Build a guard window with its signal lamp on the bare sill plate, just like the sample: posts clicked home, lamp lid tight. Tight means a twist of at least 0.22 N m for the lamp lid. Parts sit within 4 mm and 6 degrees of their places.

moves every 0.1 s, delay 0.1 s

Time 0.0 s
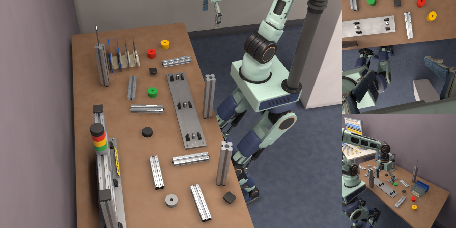C548 R547787660500600499467501594138e625698625

hold
R500497500
R500490500e500491500
R500482500e500482500
R500477500e500478500
R500475500e500479499
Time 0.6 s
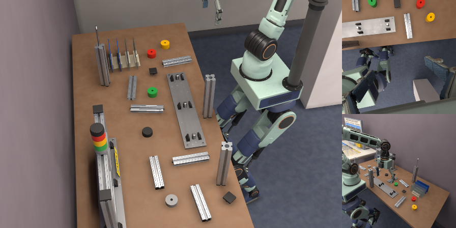C548 R547780660500600499467501594138e626692625

R500478500e500480500
R500482500e500480500
R500488500e499480501
hold
hold
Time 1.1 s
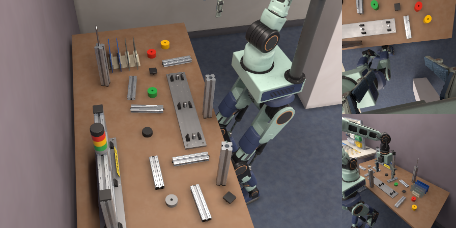C548 R547772660500600499467501594138e625683625

hold
hold
hold
R486497492499503503460
R471495484498506507460
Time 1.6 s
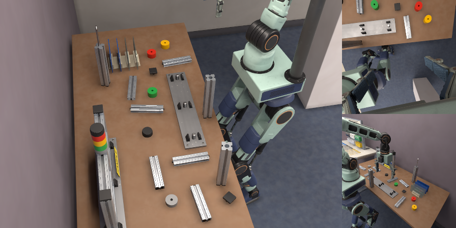C548 R545772658499600499469501595137e625683625

R459494478498508509460
R455494476497509510460
R452494475497509510461
R451495475498509510500e481494496
R449495475499509510500
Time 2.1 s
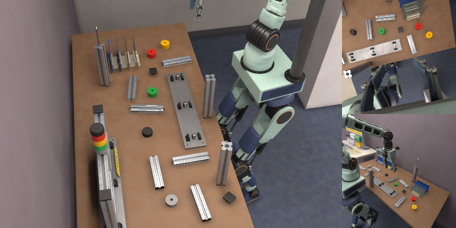C548 R521769646482598497485501599076e615679622

R449496476499508511500
R450497477499508511500
R450498478499508510500
R450499479499508510500
R450501480500508510500
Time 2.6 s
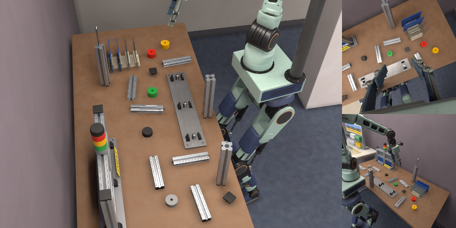C548 R494767634465594499500501600076e599674613

R456503484500506508500
R461502487501505507500e459498441
R461502490501505507500e459503441
R456507492501506507500e455509453
R452514493501506507500e453514466
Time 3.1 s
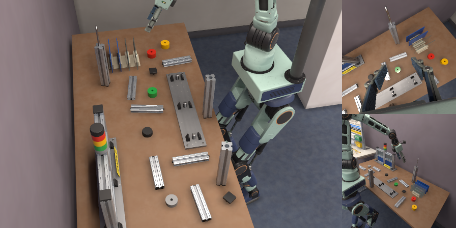C548 R471769626454589505512500599076e576675586

R449518494501505507500e453517475
R450521497501504506500e453520483
R451525502501503505500e453523490
R453527504501502504500e455524496
R456528506500502504500e457526501
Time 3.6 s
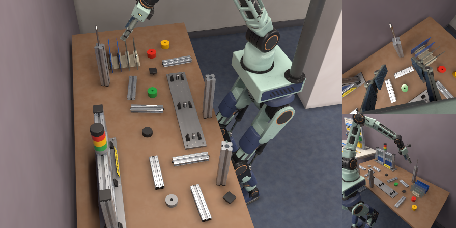C548 R444781626447584510519500598076e550687577

R457530509
R461529510500501502500
R467525509
R478517506
R489509504
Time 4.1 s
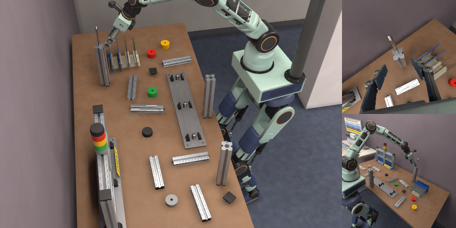C548 R426796630446583511521501598076e531701579

R496503502
hold
hold
R500500501
R498503501500500500488
R489514502500501501500
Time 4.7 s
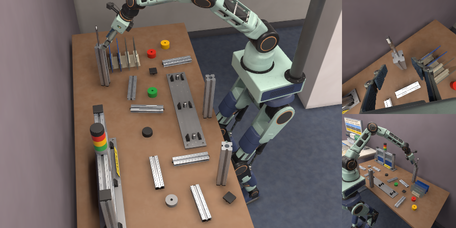C548 R424796631445583511521501598076e530702580

R480526504500501501484
R478531505
R482526504
R488517502
R493509501
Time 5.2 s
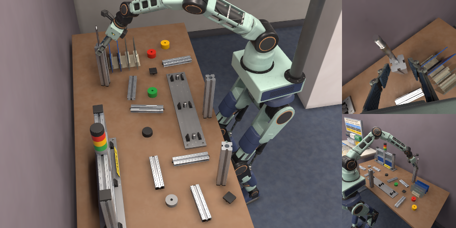C548 R415809633445583512522501598058e521713584

R497503501
hold
hold
R500500500500500500470
hold
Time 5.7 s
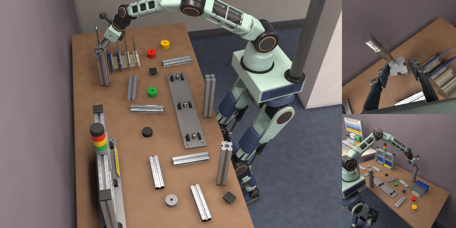C548 R414811633444582512522501598055e520713584

hold
hold
hold
hold
hold
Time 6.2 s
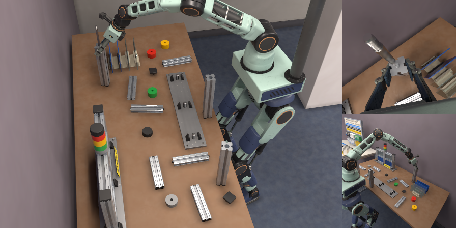C548 R414811633445582512522501598039e520714584

hold
R501491500
R501480500
R499468500e507491492
R500464500
R500473499500493501500
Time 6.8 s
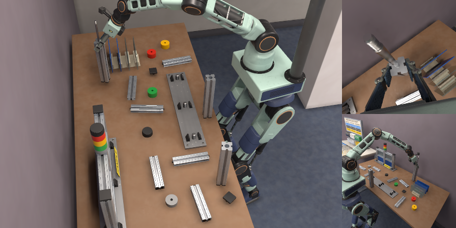C548 R414800633445583511522501598039e522710582

R501483499501486501500
R502488499500483501500
R503487496500482500500
R504486495500483500500
R505486494500483501500
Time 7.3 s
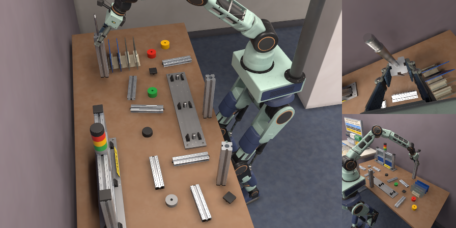C548 R415793631444583495492500600039e525705592

R506487493500483501500
R507488493500483500500
R509488491500482500500
R510489490500482500500
R511490489500483500500e502499508
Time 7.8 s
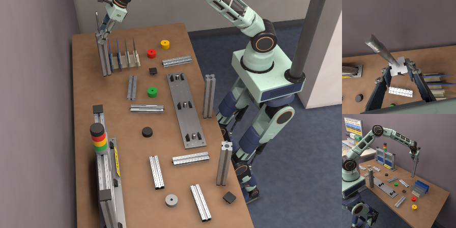C548 R419787627448582477460500592039e528703600

R512491488500483500500e501500506
R512493488500485501500
R511495490500487501500
R509496493499490500500
R505497496
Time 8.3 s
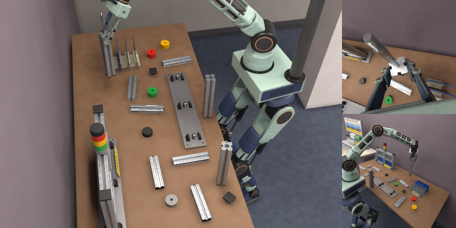C548 R425784621455582464438500578039e529702603

R502499498500498500500
hold
hold
hold
hold
B495504496
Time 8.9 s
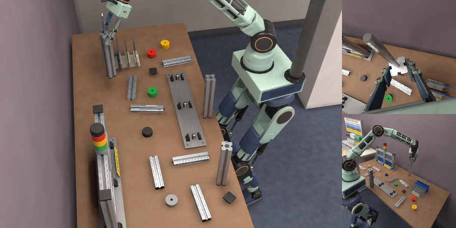C548 R425784621456582464437500577039e528702603

B487511490
B478519484
B470526479
R502497500 B465531475
B463533473
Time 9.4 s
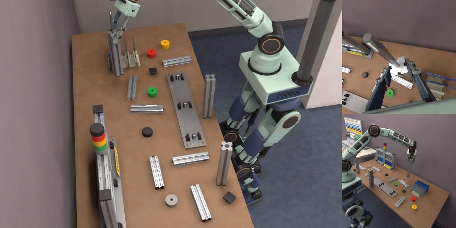C548 R439785625454582466441501581039e544702601

B463532473
B465530474
B470526478
B477520483
B487512490
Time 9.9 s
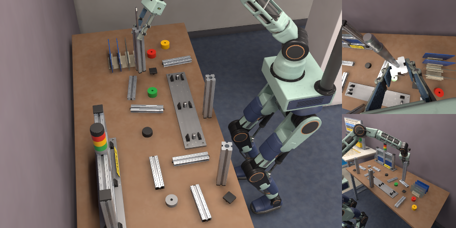C548 R466784630451582470449500586039e566702598

hold
hold
hold
hold
hold
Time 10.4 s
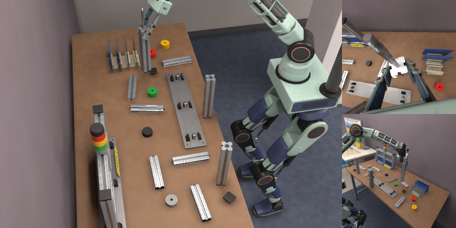C548 R468784631451582471450501586039e567702597

hold
R502498499500499500500
R507497492500493500500
R513497484500486500500
R516498480500482500500
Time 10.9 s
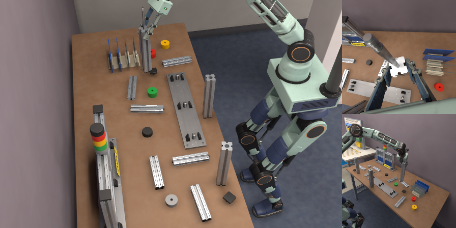C548 R470784628453582468443500583039e568701598

R518500480500482500500
R519501479500482500500
R520502479500482500500
R521503478499481500500
R522504478499482500500
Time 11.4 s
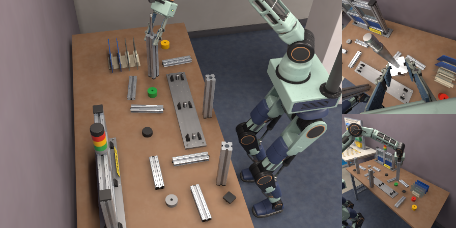C548 R480785617466582454419500559039e570700598

R523505478500482500500
R523505478500482500500
R523506479500482500500
R523507480500483500500
R524506480500482499500e499499493
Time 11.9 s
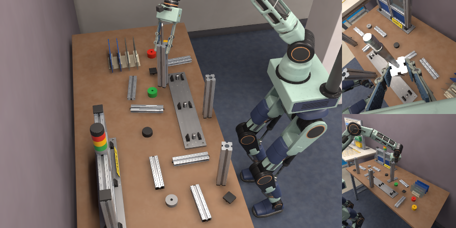C548 R492789605483582446404499529039e571698597

R524505481500482499500e498500492
R524506482500482500500
R524505483500483500500
R523503485500484499500
R519502488499486500500
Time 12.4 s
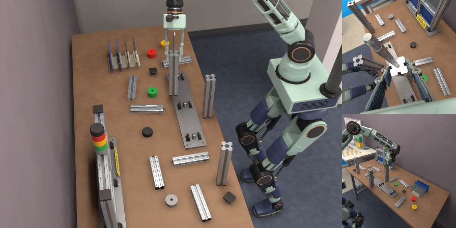C548 R505793595502583444400500496039e571697593

R514501493499490500500
R508500497500495500500
R503499499
R501499500500499500500
hold
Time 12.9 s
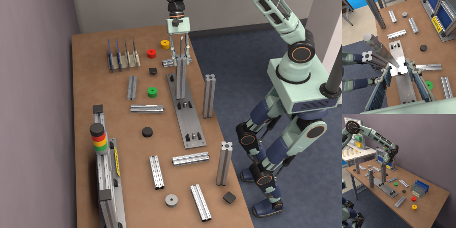C548 R510793592509582444401500484039e572697592

hold
R509501495
R517505491500501499500
R515508492
R508510496
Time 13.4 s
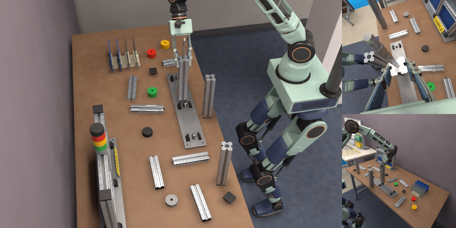C548 R515795590509582444401500484039e574694591

R503512499
R502513500
R500515501
R500517501
R500515500
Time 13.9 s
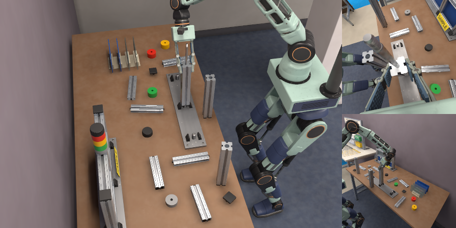C548 R516803589510582444401501484039e571697592

R500510500
R501504501
R500501501
hold
R500501500
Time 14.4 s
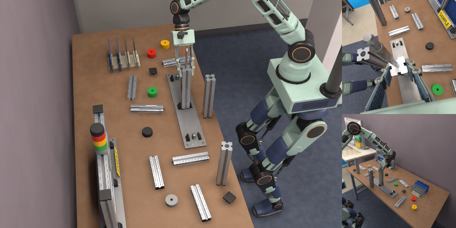C548 R516807589510582443401501484039e570698593

R501502500
R500504500
R500506500
R500509500
R500510500
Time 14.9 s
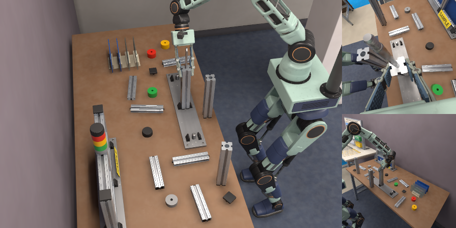C548 R516807589510582443401501484039e570698593

R500508501
R500504501501500500500
R500500501
R500496501
Re501498495
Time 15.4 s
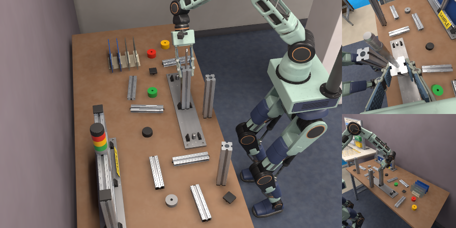C548 R516807589510582443401500484039e570698593

hold
hold
R500497501501500500519
hold
hold
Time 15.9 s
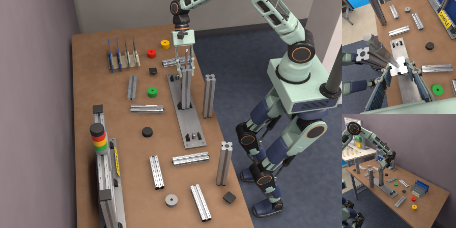C548 R516807589509582444401500484043e571698592

hold
R500500500
R500492505
R499483511
R498477517
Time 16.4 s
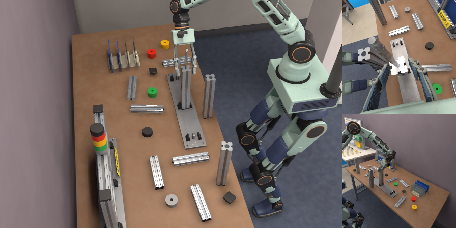C548 R516804591510582444401501484058e572697592

R496471519500501500518
R496463520501506500500
R498457517503512500500
R500455507505516500500
R502457494506517500500
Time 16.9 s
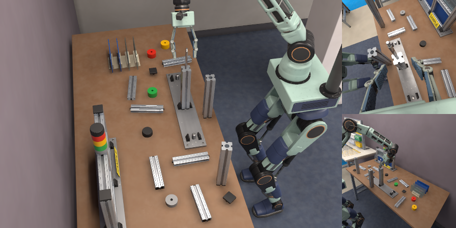C548 R514785600503584446400501496076e581689592

R504462481506517500500
R505468471506517499500
R505473463505517499500
R506478457505517498500
R507484453505518498500
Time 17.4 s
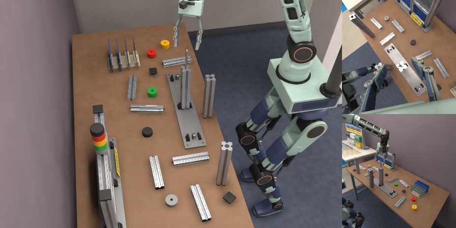C548 R516767586488590458404500529076e604677581

R506488450505518497500
R506492448505518497500
R506495448505517497500
R507498447504517497500
R507502446504518496500
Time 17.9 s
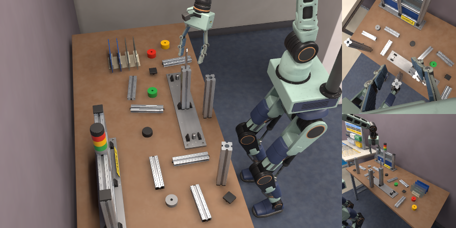C548 R520762559481594473419500558076e619673577

R507505446504518496500
R508508448504518496500
R509510450503518495500
R511512451502518495500
R512516451502518495500
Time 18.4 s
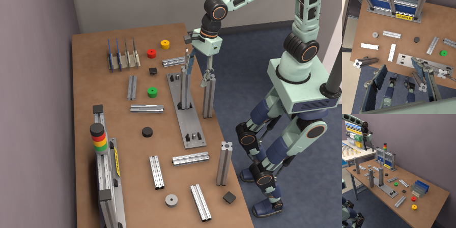C548 R525766531482598487443500582076e615675570

R514517453502518495500
R516519454502518495500e486507472
R518521457502517495500
R521523457501517495500
R522524460501518494500
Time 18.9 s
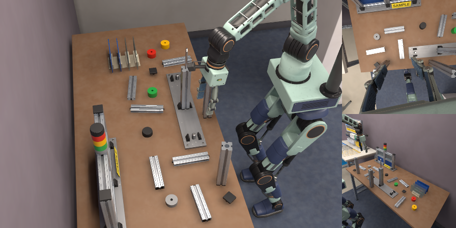C548 R533776506489599497472499596076e607679556

R526526461500518494500
R528527463500517495500
R528525469499515495500
R526522474499512496500
R518515484499508497500
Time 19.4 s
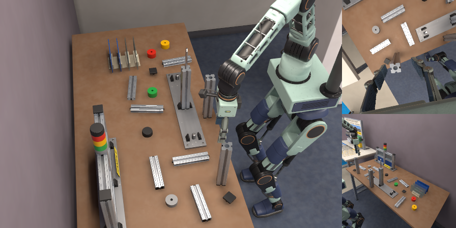C548 R547790487498600501503499600076e604684543

R511509491499505498500
R503503497
R501500499
hold
hold
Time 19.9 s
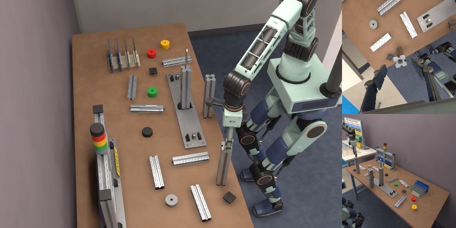C548 R551793483500600500510500600076e604685541

hold
hold
R501518502500500500488
R501535503500501500482
R501539502
R500530500500500500500
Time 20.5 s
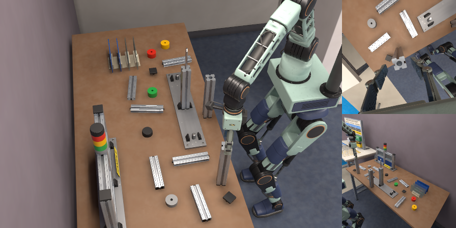C548 R552803484501600500511500599063e602688538

R500520500
R500512500
hold
R500501500
hold
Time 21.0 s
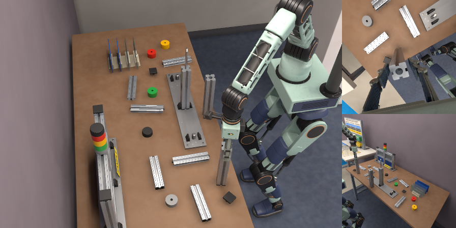C548 R552811484501600500510500599058e600690536

R499500500500500500470
hold
R500500500
hold
hold
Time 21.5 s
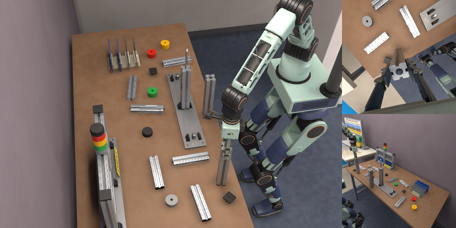C548 R552811484501600500510500599040e600690536

hold
hold
hold
R500490500
R500480500
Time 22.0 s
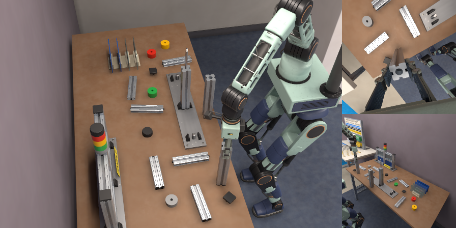C548 R552811484501600500510500599039e600689536

R500469500
R499465503500499500500
R493465514500494500500
R486468528500489500500
R480479541500489500500
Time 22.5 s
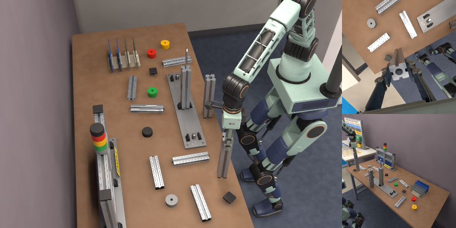C548 R550795487501600500504499600039e604684545

R476491547500491500500
R476500549500492500500
R475502550500494500500
R476503551501495500500
R477504549501496500500
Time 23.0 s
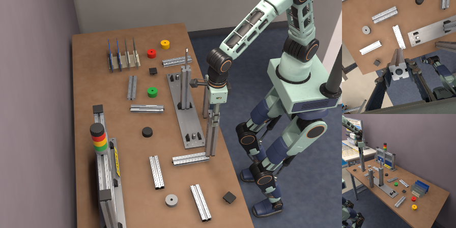C548 R537792513501600499489501599039e602681556

R479504546501497501500
R482503540500498500500
R488501528500498500500
R493500515501499500500
R498499505
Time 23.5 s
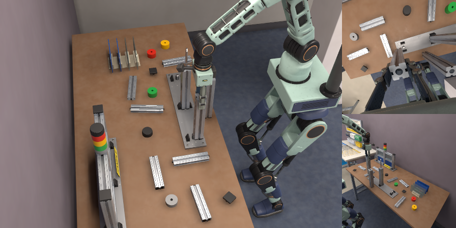C548 R528794534501600499484501599039e599681561

hold
hold
hold
R496502509
R492506517
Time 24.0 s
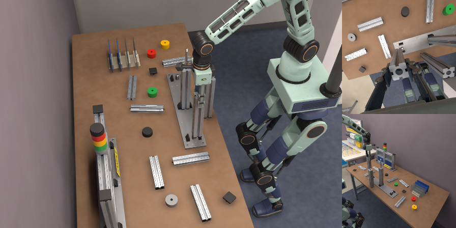C548 R527795535501600500484500599039e598681561

R492509516
R495510508
R499511503
R500513501500500500500
R500515500
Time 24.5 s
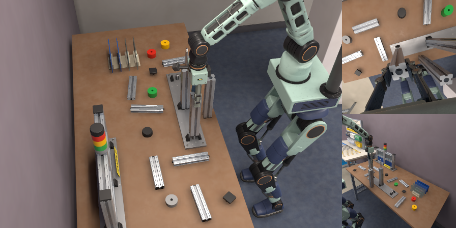C548 R525801540501600500484500599039e594682561

R500517500
R500515500
R500510500
R501504500
hold
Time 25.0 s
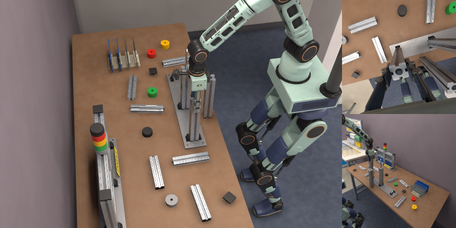C548 R525808540501600500484500599039e591684560

hold
hold
R500504500
R500507500
R500509500
R500511500
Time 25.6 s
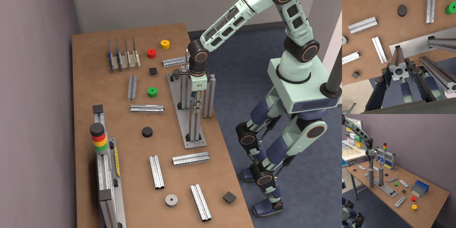C548 R524808540501600500484500599039e591685559

R501508500
R501504501
R500500501
R500497501
R500496501
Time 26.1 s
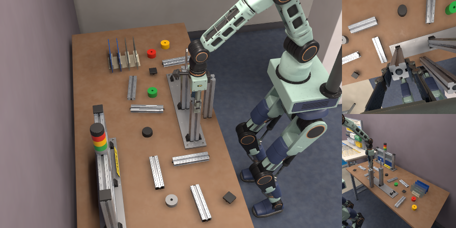C548 R525808540501600500484500599039e591684560

hold
hold
R500497500500500499518
hold
hold
R500501500500500500500
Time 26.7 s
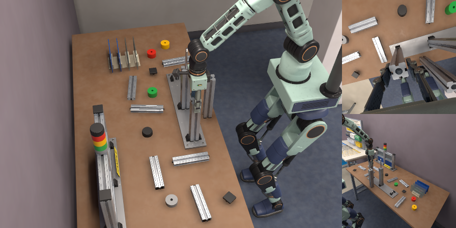C548 R525807540501600500484500599057e591684560

hold
hold
R500494500
R500484500
R500474500
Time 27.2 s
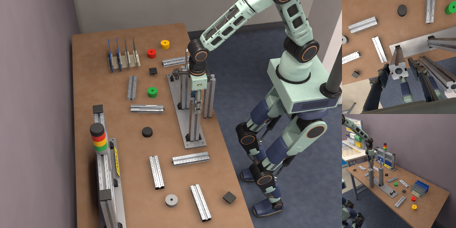C548 R525805540501600500484500599058e593683560

R500468500
R502465505500501500518
R506466514500502500500
R511471525500503500500
R515481534500503500500
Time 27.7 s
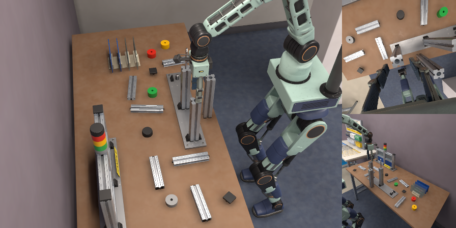C548 R526788544500600499486501599075e603678567

R518491538500503499500
R519498540501502499500
R520504541501502500500
R519509539
R518514536500502499500
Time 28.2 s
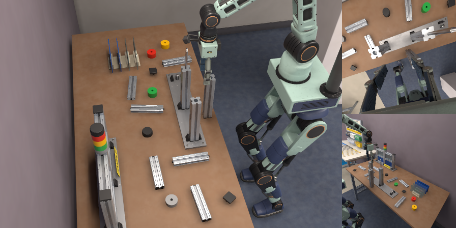C548 R537785565500600499490501600076e615674575

R515518530
R511517522501502500500
R507512512501501500500
R503507505
hold
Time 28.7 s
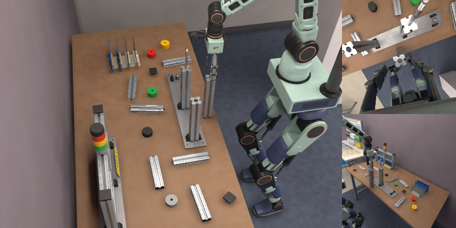C548 R543793577500600499492501600076e615674576

hold
hold
R500517499500500500488
R500534499500500500482
R500538500
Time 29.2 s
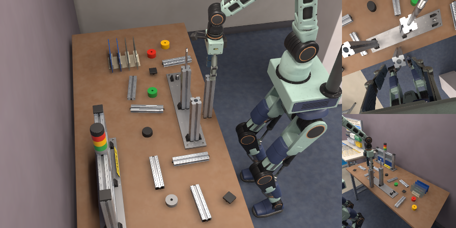C548 R543798577501600499492501600073e610675575

R500530500
R500520500
R500512500
hold
R501501500
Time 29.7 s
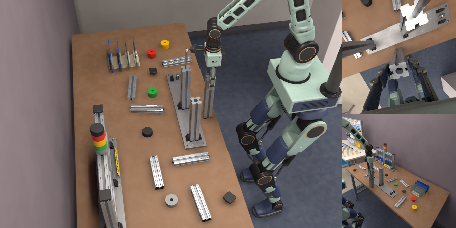C548 R543811577501600500492500600058e603677573

hold
R500500500500500500470
hold
hold
hold
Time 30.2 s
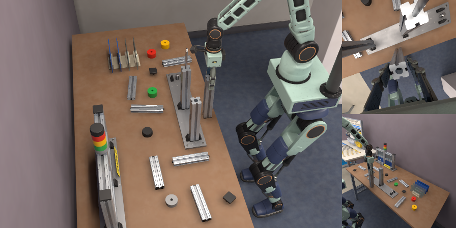C548 R543811577501600500492500600041e603677573

hold
hold
hold
hold
R500490499
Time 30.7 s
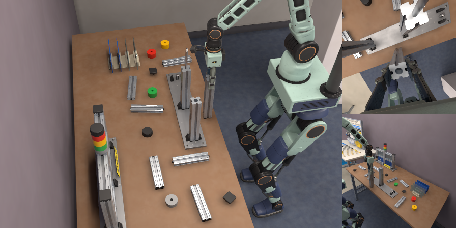C548 R543811577501600500492500600039e603677573

R500480499
R500471500
R499466503
R494463513500498500500
R489467526500497500500
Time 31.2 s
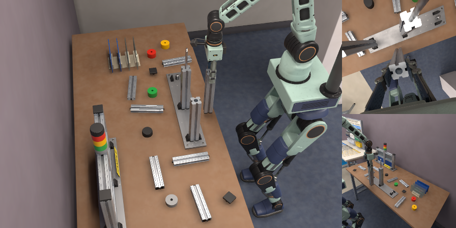C548 R542798578501600500492500600039e612674576

R483478538500497501500
R479489544500497501500
R476497547
R475500547501499500500e469510502
R474502545501498501500
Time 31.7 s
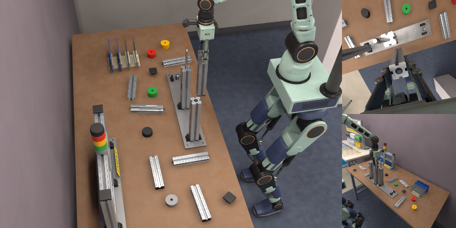C548 R532790600501600498487502599039e602677579

R473503544
R472504545
R471504544501499500500
R473504539
R476504535501499501500
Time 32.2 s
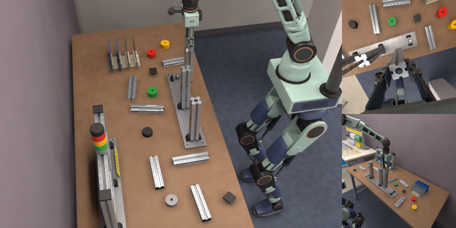C548 R517792624502600499484502599039e583687586

R484502523
R492500512
R497499504501500501500
hold
hold
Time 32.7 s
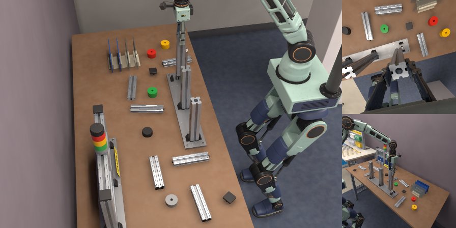C548 R511794633500600499484501599039e579690589

hold
R495502507
R490506515
R491510514
R495511507
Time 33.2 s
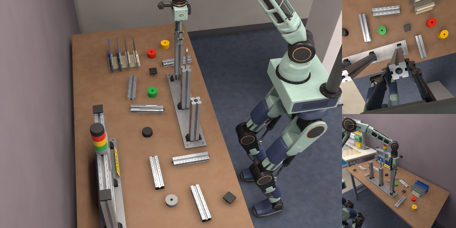C548 R508797637501600499484501599039e575694592

R499511501
R500512500
R500515500
R500517500
R501515500
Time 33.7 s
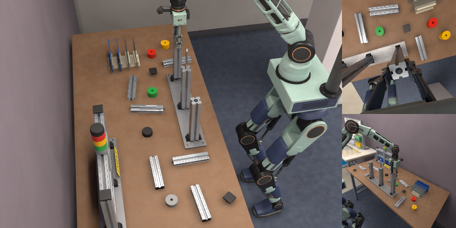C548 R507805638500600500484500599039e572697593

R501510500
R501504500
hold
hold
R500504500
R500506500
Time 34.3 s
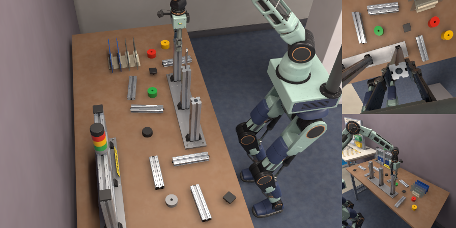C548 R507807638500600500484500599039e571697593

R500508500
R500510500
R501508500
R501504500
R501500499
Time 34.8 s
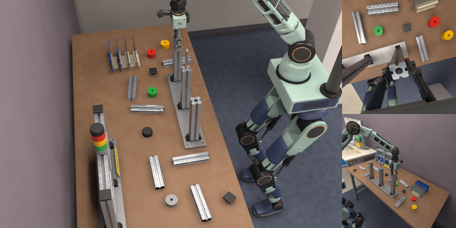C548 R507808638500600499484501599039e571698594

R501496499
hold
R501495499
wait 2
R501497499500500499518
hold
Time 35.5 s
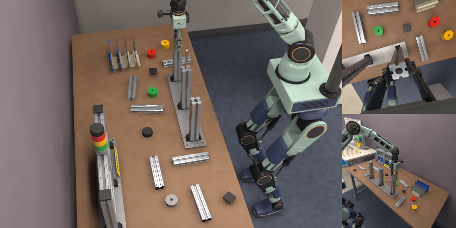C548 R507807638500600499484501599040e571697593

hold
hold
hold
hold
R500494500
R500484500
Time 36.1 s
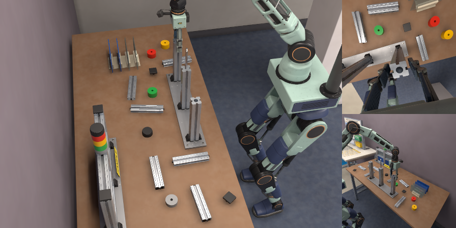C548 R507807638501600499484501599058e572697593

R500474500
R500467501
R498464493500499500518
R494464480
R492473465
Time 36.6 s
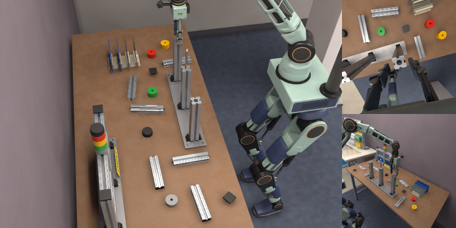C548 R507791636500600500483501599062e577692590

R491488453
R491502447
R491509445
R492512447e500499477
R494515447e499500477
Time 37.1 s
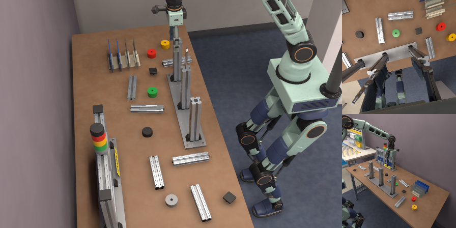C548 R502788610501600500483500599076e579689579

R496517446e500501478
R497518448
R498519448
R499520447
R501521448
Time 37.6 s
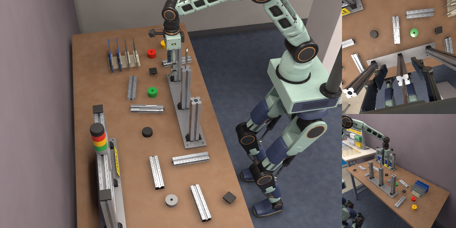C548 R500797581501600500483500599076e578691568

R502522448
R502522449
R504523449
R505523450
R507525451
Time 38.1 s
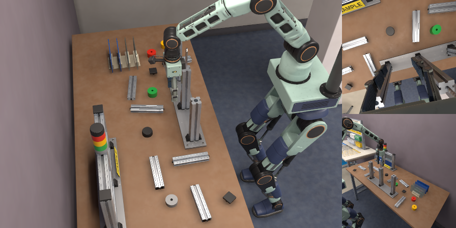C548 R502810553501600500483500599076e576695556

R508526452
R509527454
R511528455
R512530456
R513533459
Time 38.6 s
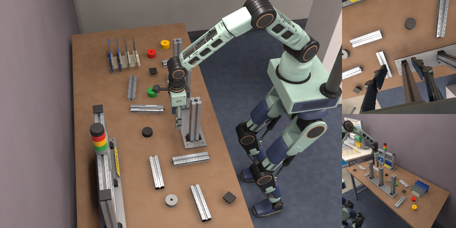C548 R507824528501600500483500599076e574703543

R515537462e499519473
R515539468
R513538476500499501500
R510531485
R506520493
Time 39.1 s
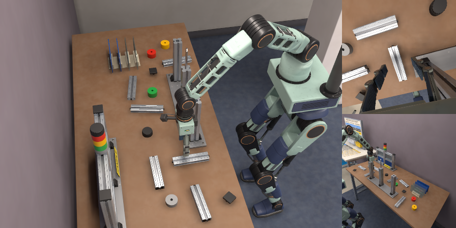C548 R514845511501600501482499598076e572714531

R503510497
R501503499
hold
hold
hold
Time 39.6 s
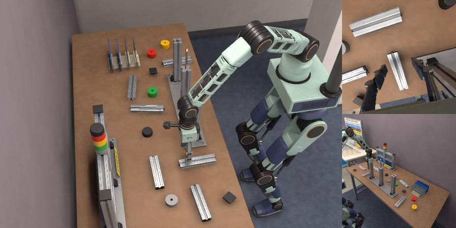C548 R515848509500600501482500598076e572715530

hold
R513501495
R526502489500499500500
R532504486500498500500
R529507488500498500488
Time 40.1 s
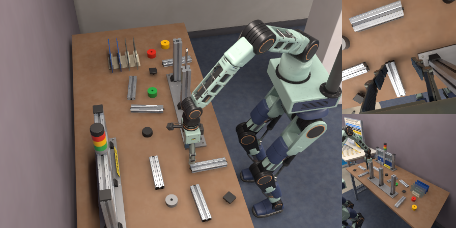C548 R522849506500600500481500598076e576713528

R518515493
R506520497500499500484
R501523500
R500521500
R500516500
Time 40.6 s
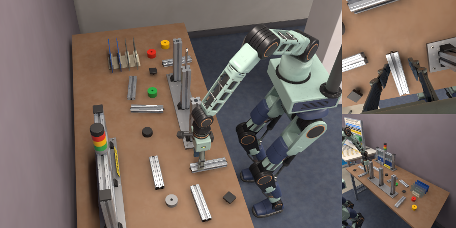C548 R529858503500600500479500598058e575717525

R499516503500501500469
hold
R500508503
hold
hold
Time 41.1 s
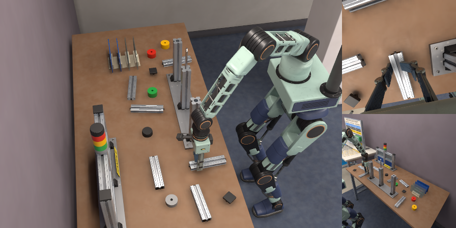C548 R528861504500600499480501598025e573719525

hold
hold
hold
hold
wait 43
R501503500500500500532
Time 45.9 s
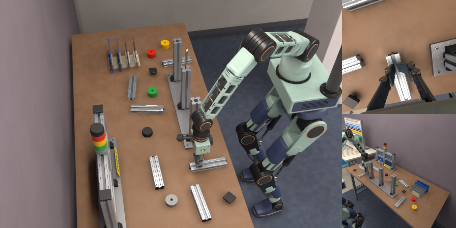C548 R528861504500600500480500598023e573719525

hold
hold
hold
hold
hold
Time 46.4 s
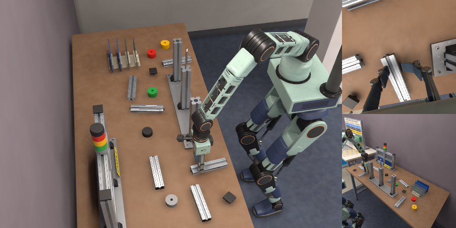C548 R529862504500600500480500598056e573719525

R500497501
R500489501
R500480500
R500473500
R504472499501500500513
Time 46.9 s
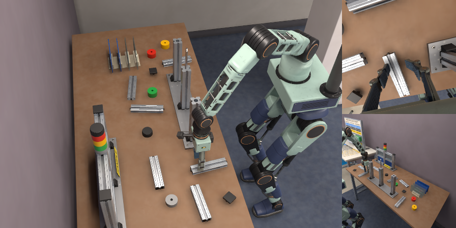C548 R529854504500600500480500598061e576714527

R510475497501501500500
R512486496
R510498497500501499500
R505504499
hold
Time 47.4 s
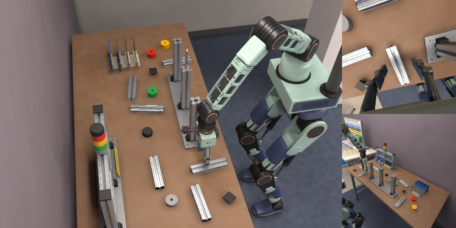C548 R533848503501600500482500598076e581709527

hold
hold
R502505495500495500500
R503510491500492500488
R502516493500494500500
R501521497500498500483
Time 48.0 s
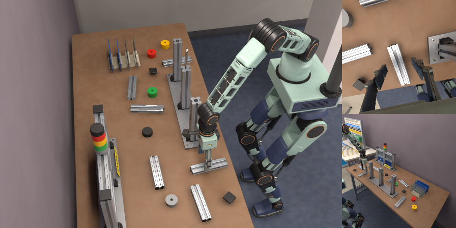C548 R534851500501600500474500597071e580712525

R500523500
R500522500
R500516500
R500509500
R500504500
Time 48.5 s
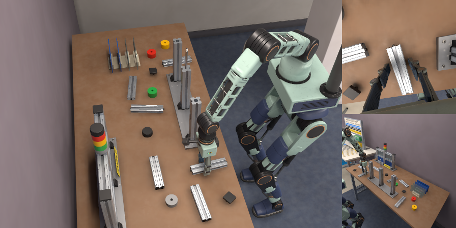C548 R534862500501600500474500597058e576719523

hold
hold
R500500500500500500471
hold
hold
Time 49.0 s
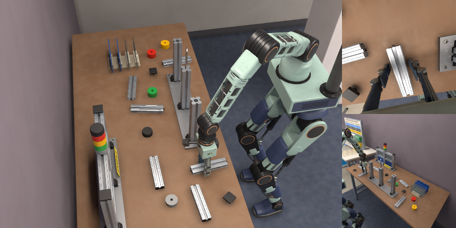C548 R534862500501600500474500597049e576719523

hold
hold
hold
hold
hold
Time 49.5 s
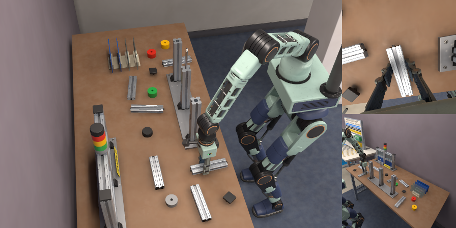C548 R534862500501600500474500597039e576719523

R500490500
R500480500
R500471500
R499467501500501500500
R492460503500507500500
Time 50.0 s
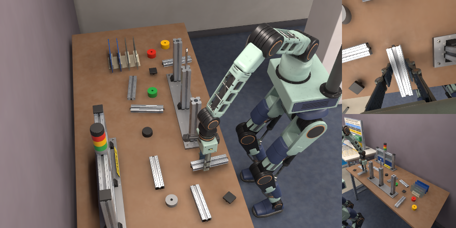C548 R534851500500600500474500597039e580711526

R482456507500514500500
R471458512500518500500e506487509
R463464518501519499500
R460470523500518499500
R460473528500518500500
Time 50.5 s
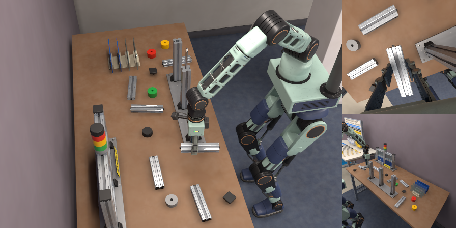C548 R518830508501600500506500600039e581705532

R461476533500518501500
R462478535500519501500
R465480539500519500500
R467480542500518500500
R470480545500518500500
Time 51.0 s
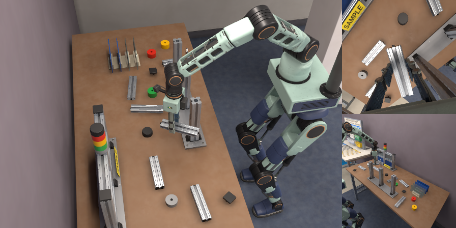C548 R499818528501600500540500592039e574705540

R474481545500518500500
R477482547501518500500
R480483549501518500500
R484483551500518500500
R487483553500518500500
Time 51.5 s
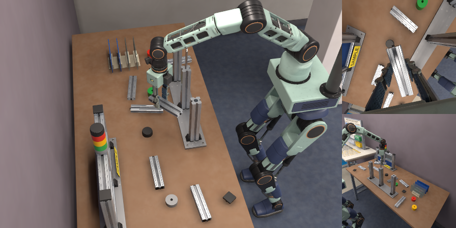C548 R487809553501600499568500573039e567706550

R491483554500517501500e494499517
R495484553500516500500e495498517
R498484553500516500500
R501484555501516500500
R505485554501516500500
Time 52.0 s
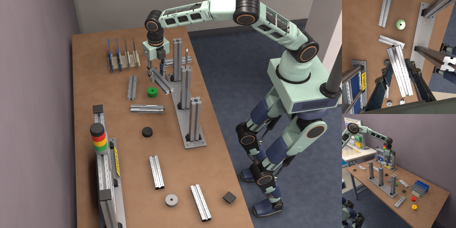C548 R484800583501600499587500549039e565704561

R509485553500516500500
R514485553500515500500
R518486551500514500500
R521488544501512500500
R522490536501510499500
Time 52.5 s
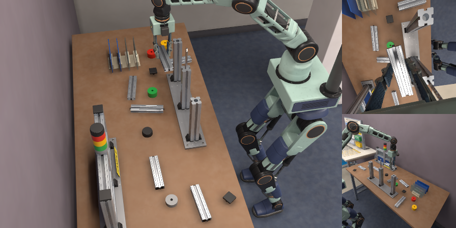C548 R492793610500600499597500523039e567700571

R518493523500507499500
R511496512
R505499504500501500500
hold
hold
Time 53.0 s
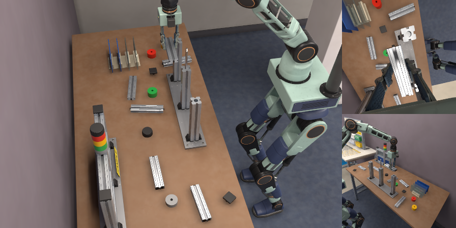C548 R498791617500600499599500516039e570697573

hold
hold
R519501503497500499500
R536503506493499499500
R533505507493499499500
R518508504495500499500e502499505
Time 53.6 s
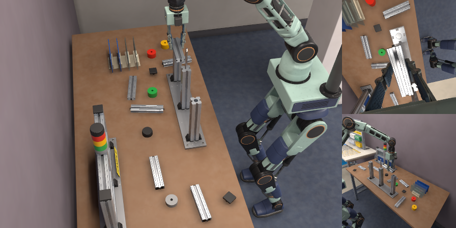C548 R509792619500600492598501517039e575692576

R507513501
R503513501
R501508503
R499504503501500500500
R499504501504500500500
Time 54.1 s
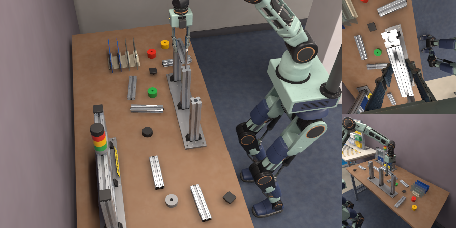C548 R510797620502600490599500517039e573694577

R500506500506500501500
R500509500506500501500
R500510500504500501500
R500508500
hold
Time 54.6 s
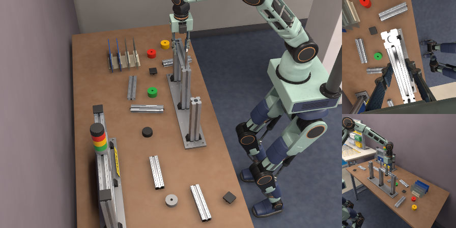C548 R510802619501600499599500517039e573694573

hold
hold
R500521500
R500542500
R500553500
R500551500
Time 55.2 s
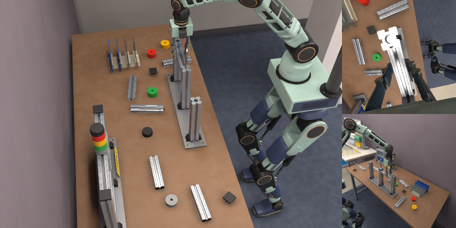C548 R510814619501600499599499517039e568699574

R500550500
R500552500
R500550500
R500549500
R500550500
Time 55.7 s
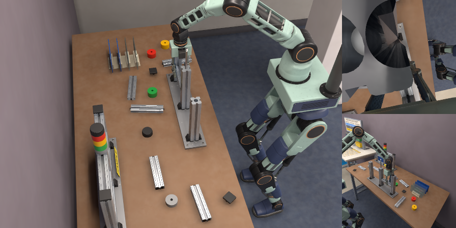C548 R510841619501600499599499517039e556713578

R500547500
R500533500e488522504
R500518500
R500506500
hold
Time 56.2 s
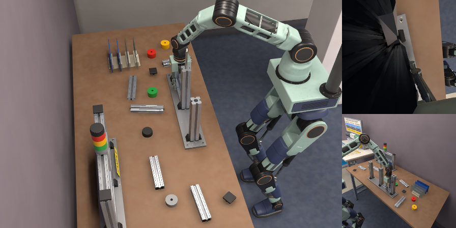C548 R510859619500600499599500517039e551723580

hold
R501502500500500500519
hold
hold
hold
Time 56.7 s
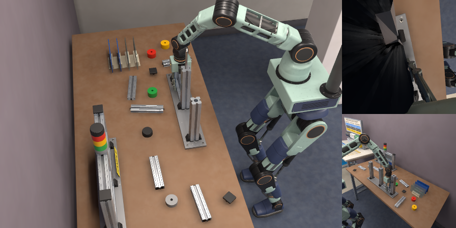C548 R510859620500600499599500517050e551723580

hold
R500501499
R500493499
R500479499
R495471499
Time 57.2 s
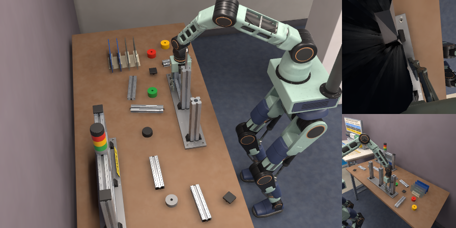C548 R510857619500600499599500517058e552720579

R486472497
R475480495
R467487494
R460492493
R456495493
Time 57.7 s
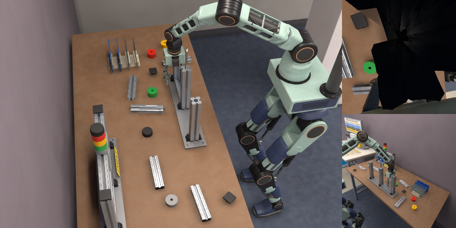C548 R498846617501600499599500517058e551722576

R458497487500500500518
R461496477
R468495465
R478495456
R488495451
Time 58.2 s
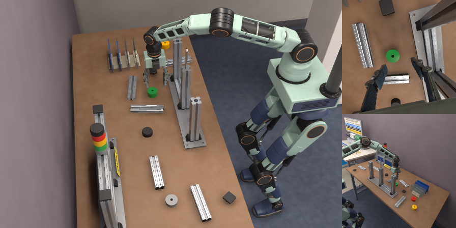C548 R478843605502600499598499517076e547732571

R493495448
R496495449
R499496450e507498470
R501496449
R502497448
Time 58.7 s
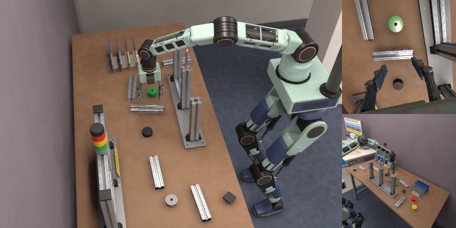C548 R476841578501600499599499517076e551731555

R502497448500499500500
R503497449
R504498449
R505499449
R505500450
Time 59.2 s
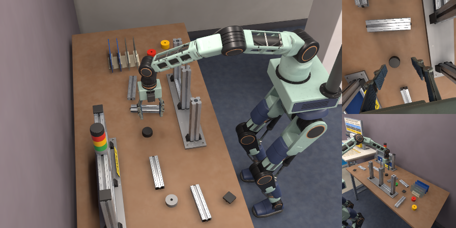C548 R477839549501600500598499518076e556731542

R505500449
R506501450
R506503449
R505506448500499500500
R505508450
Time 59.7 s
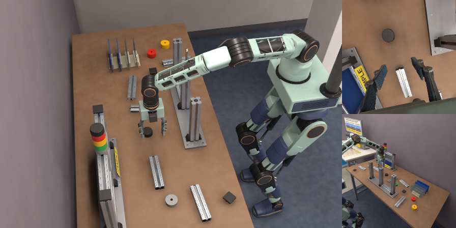C548 R480840522501600500598499518076e560736531

R505512454
R503516461
R502517471
R501513484
R500507493
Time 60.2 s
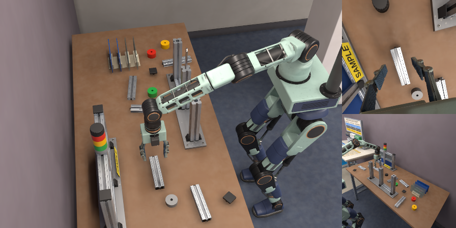C548 R482847501501600501598499519076e560748526

hold
hold
hold
hold
hold
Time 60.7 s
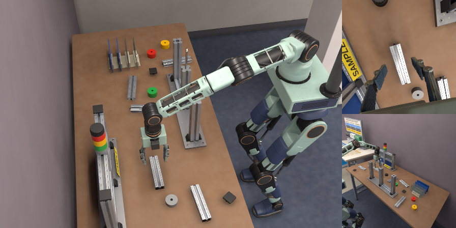C548 R482848500501600500598499519076e560749526

R500514500500500500488
R500528500500500500482
R500531500
R500524499
R500515499
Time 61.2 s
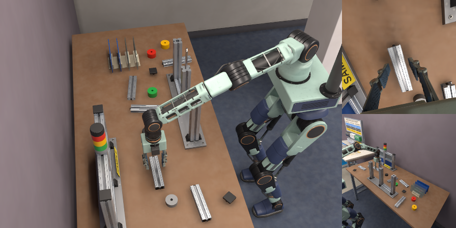C548 R482860500501600500598499519058e558757526

R500510500
R500504501
R500501501
hold
R500500499500500500470
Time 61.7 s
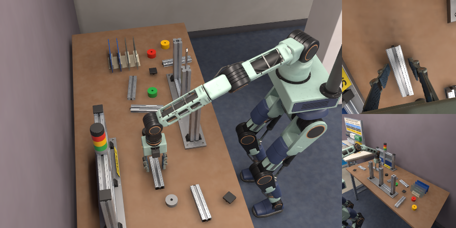C548 R482862500501600500598499519058e558758527

hold
hold
hold
hold
hold
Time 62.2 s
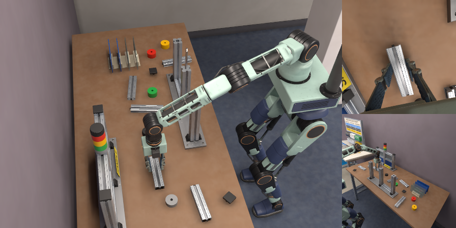C548 R482862500501600500598499519039e558759527

hold
hold
R500490500e503493497
R500480500e505485496
R500470499e505479497
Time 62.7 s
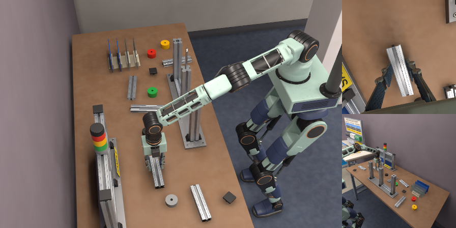C548 R482858500501600500598499519039e559755526

R500466502e505477498
R501458509
R504455517
R506454527500500500500
R507458534
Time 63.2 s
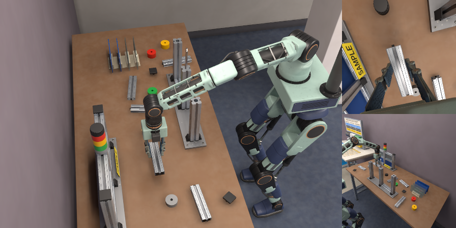C548 R483837507500600500598500519039e563736526

R508461539
R509463543
R510465544501501499500
R510466545
R510468544
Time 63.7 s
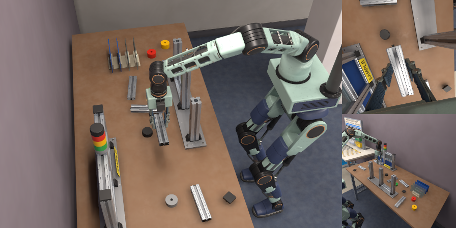C548 R489817529500600500598500518039e570714534

R511468545
R513468545e513474517
R514468546500501500500e514475517
R517470543
R519471542
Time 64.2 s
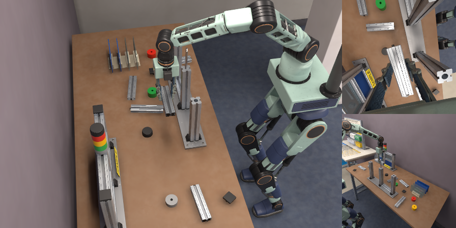C548 R496800554500600499599501517039e578699544

R522475538
R523480532
R519488520501501499500
R512494509
R505498503
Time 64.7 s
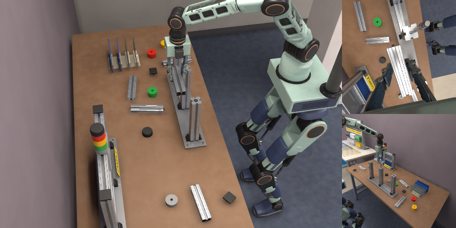C548 R506791568500600500599500516039e587690551

hold
hold
hold
R519501503496500499500
R536503506493500499500
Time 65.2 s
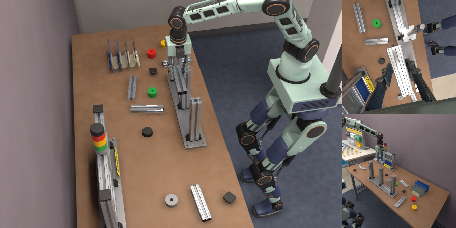C548 R509791568501600498599499516039e588688552

R533505506493500499500
R519508503495499499500
R507512501
R502512502500500499500
R500508502
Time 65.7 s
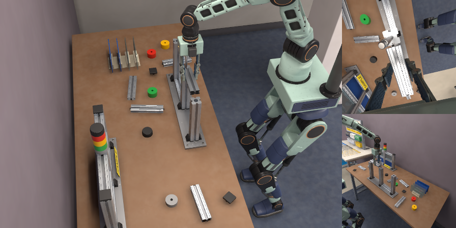C548 R519796570502600491599499517039e592685556

R499505502501500500500
R500504502503500501500
R500506500506500501500
R500510499506500501500
R500511499504500501500
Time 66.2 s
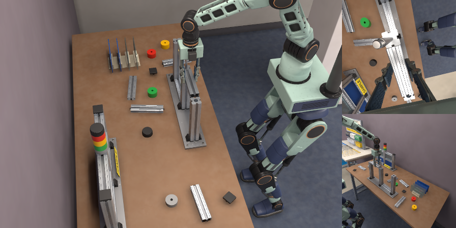C548 R519800570501600498599499517039e592686553

R500507500
R500503500
hold
hold
R500521499
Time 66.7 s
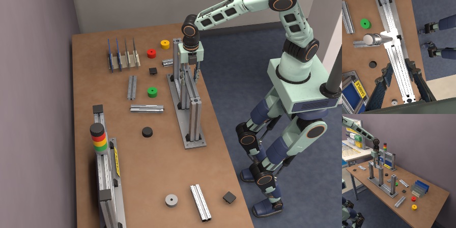C548 R519802570501600499599499517039e592686552

R500542499
R499552500
R500551500
R500550500e473523492
R500549500
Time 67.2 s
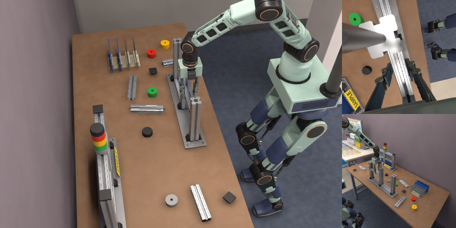C548 R519828570501600499599499517039e578697548

R500550500
R500550500
R500550500
R500546500
R500533500
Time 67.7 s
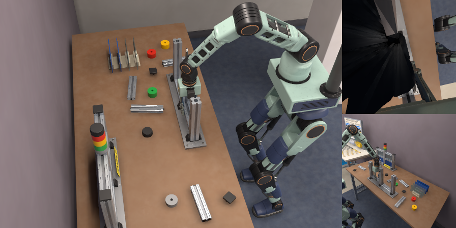C548 R519855570501600500599499517039e563712549

R500516500
R500505500
hold
hold
R500502500500500500519
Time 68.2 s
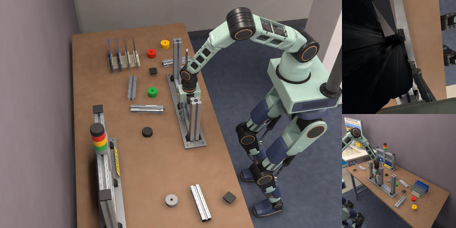C548 R519859570501600500599499517039e561715550

hold
hold
hold
hold
hold
R501493500
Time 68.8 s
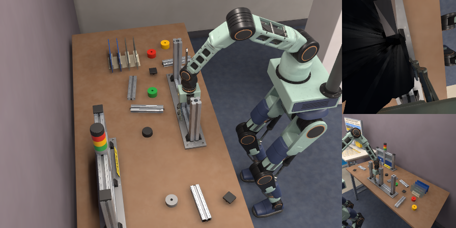C548 R519860570500600500599500517057e561715550

R501479500
R495470499
R486472497
R475480496
R466487494
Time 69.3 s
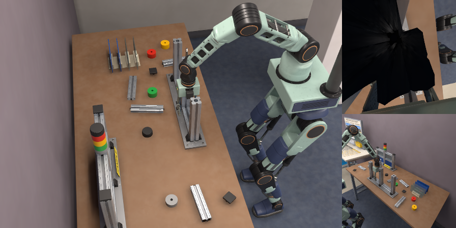C548 R515848569500600499599500517058e565710548

R461493493
R457495492
R455493495500500500492
R455488501
R458482509
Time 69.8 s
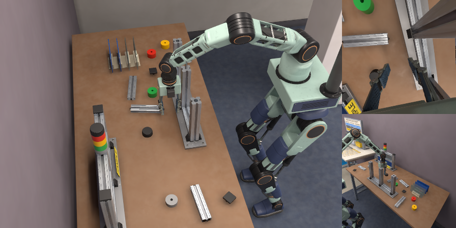C548 R493843566502600500599498517056e558721548

R462477516
R465474522
R467474527500501501500
R471479528
R474484528
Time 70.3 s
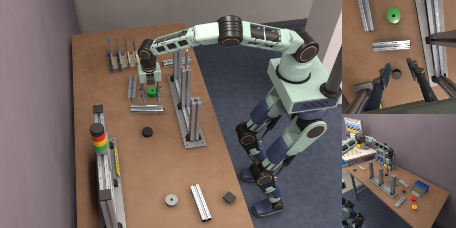C548 R473831577501600500599499516050e550728559

R480489523499500501500
R488495515
R494498507
hold
hold
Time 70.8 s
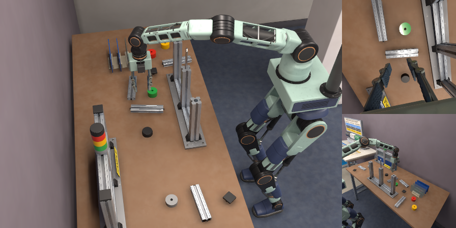C548 R466827586501600499599499516050e547733566

hold
hold
hold
B501499500
B501496500
B502493500
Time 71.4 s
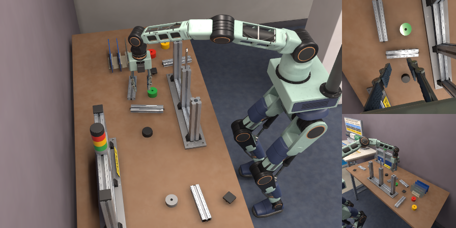C548 R465826586500600499599500516050e547733567

B503490500
B505486500
B506483500
B506480500
B507476500
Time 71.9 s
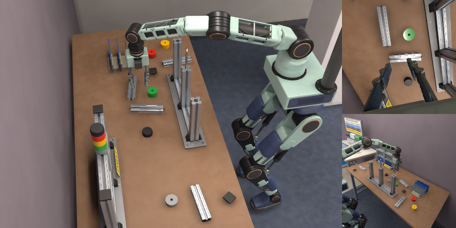C548 R461826594500600499599500516050e543733574

B508473500
B509471500
B510469501
B510467501
B511465500
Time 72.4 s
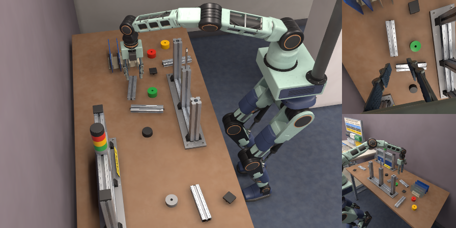C548 R454826608500600499599500516050e535733589

B511463500
B512463500
B512462500
B512462500
B512461500
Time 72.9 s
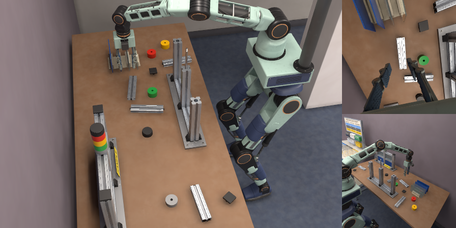C548 R444826627500600499599500516050e525733608

B512461500
B512462500
B512463501
B511464501
B511465500
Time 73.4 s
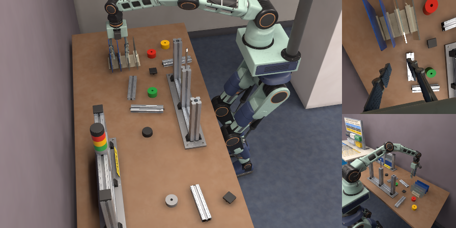C548 R434827646501600499599500516050e516733627

B510467500
B510469500
B509472500
B508474500
B507477500
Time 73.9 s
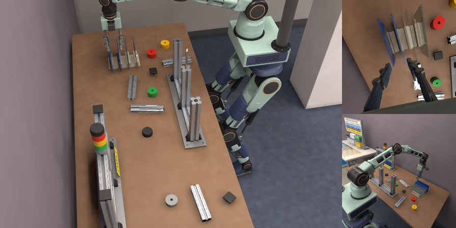C548 R426827661501600499599500516050e508733642

B506480500
B505483500
B504486500
B503490500
B502494500
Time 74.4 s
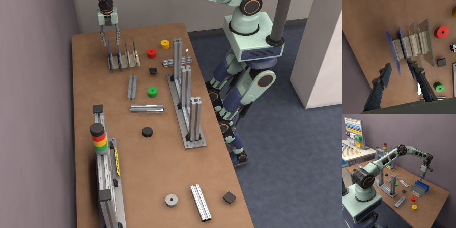C548 R422827669501600499599500516050e504733650

hold
hold
hold
R496501508
R491502515
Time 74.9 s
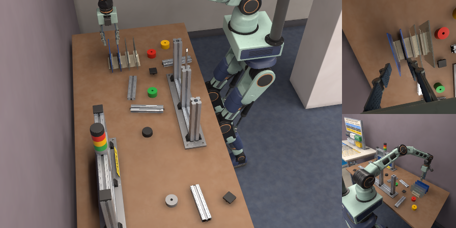C548 R421827671500600499599500516050e503734651

R489507518
R491510517
R494509512
R497506506
hold
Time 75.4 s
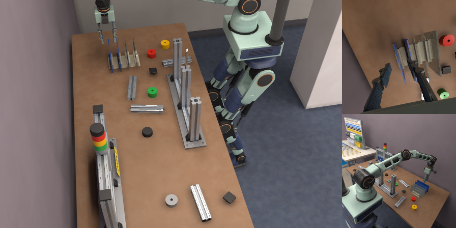C548 R417830678501600499599499516050e500742659

R499501500
hold
R500500500500501500500
hold
hold
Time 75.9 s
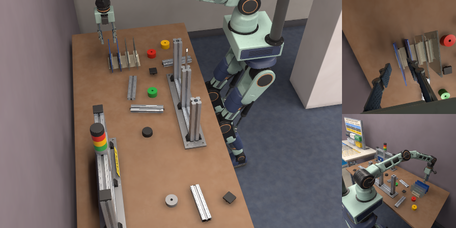C548 R417831678501600499599500516050e500742659

R499515501500499500478
R499529502500499500472
R500531502
R500523500
R500515500
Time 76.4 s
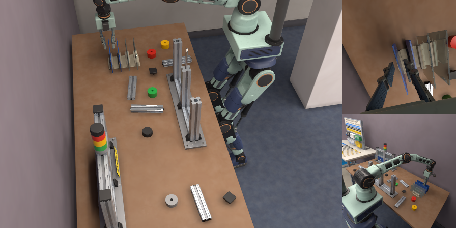C548 R417842679501600499599499517022e498748660

R500511500
hold
R500501500
hold
R500500500500500500478
hold
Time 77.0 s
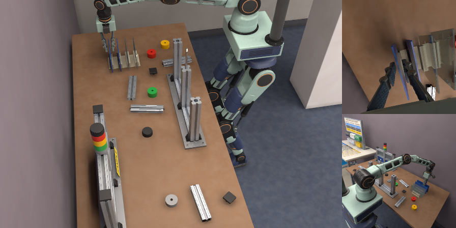C548 R417845679501600499599500516022e498750660

hold
hold
hold
hold
hold
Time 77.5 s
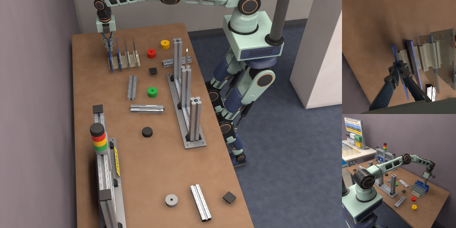C548 R417845679501600499599499517003e498750660

hold
R500490500
R500479500
R500470500
R500466500500499500500
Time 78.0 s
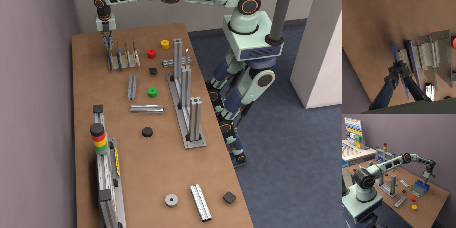C548 R417839679500600499599500517003e499745659

R500458498500494500500
R502451495500488500500
R503449490500484499500
R504451485500482499500
R506457480500481500500
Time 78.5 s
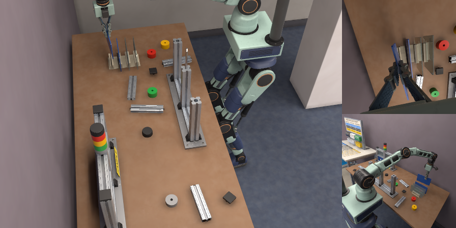C548 R417815676500600499594500535003e503732658

R508464477500481500500
R509470475500481499500
R509474473500481499500e510484484
R510477471500481500500
R512479469500481500500
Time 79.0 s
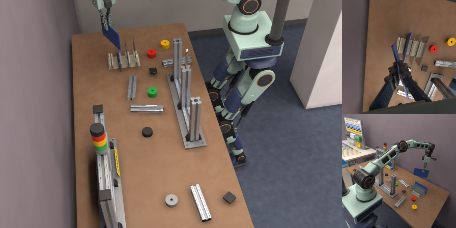C548 R422797662500600500575500566003e509720650

R513482468500481499500
R513485468500482499500
R513487467499481500500
R514487467500481500500
R515488466500481499500
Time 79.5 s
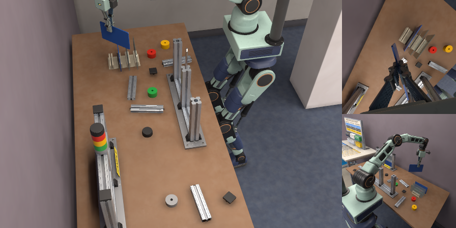C548 R429789645500600500547500588003e517711642

R516490464500481499500
R517492465499481499500
R517492466500481500500
R517493465500481500500
R519493463500481500500
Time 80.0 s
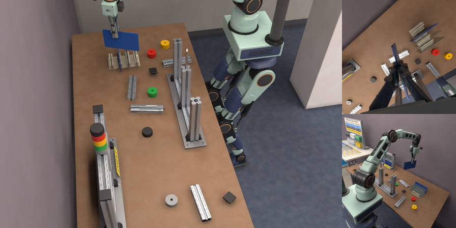C548 R437784626501600500513500599003e525704635

R519494464499481499500
R518495467499483499500
R511497480500490499500
R504499493500496500500
R500500500
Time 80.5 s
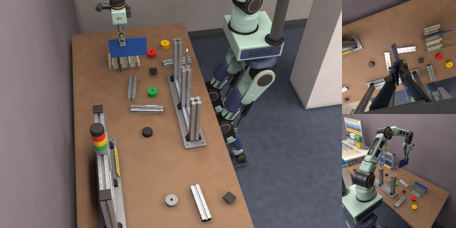C548 R446781611501600500485500599003e530701631

hold
R502499498500499500500
R509498485500492500500
R517496472500485500500e512496489
R522495465501481500500
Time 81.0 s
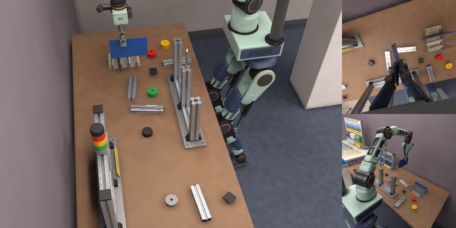C548 R448781607501600499477501597003e532700629

R523496465500481500500
R523496467500481499500
R524496468500481499500
R524496468499481500500
R525497469499481500500
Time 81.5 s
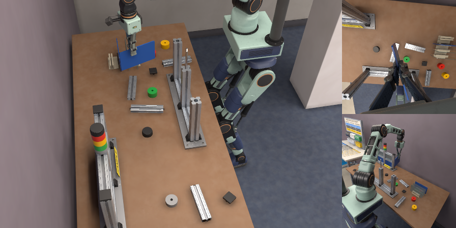C548 R461779588501600500444500583003e539697625

R526497470500481499500
R525497472500481499500
R526496473500481500500
R528496474500481500500
R528496476500481500500
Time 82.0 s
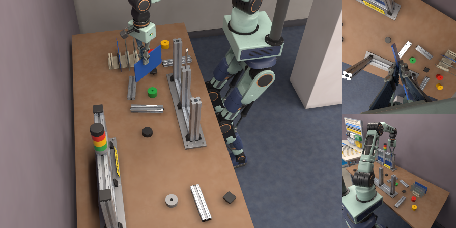C548 R474777573501600500418500558003e546694622

R528497477500481499500
R528497480500481499500
R529497481499481500500
R529496484499481500500
R530496486500481500500
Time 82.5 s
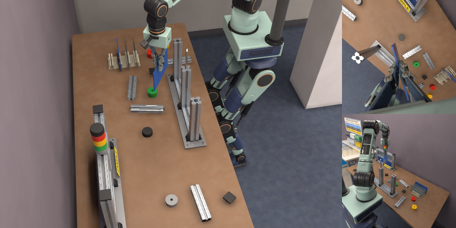C548 R490776562501600500403501525003e552691622

R529497489500482500500
R529498492500482499500
R527497494500482499500
R523498497500485500500
R516499499501490500500
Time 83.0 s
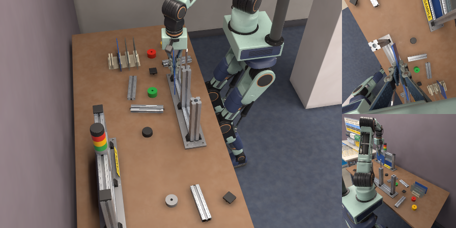C548 R505774557501600500400501491003e559686624

R509499500501494499500
hold
hold
R500500500
hold
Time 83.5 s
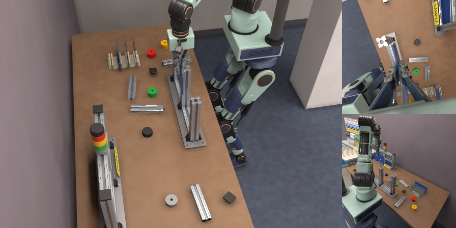C548 R509774557501600501401502483003e559686625

R503500500500500501500
R520500502503500502500
R537502503506499502500
R534506502505499502500
R519509502503500500500
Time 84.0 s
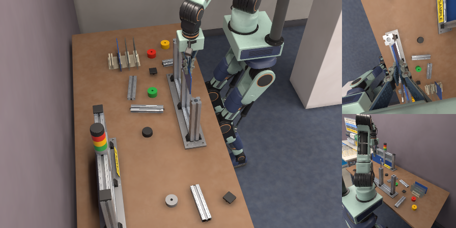C548 R520775557498600507402499482003e565684626

R507511502e504500496
R502511500
R501508499
R500505499499500500500
R500505501496500500500
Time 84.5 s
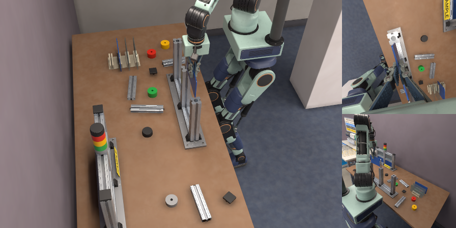C548 R522780557499600507401500483003e566684624

R499506504495500499500
R499509503496500499500
R499509501498500500500
R500505501
hold
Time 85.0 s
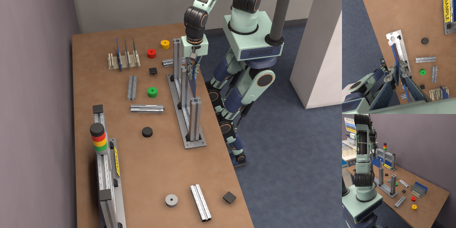C548 R522784559500600501401500483003e566682627

hold
hold
R500520500
R500541500
R500549500
R500548500
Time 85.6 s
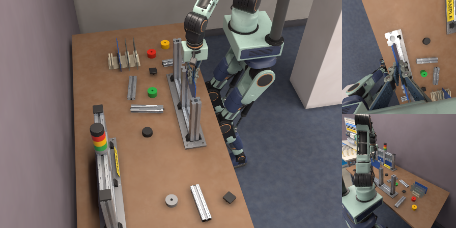C548 R521795559500600501401500483003e563685623

R501548500
R500547500
R500548500
R500547501
R500547501
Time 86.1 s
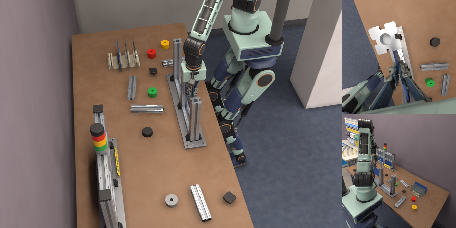C548 R522822559500600501401500483003e556695613

R500544500e491522480
R500533500e494517484
R500517500e497509492
R500506500
hold
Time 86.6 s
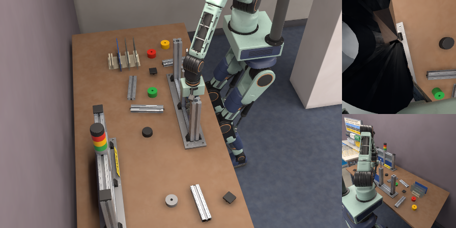C548 R521839559500600501401500483003e553702606

hold
hold
R500501500
R500502500
hold
hold
R501503500500500500516
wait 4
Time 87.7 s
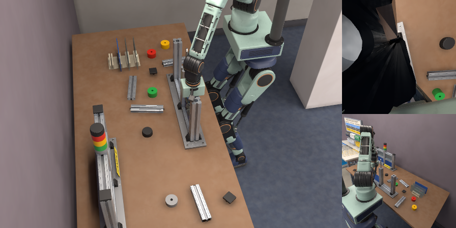C548 R522840559500600501401500483008e553702606

R500501500
hold
hold
R500490500
R500472500
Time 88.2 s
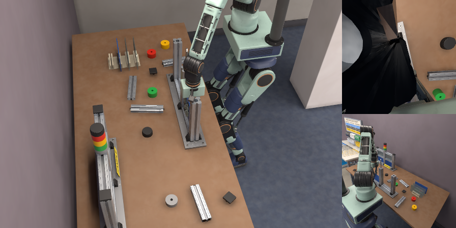C548 R522838559500600501401500483022e553702606

R495463500
R486468498
R475479495
R465487493
R460493493
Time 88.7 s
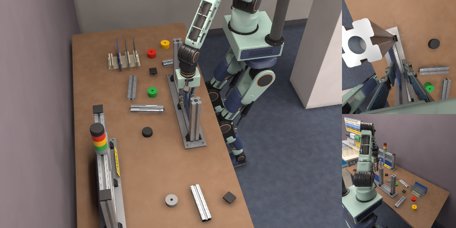C548 R512824557500600501401500483022e552698612

R457496493
R463497494500496500540
R476499497500489500540
R487500499499484500540
R489500501499482501540
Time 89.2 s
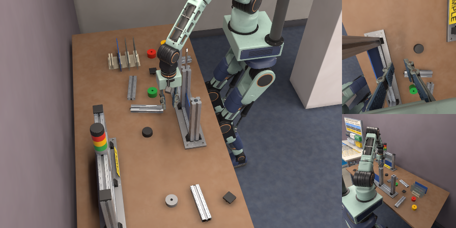C548 R496823555501600501405501469046e542705611

R487501503500482501530
R486502504500482500500
R485503507500482500500
R485504509500482500500e491503505
R485505512500482500500
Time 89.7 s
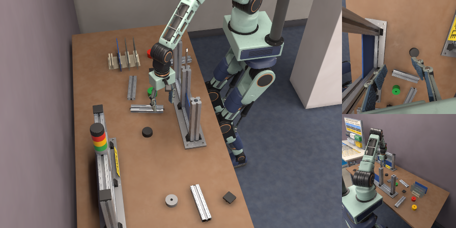C548 R488824558500600501421501439076e536707614

R485506514500482500500
R486507517499482500500
R487509519499482500500
R489511521500482500500
R489513523500482500500
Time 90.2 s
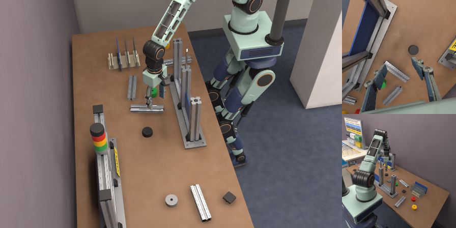C548 R481828567500600500446500416076e530708620

R491515523500482500500
R491517524500483500500
R493521524500483500500
R494523523500482500500
R496525521500483500500
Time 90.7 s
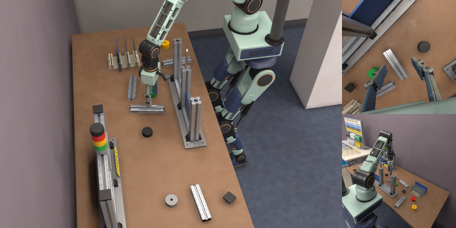C548 R477838580501600500477500403076e523711627

R498527518500485500500
R499522512500488500500
R499515507500493500500
R499508503500497501500
R500503501500499500500
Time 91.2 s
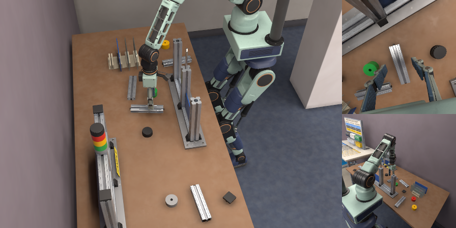C548 R476849586500600500496500400076e518715630

hold
R500500500500500500500
hold
R500507501500500500488
R499521501
R499529501500500500484
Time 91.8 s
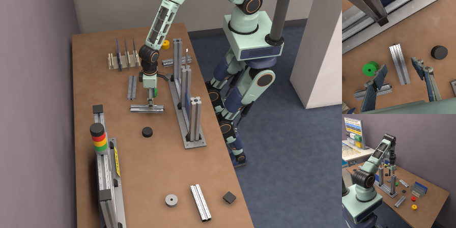C548 R476851586501600500496500400069e516718629

R500526500
R500519500
R500513500
R500508500
R500502500
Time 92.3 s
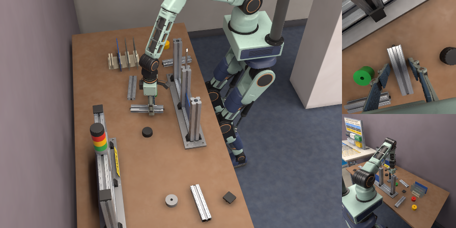C548 R476862586501600500496500400058e514725627

hold
hold
R500500500500500500470
hold
hold
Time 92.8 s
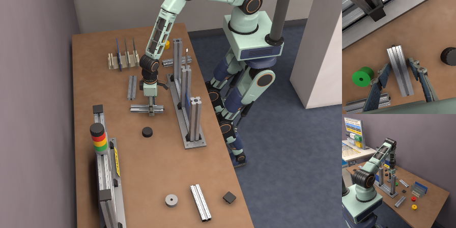C548 R476862586501600500496500400051e514725627

hold
hold
hold
hold
hold
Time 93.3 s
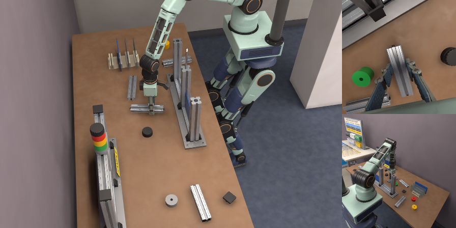C548 R476862586501600500496500400039e514725627

R500491500
R500480500e508485501
R500470500e511479503
R500466500500501500500e511478506
R500464498500508500500e512478505
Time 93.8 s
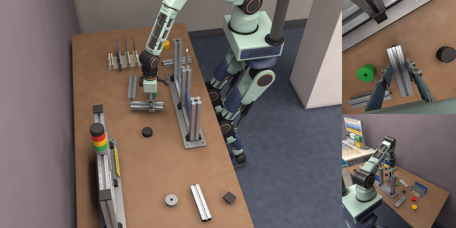C548 R476853586501600500496500400039e518717629

R502464496501515500500e514479503
R503464493501517500500e515480499
R504464490500518500500e516481498
R505465488500518500500e517483496
R507466486500518499500e517485495
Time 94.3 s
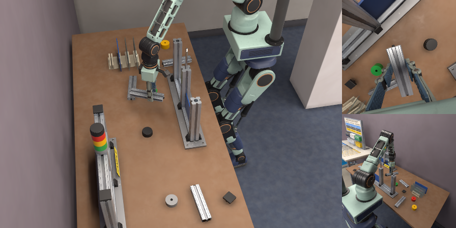C548 R478834583500600500468500405039e526706629

R508465484500518500500
R510467482500518500500
R513468481500518500500
R514469480500518500500
R516469480500518500500
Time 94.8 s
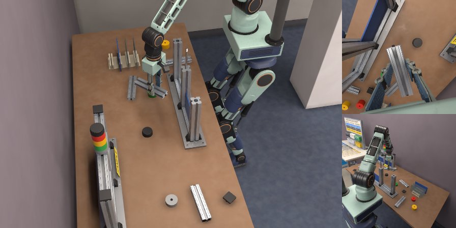C548 R483816574500600500438500421039e536698626

R517471480501518500500
R519472480501518500500
R521473481500517499500
R522476484500517500500
R523477484500518500500
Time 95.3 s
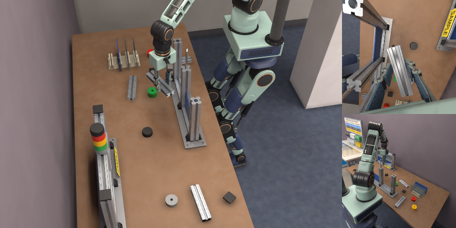C548 R493801563500600500416501446039e546693623

R526480486500518500500
R525483489500518500500
R523487493500516500500
R519491496500514499500
R513495498500510499500
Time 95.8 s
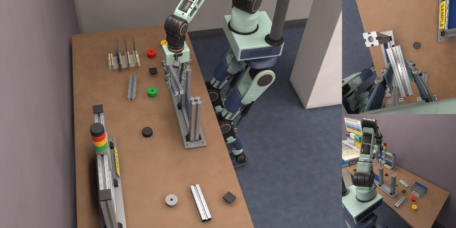C548 R506792557500600500403500476039e555689623

R507497499500505500500
R503499500500502500500
hold
hold
hold
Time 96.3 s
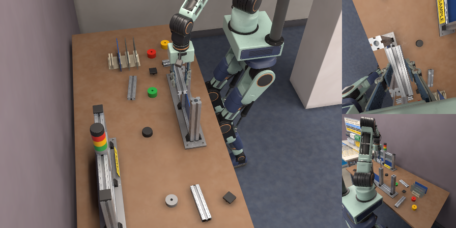C548 R509791557500600500401500484039e556688623

R520501503504499501500
R537504506507499501500
R534506505507499502500
R518509503505500501500
R507512501
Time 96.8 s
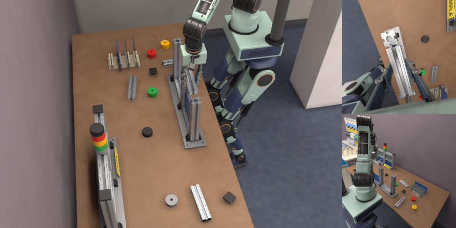C548 R521793559498600509402500483039e562687622

R503513500501500499500
R501509498
R500505497499500500500
R500503498496500499500
R500505500493500499500
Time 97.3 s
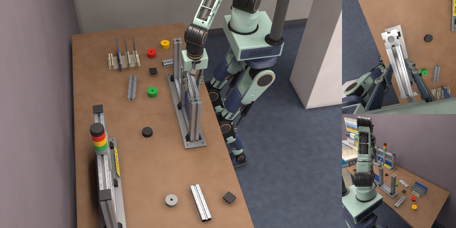C548 R522798558499600507401501483039e560688621

R500509501494500499500
R500511501496500499500
R500508500
hold
R500499500
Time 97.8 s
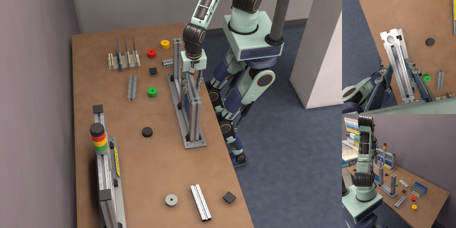C548 R521802559501600500401501483039e560687623

hold
R500502500
R500518500
R500535501
R500543501e493514482
R500542500
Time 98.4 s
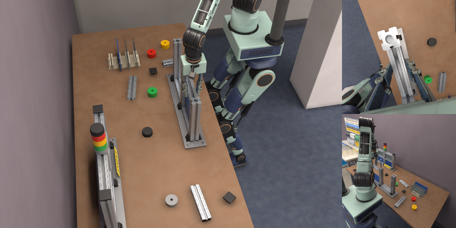C548 R521812559501600501402501483039e557691618

R500542500500500501500
R500540500
R500528501
R500516501
R500506500
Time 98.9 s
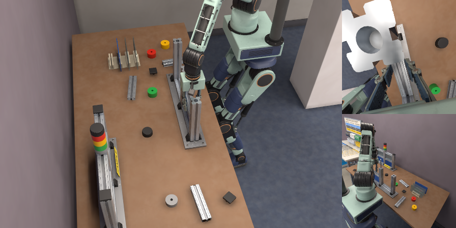C548 R521831559500600501402500483039e552698610

hold
hold
R500502500500500500519
hold
hold
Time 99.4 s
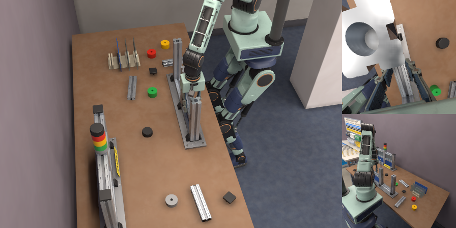C548 R521832559500600501401500483046e552699610

hold
hold
hold
R500492500
R500478500
R495470499
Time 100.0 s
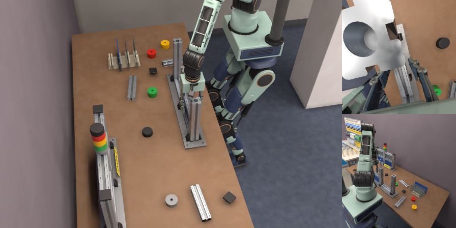C548 R521830559500600501401500483058e553696612

R486472498
R475480496
R466487494
R460493493
R458496492
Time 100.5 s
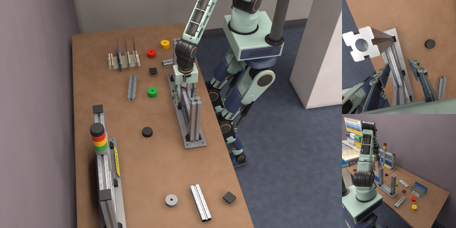C548 R509818557500600500402500483058e548698614

R455497497500500500492
R451498507
R455500521
R460500533
R466500540
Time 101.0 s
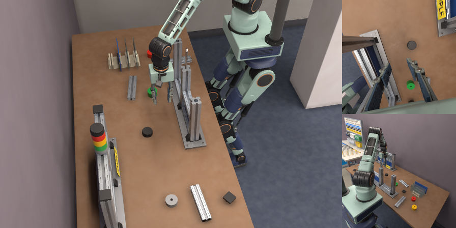C548 R485817561501600501402501483050e537704617

R469500544
R473501545e491494519
R474501546e492495519
R475500548
R476500548
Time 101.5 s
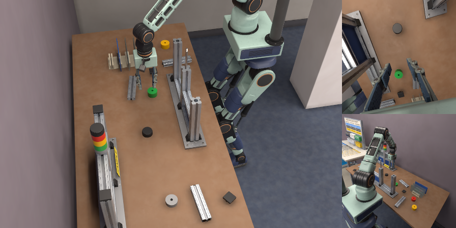C548 R470818585501600500402501483050e531702628

R476501548
R476501548
R476501549
R477501548
R478502547
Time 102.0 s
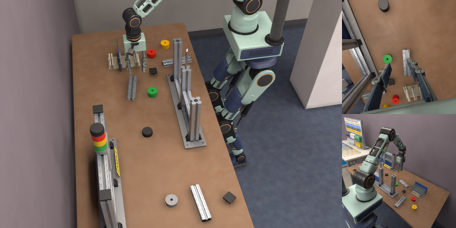C548 R457818612501600500402501483050e525702641

R478502549
R478503548
R477503548
R478505549
R478506549e487512519
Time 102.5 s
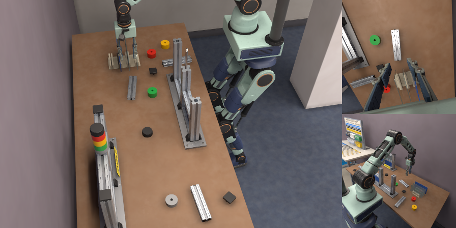C548 R445819638501600500402501483050e518706654

R478508547e487515518
R478511546
R480516543
R482519538
R487519527
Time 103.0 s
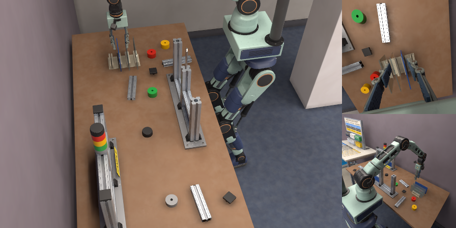C548 R433826662501600500402501483050e510717664

R492514515
R497507506500501501500
hold
R500501500
hold
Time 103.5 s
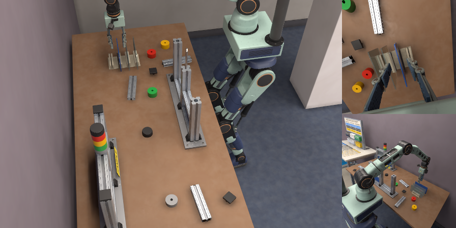C548 R430831669501600500401501484050e508720666

hold
R500514499500500500478
R500527499500500500472
R499530499
R499522500
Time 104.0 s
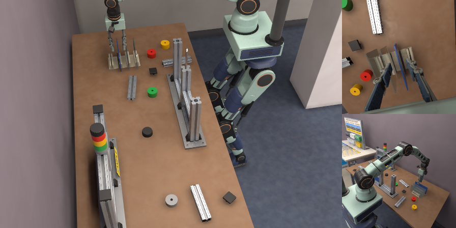C548 R430838668501600500401501484034e505725666

R500515500
R501510500
R500505500
hold
R500500500
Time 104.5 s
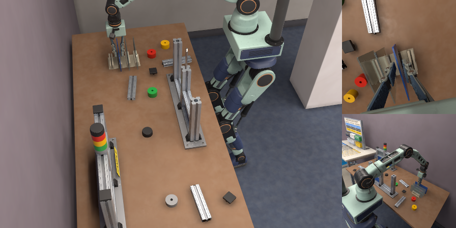C548 R430845668501600500401501484022e504728667

R501500500500500500478
R500500500
hold
hold
hold
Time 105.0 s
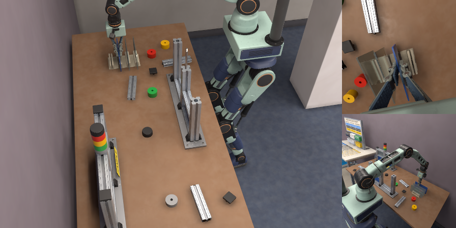C548 R430845668501600500401501483003e504728667

hold
hold
hold
R500490500
R500480500
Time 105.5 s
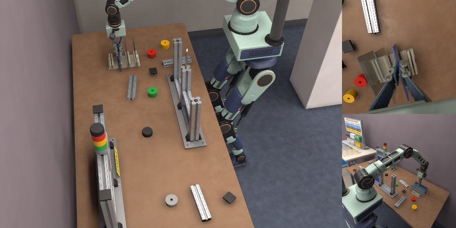C548 R430844668501600500401501483003e505727667

R500471500
R501466499
R504459495
R508456489
R514456482
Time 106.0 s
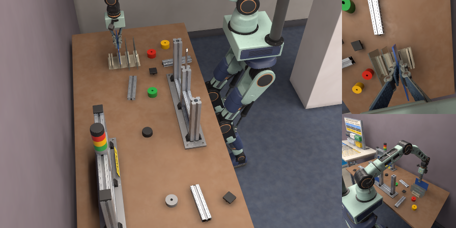C548 R431826667500600500401500484003e511715665

R519459476
R522461471
R524463469e525471483
R526465468
R527467468
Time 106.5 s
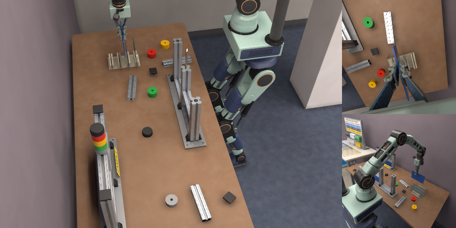C548 R442805652500600500401500484003e524698658

R528468467
R529469467
R530470468
R532470468
R533471470
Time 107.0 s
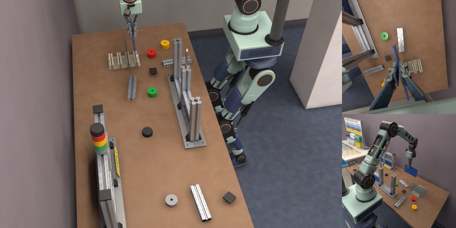C548 R458788635500600500401500484003e540686653

R534473473
R535476477
R533481483
R524488490
R513494496
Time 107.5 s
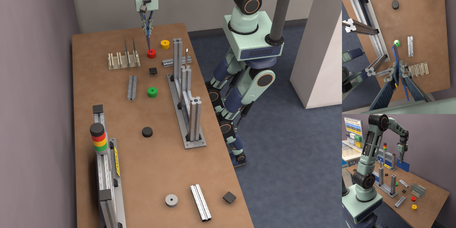C548 R476775622500600500401500484003e555679653

R505499499
hold
hold
hold
hold
hold
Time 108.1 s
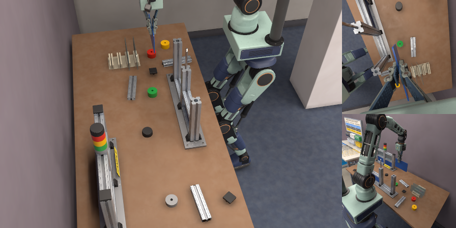C548 R478774622501600500401501484003e556679653

B496504500
B488512499
B480521499
B475527499
R501499499 B473529499
B472529499
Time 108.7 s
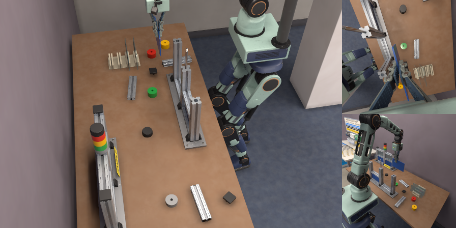C548 R489774615501600500401501484003e568679644

B475526499
B481520499
B489512499
hold
hold
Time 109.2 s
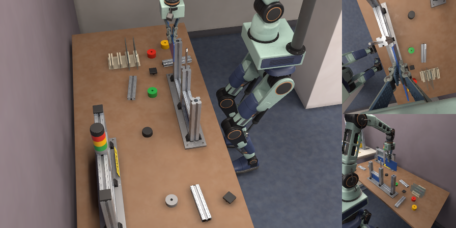C548 R501774606500600500401500484003e579678636

hold
hold
hold
hold
R519501499503499501500
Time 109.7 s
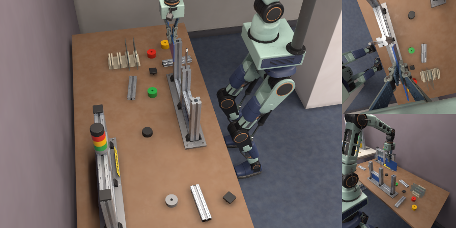C548 R500774606501600500401501484003e578679637

R537502498506499501500
R534505498506499501500
R519509500
R506513501
R502511501
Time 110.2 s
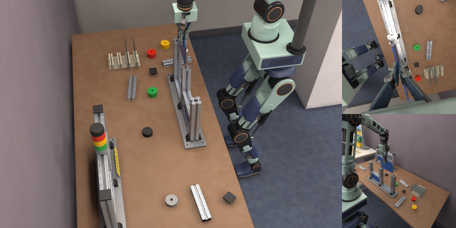C548 R513778606499600507401501483003e587676637

R501508499
R500505498499500500500
R500505501496500500500
R500506504494500499500
R499507503
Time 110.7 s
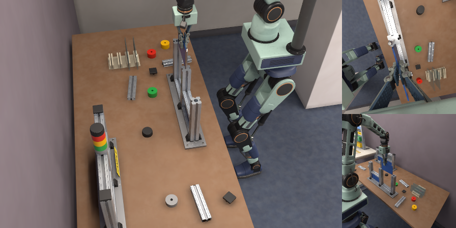C548 R513782607500600501401500483003e586676638

R499507502498500500500
R500505501
hold
R500500500
hold
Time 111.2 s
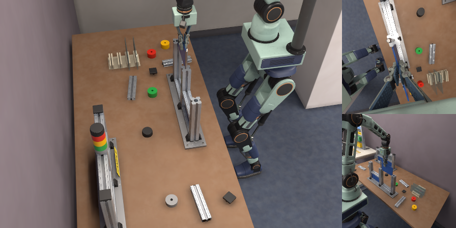C548 R513784607500600499401500483003e586676638

hold
hold
R500520501
R500541501
R500550500
R500548500
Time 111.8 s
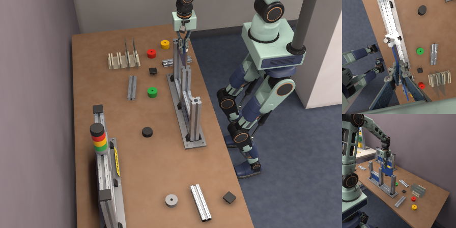C548 R513796607501600500401501483003e579678636

R500547500
R500547500
R501549500
R500547500
R500547500
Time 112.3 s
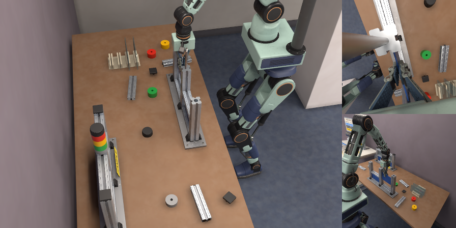C548 R513822607501600500401501483003e563687631

R500545500
R501533500
R501517500
hold
R500501500
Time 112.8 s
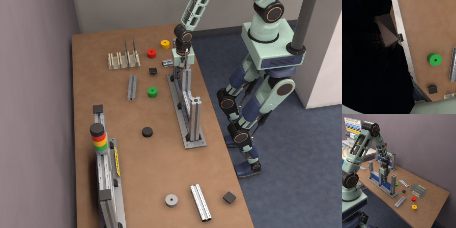C548 R513839607500600500401500483003e554694627

hold
hold
R500501500500500500516
hold
R500501500
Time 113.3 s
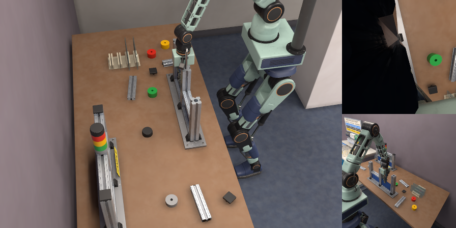C548 R513839607500600500401500483011e554694627

hold
R500497500
R500481500
R498465499
R491464498
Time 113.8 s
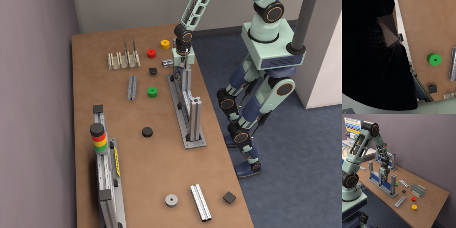C548 R513834607500600500401500483022e559690629

R481473497
R470484495
R462490493
R458495492e480516493
R455496494500500500528
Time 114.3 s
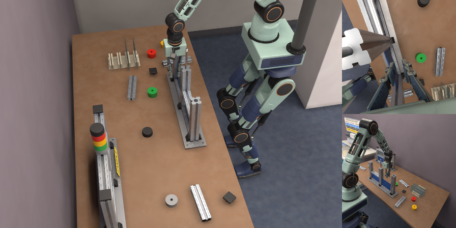C548 R499823604500600500401500483022e555693629

R455497502
R455497513
R458497525
R462498534
R468499539
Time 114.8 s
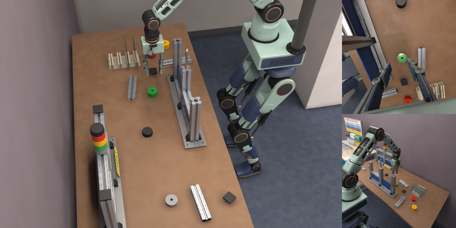C548 R475821611501600500401501483050e543703633

R470499542
R472499543
R474500543
R475501543
R476502545
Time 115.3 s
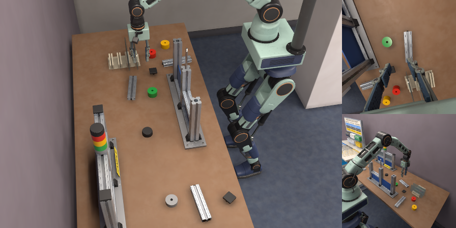C548 R460821634501600499401501483050e536711645

R477503545
R478505545
R478508545
R479511544
R481516538
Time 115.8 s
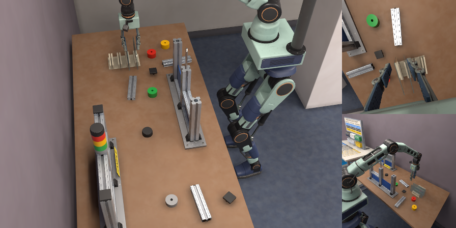C548 R447823658501600499401501483050e528725656

R485519531
R491515520
R495510511
R498504503
hold
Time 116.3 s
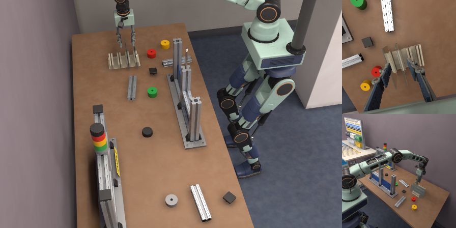C548 R442831670501600499401501483050e525736661

hold
R499514500500501500478
R498528501500501500472
R498531501
R499523501
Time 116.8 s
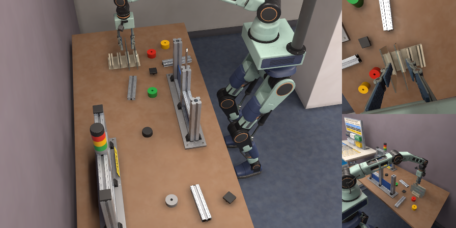C548 R441839671501600499401501484031e523742661

R500515500
R500510500
R500505500
hold
R500500500
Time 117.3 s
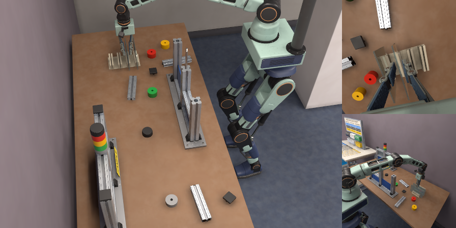C548 R441845671500600499401500484022e523744661

R500499500500500500478
hold
R500500500
hold
hold
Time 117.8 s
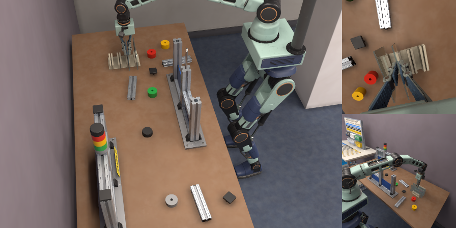C548 R441845671500600499401500484004e523744661

hold
hold
hold
R500491500
R500480500
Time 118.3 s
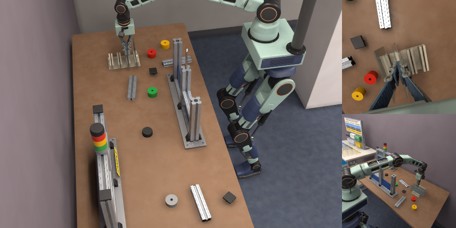C548 R441844671500600499401500483003e523743661

R500470500
R501465499
R504460492
R507458482
R512461471
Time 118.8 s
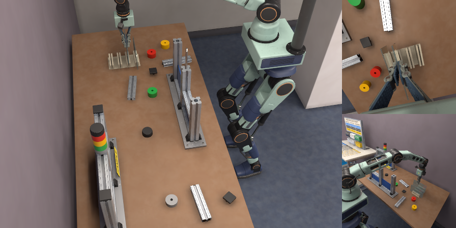C548 R442827668500600499401500484003e527730659

R516466464e514463478
R519471459
R519474456
R520477456
R520479455
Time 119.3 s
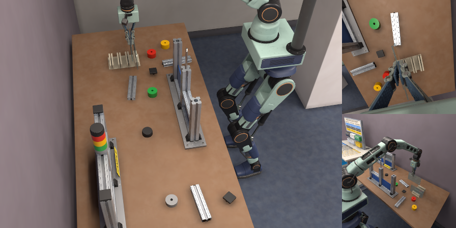C548 R451810648500600500401500484003e536711648

R521480455
R521481455
R522482455
R522482454
R522482453
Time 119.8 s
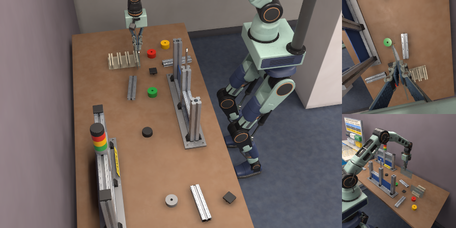C548 R463800623500600500401500484003e545700638

R523482454
R524483455
R524483455
R523484455
R524484455
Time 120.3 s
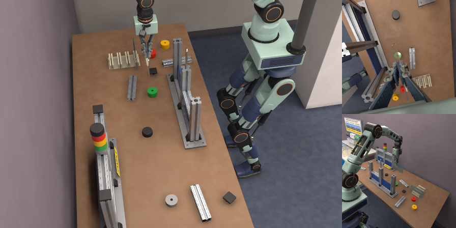C548 R475791598500600500401500484003e554694629

R525484456
R527484457
R528483457
R529483458
R531483459
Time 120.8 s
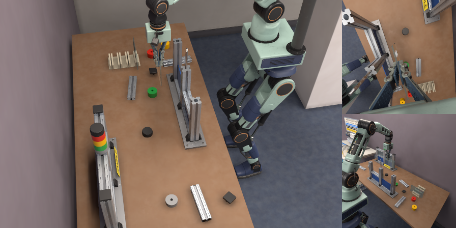C548 R490782575500600500401500484003e561691621

R532484461
R533486467
R530489476
R523493486
R515497493
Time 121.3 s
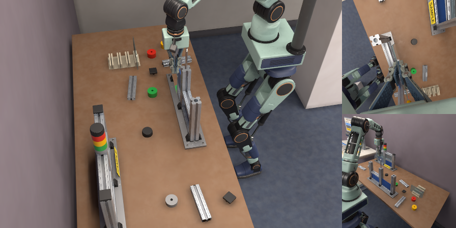C548 R506774557500600500401500484003e569688617

R506499498
hold
hold
hold
hold
R519500501504499501500
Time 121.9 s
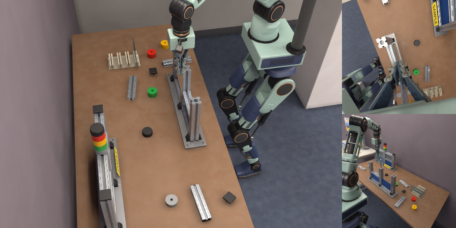C548 R509774556501600500401500484003e570687617

R537502502507499501500
R536505502506499501500
R520509503503500500500
R507512502
R502511500
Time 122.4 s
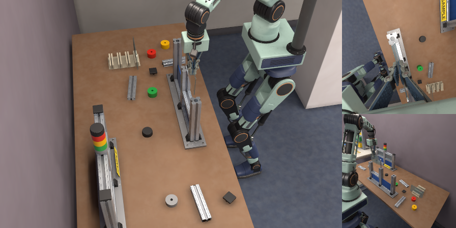C548 R522777558499600507401500483003e577684617

R500508499
R499505499499500500500
R500505501496500500500
R500506504494500499500
R499507504
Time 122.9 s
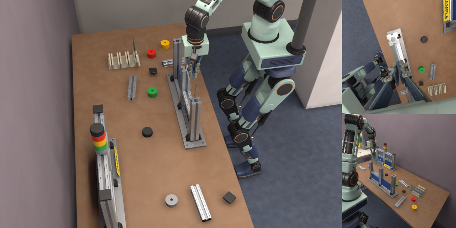C548 R522781558500600503401500483003e576683619

R499507502498500500500
R500506500
R501501501500500500500
hold
hold
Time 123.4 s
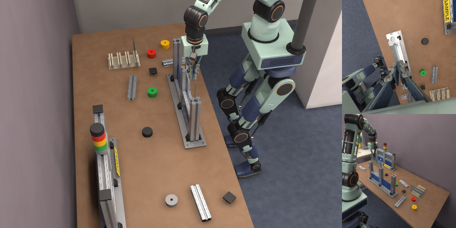C548 R522784559500600500401500483003e576683620

R500516500
R500533500
R499540500
R500539500e491509488
R501538500
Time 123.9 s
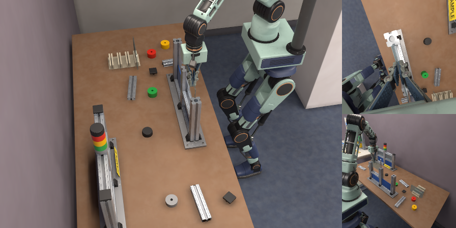C548 R521797559501600501401501483003e572687616

R501536500
R500527500
R500515500
R500505500
hold
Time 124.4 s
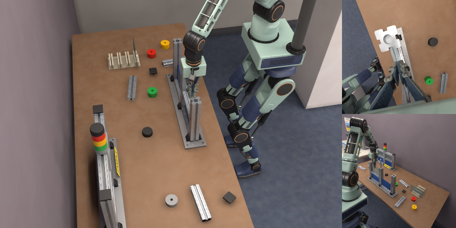C548 R522811559500600501401501483003e568690612

hold
R500500500500500500516
hold
hold
hold
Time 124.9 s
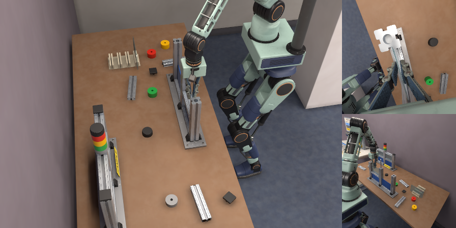C548 R522811559500600500401500483022e568690612

hold
hold
R500490500
R500472500
R492461503500501500540
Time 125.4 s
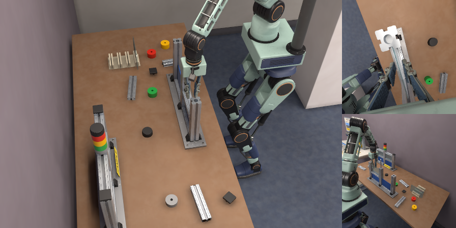C548 R522806559500600500401500483022e570688614

R477463509500503500540
R464477515500504499540
R456492521500504499540
R454504526500504500533
R456511528500503500500
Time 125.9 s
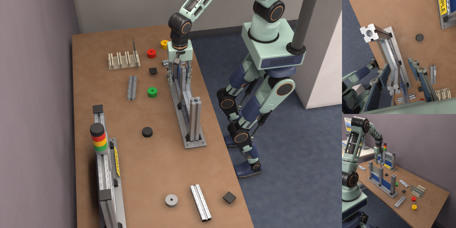C548 R503796567501600500401501489072e564690618

R457516530500503501500
R460519530500503501500
R463521531500503501500
R464523531500503500500
R465526531
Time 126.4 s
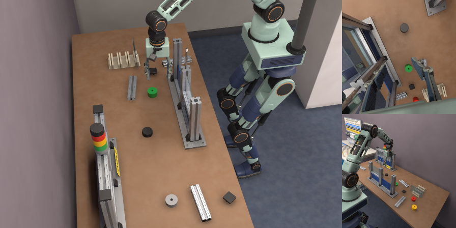C548 R482807584501600500400501495076e551699622

R466528532500502501500
R468529531500502501500
R470530531500502501500
R470534531500502501500
R471535530500502501500
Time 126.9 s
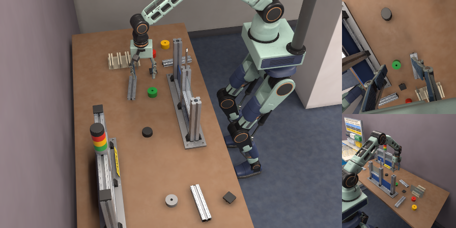C548 R465823601501600500400501498076e537713627

R473537529
R476538527500501501500
R478539524500502501500
R482537520
R487530514
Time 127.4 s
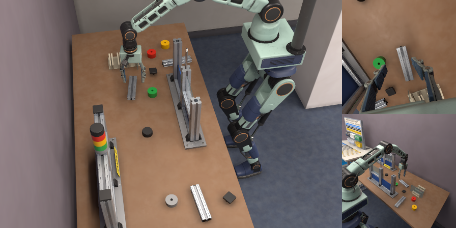C548 R452843615502600500400502501076e526732633

R492518508
R496508503
R499503501
hold
hold
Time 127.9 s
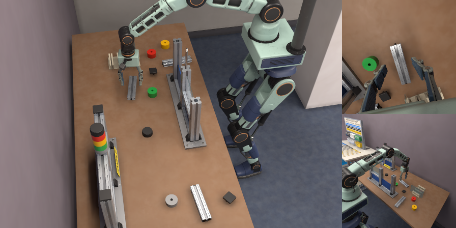C548 R450849617501600500400501501076e524736634

hold
R499513500500501500488
R499527500500501500482
R500530500500500500500
R500523500
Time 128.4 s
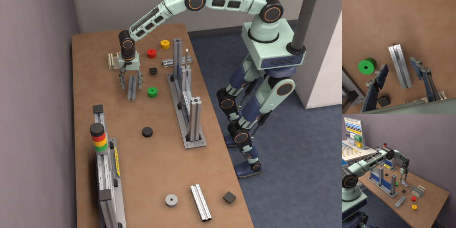C548 R450857617501600500400501502058e523742633

R500515500
R500510500
R500505500
hold
hold
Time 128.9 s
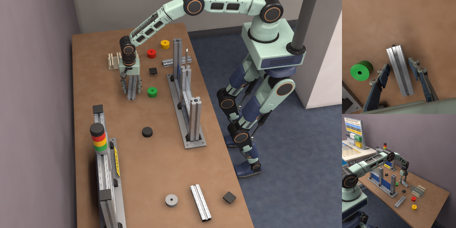C548 R450862617501600500400501501058e522746633

R499500500500500500470
hold
R500500500
hold
hold
hold
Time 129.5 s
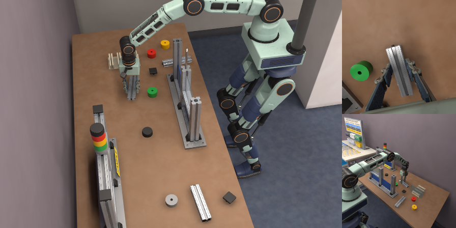C548 R450862617501600500400501501039e522746633

hold
hold
R500490500
R500479500
R500470500
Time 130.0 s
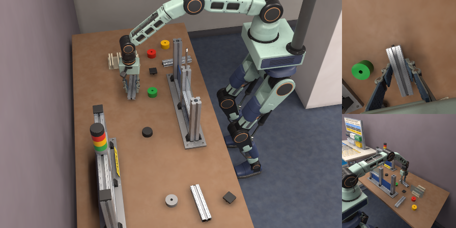C548 R449858617500600500400500501039e523743633

R501466499e507477497
R506460498500498499500
R513455496500497499500
R521453494501497500500
R526454492501497500500
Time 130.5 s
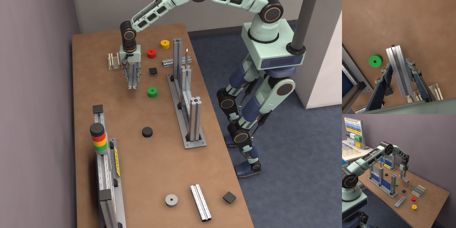C548 R455836615500600500400500498039e530723633

R530456490500496499500
R532458490500496498500
R534459490500497499500
R535460490500497499500
R536460490500497499500
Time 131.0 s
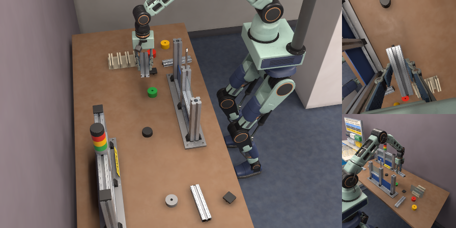C548 R472814610500600500400500492039e546701633

R537461490501497499500
R539462491501497499500
R539465492500496499500
R537471494500496499500
R535476496500497498500
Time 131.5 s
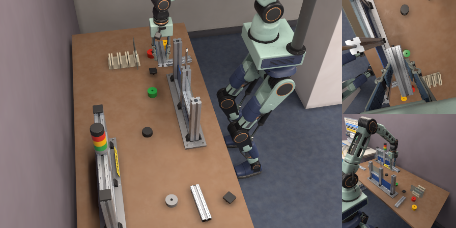C548 R493794606499600500401499486039e566685635

R525486498
R515493499500499499500
R506498500
hold
hold
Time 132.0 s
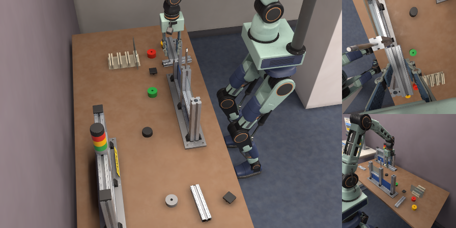C548 R500790606501600500401501484039e572681636

hold
hold
hold
R518502503504500501500
R535504507507500501500
R534506506507499502500
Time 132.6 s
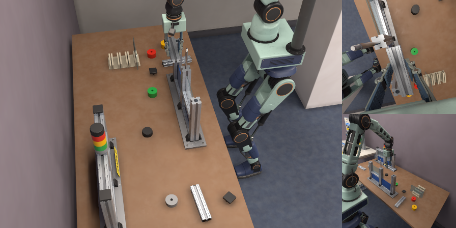C548 R507792607500600505401500484039e577679636

R520509503505499501500
R507512501
R502513500
R501509498
R501504497499500500500
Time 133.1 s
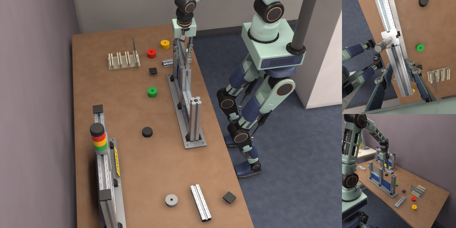C548 R513797608499600509401500483039e578679635

R500503498496500499500
R500505500494500499500
R499510500494500499500
R499512501496500500500
R500508500
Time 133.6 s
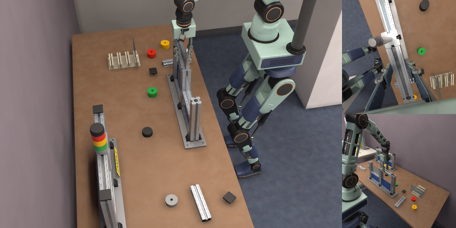C548 R513801608500600500401500483039e577679637

R500502500500501500500
hold
hold
hold
R499518500
R499536500
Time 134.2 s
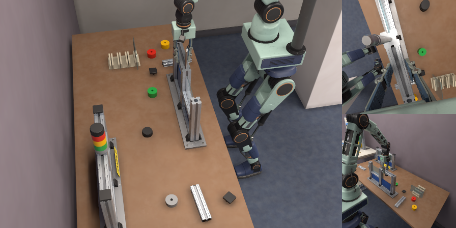C548 R513802608500600500401500484039e575680637

R499545500
R499543501
R499542500
R500540500
R500529500
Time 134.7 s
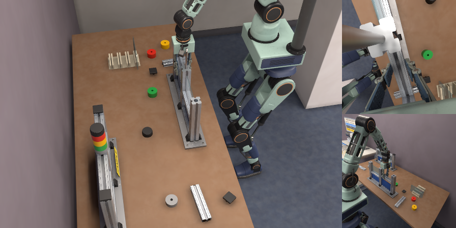C548 R513826608501600500401501484039e560689632

R500516500
R500506500
hold
hold
R500502500500500500519
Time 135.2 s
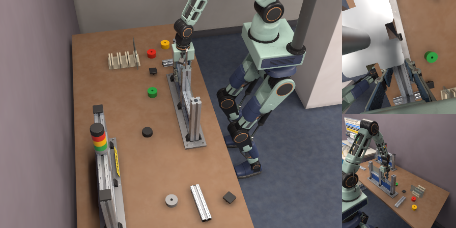C548 R513832608500600500401500484039e558690631

hold
hold
hold
hold
hold
R500492500e506496498
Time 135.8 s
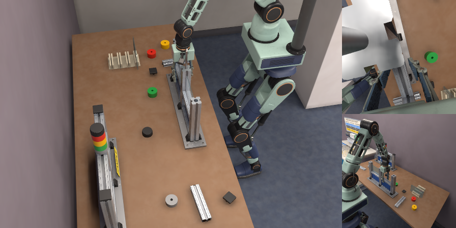C548 R513832608500600500401500484058e558691631

R500478500
R495470499
R486472498
R475480495
R466487494
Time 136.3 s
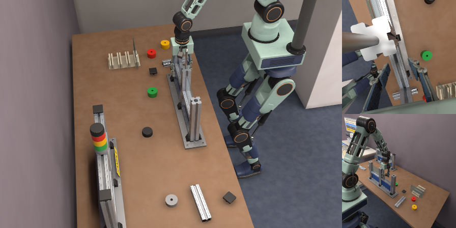C548 R509821607500600500401500484058e562687633

R460493493
R456496492
R455497499500500500492
R453498513
R456499528
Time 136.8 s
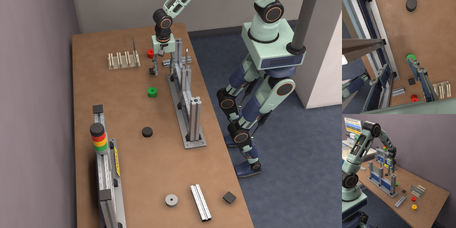C548 R486817605501600500401501483055e550697632

R463500539
R470500545
R473502549
R476503551
R478504552
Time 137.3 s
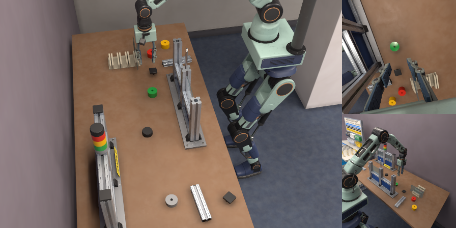C548 R468818628501600500401501483050e541704644

R480505550
R481507551
R482511552
R484513551
R485517547
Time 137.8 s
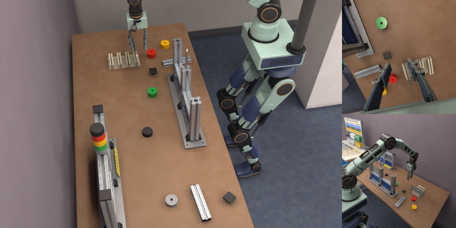C548 R457822656501600499401501483050e535714657

R487520540
R491519530
R495513517
R498507507
R499503502
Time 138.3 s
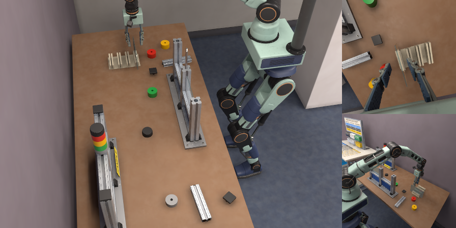C548 R452830672501600499401501483050e531723664

hold
hold
hold
R500514500500500500478
R500528500500500500472
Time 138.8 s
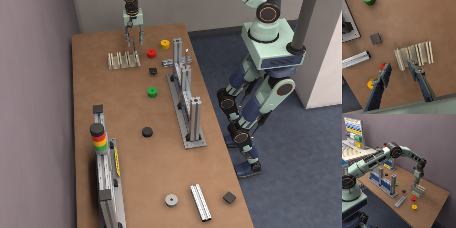C548 R452832672500600500401500483050e530724664

R500531501
R500523500
R499515500e496508497
R500510500
hold
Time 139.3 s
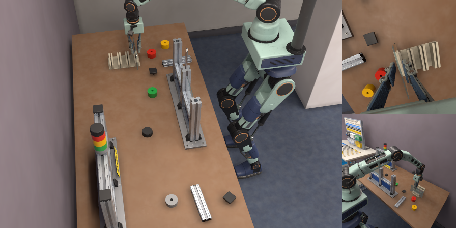C548 R452844673501600500401501483022e527730664

R500501500
hold
R500500500500500500478
hold
R500500500
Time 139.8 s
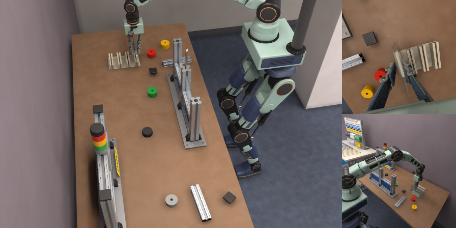C548 R452844673500600500401500483011e527730664

hold
hold
hold
hold
hold
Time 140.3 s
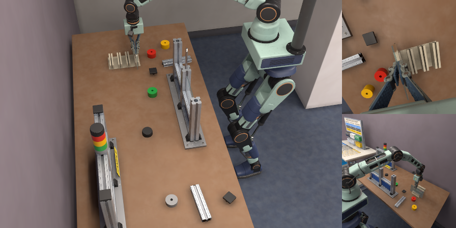C548 R452845673500600500401500483003e527730664

R500491500
R500480500
R500470500
R501466499
R504461498
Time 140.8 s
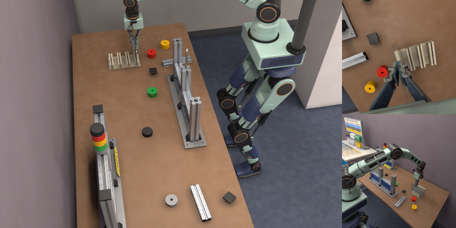C548 R452833673500600500401500483003e530723663

R509458495
R514456492
R519456489
R522456487
R524459485
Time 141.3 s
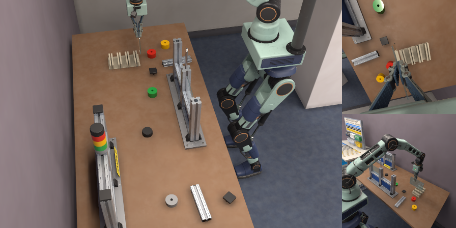C548 R460810668500600500401499483003e541705660

R525461485
R527460485
R528460485
R528462486500501499500
R530463487
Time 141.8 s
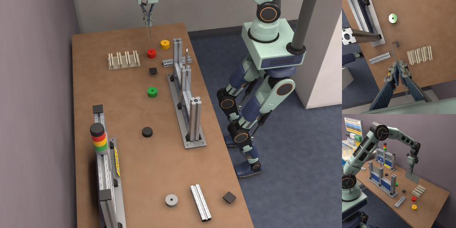C548 R475789660500600500401500484003e558689656

R532464488
R532470490
R529477493
R521486497
R512493499
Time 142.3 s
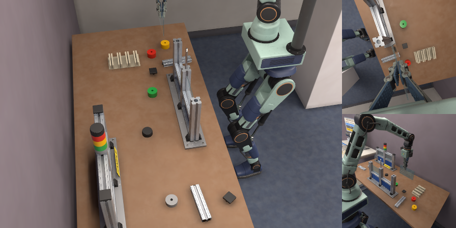C548 R491774655500600500401500484003e575679652

R505498500
hold
R500500501
hold
hold
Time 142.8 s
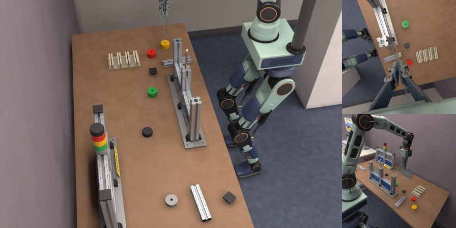C548 R492774655500600500401500484003e576679652

hold
B500501500
B500505500
B500510500
B501516500
B501521500
B500526500
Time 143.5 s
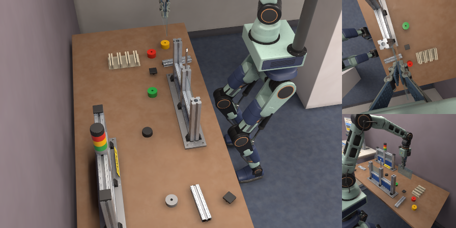C548 R492774650500600500401500484003e576679646

B500530501
B500533501
B500534500
B500535500
B501536500
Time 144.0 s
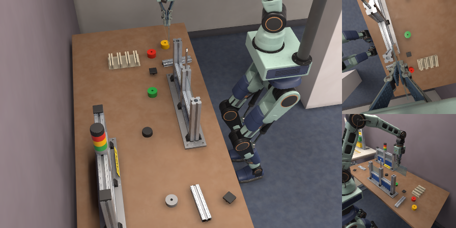C548 R495774633500600500401500484003e580679629

B501536501
B500535501
B500533500
B500530500
B501525500
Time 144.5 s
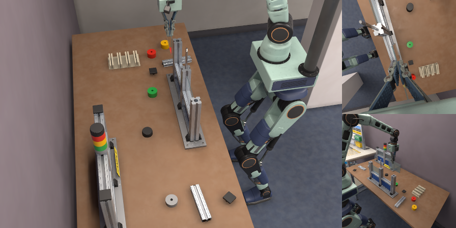C548 R499774615500600500401500484003e583679610

B500521500
B500516500
B500511500
B500506500
hold
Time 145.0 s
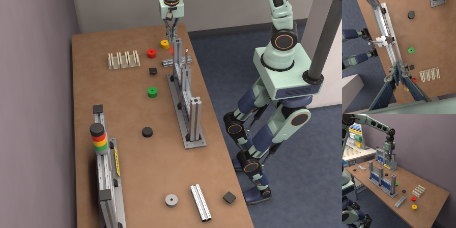C548 R500774606500600500401500484003e584679603

hold
hold
hold
R503500500
R520501501503500501500
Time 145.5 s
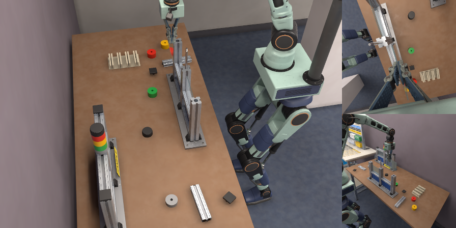C548 R500774605500600500401500484003e584679603

R535502502506499501500
R533505501506499501500
R519510501
R507513501
R502511500
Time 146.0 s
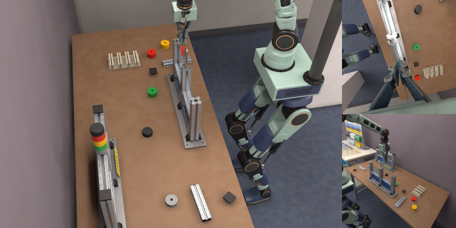C548 R513777606499600507401500483003e595675600

R501507499
R500505498499500500500
R500505501497500500500
R499506504495500499500
R499508504495500499500
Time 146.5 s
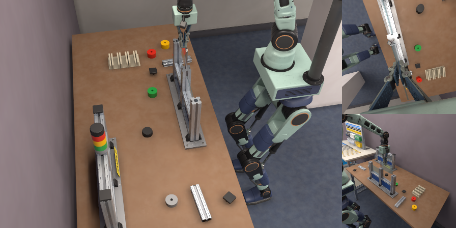C548 R513781606500600504401500483003e593676601

R499508502
hold
hold
hold
R500516500
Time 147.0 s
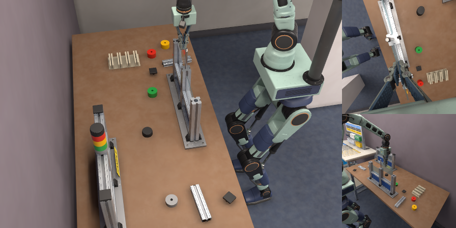C548 R513784607500600500401500483003e592676602

R500533500
R500540501
R500539500
R501539500
R500536500
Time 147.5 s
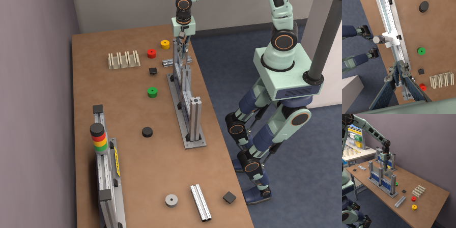C548 R513801607501600500401501483003e582680604

R500526500
R500515500
R500506500
hold
R500500500500500500500
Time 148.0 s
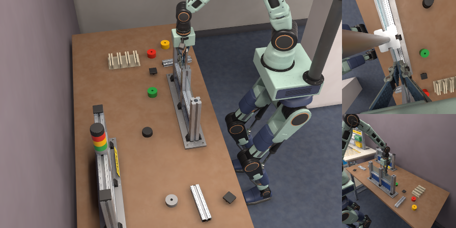C548 R513811607500600500401500483003e577682605

hold
R500501500500500500516
hold
R500500500
hold
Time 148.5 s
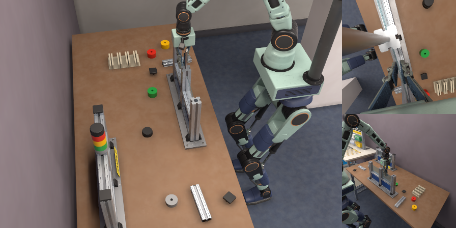C548 R513812607501600500401501483021e577682605

R500497500
R500481500
R500464498500500500540
R503456486500500500540
R506461472500499500540
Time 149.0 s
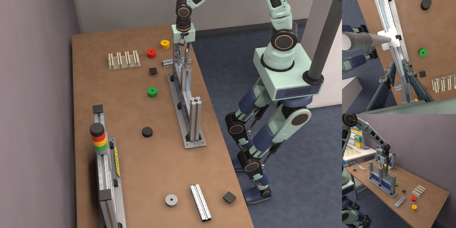C548 R513801607500600500401500483028e585678603

R508471458500498500540
R509481450500499499530
R510489446500499499500
R510493446
R510496445
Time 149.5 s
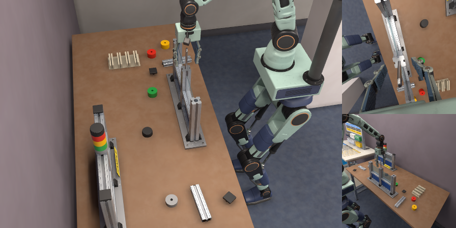C548 R518789582500600501402500481076e593676596

R509498445499499500500
R509502444
R509504446
R508506445499499499500
R508507445
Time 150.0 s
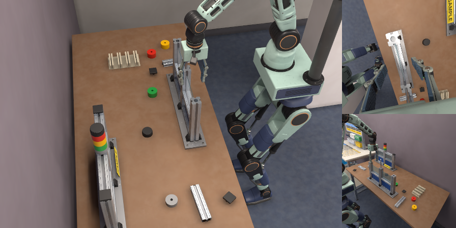C548 R523789552500600501402500480076e588678589

R508510446499499500500
R508512446
R507514445
R506516446499499501500
R506519447
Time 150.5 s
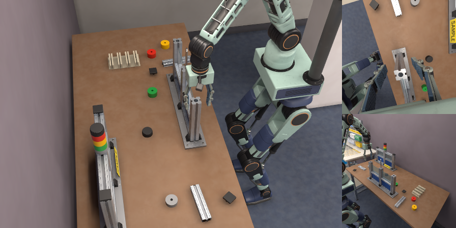C548 R526795523501600501402501479076e578684576

R505521449499499500500
R504524450
R504527452499499500500
R504529453
R503531453499499501500
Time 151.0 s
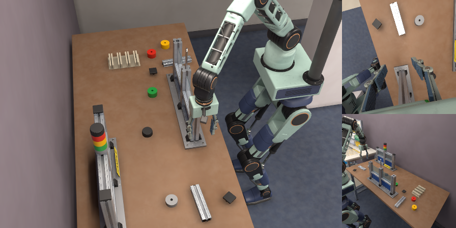C548 R529808496501600501403501477076e568698558

R502533455
R501534457499499501500
R501537458
R500538459
R500539461499499501500
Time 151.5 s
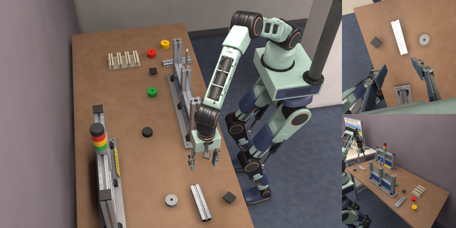C548 R530827472501600501403501476076e564719539

R500540463
R500538466499499500500
R499533471
R499523480
R499513490
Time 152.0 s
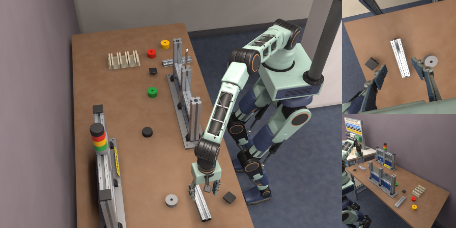C548 R531847454501600502403502474076e566745526

hold
R499501499
hold
R499500500
R499503500500500501488
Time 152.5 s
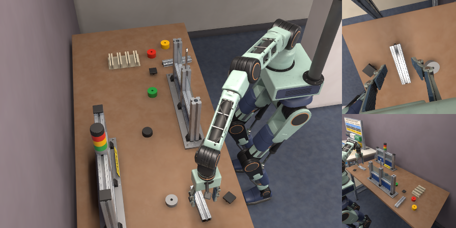C548 R531849452501600501403501474076e566747525

R499514500
R500526500500499500482
R500529500
R500523500
R500516500
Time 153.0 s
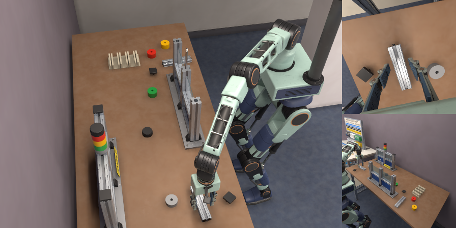C548 R530859452500600501404501474058e566755524

R500510500
hold
R500501499
R500500499500500500470
hold
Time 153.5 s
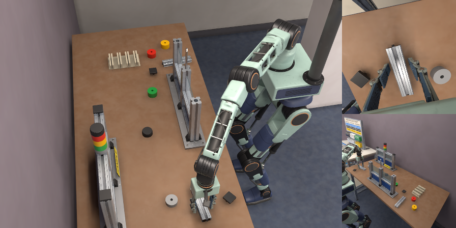C548 R530862452500600501404500473058e566758523

hold
hold
hold
hold
hold
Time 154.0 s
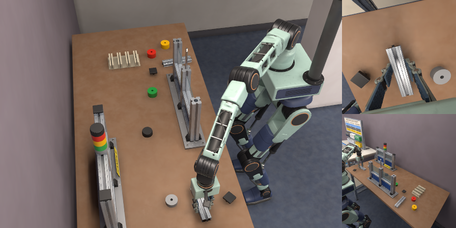C548 R530862452500600501404500473039e566758523

hold
R500490501
R500480500
R500470500
R500466502
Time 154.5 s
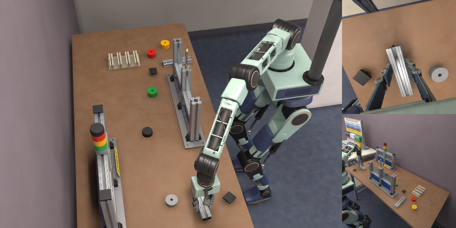C548 R530857452500600500404500474039e566751524

R497459508500501500500
R493456517
R489458527500502499500
R486463535501502499500
R484467540
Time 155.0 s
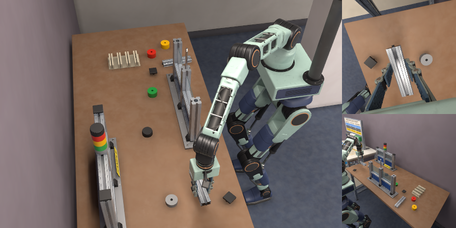C548 R527836460500600499403500476039e563728534

R483470543501501500500
R483473544
R483475545501501499500
R483476545501502499500
R483476547
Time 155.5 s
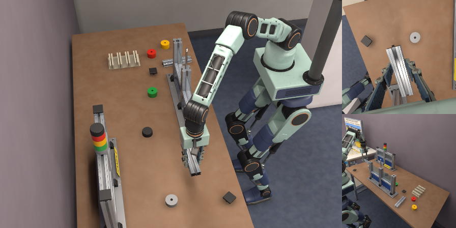C548 R518821484500600500403500478039e561709552

R484477548
R484478548501501500500
R484479548
R484479548501501500500
R485480548
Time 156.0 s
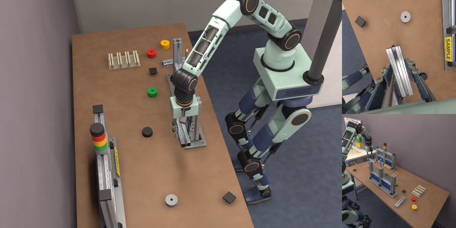C548 R509809510500600500402500480039e562697569

R487480548501501499500
R490480549501502499500
R492480550
R496480551
R500481549501501500500
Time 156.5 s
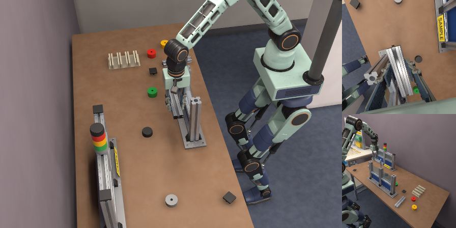C548 R503798537500600500402500482039e568688584

R507483545
R513486537500501500500
R513491524
R510495512
R505499504
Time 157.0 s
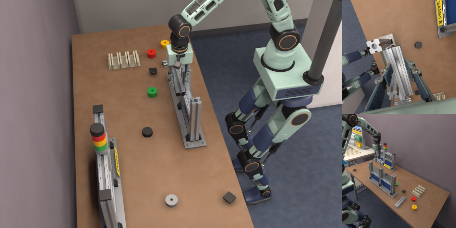C548 R508791556500600499401500483039e579681592

hold
hold
hold
R519501504504500501500
R535503507507500501500
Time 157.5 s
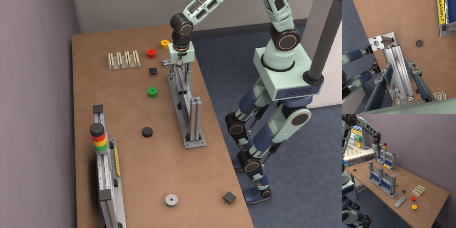C548 R509791556500600500401500483039e581680591

R534506505507500502500
R519509503505500501500
R507512501
R502512500
R501509498
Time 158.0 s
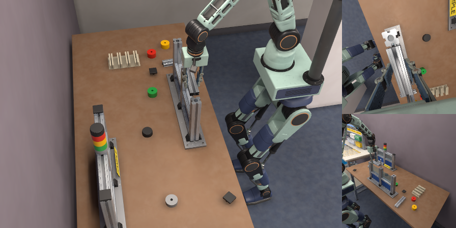C548 R522796558498600509401500483039e586678590

R500505497499500500500
R500504498497500499500
R500505500494500499500
R500509501494500499500
R499512501496500499500
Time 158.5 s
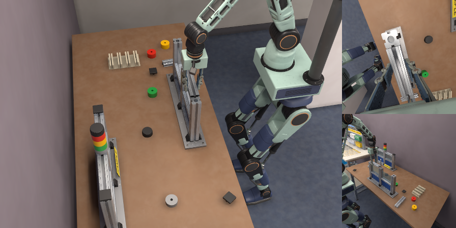C548 R522799558500600503401500483039e585679591

R499514501
R500513501
R500508500
hold
hold
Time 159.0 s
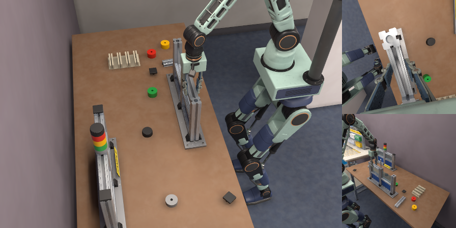C548 R522805558500600501401500483039e581680591

R500502500500500500519
hold
hold
hold
hold
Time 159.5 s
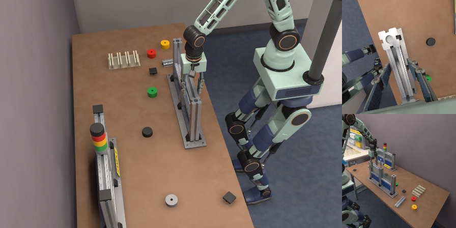C548 R522805558500600501401500483058e581680591

hold
R500492500
R500478500
R502467494500503500518
R506464482500508500500
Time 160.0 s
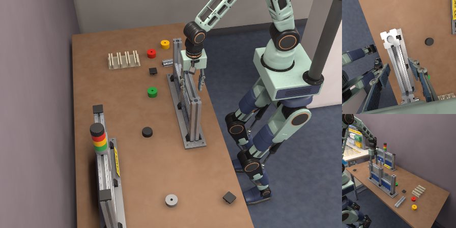C548 R522797558500600500401500485059e586678592

R511471468500512500500
R515485457500515499500
R517498451500515499500
R518507450500514500500
R519512451500513500500
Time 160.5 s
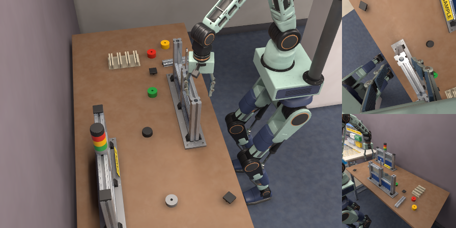C548 R530790535500600501401500510076e588678585

R518516452499512500500
R517519452499511500500
R518521453499510500500
R518523454499510500500
R517525455499510500500
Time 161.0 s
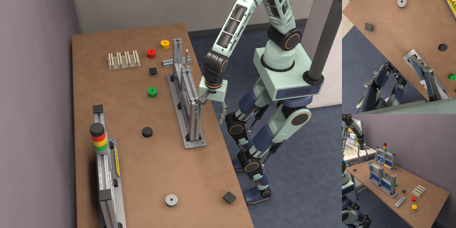C548 R539801510500600501405500531076e581685571

R517527456499510500500
R517528457499510500500
R516529459499509500500
R516531459499509501500
R516532460499509501500
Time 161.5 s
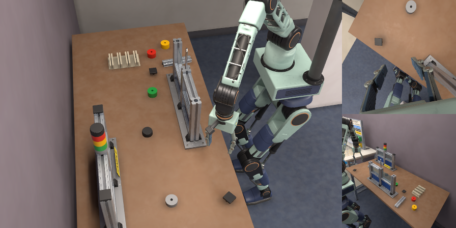C548 R548816487501600501412500548076e576696552

R516534461499510500500
R514536463499510500500
R513538466499510501500
R513539469499511501500
R511537474499512500500
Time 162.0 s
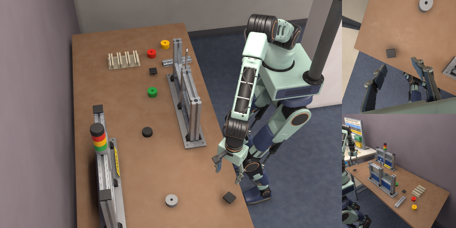C548 R556836467500600502423499564076e577714533

R507529482499510500500
R503519491499506500500
R501509496499503500500
hold
hold
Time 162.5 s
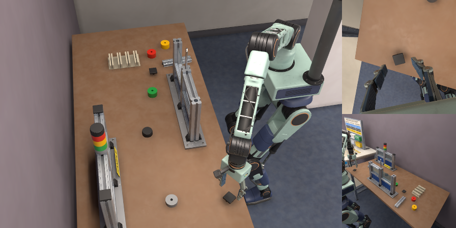C548 R558846462501600501430500572076e578722527

hold
R500500500
R500502500500500500488
R500514500
R500526500500500500484
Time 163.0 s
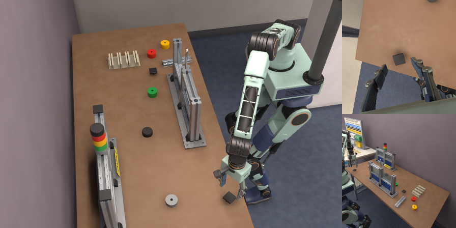C548 R558848462500600501430500572064e578723527

R500529501
R500523500
R500516500
R500510500
R500504500
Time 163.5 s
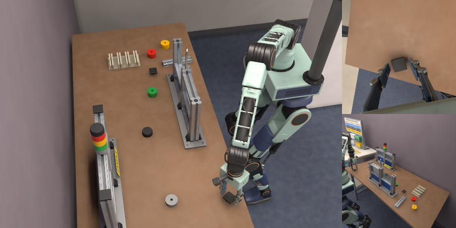C548 R558859462501600501430500572058e577730524

hold
hold
R500500500500500500470
hold
hold
hold
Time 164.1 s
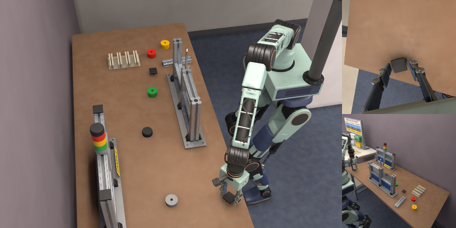C548 R558859462500600501430500572040e577730523

hold
hold
hold
hold
R500490500
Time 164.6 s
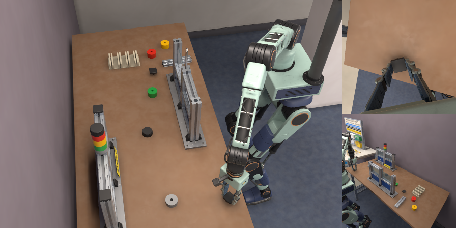C548 R558859462501600501430500572039e577730523

R500480500
R500471500
R500467501500501500500
R497461506500504500500
R494457513500507500500
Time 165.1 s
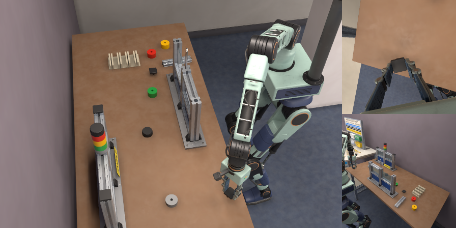C548 R558846462500600500431500573039e579719528

R489457522500509500500
R486459528501509500500
R485463532501508499500
R484465535501507499500
R484466537501507499500
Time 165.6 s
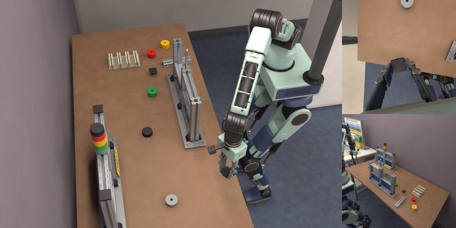C548 R551824476500600500443500582039e580701543

R484467537501508500500
R483468537501508500500
R483469537501508500500
R483470538501508499500
R483470539501508499500
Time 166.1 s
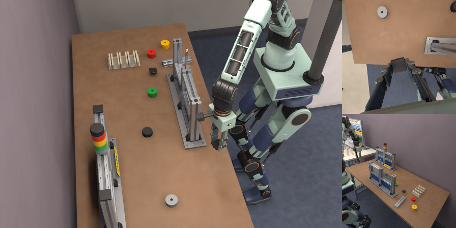C548 R543807496500600500456500590039e583688560

R483471539501509500500
R484472539501510500500
R484474541501511500500
R483477542500511500500
R484484541500510500500
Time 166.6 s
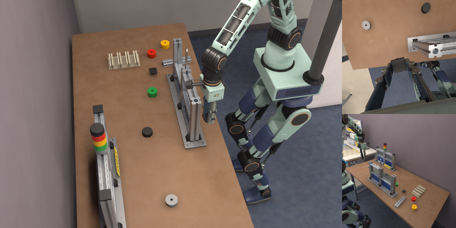C548 R534792518500600500473500596039e589680574

R485491536501508499500
R489497526501505499500
R493499515501503500500
hold
hold
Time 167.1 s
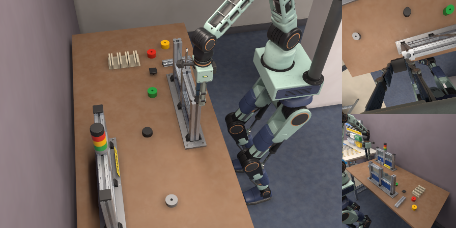C548 R528788532501600500484500599039e590678579

hold
R500500500
R499501502
R495503512
R491507522
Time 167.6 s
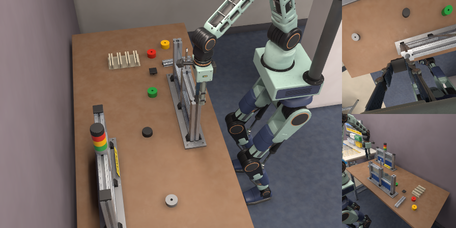C548 R528788533501600500484500599039e590678579

R492509520
R495511513
R498512505
R500513501
R500513500
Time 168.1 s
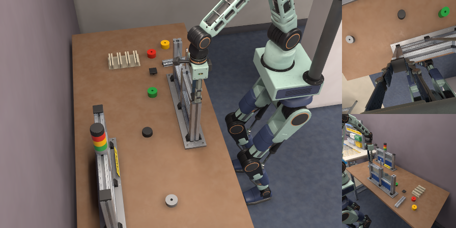C548 R525794540501600500484500599039e588679579

R500511500
R500506500
hold
hold
R500502500500499500519
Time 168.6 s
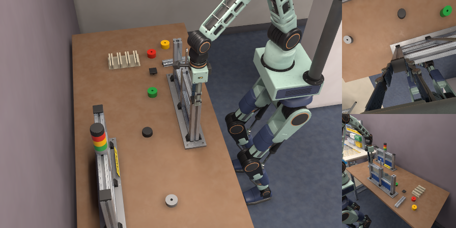C548 R525797540501600500484500599039e587680579

hold
R500502501
hold
hold
hold
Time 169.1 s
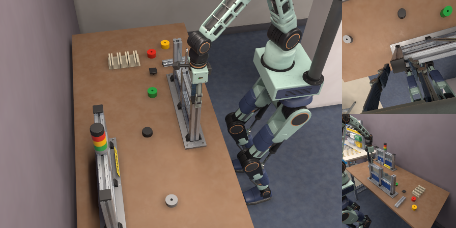C548 R525798540501600500483500599058e587680579

R500494500
R500484500
R498475504500500500518
R493470510
R485475522500499500500
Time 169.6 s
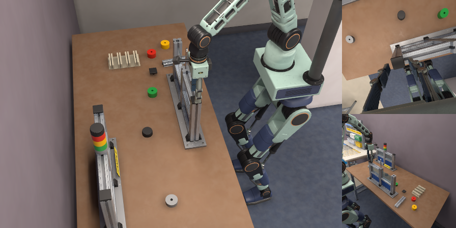C548 R523788542500600500483500599065e590678582

R479487535
R474498543
R474506545500499500500
R475511545500499500500
R476513545
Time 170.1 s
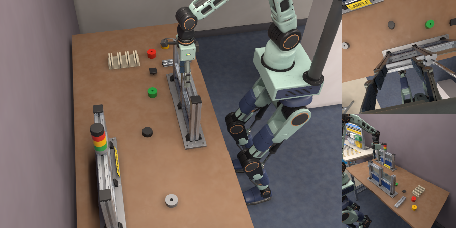C548 R511787564501600500481501598076e586679586

R477514546
R478515545
R479515545501499500500
R480516546
R480517547500499501500
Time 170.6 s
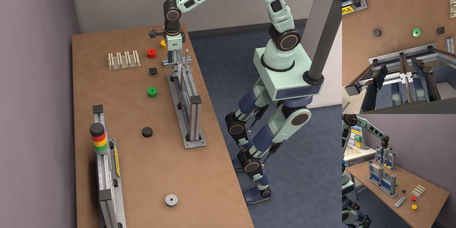C548 R499795589502600500480500598076e575683592

R482517546
R483518548
R484518547
R486518547501499501500
R487518547
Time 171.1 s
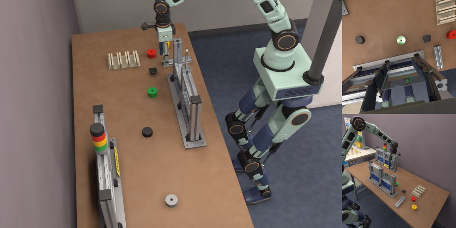C548 R490805614501600499479501598076e564690601

R489519548
R491519548500499500500
R494521549
R497522548
R501523546
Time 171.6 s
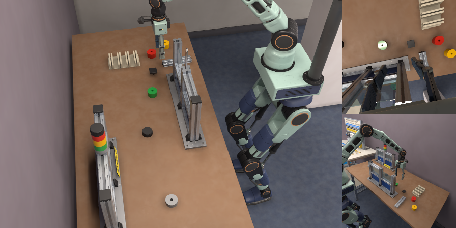C548 R486816640501600499478501597076e555700614

R505525545501499501500
R508528544
R512530540
R517533535
R522536530500499500500
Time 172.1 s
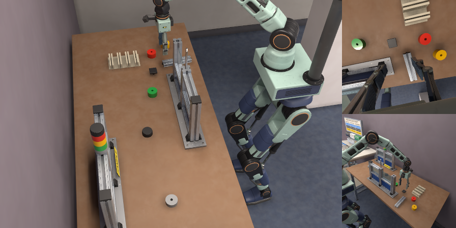C548 R491832663501600499477501597076e551709627

R523537524
R522536518
R516527511
R511517506
R506508502
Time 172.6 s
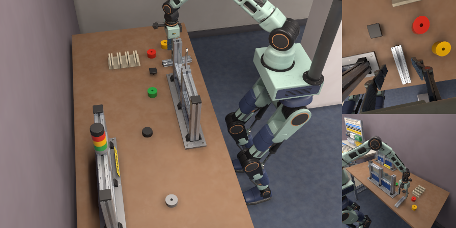C548 R501848672501600499476501597076e551716636

hold
hold
hold
R500500500
R500508500500499500488
R500521501
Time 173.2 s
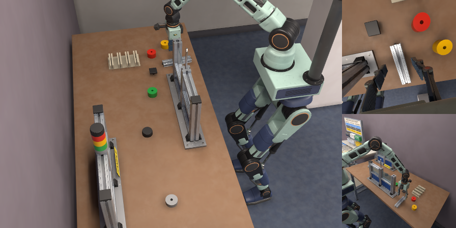C548 R502850672501600499475501597075e551717636

R499528501501500500483
R499527500
R500519500500500501500
R500513500
R500507501
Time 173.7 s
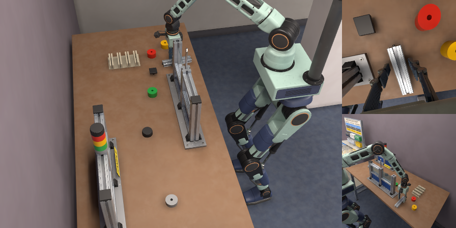C548 R502862672500600499475501597058e547725639

hold
hold
R501500500500500500470
hold
hold
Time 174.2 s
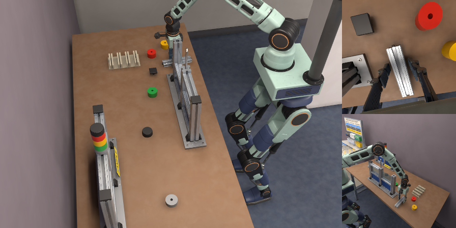C548 R502862672500600500475500597048e547725639

hold
hold
hold
hold
hold
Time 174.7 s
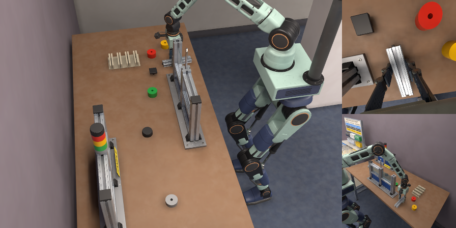C548 R502862672500600500475500597039e547725639

R500490500
R500480500
R499471500
R501467499500499499500
R504460499500493499500
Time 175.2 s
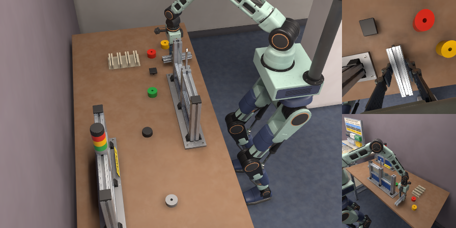C548 R502851672500600500475500597039e550717637

R509456499500486500500
R517456497500483500500
R525458494500482500500
R531462489499482499500
R534465485499482499500
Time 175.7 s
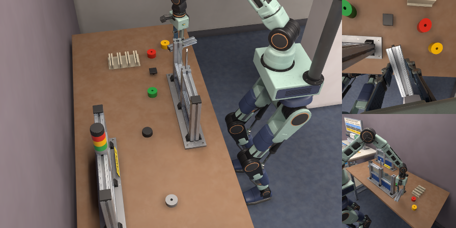C548 R512829669499600500447499585039e565698633

R535467480500482499500
R534469476500482499500
R532472472499482499500
R529474469499482499500
R524475466500482499500
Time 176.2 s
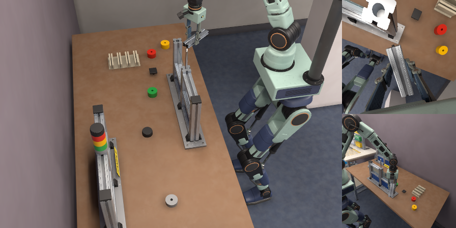C548 R530813656499600500422499562039e585682622

R520476463500482499500
R515478461499482499500
R511480462499483499500
R505481461499482499500
R501481460499482499500
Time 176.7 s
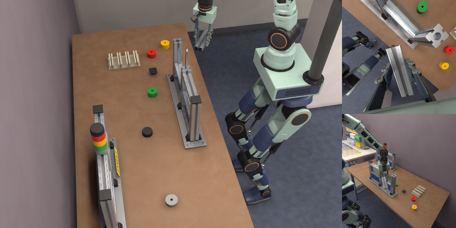C548 R537801635499600500406500533039e600675609

R496483461499482499500
R491484463500482500500
R486486466500482500500
R483487468499482500500
R481491474499484500500
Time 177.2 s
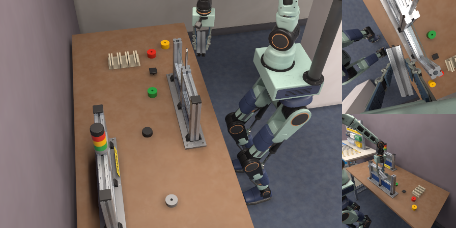C548 R532793616500600500400500499039e603673603

R481493480499487500500
R486496488499491500500
R492498494500494500500
R496499498
hold
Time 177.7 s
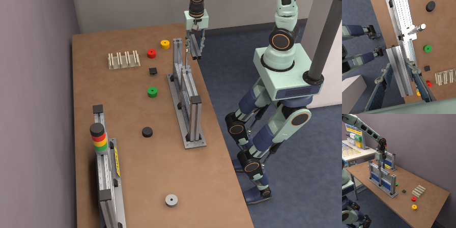C548 R526791610501600499401501483039e600674603

hold
hold
R480502498503500501500
R463504495506500501500
R465508493507499501500
R480510495505499502500
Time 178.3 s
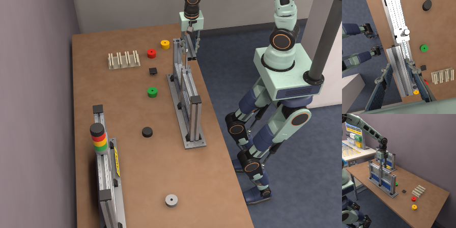C548 R516792609500600505401501483039e590677605

R494510498502500502500
R498511499
R500509498
R501505497499500500500
R501504499497500499500
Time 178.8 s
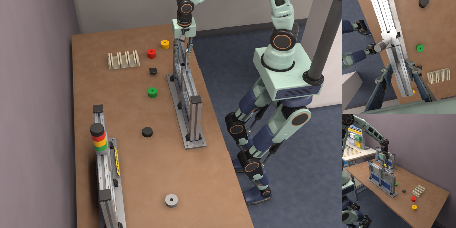C548 R513797607499600508402500483039e586678606

R500506501494500499500
R499509501494500499500
R500512501
R500514501499500500500
R500513500
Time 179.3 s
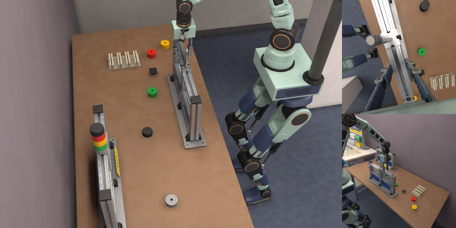C548 R513802607500600500401500483039e583680609

R500507501
R500501500500500500500
R500501500
hold
R500501500500500500519
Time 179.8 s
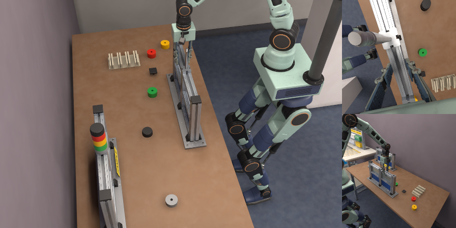C548 R513805607500600500402500483039e582681610

hold
R500501500
hold
R500498500
R500485500
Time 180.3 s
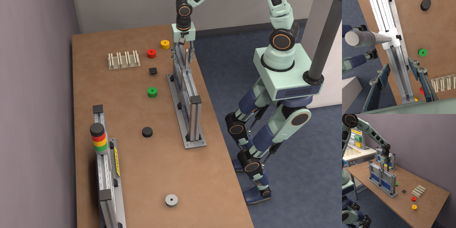C548 R513805607500600500402500483058e582681610

R500471499499500500527
R502463489497501499500
R505464477494502498500
R505468463493503499500
R506476454493503499500
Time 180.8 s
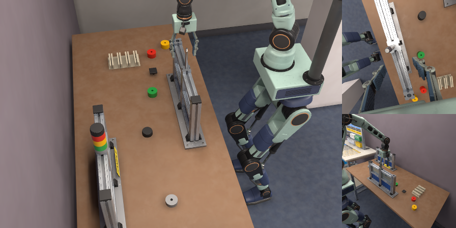C548 R514787598501600493401500486085e591677606

R505483449494502498500
R503489448495502499500
R501493446495502499500
R501497446495501499500
R499501446495501499500
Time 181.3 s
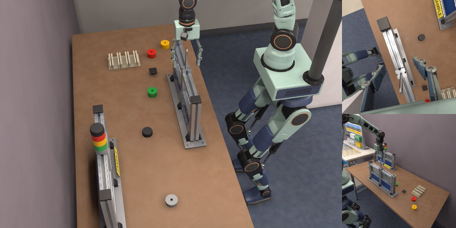C548 R516782570503599484401501489085e591676601

R497504447495502500500
R496507448495502500500
R495510447495501500500
R494514448496501500500
R493516450496501500500
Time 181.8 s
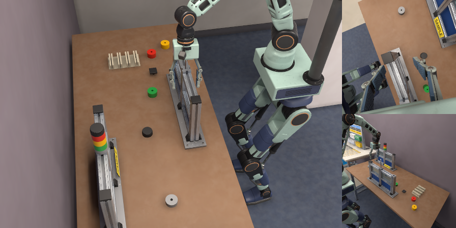C548 R513786541503597477400501492085e581680596

R492519450496501500500
R491521451496501500500
R491524452496501500500
R490526454496502501500
R490529456496502501500
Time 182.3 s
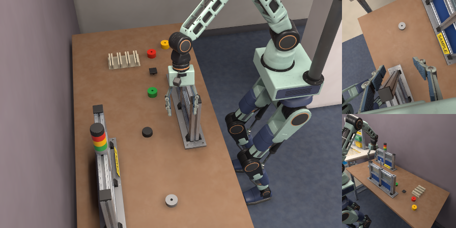C548 R509798515503596471400502494085e565690587

R490530457496501501500
R490533459496501501500
R490535460496501501500
R490536462496502501500
R491538463497502501500
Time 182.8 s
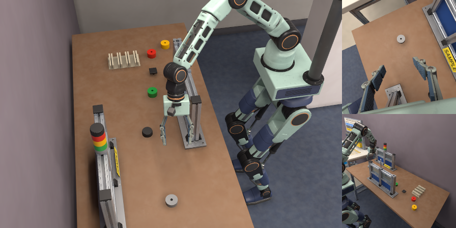C548 R504816492503594465400501496085e552706573

R492539465497501501500
R492541466496501501500
R492542468496502501500
R494542469496502501500
R495541472496501501500
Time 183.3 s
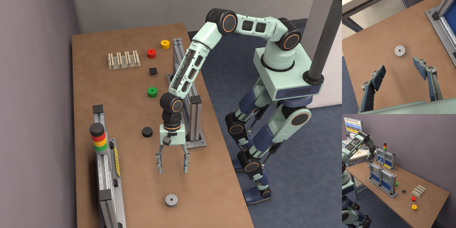C548 R501838474502591460400502498085e544726560

R495535478497501501500
R497524485
R498514492
R498505498
R499501500499501500500
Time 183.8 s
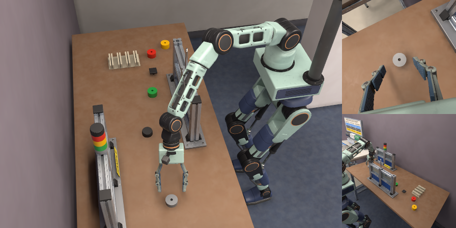C548 R500850466501590457400501499085e542738555

hold
hold
R499513494500500500488
R500525488500499500482
R501528487
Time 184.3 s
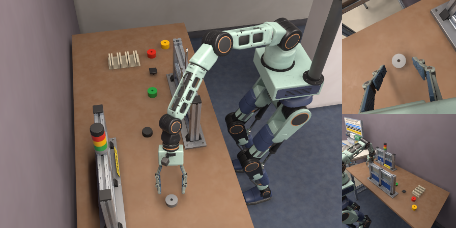C548 R500855464502590457400502499071e542743552

R500520490499500501500
R500513494
R500509496
R500505498
hold
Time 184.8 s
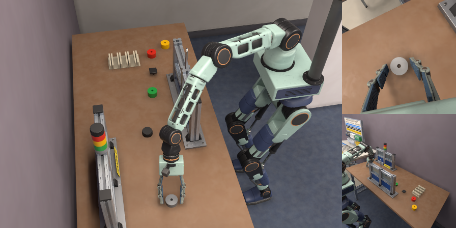C548 R500862460501590456400501499067e542750550

hold
R500500499500500500470
hold
R500500500
hold
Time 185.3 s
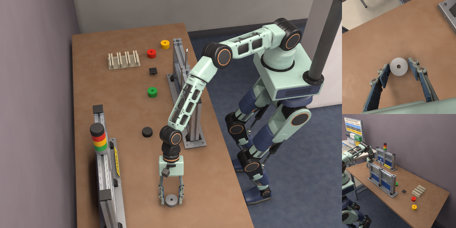C548 R500862460501590456400501499048e542750549

hold
hold
hold
hold
R500491500
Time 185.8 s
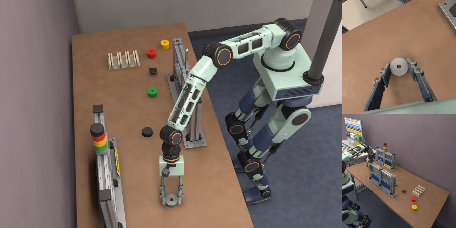C548 R500862460501590456400501499047e542750550

R500481500
R499470500
R500466501
R501459506
R502454513
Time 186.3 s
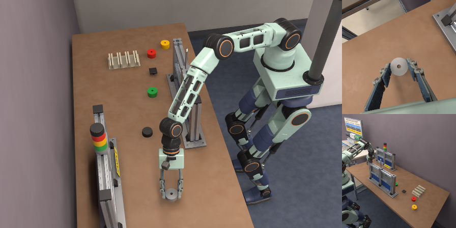C548 R500846461501590456400500499047e544738552

R502452522500499499500
R503455529501498499500
R503458534
R504460537500498499500
R505462540
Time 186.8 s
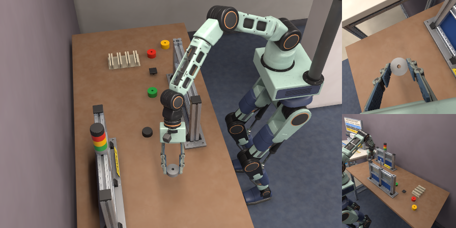C548 R501822477501590456400500497047e547715568

R505464542500498499500
R505465542
R505466544501498499500
R505467546
R505468546500498499500
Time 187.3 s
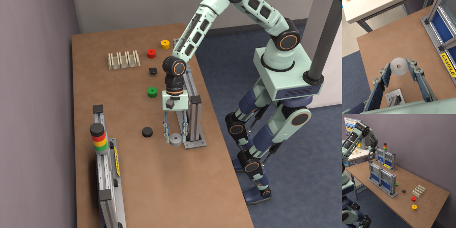C548 R504803501503590456400500495047e556698587

R505469545
R505469546500498499500
R506470547500497499500
R505471547
R505471547500498499500
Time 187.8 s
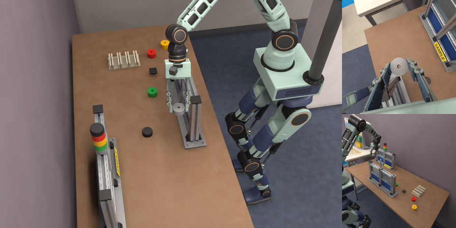C548 R507787525504590456400500492047e569687602

R506471548500498499500
R506472549500497500500
R506473549
R506474549501497499500
R507475550
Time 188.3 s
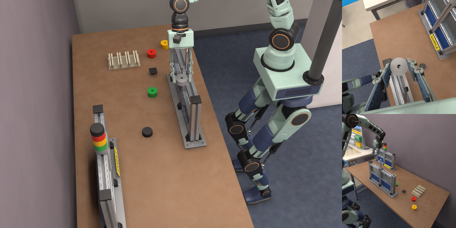C548 R511772551505590456401500488047e585679609

R507478551500497499500
R507481551500497499500
R506485548500497499500
R505489543
R503494530500498500500
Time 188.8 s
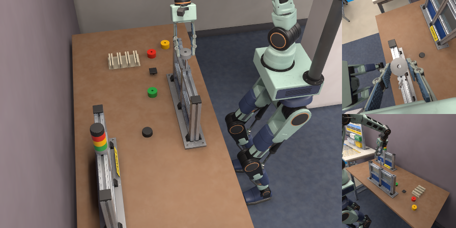C548 R514763577508589456401501484047e594677612

R501497517
R500499507
hold
hold
hold
R501503512
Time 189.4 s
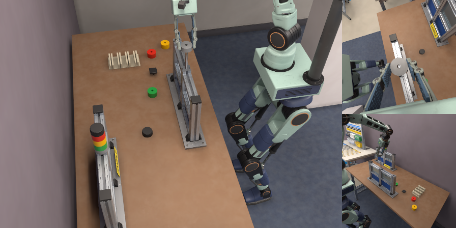C548 R515762581508590456401501483047e594677612

R502506523
R502508521
R501510513
R501513504501500500500
R500515501
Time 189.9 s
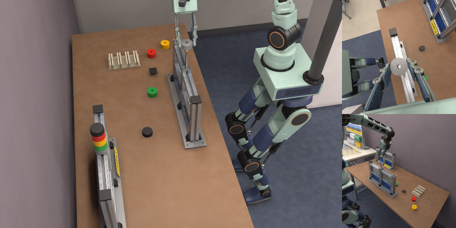C548 R516766589508589456401501483047e594677615

R500515500
R500514500
R500508500
hold
hold
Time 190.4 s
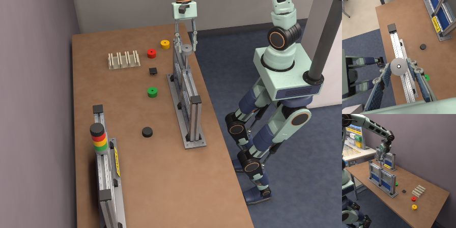C548 R516772589508590456401501483047e592678616

hold
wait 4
R499514501
R499529501
R499536500
R499534500
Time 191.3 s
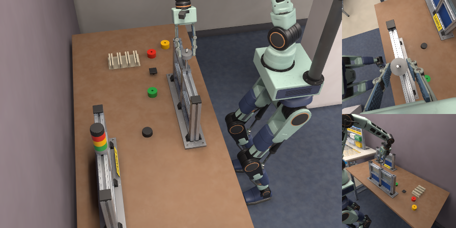C548 R516782589508590456401501483047e588680619

R499534501
R499533501
R499523500
R499512501
hold
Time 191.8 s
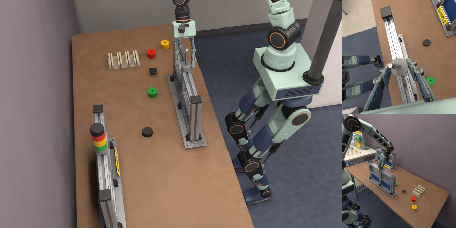C548 R516796589508590456401501483047e582684623

hold
R499500501500500500520
hold
R499500500
hold
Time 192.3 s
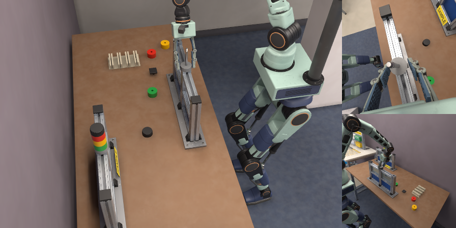C548 R515796590508590456401501483067e582684624

hold
hold
R500499501
R500492504
R499483508
R498475512
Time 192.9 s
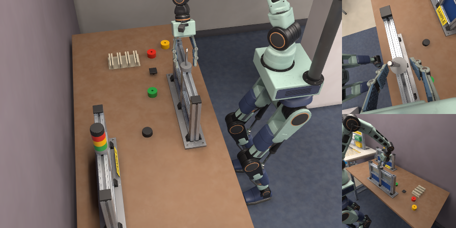C548 R515793591508590456401500483067e584683623

R495473514501500500518
R484474519505498501500
R472482522510497502500
R460497520512496502500
R455513516512496502500
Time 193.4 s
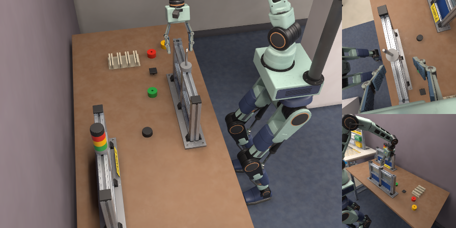C548 R504782601507594468402500479085e581684622

R456527512511496502500
R461535509510496503500
R466542507509497503500
R471546507508498503500
R477550506507498503500
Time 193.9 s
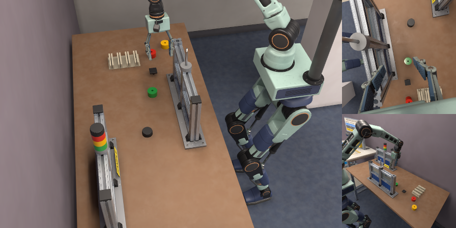C548 R484801607506599485404502473085e561697623

R482551505506498503500
R486552506506498503500
R489552506505498503500
R492553506505498503500
R494554507505499503500
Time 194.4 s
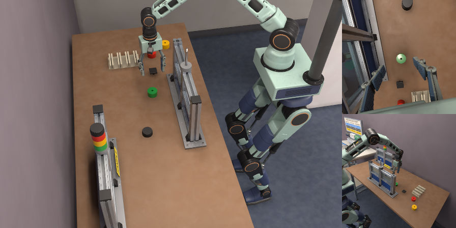C548 R477828610503600495405501470085e548711622

R496550505504499502500
R498542505503499502500
R500529504
R500516502
R500507501
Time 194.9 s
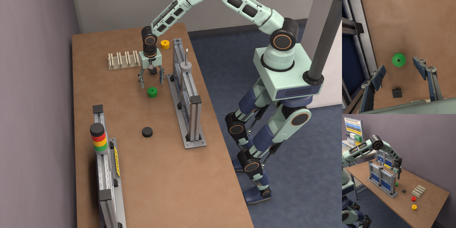C548 R476847613500600499405500469085e542720621

hold
hold
hold
R501513500500500500488
R501526500500500500482
R500529499
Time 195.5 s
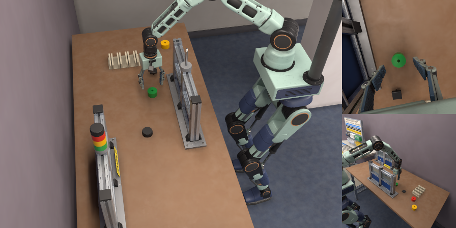C548 R476852613500600499405500469083e540724621

R500523499
R501516500
R500510501
hold
R500501500
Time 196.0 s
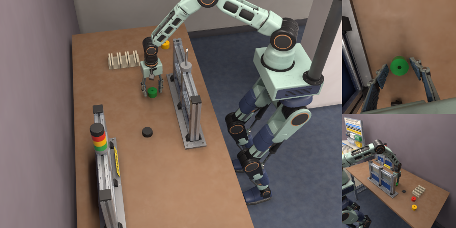C548 R476861613500600499405500469067e537729621

R500500500500500500470
hold
R500500500
hold
hold
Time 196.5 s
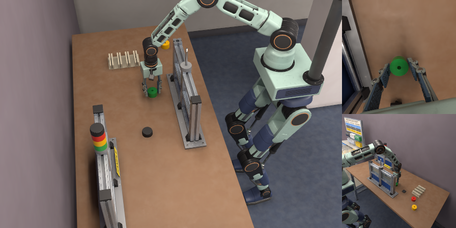C548 R476861613500600499405500469047e537729621

hold
hold
hold
R500490500
R500480500
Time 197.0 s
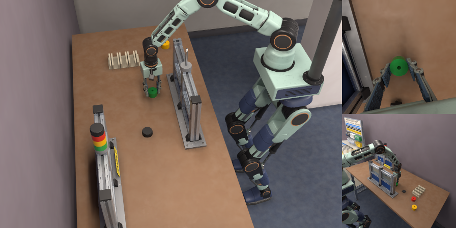C548 R476861613501600499405500469047e538728621

R500471500
R501467500
R501460499
R503455498500501499500
R505451497
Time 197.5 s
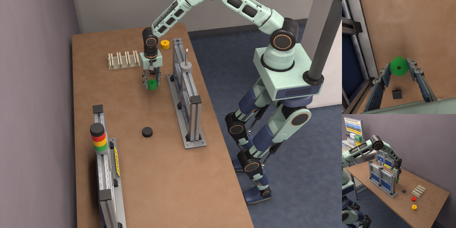C548 R476843613500600500405500469047e545715620

R507450496500502499500
R509451494
R511452493500501499500
R513451492500502500500
R515452491
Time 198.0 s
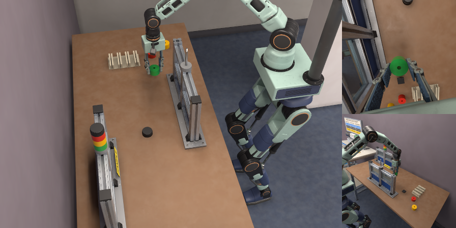C548 R481816610500600500404500472047e557699617

R516452491500502499500
R517454490
R517454490500502499500
R518453489
R519454488499502499500
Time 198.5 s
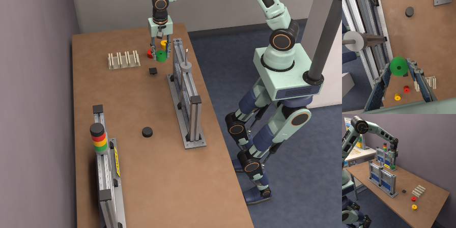C548 R490790605500600500403500475047e573686612

R519455489500502499500
R521456488500502499500
R523458486500503499500
R525466485500504499500
R525476485499504499500
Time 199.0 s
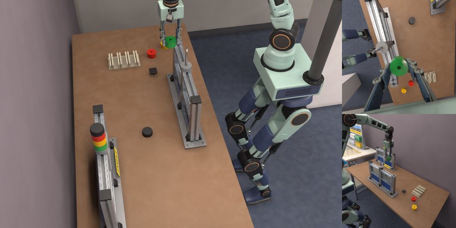C548 R502767598500600500402500480047e588677606

R519486488
R512494493500502499500
R505499497500501499500
hold
hold
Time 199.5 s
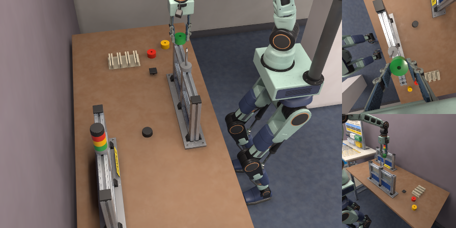C548 R509762593501600500401501483047e594675603

hold
R510503494
R520506488
R519508488
R510510493
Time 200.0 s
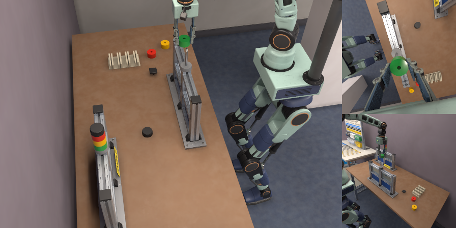C548 R515764589500600500401500483047e599674601

R503514498
R501515499
R501515500
R500513500
R500508500
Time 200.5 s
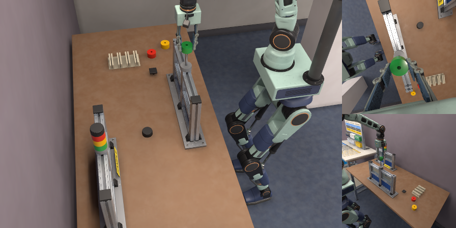C548 R516771589501600499401501483047e598674601

hold
hold
hold
R500517500
R499534500
R499541500
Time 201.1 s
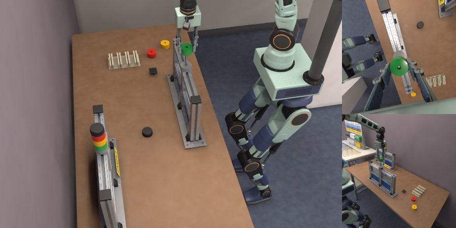C548 R516777589501600499401501483047e595675602

R499537500
R499525500500500501500
R499513500
hold
hold
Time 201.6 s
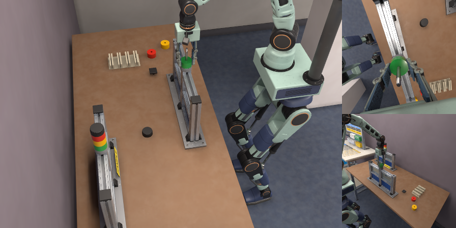C548 R516791589501600500401500483047e590677603

R500501500500500500520
hold
hold
hold
R500497500
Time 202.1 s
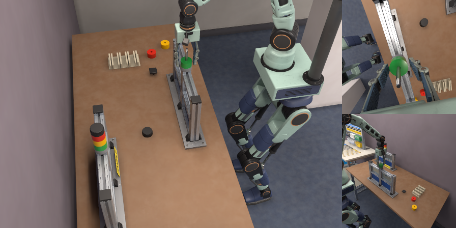C548 R516791589500600500401500483067e590677603

R500483500
R499468503500500500518
R498463515500497500500
R495470530500495500500
R492484544500495500500
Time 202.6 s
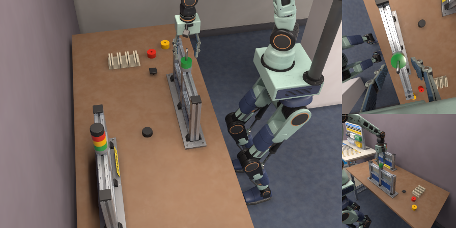C548 R515779593500600500402500481085e596675603

R491498550
R490509552500498499500
R490514552
R490517549501499500500e485508522
R490520549501499501500
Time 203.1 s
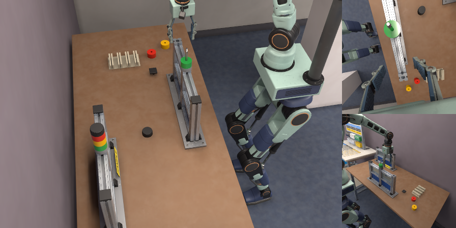C548 R510780620501600499403501476085e590678612

R490522548501498501500
R490523546
R490525547
R490526545
R491527544500499500500
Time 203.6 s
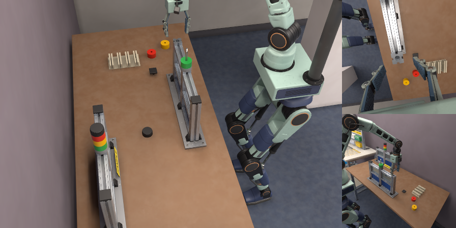C548 R505793645501600499403500474085e580686625

R491528545
R490529544
R490530544501499501500
R490531542
R490531541
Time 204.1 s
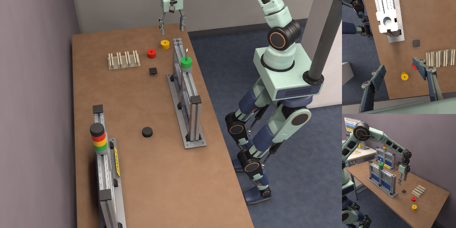C548 R500808669501600499404501472085e569700641

R491532540
R491533540501499501500
R491534539
R490536539501499501500
R490538537
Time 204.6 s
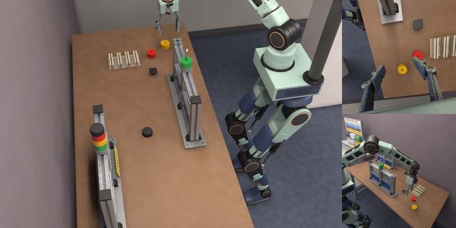C548 R495826691501600499404501471085e561720654

R492538535501499501500
R493536531501499501500
R494532524501499501500
R496524515
R498514507
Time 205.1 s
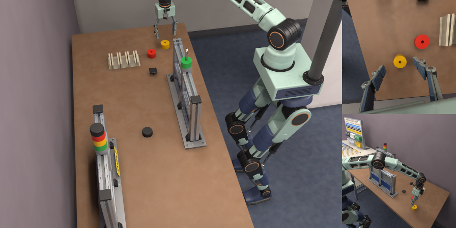C548 R491846707501600499405501469085e556743661

R498505503
hold
hold
R500499499
hold
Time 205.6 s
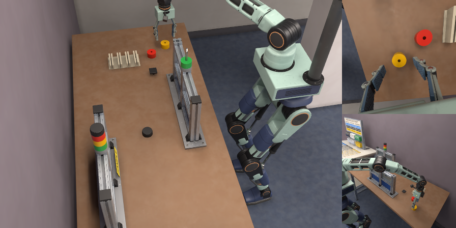C548 R491848708500600499405500469085e556745661

R500502500500500500488
R500513500
R500525499500500500483
R500528499
R500523500
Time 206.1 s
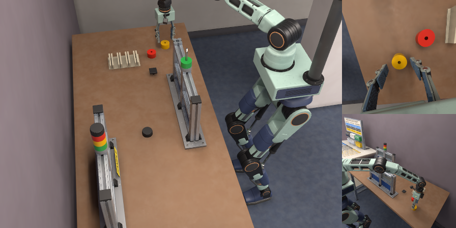C548 R491855708501600499405500469067e555750661

R500516500
R499510500
R499505500
hold
hold
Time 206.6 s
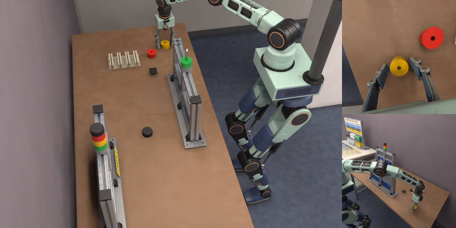C548 R491861708500600500405500469067e554754661

R500500500500500500470
hold
hold
hold
hold
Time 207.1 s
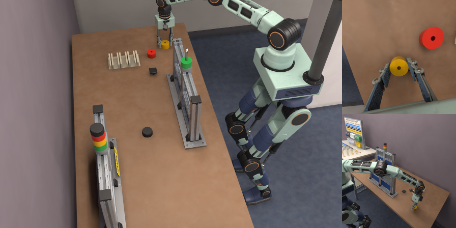C548 R491861708500600500405500469048e554754661

hold
hold
hold
R500490500
R500480500
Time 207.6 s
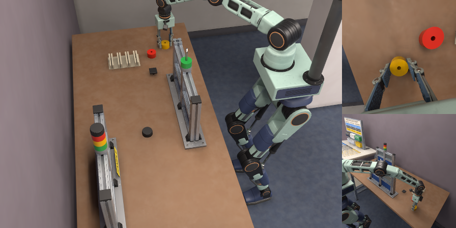C548 R491860708500600499405500469048e555753661

R500471501
R501467499
R501460494499501500500
R502457487499502500500
R503456478500502500500
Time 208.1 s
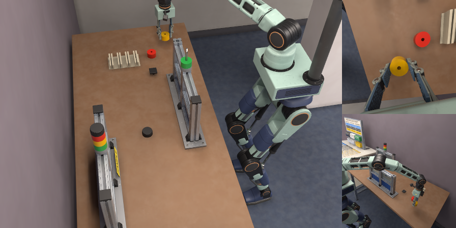C548 R491841706500600499405499470048e558737659

R504457470500502499500
R505460465
R505463463499501499500
R506465462499502499500
R506466461
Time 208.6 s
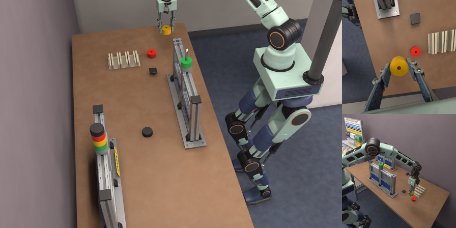C548 R494820687500600500404500473048e564712649

R506467460499501499500
R507467458
R507468458499501500500
R507468458499502500500
R508469459
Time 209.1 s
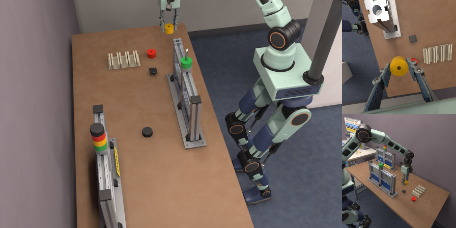C548 R498802665499600500403499476048e572695635

R508470459499501499500
R509470459500501499500
R509471458500502499500
R509470457
R509470457499501499500
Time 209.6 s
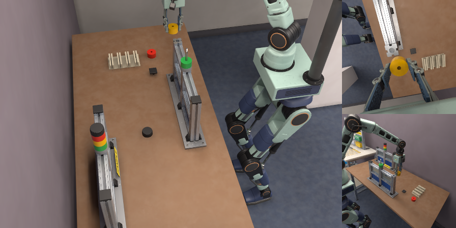C548 R503786642500600500402500478048e582683621

R510471458499501499500
R511473458499502500500
R511473457500502500500
R512474455
R512476454499501499500
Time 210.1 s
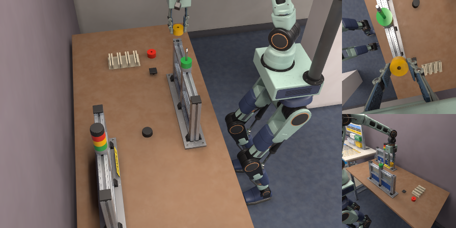C548 R509770619500600501402500481048e593676609

R512479456499502499500
R511482459
R510486463
R507492473
R503497486
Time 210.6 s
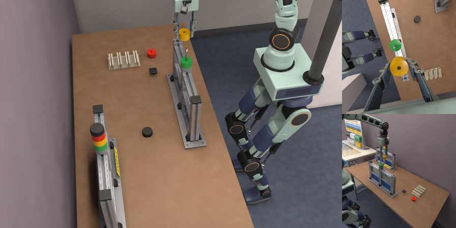C548 R514762598500600500401500483048e600674602

R501499495
hold
R500500500
R500500500500501500500
hold
hold
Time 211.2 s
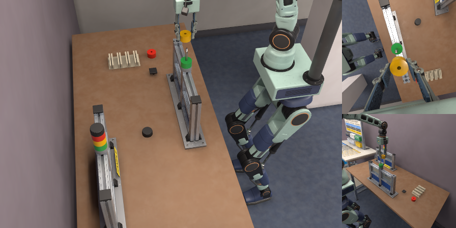C548 R514762597500600500401500484048e600674601

R502503487
R504506476
R504508478
R502510488
R501513496
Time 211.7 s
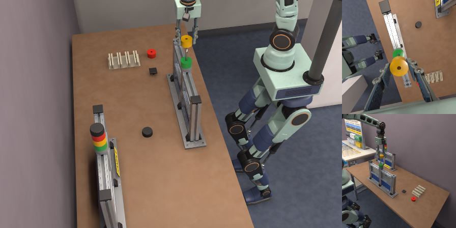C548 R516764589500600500401500484048e600674600

R500515499
R500515500
R500514500
R500508500
hold
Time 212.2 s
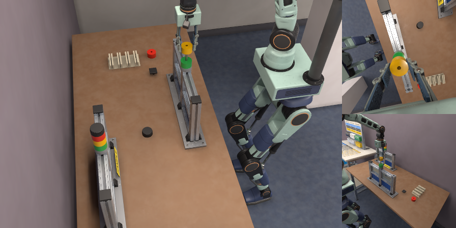C548 R516772588501600500401501484048e598674601

hold
R500510500
R500521500
R499526500
R499522500
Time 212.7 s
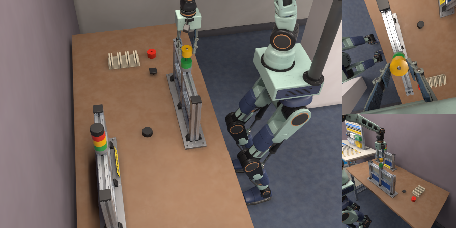C548 R516778589501600500401501484048e595675602

R500516500
R500510500
hold
hold
hold
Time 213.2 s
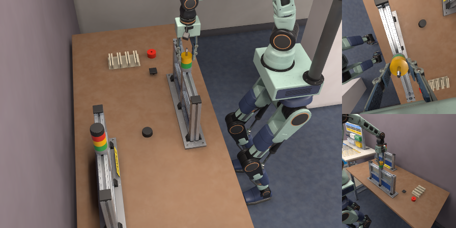C548 R516784589501600500401501484048e593676602

R500500500500500500519
hold
hold
hold
hold
hold
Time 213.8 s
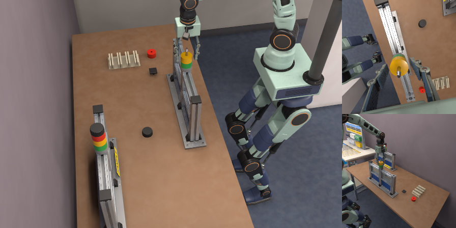C548 R516784589501600500401500484067e594676602

R500491500
R500475500
R497465507502500500518
R492465521506502501500
R485476536509503501500
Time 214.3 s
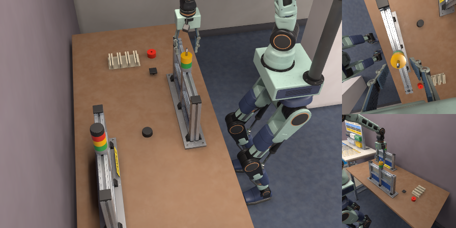C548 R514771593499600504401500485074e598674601

R481491546509503501500
R479505550509503501500
R478513549508503501500
R478518548508503501500e476509517
R479522547507502501500
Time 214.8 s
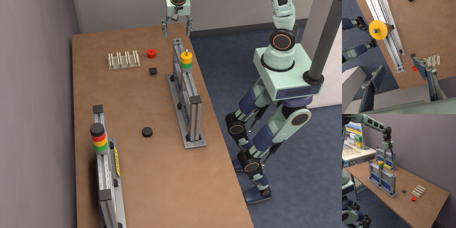C548 R503773618499598519400501490085e588678607

R479526545506502501500
R479529543506502501500
R480531541506502501500
R480533541506501502500
R481536539505501502500
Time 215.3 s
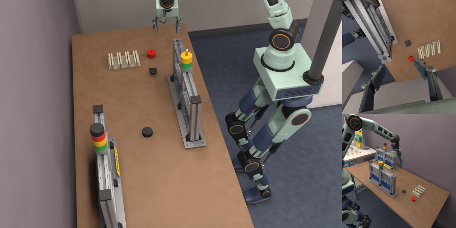C548 R493789641499596529400501494085e573686615

R482538536505502501500
R482539535505502501500
R483541534504501501500
R484542532504501501500
R484544530504501501500
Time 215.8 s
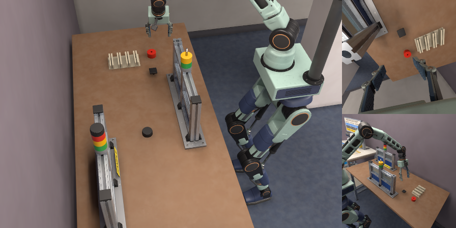C548 R484810660500593536400501497085e558700623

R484545528504500501500
R485547528503500501500
R487547526503500502500
R487548524503501502500
R488546521
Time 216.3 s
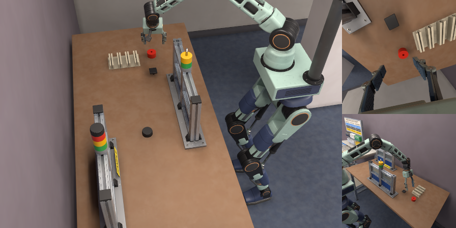C548 R476834675500591541400501499085e545720629

R490543518502500501500
R493533514
R495522507
R497511504501500501500
hold
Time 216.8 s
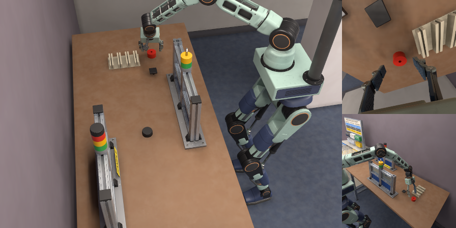C548 R473849682500590543400500500085e540733631

hold
hold
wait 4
R500500499
hold
hold
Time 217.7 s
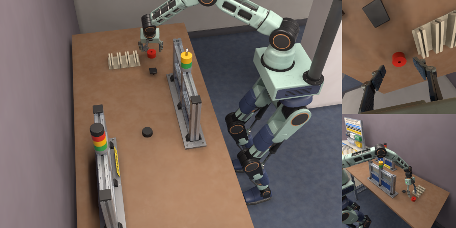C548 R472850681500590543400500499085e539733631

hold
R500513507500500500488
R500525513500500500482
R501528515
R499520510
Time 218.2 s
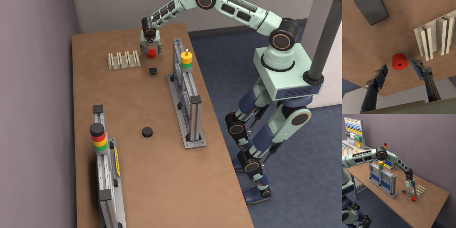C548 R473858686500590543400500500067e538741633

R500514507
R500509505
R500504503
hold
R500501500
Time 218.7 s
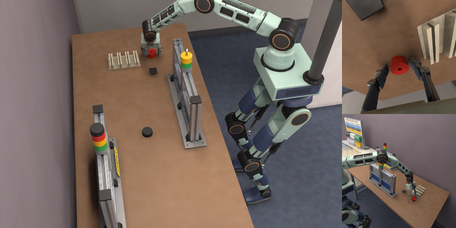C548 R472862688500590543400500500067e538745635

R500501500500500500470
hold
hold
hold
hold
hold
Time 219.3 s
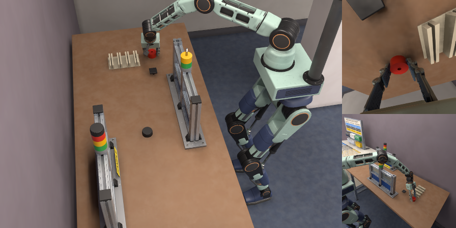C548 R473862688500590543400500500048e538745635

hold
hold
R499492500
R499482500
R500471500
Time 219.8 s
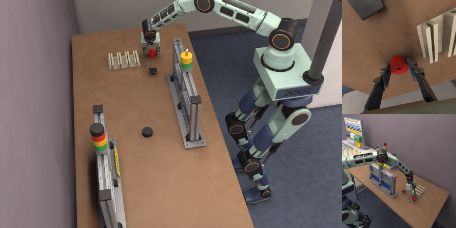C548 R472858688500590543400500499048e538742634

R501466499
R501460495
R503454489500501500500e511466496
R506453480
R509455475500502499500
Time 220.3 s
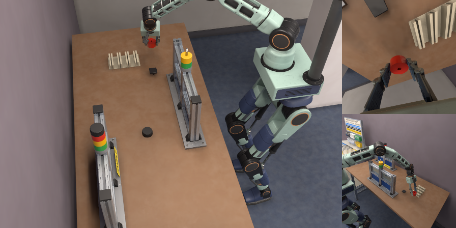C548 R474836683499590543400499500048e544724632

R510457470
R511459469500502499500
R512460467500502499500
R513462466499502499500
R514463465499502499500
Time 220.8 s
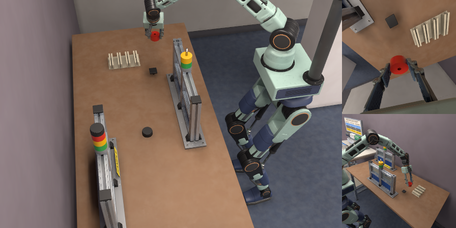C548 R480814666500590544400499503048e553705622

R514464464500502499500
R515465463500502499500
R515465462500502499500
R516465462500502499500
R516466462500502499500
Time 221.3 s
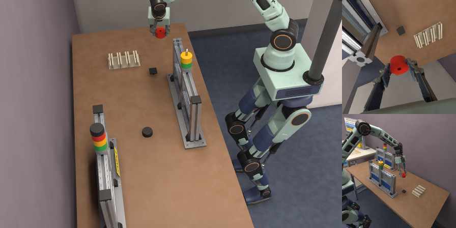C548 R488795646502590544400499506048e565691611

R517467462499502499500
R517468462499502499500
R518469461500502499500
R519470460500502499500
R520471459500503499500
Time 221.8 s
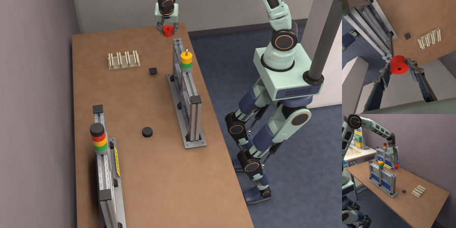C548 R498777625503590544400500509048e577682603

R521473459
R521476458500502499500
R521477457500503500500
R519482460
R516487464499502499500
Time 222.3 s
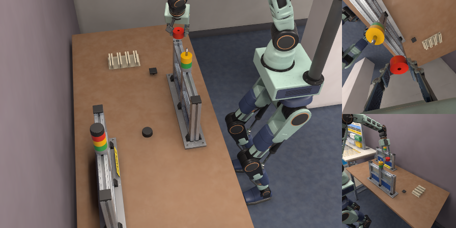C548 R509764603505590544401499513048e587678596

R511492475499502499500
R506496486
hold
R500500499
hold
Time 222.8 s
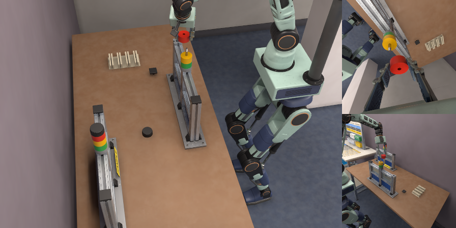C548 R513762596506590543401500514048e588677594

hold
R505503488
R509506477
R509508479501500500500
R505510489
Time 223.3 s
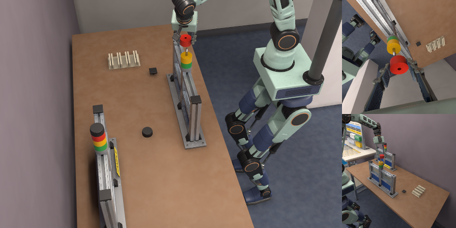C548 R516764589506590544401500515048e588677593

R502513496
R500515498
R500515500
R500514501
R500508500
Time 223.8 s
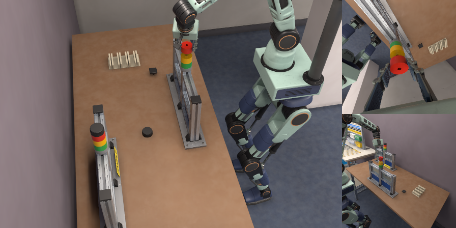C548 R516772588507590544401500515048e586678592

hold
R500500500
hold
R500501500
R500507500
R500512500
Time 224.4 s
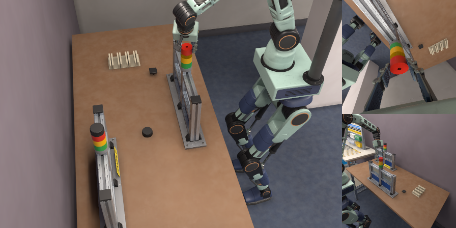C548 R516774588507590543401500515048e585678592

R500512500
R500508499
hold
R500501500
hold
hold
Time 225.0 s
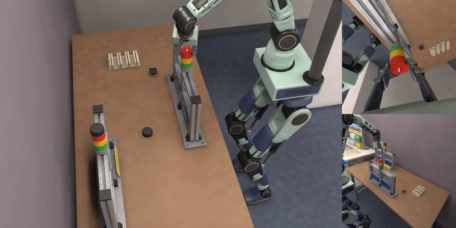C548 R516777588507590544401500515048e584679592

R500501500500500500519
hold
hold
hold
hold
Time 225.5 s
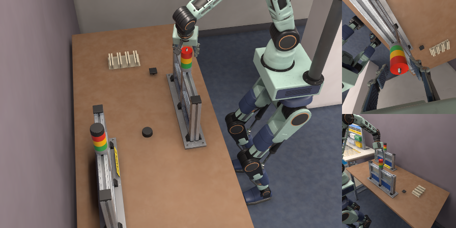C548 R516778588507590544401500515067e584679592

hold
R500494497
R499485493
R499476489
R498470485
R490469490497498500509
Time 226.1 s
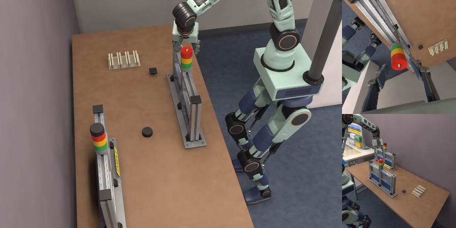C548 R515768584506590543401500515067e585678591

R476470501491494501500
R467481517488492501500
R464498529489492501500e488504518
R464514536490493500500
R467524539491494500500
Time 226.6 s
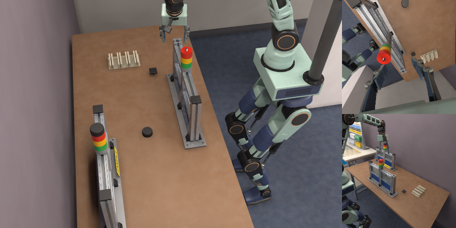C548 R499762593502596526400501502076e581680598

R472530538492494501500
R476534536493495501500
R479537536493496500500
R481539536494496500500
R483540535495496501500
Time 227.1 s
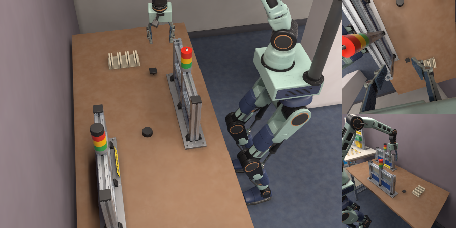C548 R486781613501599513400502493076e570687609

R485542533495496501500
R487543531496497500500
R489544530497497500500
R490544530497498501500
R492545529497498501500
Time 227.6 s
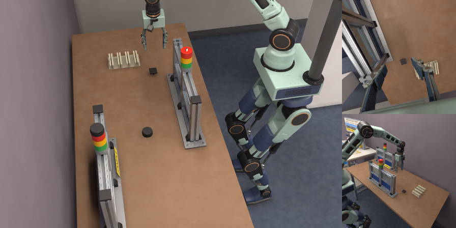C548 R479804630500600505401501487076e559698622

R493547529497498500500
R493548527498498500500
R494548526498499501500
R496549526
R498547524
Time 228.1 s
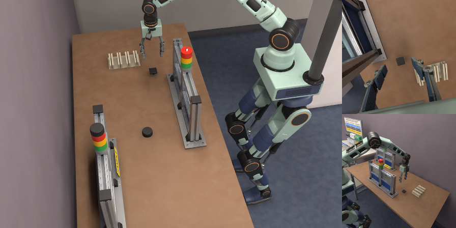C548 R476831645501600500401501484076e550715633

R498542520500499500500
R499533515
R500520510
R500509504
R500503501
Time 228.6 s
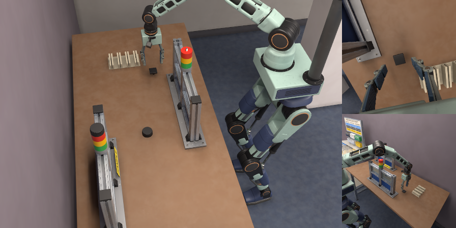C548 R476846652501600500401501483076e546726638

R500501500500500501500
hold
R500499500
hold
R500502500500500500488
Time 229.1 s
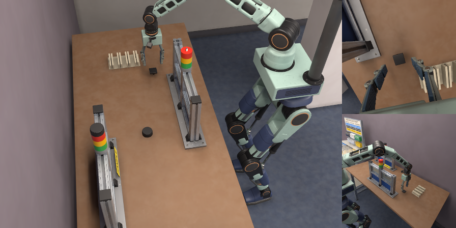C548 R476846652500600500401500483076e546726638

R500514500
R500526499500499500482
R500529499
R500523500
R500515500
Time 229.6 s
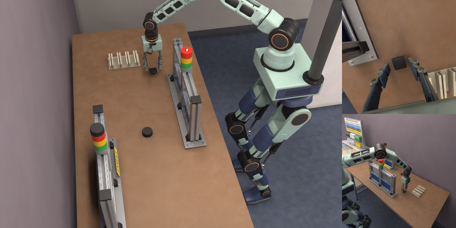C548 R476857652501600500402500483058e543733639

R500510500
R500505500
hold
R500500500500500500470
hold
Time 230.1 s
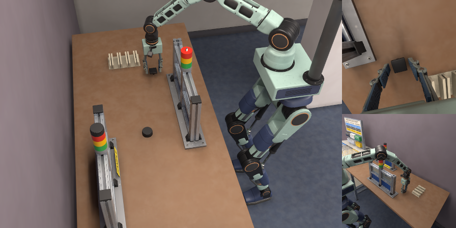C548 R476859652500600500402500482057e543734639

hold
hold
hold
hold
hold
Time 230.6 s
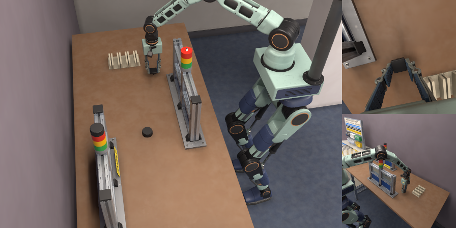C548 R476859652500600500402500482039e543735639

hold
R500490500
R500479500
R500471500
R500467500
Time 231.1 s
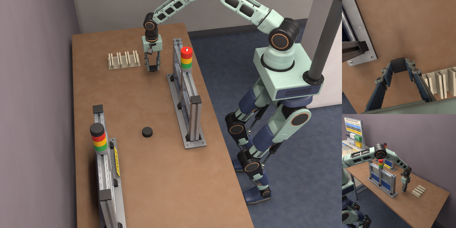C548 R476852652500600500402500483039e545729638

R500459500
R502452499
R504447498
R506447496
R509446495
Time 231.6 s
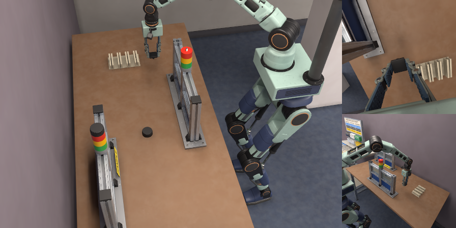C548 R477826651500600500402500482039e553713636

R511447494
R514448493
R516449491
R521450489500501499500
R526456488
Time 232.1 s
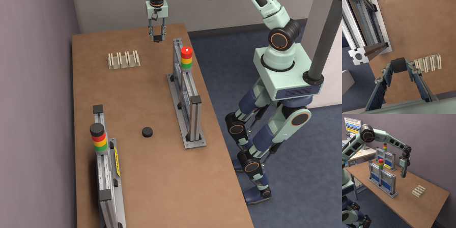C548 R485798646500600500401500483039e566696630

R531468488
R533480488
R526492491
R515499495
R506502498
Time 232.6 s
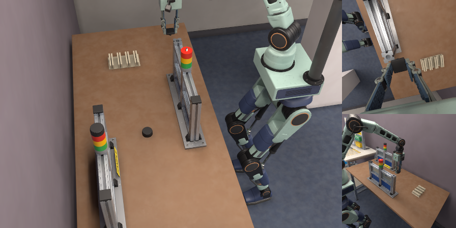C548 R499788641500600500401500483039e579685624

hold
R500500500
hold
R501500500
R511503495
R521506491
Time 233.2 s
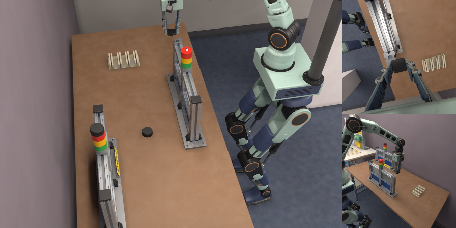C548 R501789640501600500401501483039e580685623

R519509491
R511510495
R504512498
R501513500
R500513500
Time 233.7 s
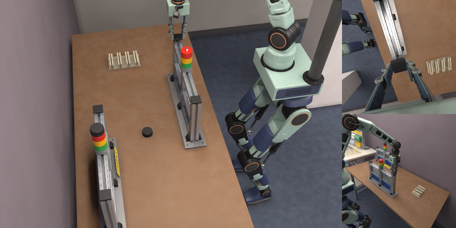C548 R507795638501600500401501483039e582683622

R500511500
R500507500
hold
hold
R500502500500500501519
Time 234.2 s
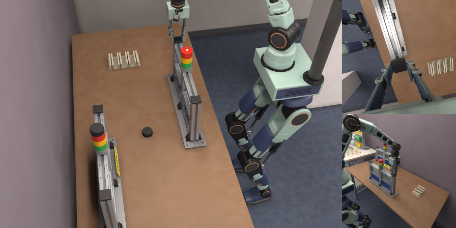C548 R507797638501600500401501483039e581684622

hold
hold
hold
R500500500
hold
R500494500
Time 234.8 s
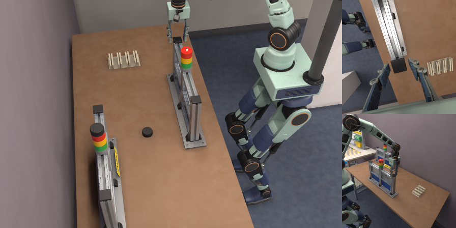C548 R507798638500600500401500484058e582684622

R500484500
R497476495500499500526
R493473486500497499500
R486480473500496499500
R481492462500496500500
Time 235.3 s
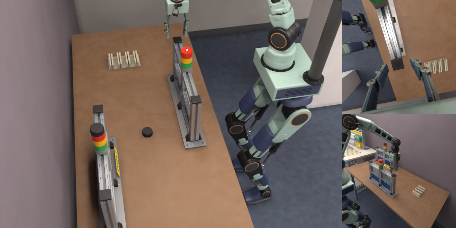C548 R504787632500600500402500480081e583682619

R478503455500497500500
R478511454500497500500
R480516455500497500500
R481520456499498500500
R482523457499498500500
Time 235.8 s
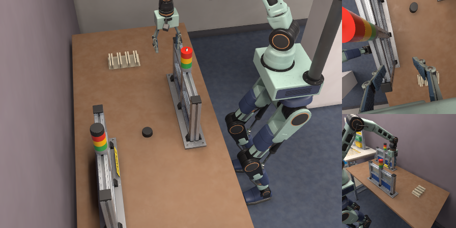C548 R493793607501600500403501475084e572687614

R482525457500498501500
R483526458500498501500
R484527459
R484530461499498501500
R485532461
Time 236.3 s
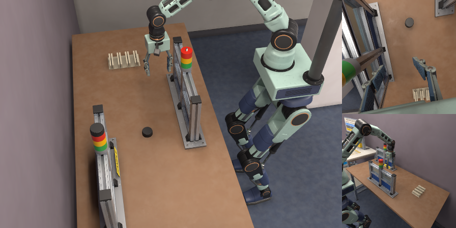C548 R484808585501600500404501471084e557696607

R486533461
R486533463500499501500
R487535464500498501500
R488537465
R489538466
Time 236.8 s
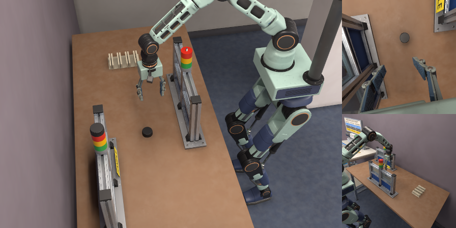C548 R476827565501600500405501469084e544711596

R490539468
R492539471500499500500
R493537474
R495529481
R497518490
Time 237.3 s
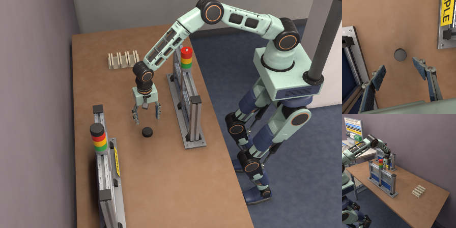C548 R472846550502600501405502468084e535728586

R499509496
hold
hold
hold
hold
hold
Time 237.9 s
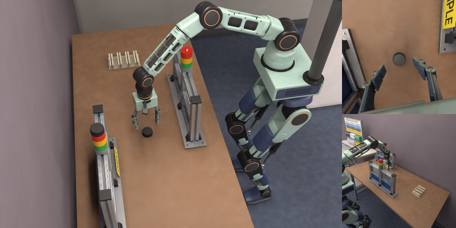C548 R472848549501600501405501468084e535729585

R499513500499500501488
R499526500499500501482
R500530500500500500500
R500523499
R501515500
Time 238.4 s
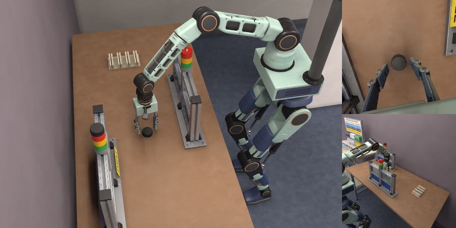C548 R472859549500600500405500468066e533736584

R500509501
R499504500
R500502500
hold
R500500500500500500470
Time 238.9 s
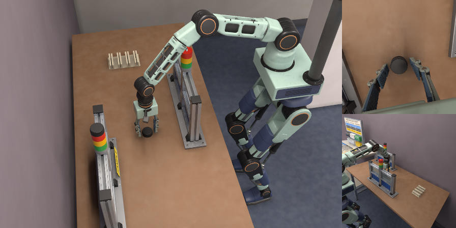C548 R472862549500600500405500468066e532738584

hold
hold
hold
hold
hold
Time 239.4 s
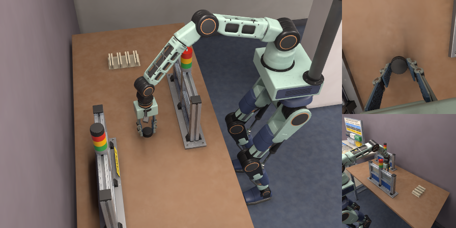C548 R472862549500600500405500468047e532738584

hold
hold
R500490500
R500480500
R500471500
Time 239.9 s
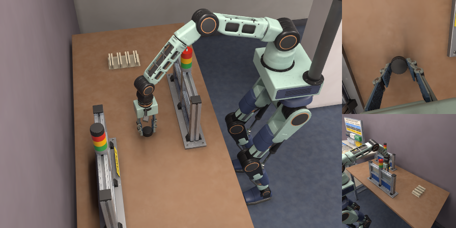C548 R472858549500600500405500468047e533735584

R501467500
R502458501500496499500
R504451503500493499500
R507447507500492500500
R510447509500491500500e515467516
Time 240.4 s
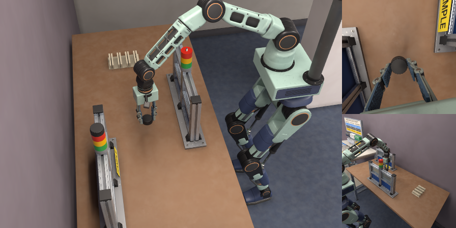C548 R473835551500600500408499461047e539719588

R512448511501491499500
R514449513501491499500
R516450514500491499500
R518450515500490499500
R518451516500490499500
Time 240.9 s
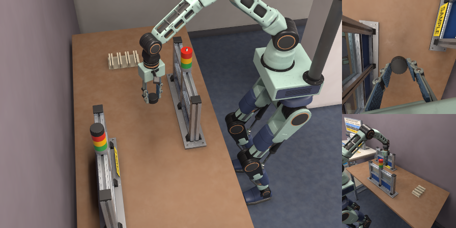C548 R481807558499600500416499445047e552701597

R518451516500490499500
R519452517500490499500
R520452518500489499500
R520453519500487499500
R521454520500486499500
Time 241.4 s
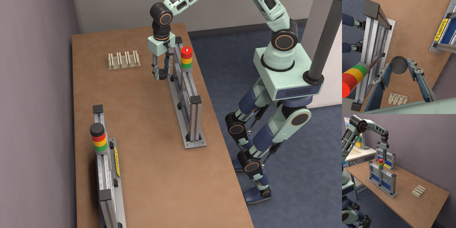C548 R492781567499600499429499429047e569687604

R525457524501484499500
R529462526501483499500
R530473526500485499500
R528482526500487499500
R521491519500491499500
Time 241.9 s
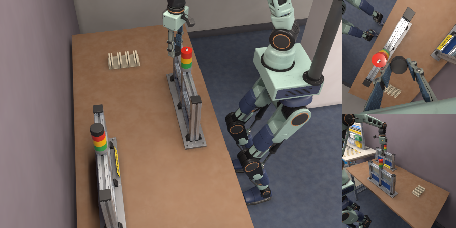C548 R507763580499600499452499412047e590677605

R512496511500495499500
R504499504
hold
hold
R509503509
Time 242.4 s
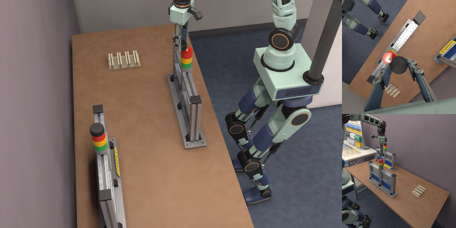C548 R510762583500600499456500410047e593676605

R518506517501500499500
R517508515
R509510508500500500500
R503511503
R501510500
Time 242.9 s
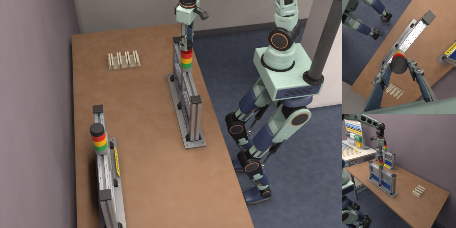C548 R516767589500600500456500410047e600674603

R500509500
R500508500
R500505500
hold
hold
R500501500500522500500
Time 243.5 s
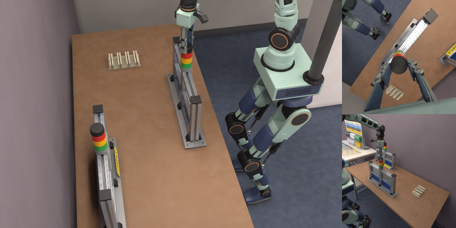C548 R516770589501600500456500410047e599674603

R500501500500543500500
R500501500500552500500
R500501500500552500500
R499501500500552500500
R499501500500552500500
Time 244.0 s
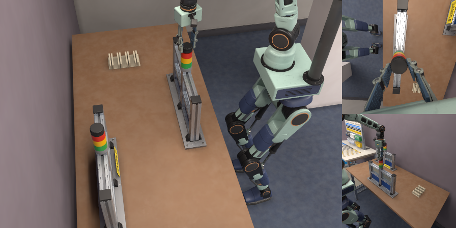C548 R516770589500600500405500468047e599674602

R499501500500552500500
R499501500500552500500
R499501500500552500500
R499501500500551500500
R499501500500551500500
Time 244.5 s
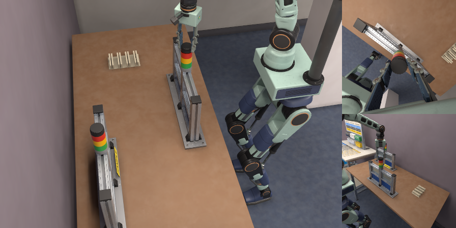C548 R516770589500600500420500560047e599674601

R499501500500552500500
R499501501500553500500
R499501501500552500500
R499501501500552500500
R499501501500552500500
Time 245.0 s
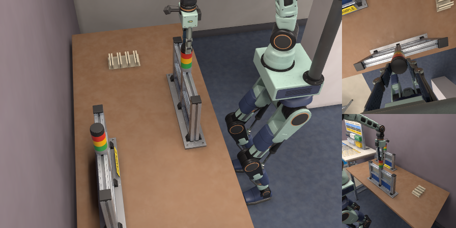C548 R516770589501600500504500600047e599674600

R499501501500552500500
R499501501500552500500
R499501501500552500500
R499501501500553500500
R499501501500551500500
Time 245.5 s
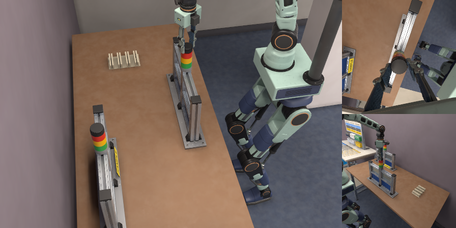C548 R516770589501600500585499553047e599674599

R500501501500551500500
R500501501500553500500
R500501501500553500500
R500501501500553500500e500500502
R500501501500553500500
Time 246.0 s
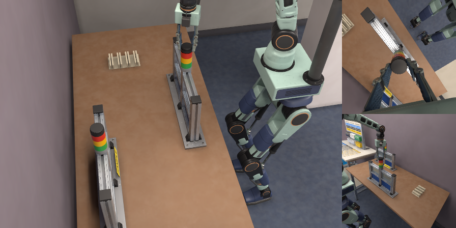C548 R516770589501600500592499461047e599674599

R500501501500552500500
R500501501501548500500
R500501501500531500500
R500501501500511500500
hold
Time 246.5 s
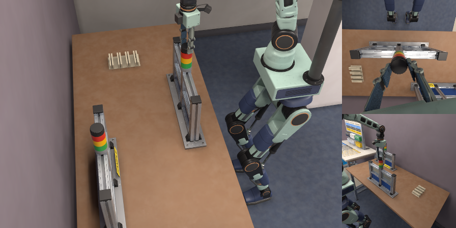C548 R516770589501600499541499409047e599674598

hold
R500501501500500500513
hold
hold
hold
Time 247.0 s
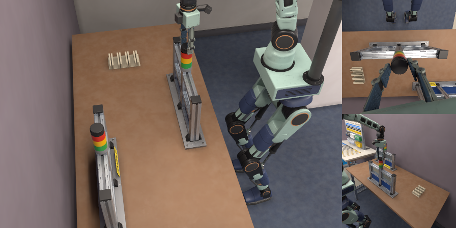C548 R516770589501600499541499409060e599674598

hold
hold
R500500500500489500500
R500500500500468500500
R500500500500454500500
R499500500500450500500
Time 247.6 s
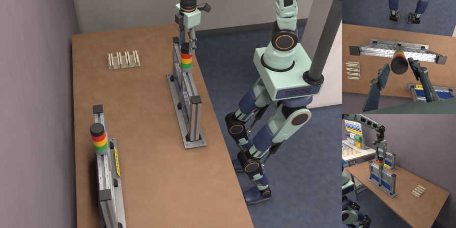C548 R516770589501600500567499426060e599674598

R499500500500449500500
R500500500500448500500
R500500500500449500500
R500500500500448500500
R500500500500449500500
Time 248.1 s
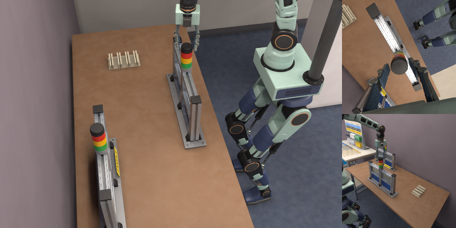C548 R516770589501600500599499512060e599674599

R500500500500448500500
R500500500500449500500
R500500500500449500500
R500500500500448500500
R500500500500448500500
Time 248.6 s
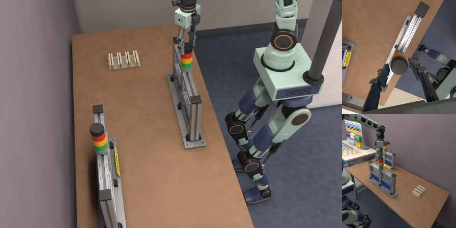C548 R516770589501600500546500589060e599674599

R500500500500449500500e499501505
R500500500500449500500
R500500501500449500500
R500500499500448500500
R500500499500449500500
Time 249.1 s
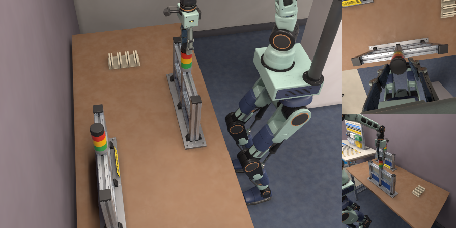C548 R516770589500600500453500588060e599674601

R500500501500449500500
R500500501500449500500
R500500500500448500500
R500500500500448500500
R500500500500449500500
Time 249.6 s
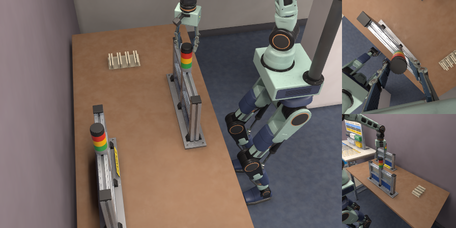C548 R516770589500600500401501511060e599674602

R500500500500449500500
R500500500500448500500
R500500500500460500500
R500500500500481500500
hold
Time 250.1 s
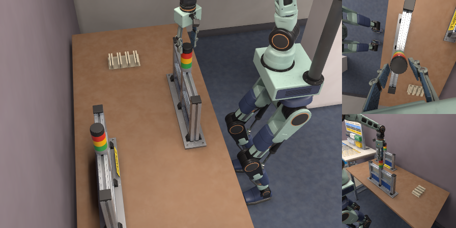C548 R516770589501600500425500434060e598674602

hold
R500500500500500500476
hold
hold
hold
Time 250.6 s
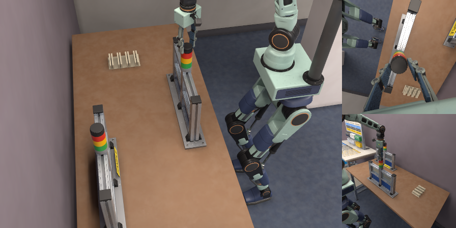C548 R516770589501600500426500433047e598674603

hold
hold
hold
hold
R500500500500522500500
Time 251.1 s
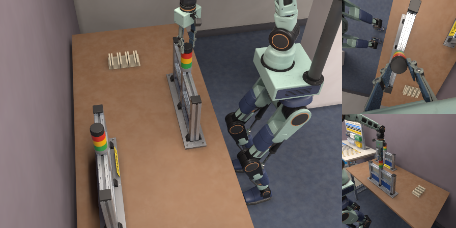C548 R516770589501600500426500433047e598674602

R500500500500544500500
R500500500500551500500
R500500500500551500500
R500500499500553500500
R500500499500553500500
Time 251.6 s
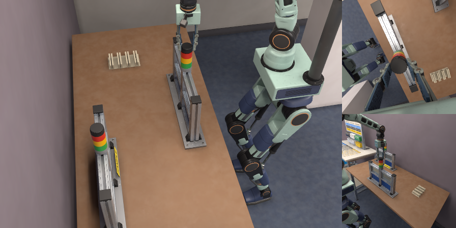C548 R516770589501600500402501517047e599674601

R499500499500552500500
R499500500500553500500
R499500500500552500500
R499500500500552500500
R499500500500552500500
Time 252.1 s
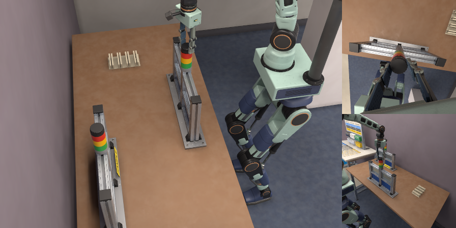C548 R516770589500600500460500592047e599674600

R498500500500552500500
R498501500500552500500e497500503
R498501501500552500500
R498500501500552500500
R498500501500552500500
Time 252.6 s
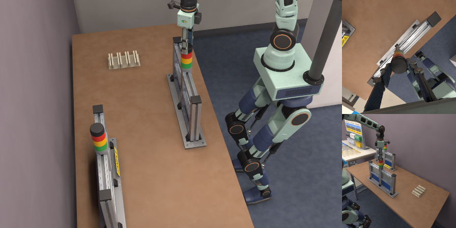C548 R516770589501600500554500584047e599674600

R499500501500552500500
R499500501500552500500
R499501502500553500500
R499501502500552500500
R499501502500553500500
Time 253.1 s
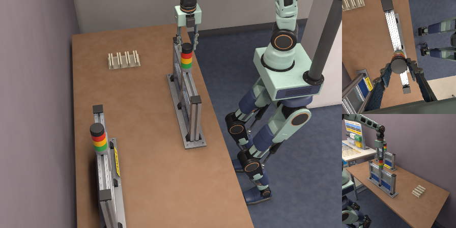C548 R516770589501600500600499503047e599674599

R499501502500552500500
R500501502500552500500
R500501502500552500500
R500501502500552500500
R500500501500548500500
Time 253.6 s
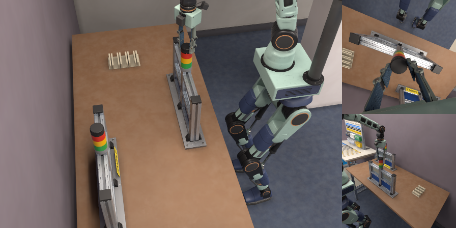C548 R516770589500600499558499418047e599674598

R500500501500530500500
R501500501500511499500
hold
hold
R501500501500500500513
hold
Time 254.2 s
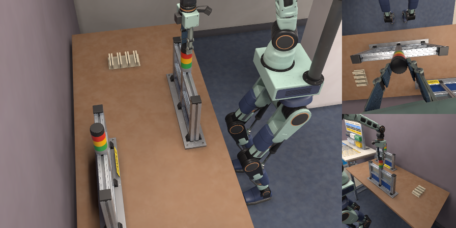C548 R516770589500600500534499406047e599674598

hold
hold
R499501499500496499500
R500501500500479499500
R500500500500460500500
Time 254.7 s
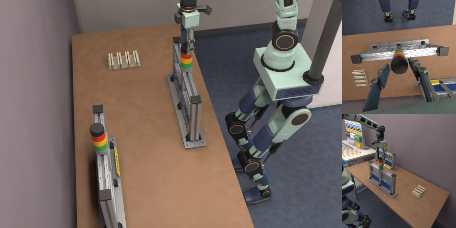C548 R516771589501600500539499408060e598674598

R500499500500450501500
R500500500500448500500
R500500500500448500500
R500500500500449500500
R500500500500450500500
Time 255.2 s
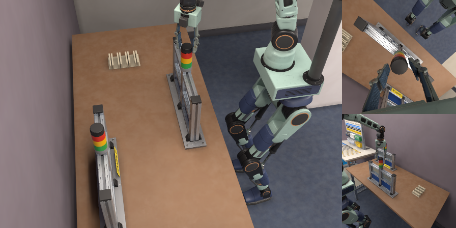C548 R516770589501600500597499477060e599674598

R500500500500449500500
R500500500500449500500
R500500500500448500500
R500500500500448500500e499501505
R500500500500449500500
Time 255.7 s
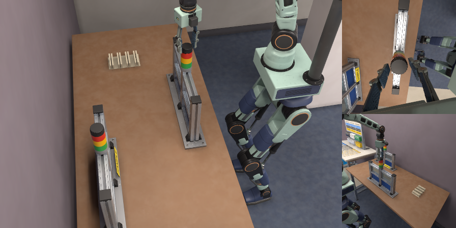C548 R516770589500600500574500567060e599674600

R500500501500449500500
R500500499500449500500
R500500500500449499500
R500500501500448499500
R500500500500448500500
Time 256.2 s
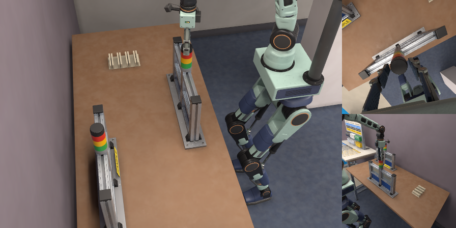C548 R516770589501600500488500599060e598674601

R500500500500448500500
R500500500500448500500
R500500500500449500500
R500500500500448500500
R500500500500449500500
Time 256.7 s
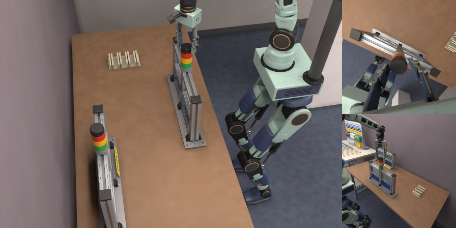C548 R516770589501600500411501546060e598674601

R500500500500449500500
R500500500500449500500
R500500500500448500500
R500500500500452500500
R500500500500471500500e499500505
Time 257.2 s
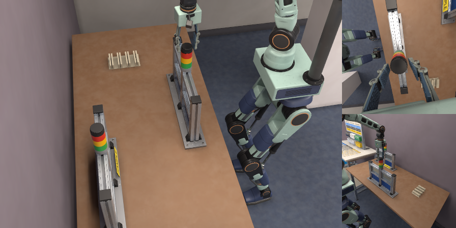C548 R516770589501600500411501454060e598674602

R500500500500489500500
hold
R500500499500500500476
hold
R500500500
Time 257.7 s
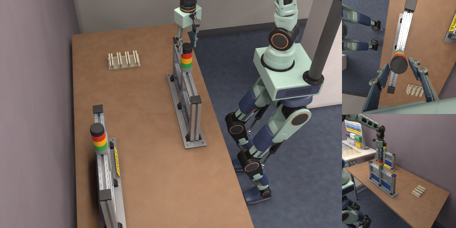C548 R516770589501600500421501439055e598674603

hold
hold
hold
hold
hold
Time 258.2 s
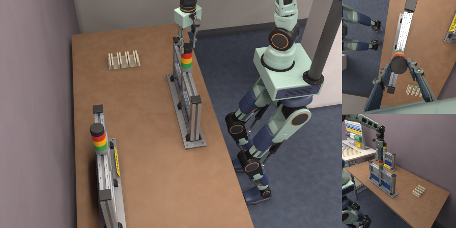C548 R516770589501600500421501439047e598674603

R500500500500522500500
R500500500500543500500
R500500500500551500500
R500500500500552500500
R500500500500551500500
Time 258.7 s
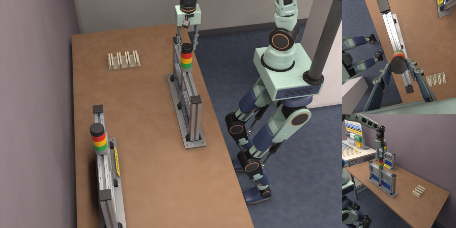C548 R516770589501600500400501505047e598674602

R499500500500551500500
R499500500500551500500
R499500500500551500500
R499500500500552500500
R499500500500551500500
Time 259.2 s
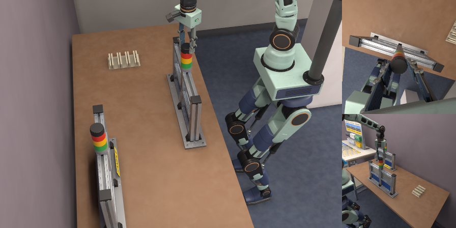C548 R516770589501600500446501584047e599674601

R499500500500552500500
R499500500500552500500
R499500501500552500500
R499500501500552500500
R499500501500551500500
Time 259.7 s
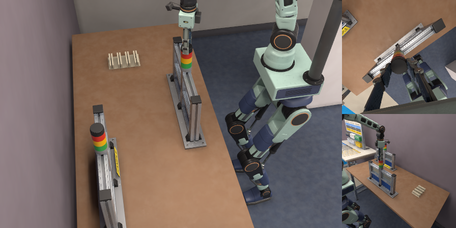C548 R516770589501600500539500592047e599674600

R499500501500551500500
R499500501500551500500
R499500501500552500500
R499500501500551500500
R499500501500551500500
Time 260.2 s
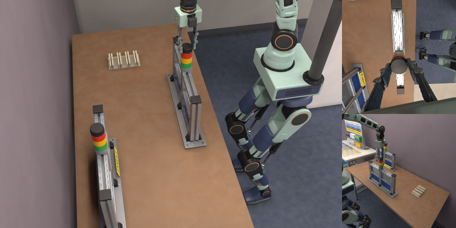C548 R516771589500600500598500521047e599674599

R499500501500552499500
R499500501500551499500
R500500501500553500500
R500500501500552499500
R500500501500551499500
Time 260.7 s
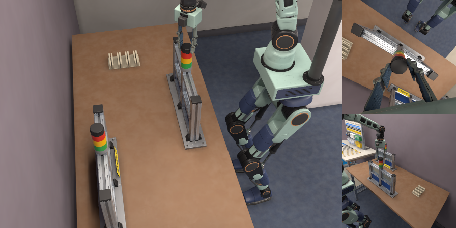C548 R516771589500600500572499430047e599674598

R500500501500547499500
R500500501500530499500
R500500501500511499500
hold
hold
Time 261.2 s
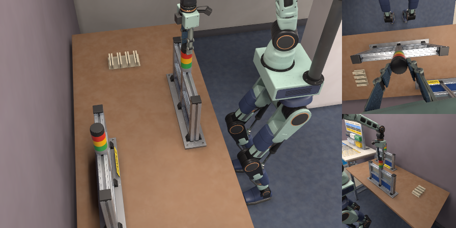C548 R516771589500600500533500406047e599674597

R500500501500499499513
hold
R500500501500500500500
hold
R500500499500496500500
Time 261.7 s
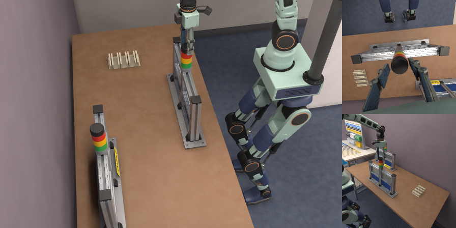C548 R516771589500600500534500406060e599674598

R500500499500478500500
R500500500500458500500e499501505
R500500500500449500500
R500500501500446499500
R500500499500446499500
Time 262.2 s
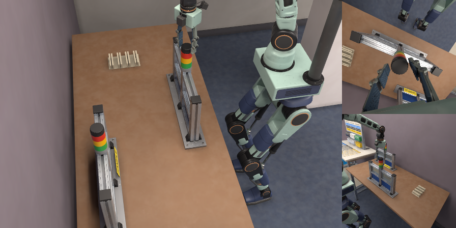C548 R516771589501600500587499451060e599674599

R500500500500446500500
R500500500499446500500
R500500500499447500500
R500500500500448500500
R500500500500447500500
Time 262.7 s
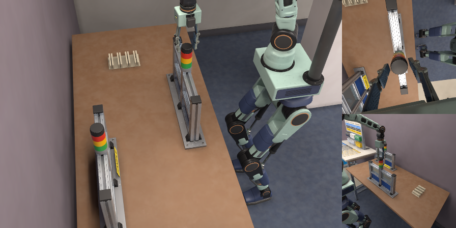C548 R516771589501600500588499547060e599674600

R500500500500446500500
R500500500500447500500
R500500500500447500500
R500500500500447500500
R500500500500447500500
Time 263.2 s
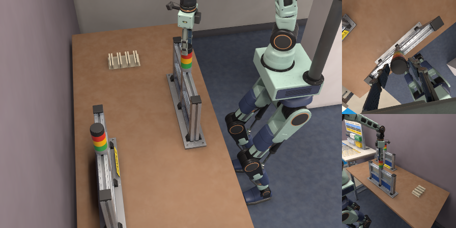C548 R516771589501600500507500600060e599674600

R500500500500448500500
R500500500500448500500
R500500500500447500500
R500500500500446500500
R500500500500447500500
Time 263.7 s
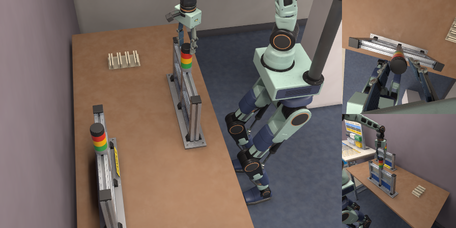C548 R516771589500600500420501560060e599674601

R500501500500447500500e498500506
R500500500500451500500
R500500501500469500500
R500500499500489500500
hold
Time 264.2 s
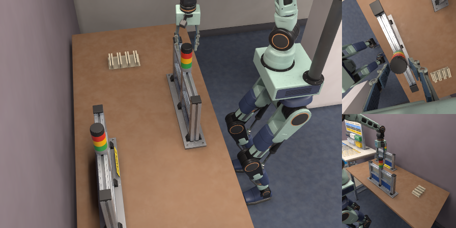C548 R516771589501600500400501497060e598674602

R500500500500500500476
hold
hold
hold
hold
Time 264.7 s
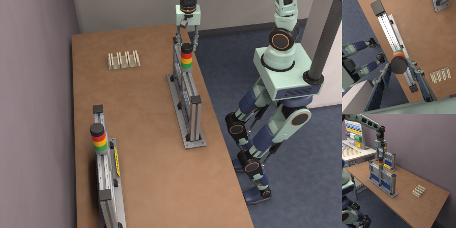C548 R516771589501600500400501497047e598674602

hold
R500500500500504500500
R500500500500522500500
R499500500500541500500
R499500500500550500500
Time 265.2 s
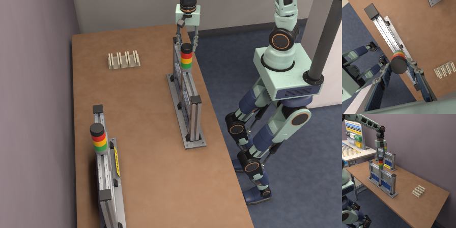C548 R516771589501600500404501528047e598674602

R499500500500552500500
R499500500500553500500
R499500500500553500500
R499500500500553500500
R499500500500551500500
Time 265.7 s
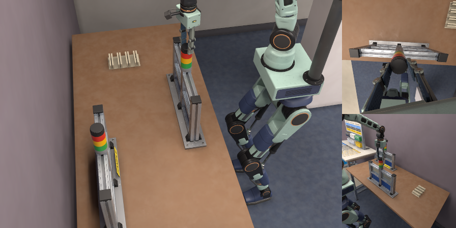C548 R516771589501600500470500595047e599674601

R499500500500552500500
R499500501500552500500
R499500501500553500500
R499500501500553500500
R499500501500553500500
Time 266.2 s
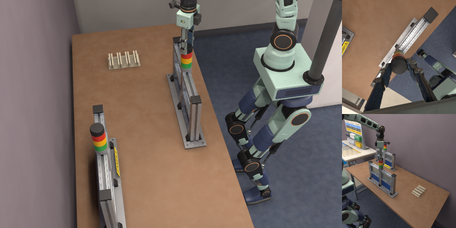C548 R516771589500600500562500578047e599674599

R499500501500553500500
R499500501500552500500
R499500501500552500500
R499500501500552500500
R499500501500552500500
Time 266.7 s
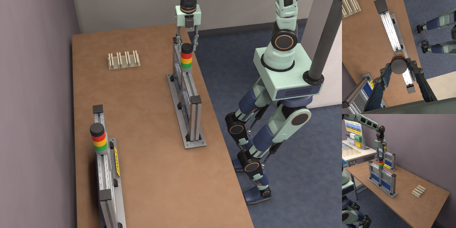C548 R516771589500600500600499492047e599674599

R500500501500553500500
R500500501500550500500
R500500501500532500500
R500500501500513500500
hold
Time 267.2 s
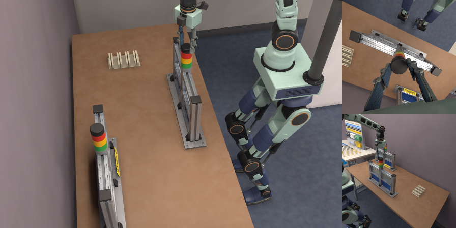C548 R516771589500600500575499434047e599674598

hold
R499500501500503500519
hold
R500500500
hold
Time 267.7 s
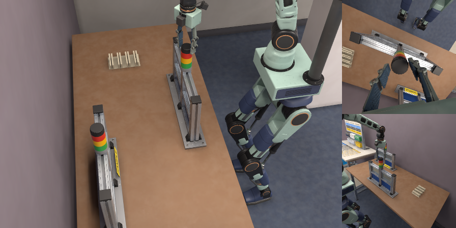C548 R516771589500600500574499432066e599674598

R501498499
R500485500
R500471500500500500534
R500463500
R500462500
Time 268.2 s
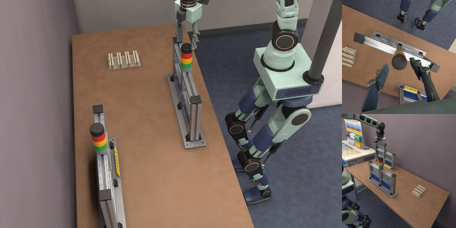C548 R516760589500600500573500432076e602673598

R500464500
R500467500
R500479500
R499489500
R499495500
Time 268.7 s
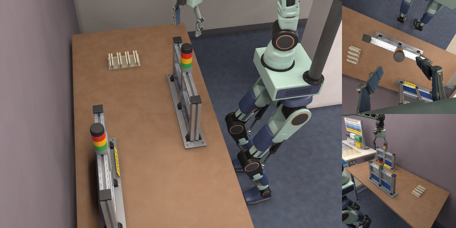C548 R516746589500600500574500432100e603673597

hold
hold
hold
hold
hold
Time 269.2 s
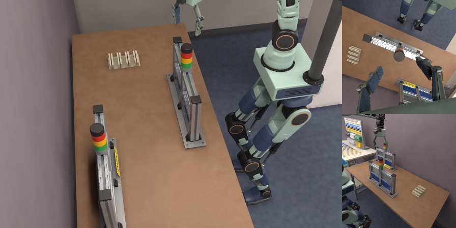C548 R516746589500600500574499432100e603673597

hold
hold
hold
hold
hold
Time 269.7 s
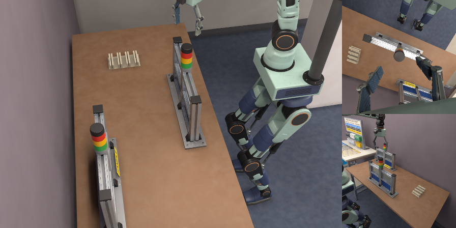C548 R516746589501600500574499432100e603673597

done
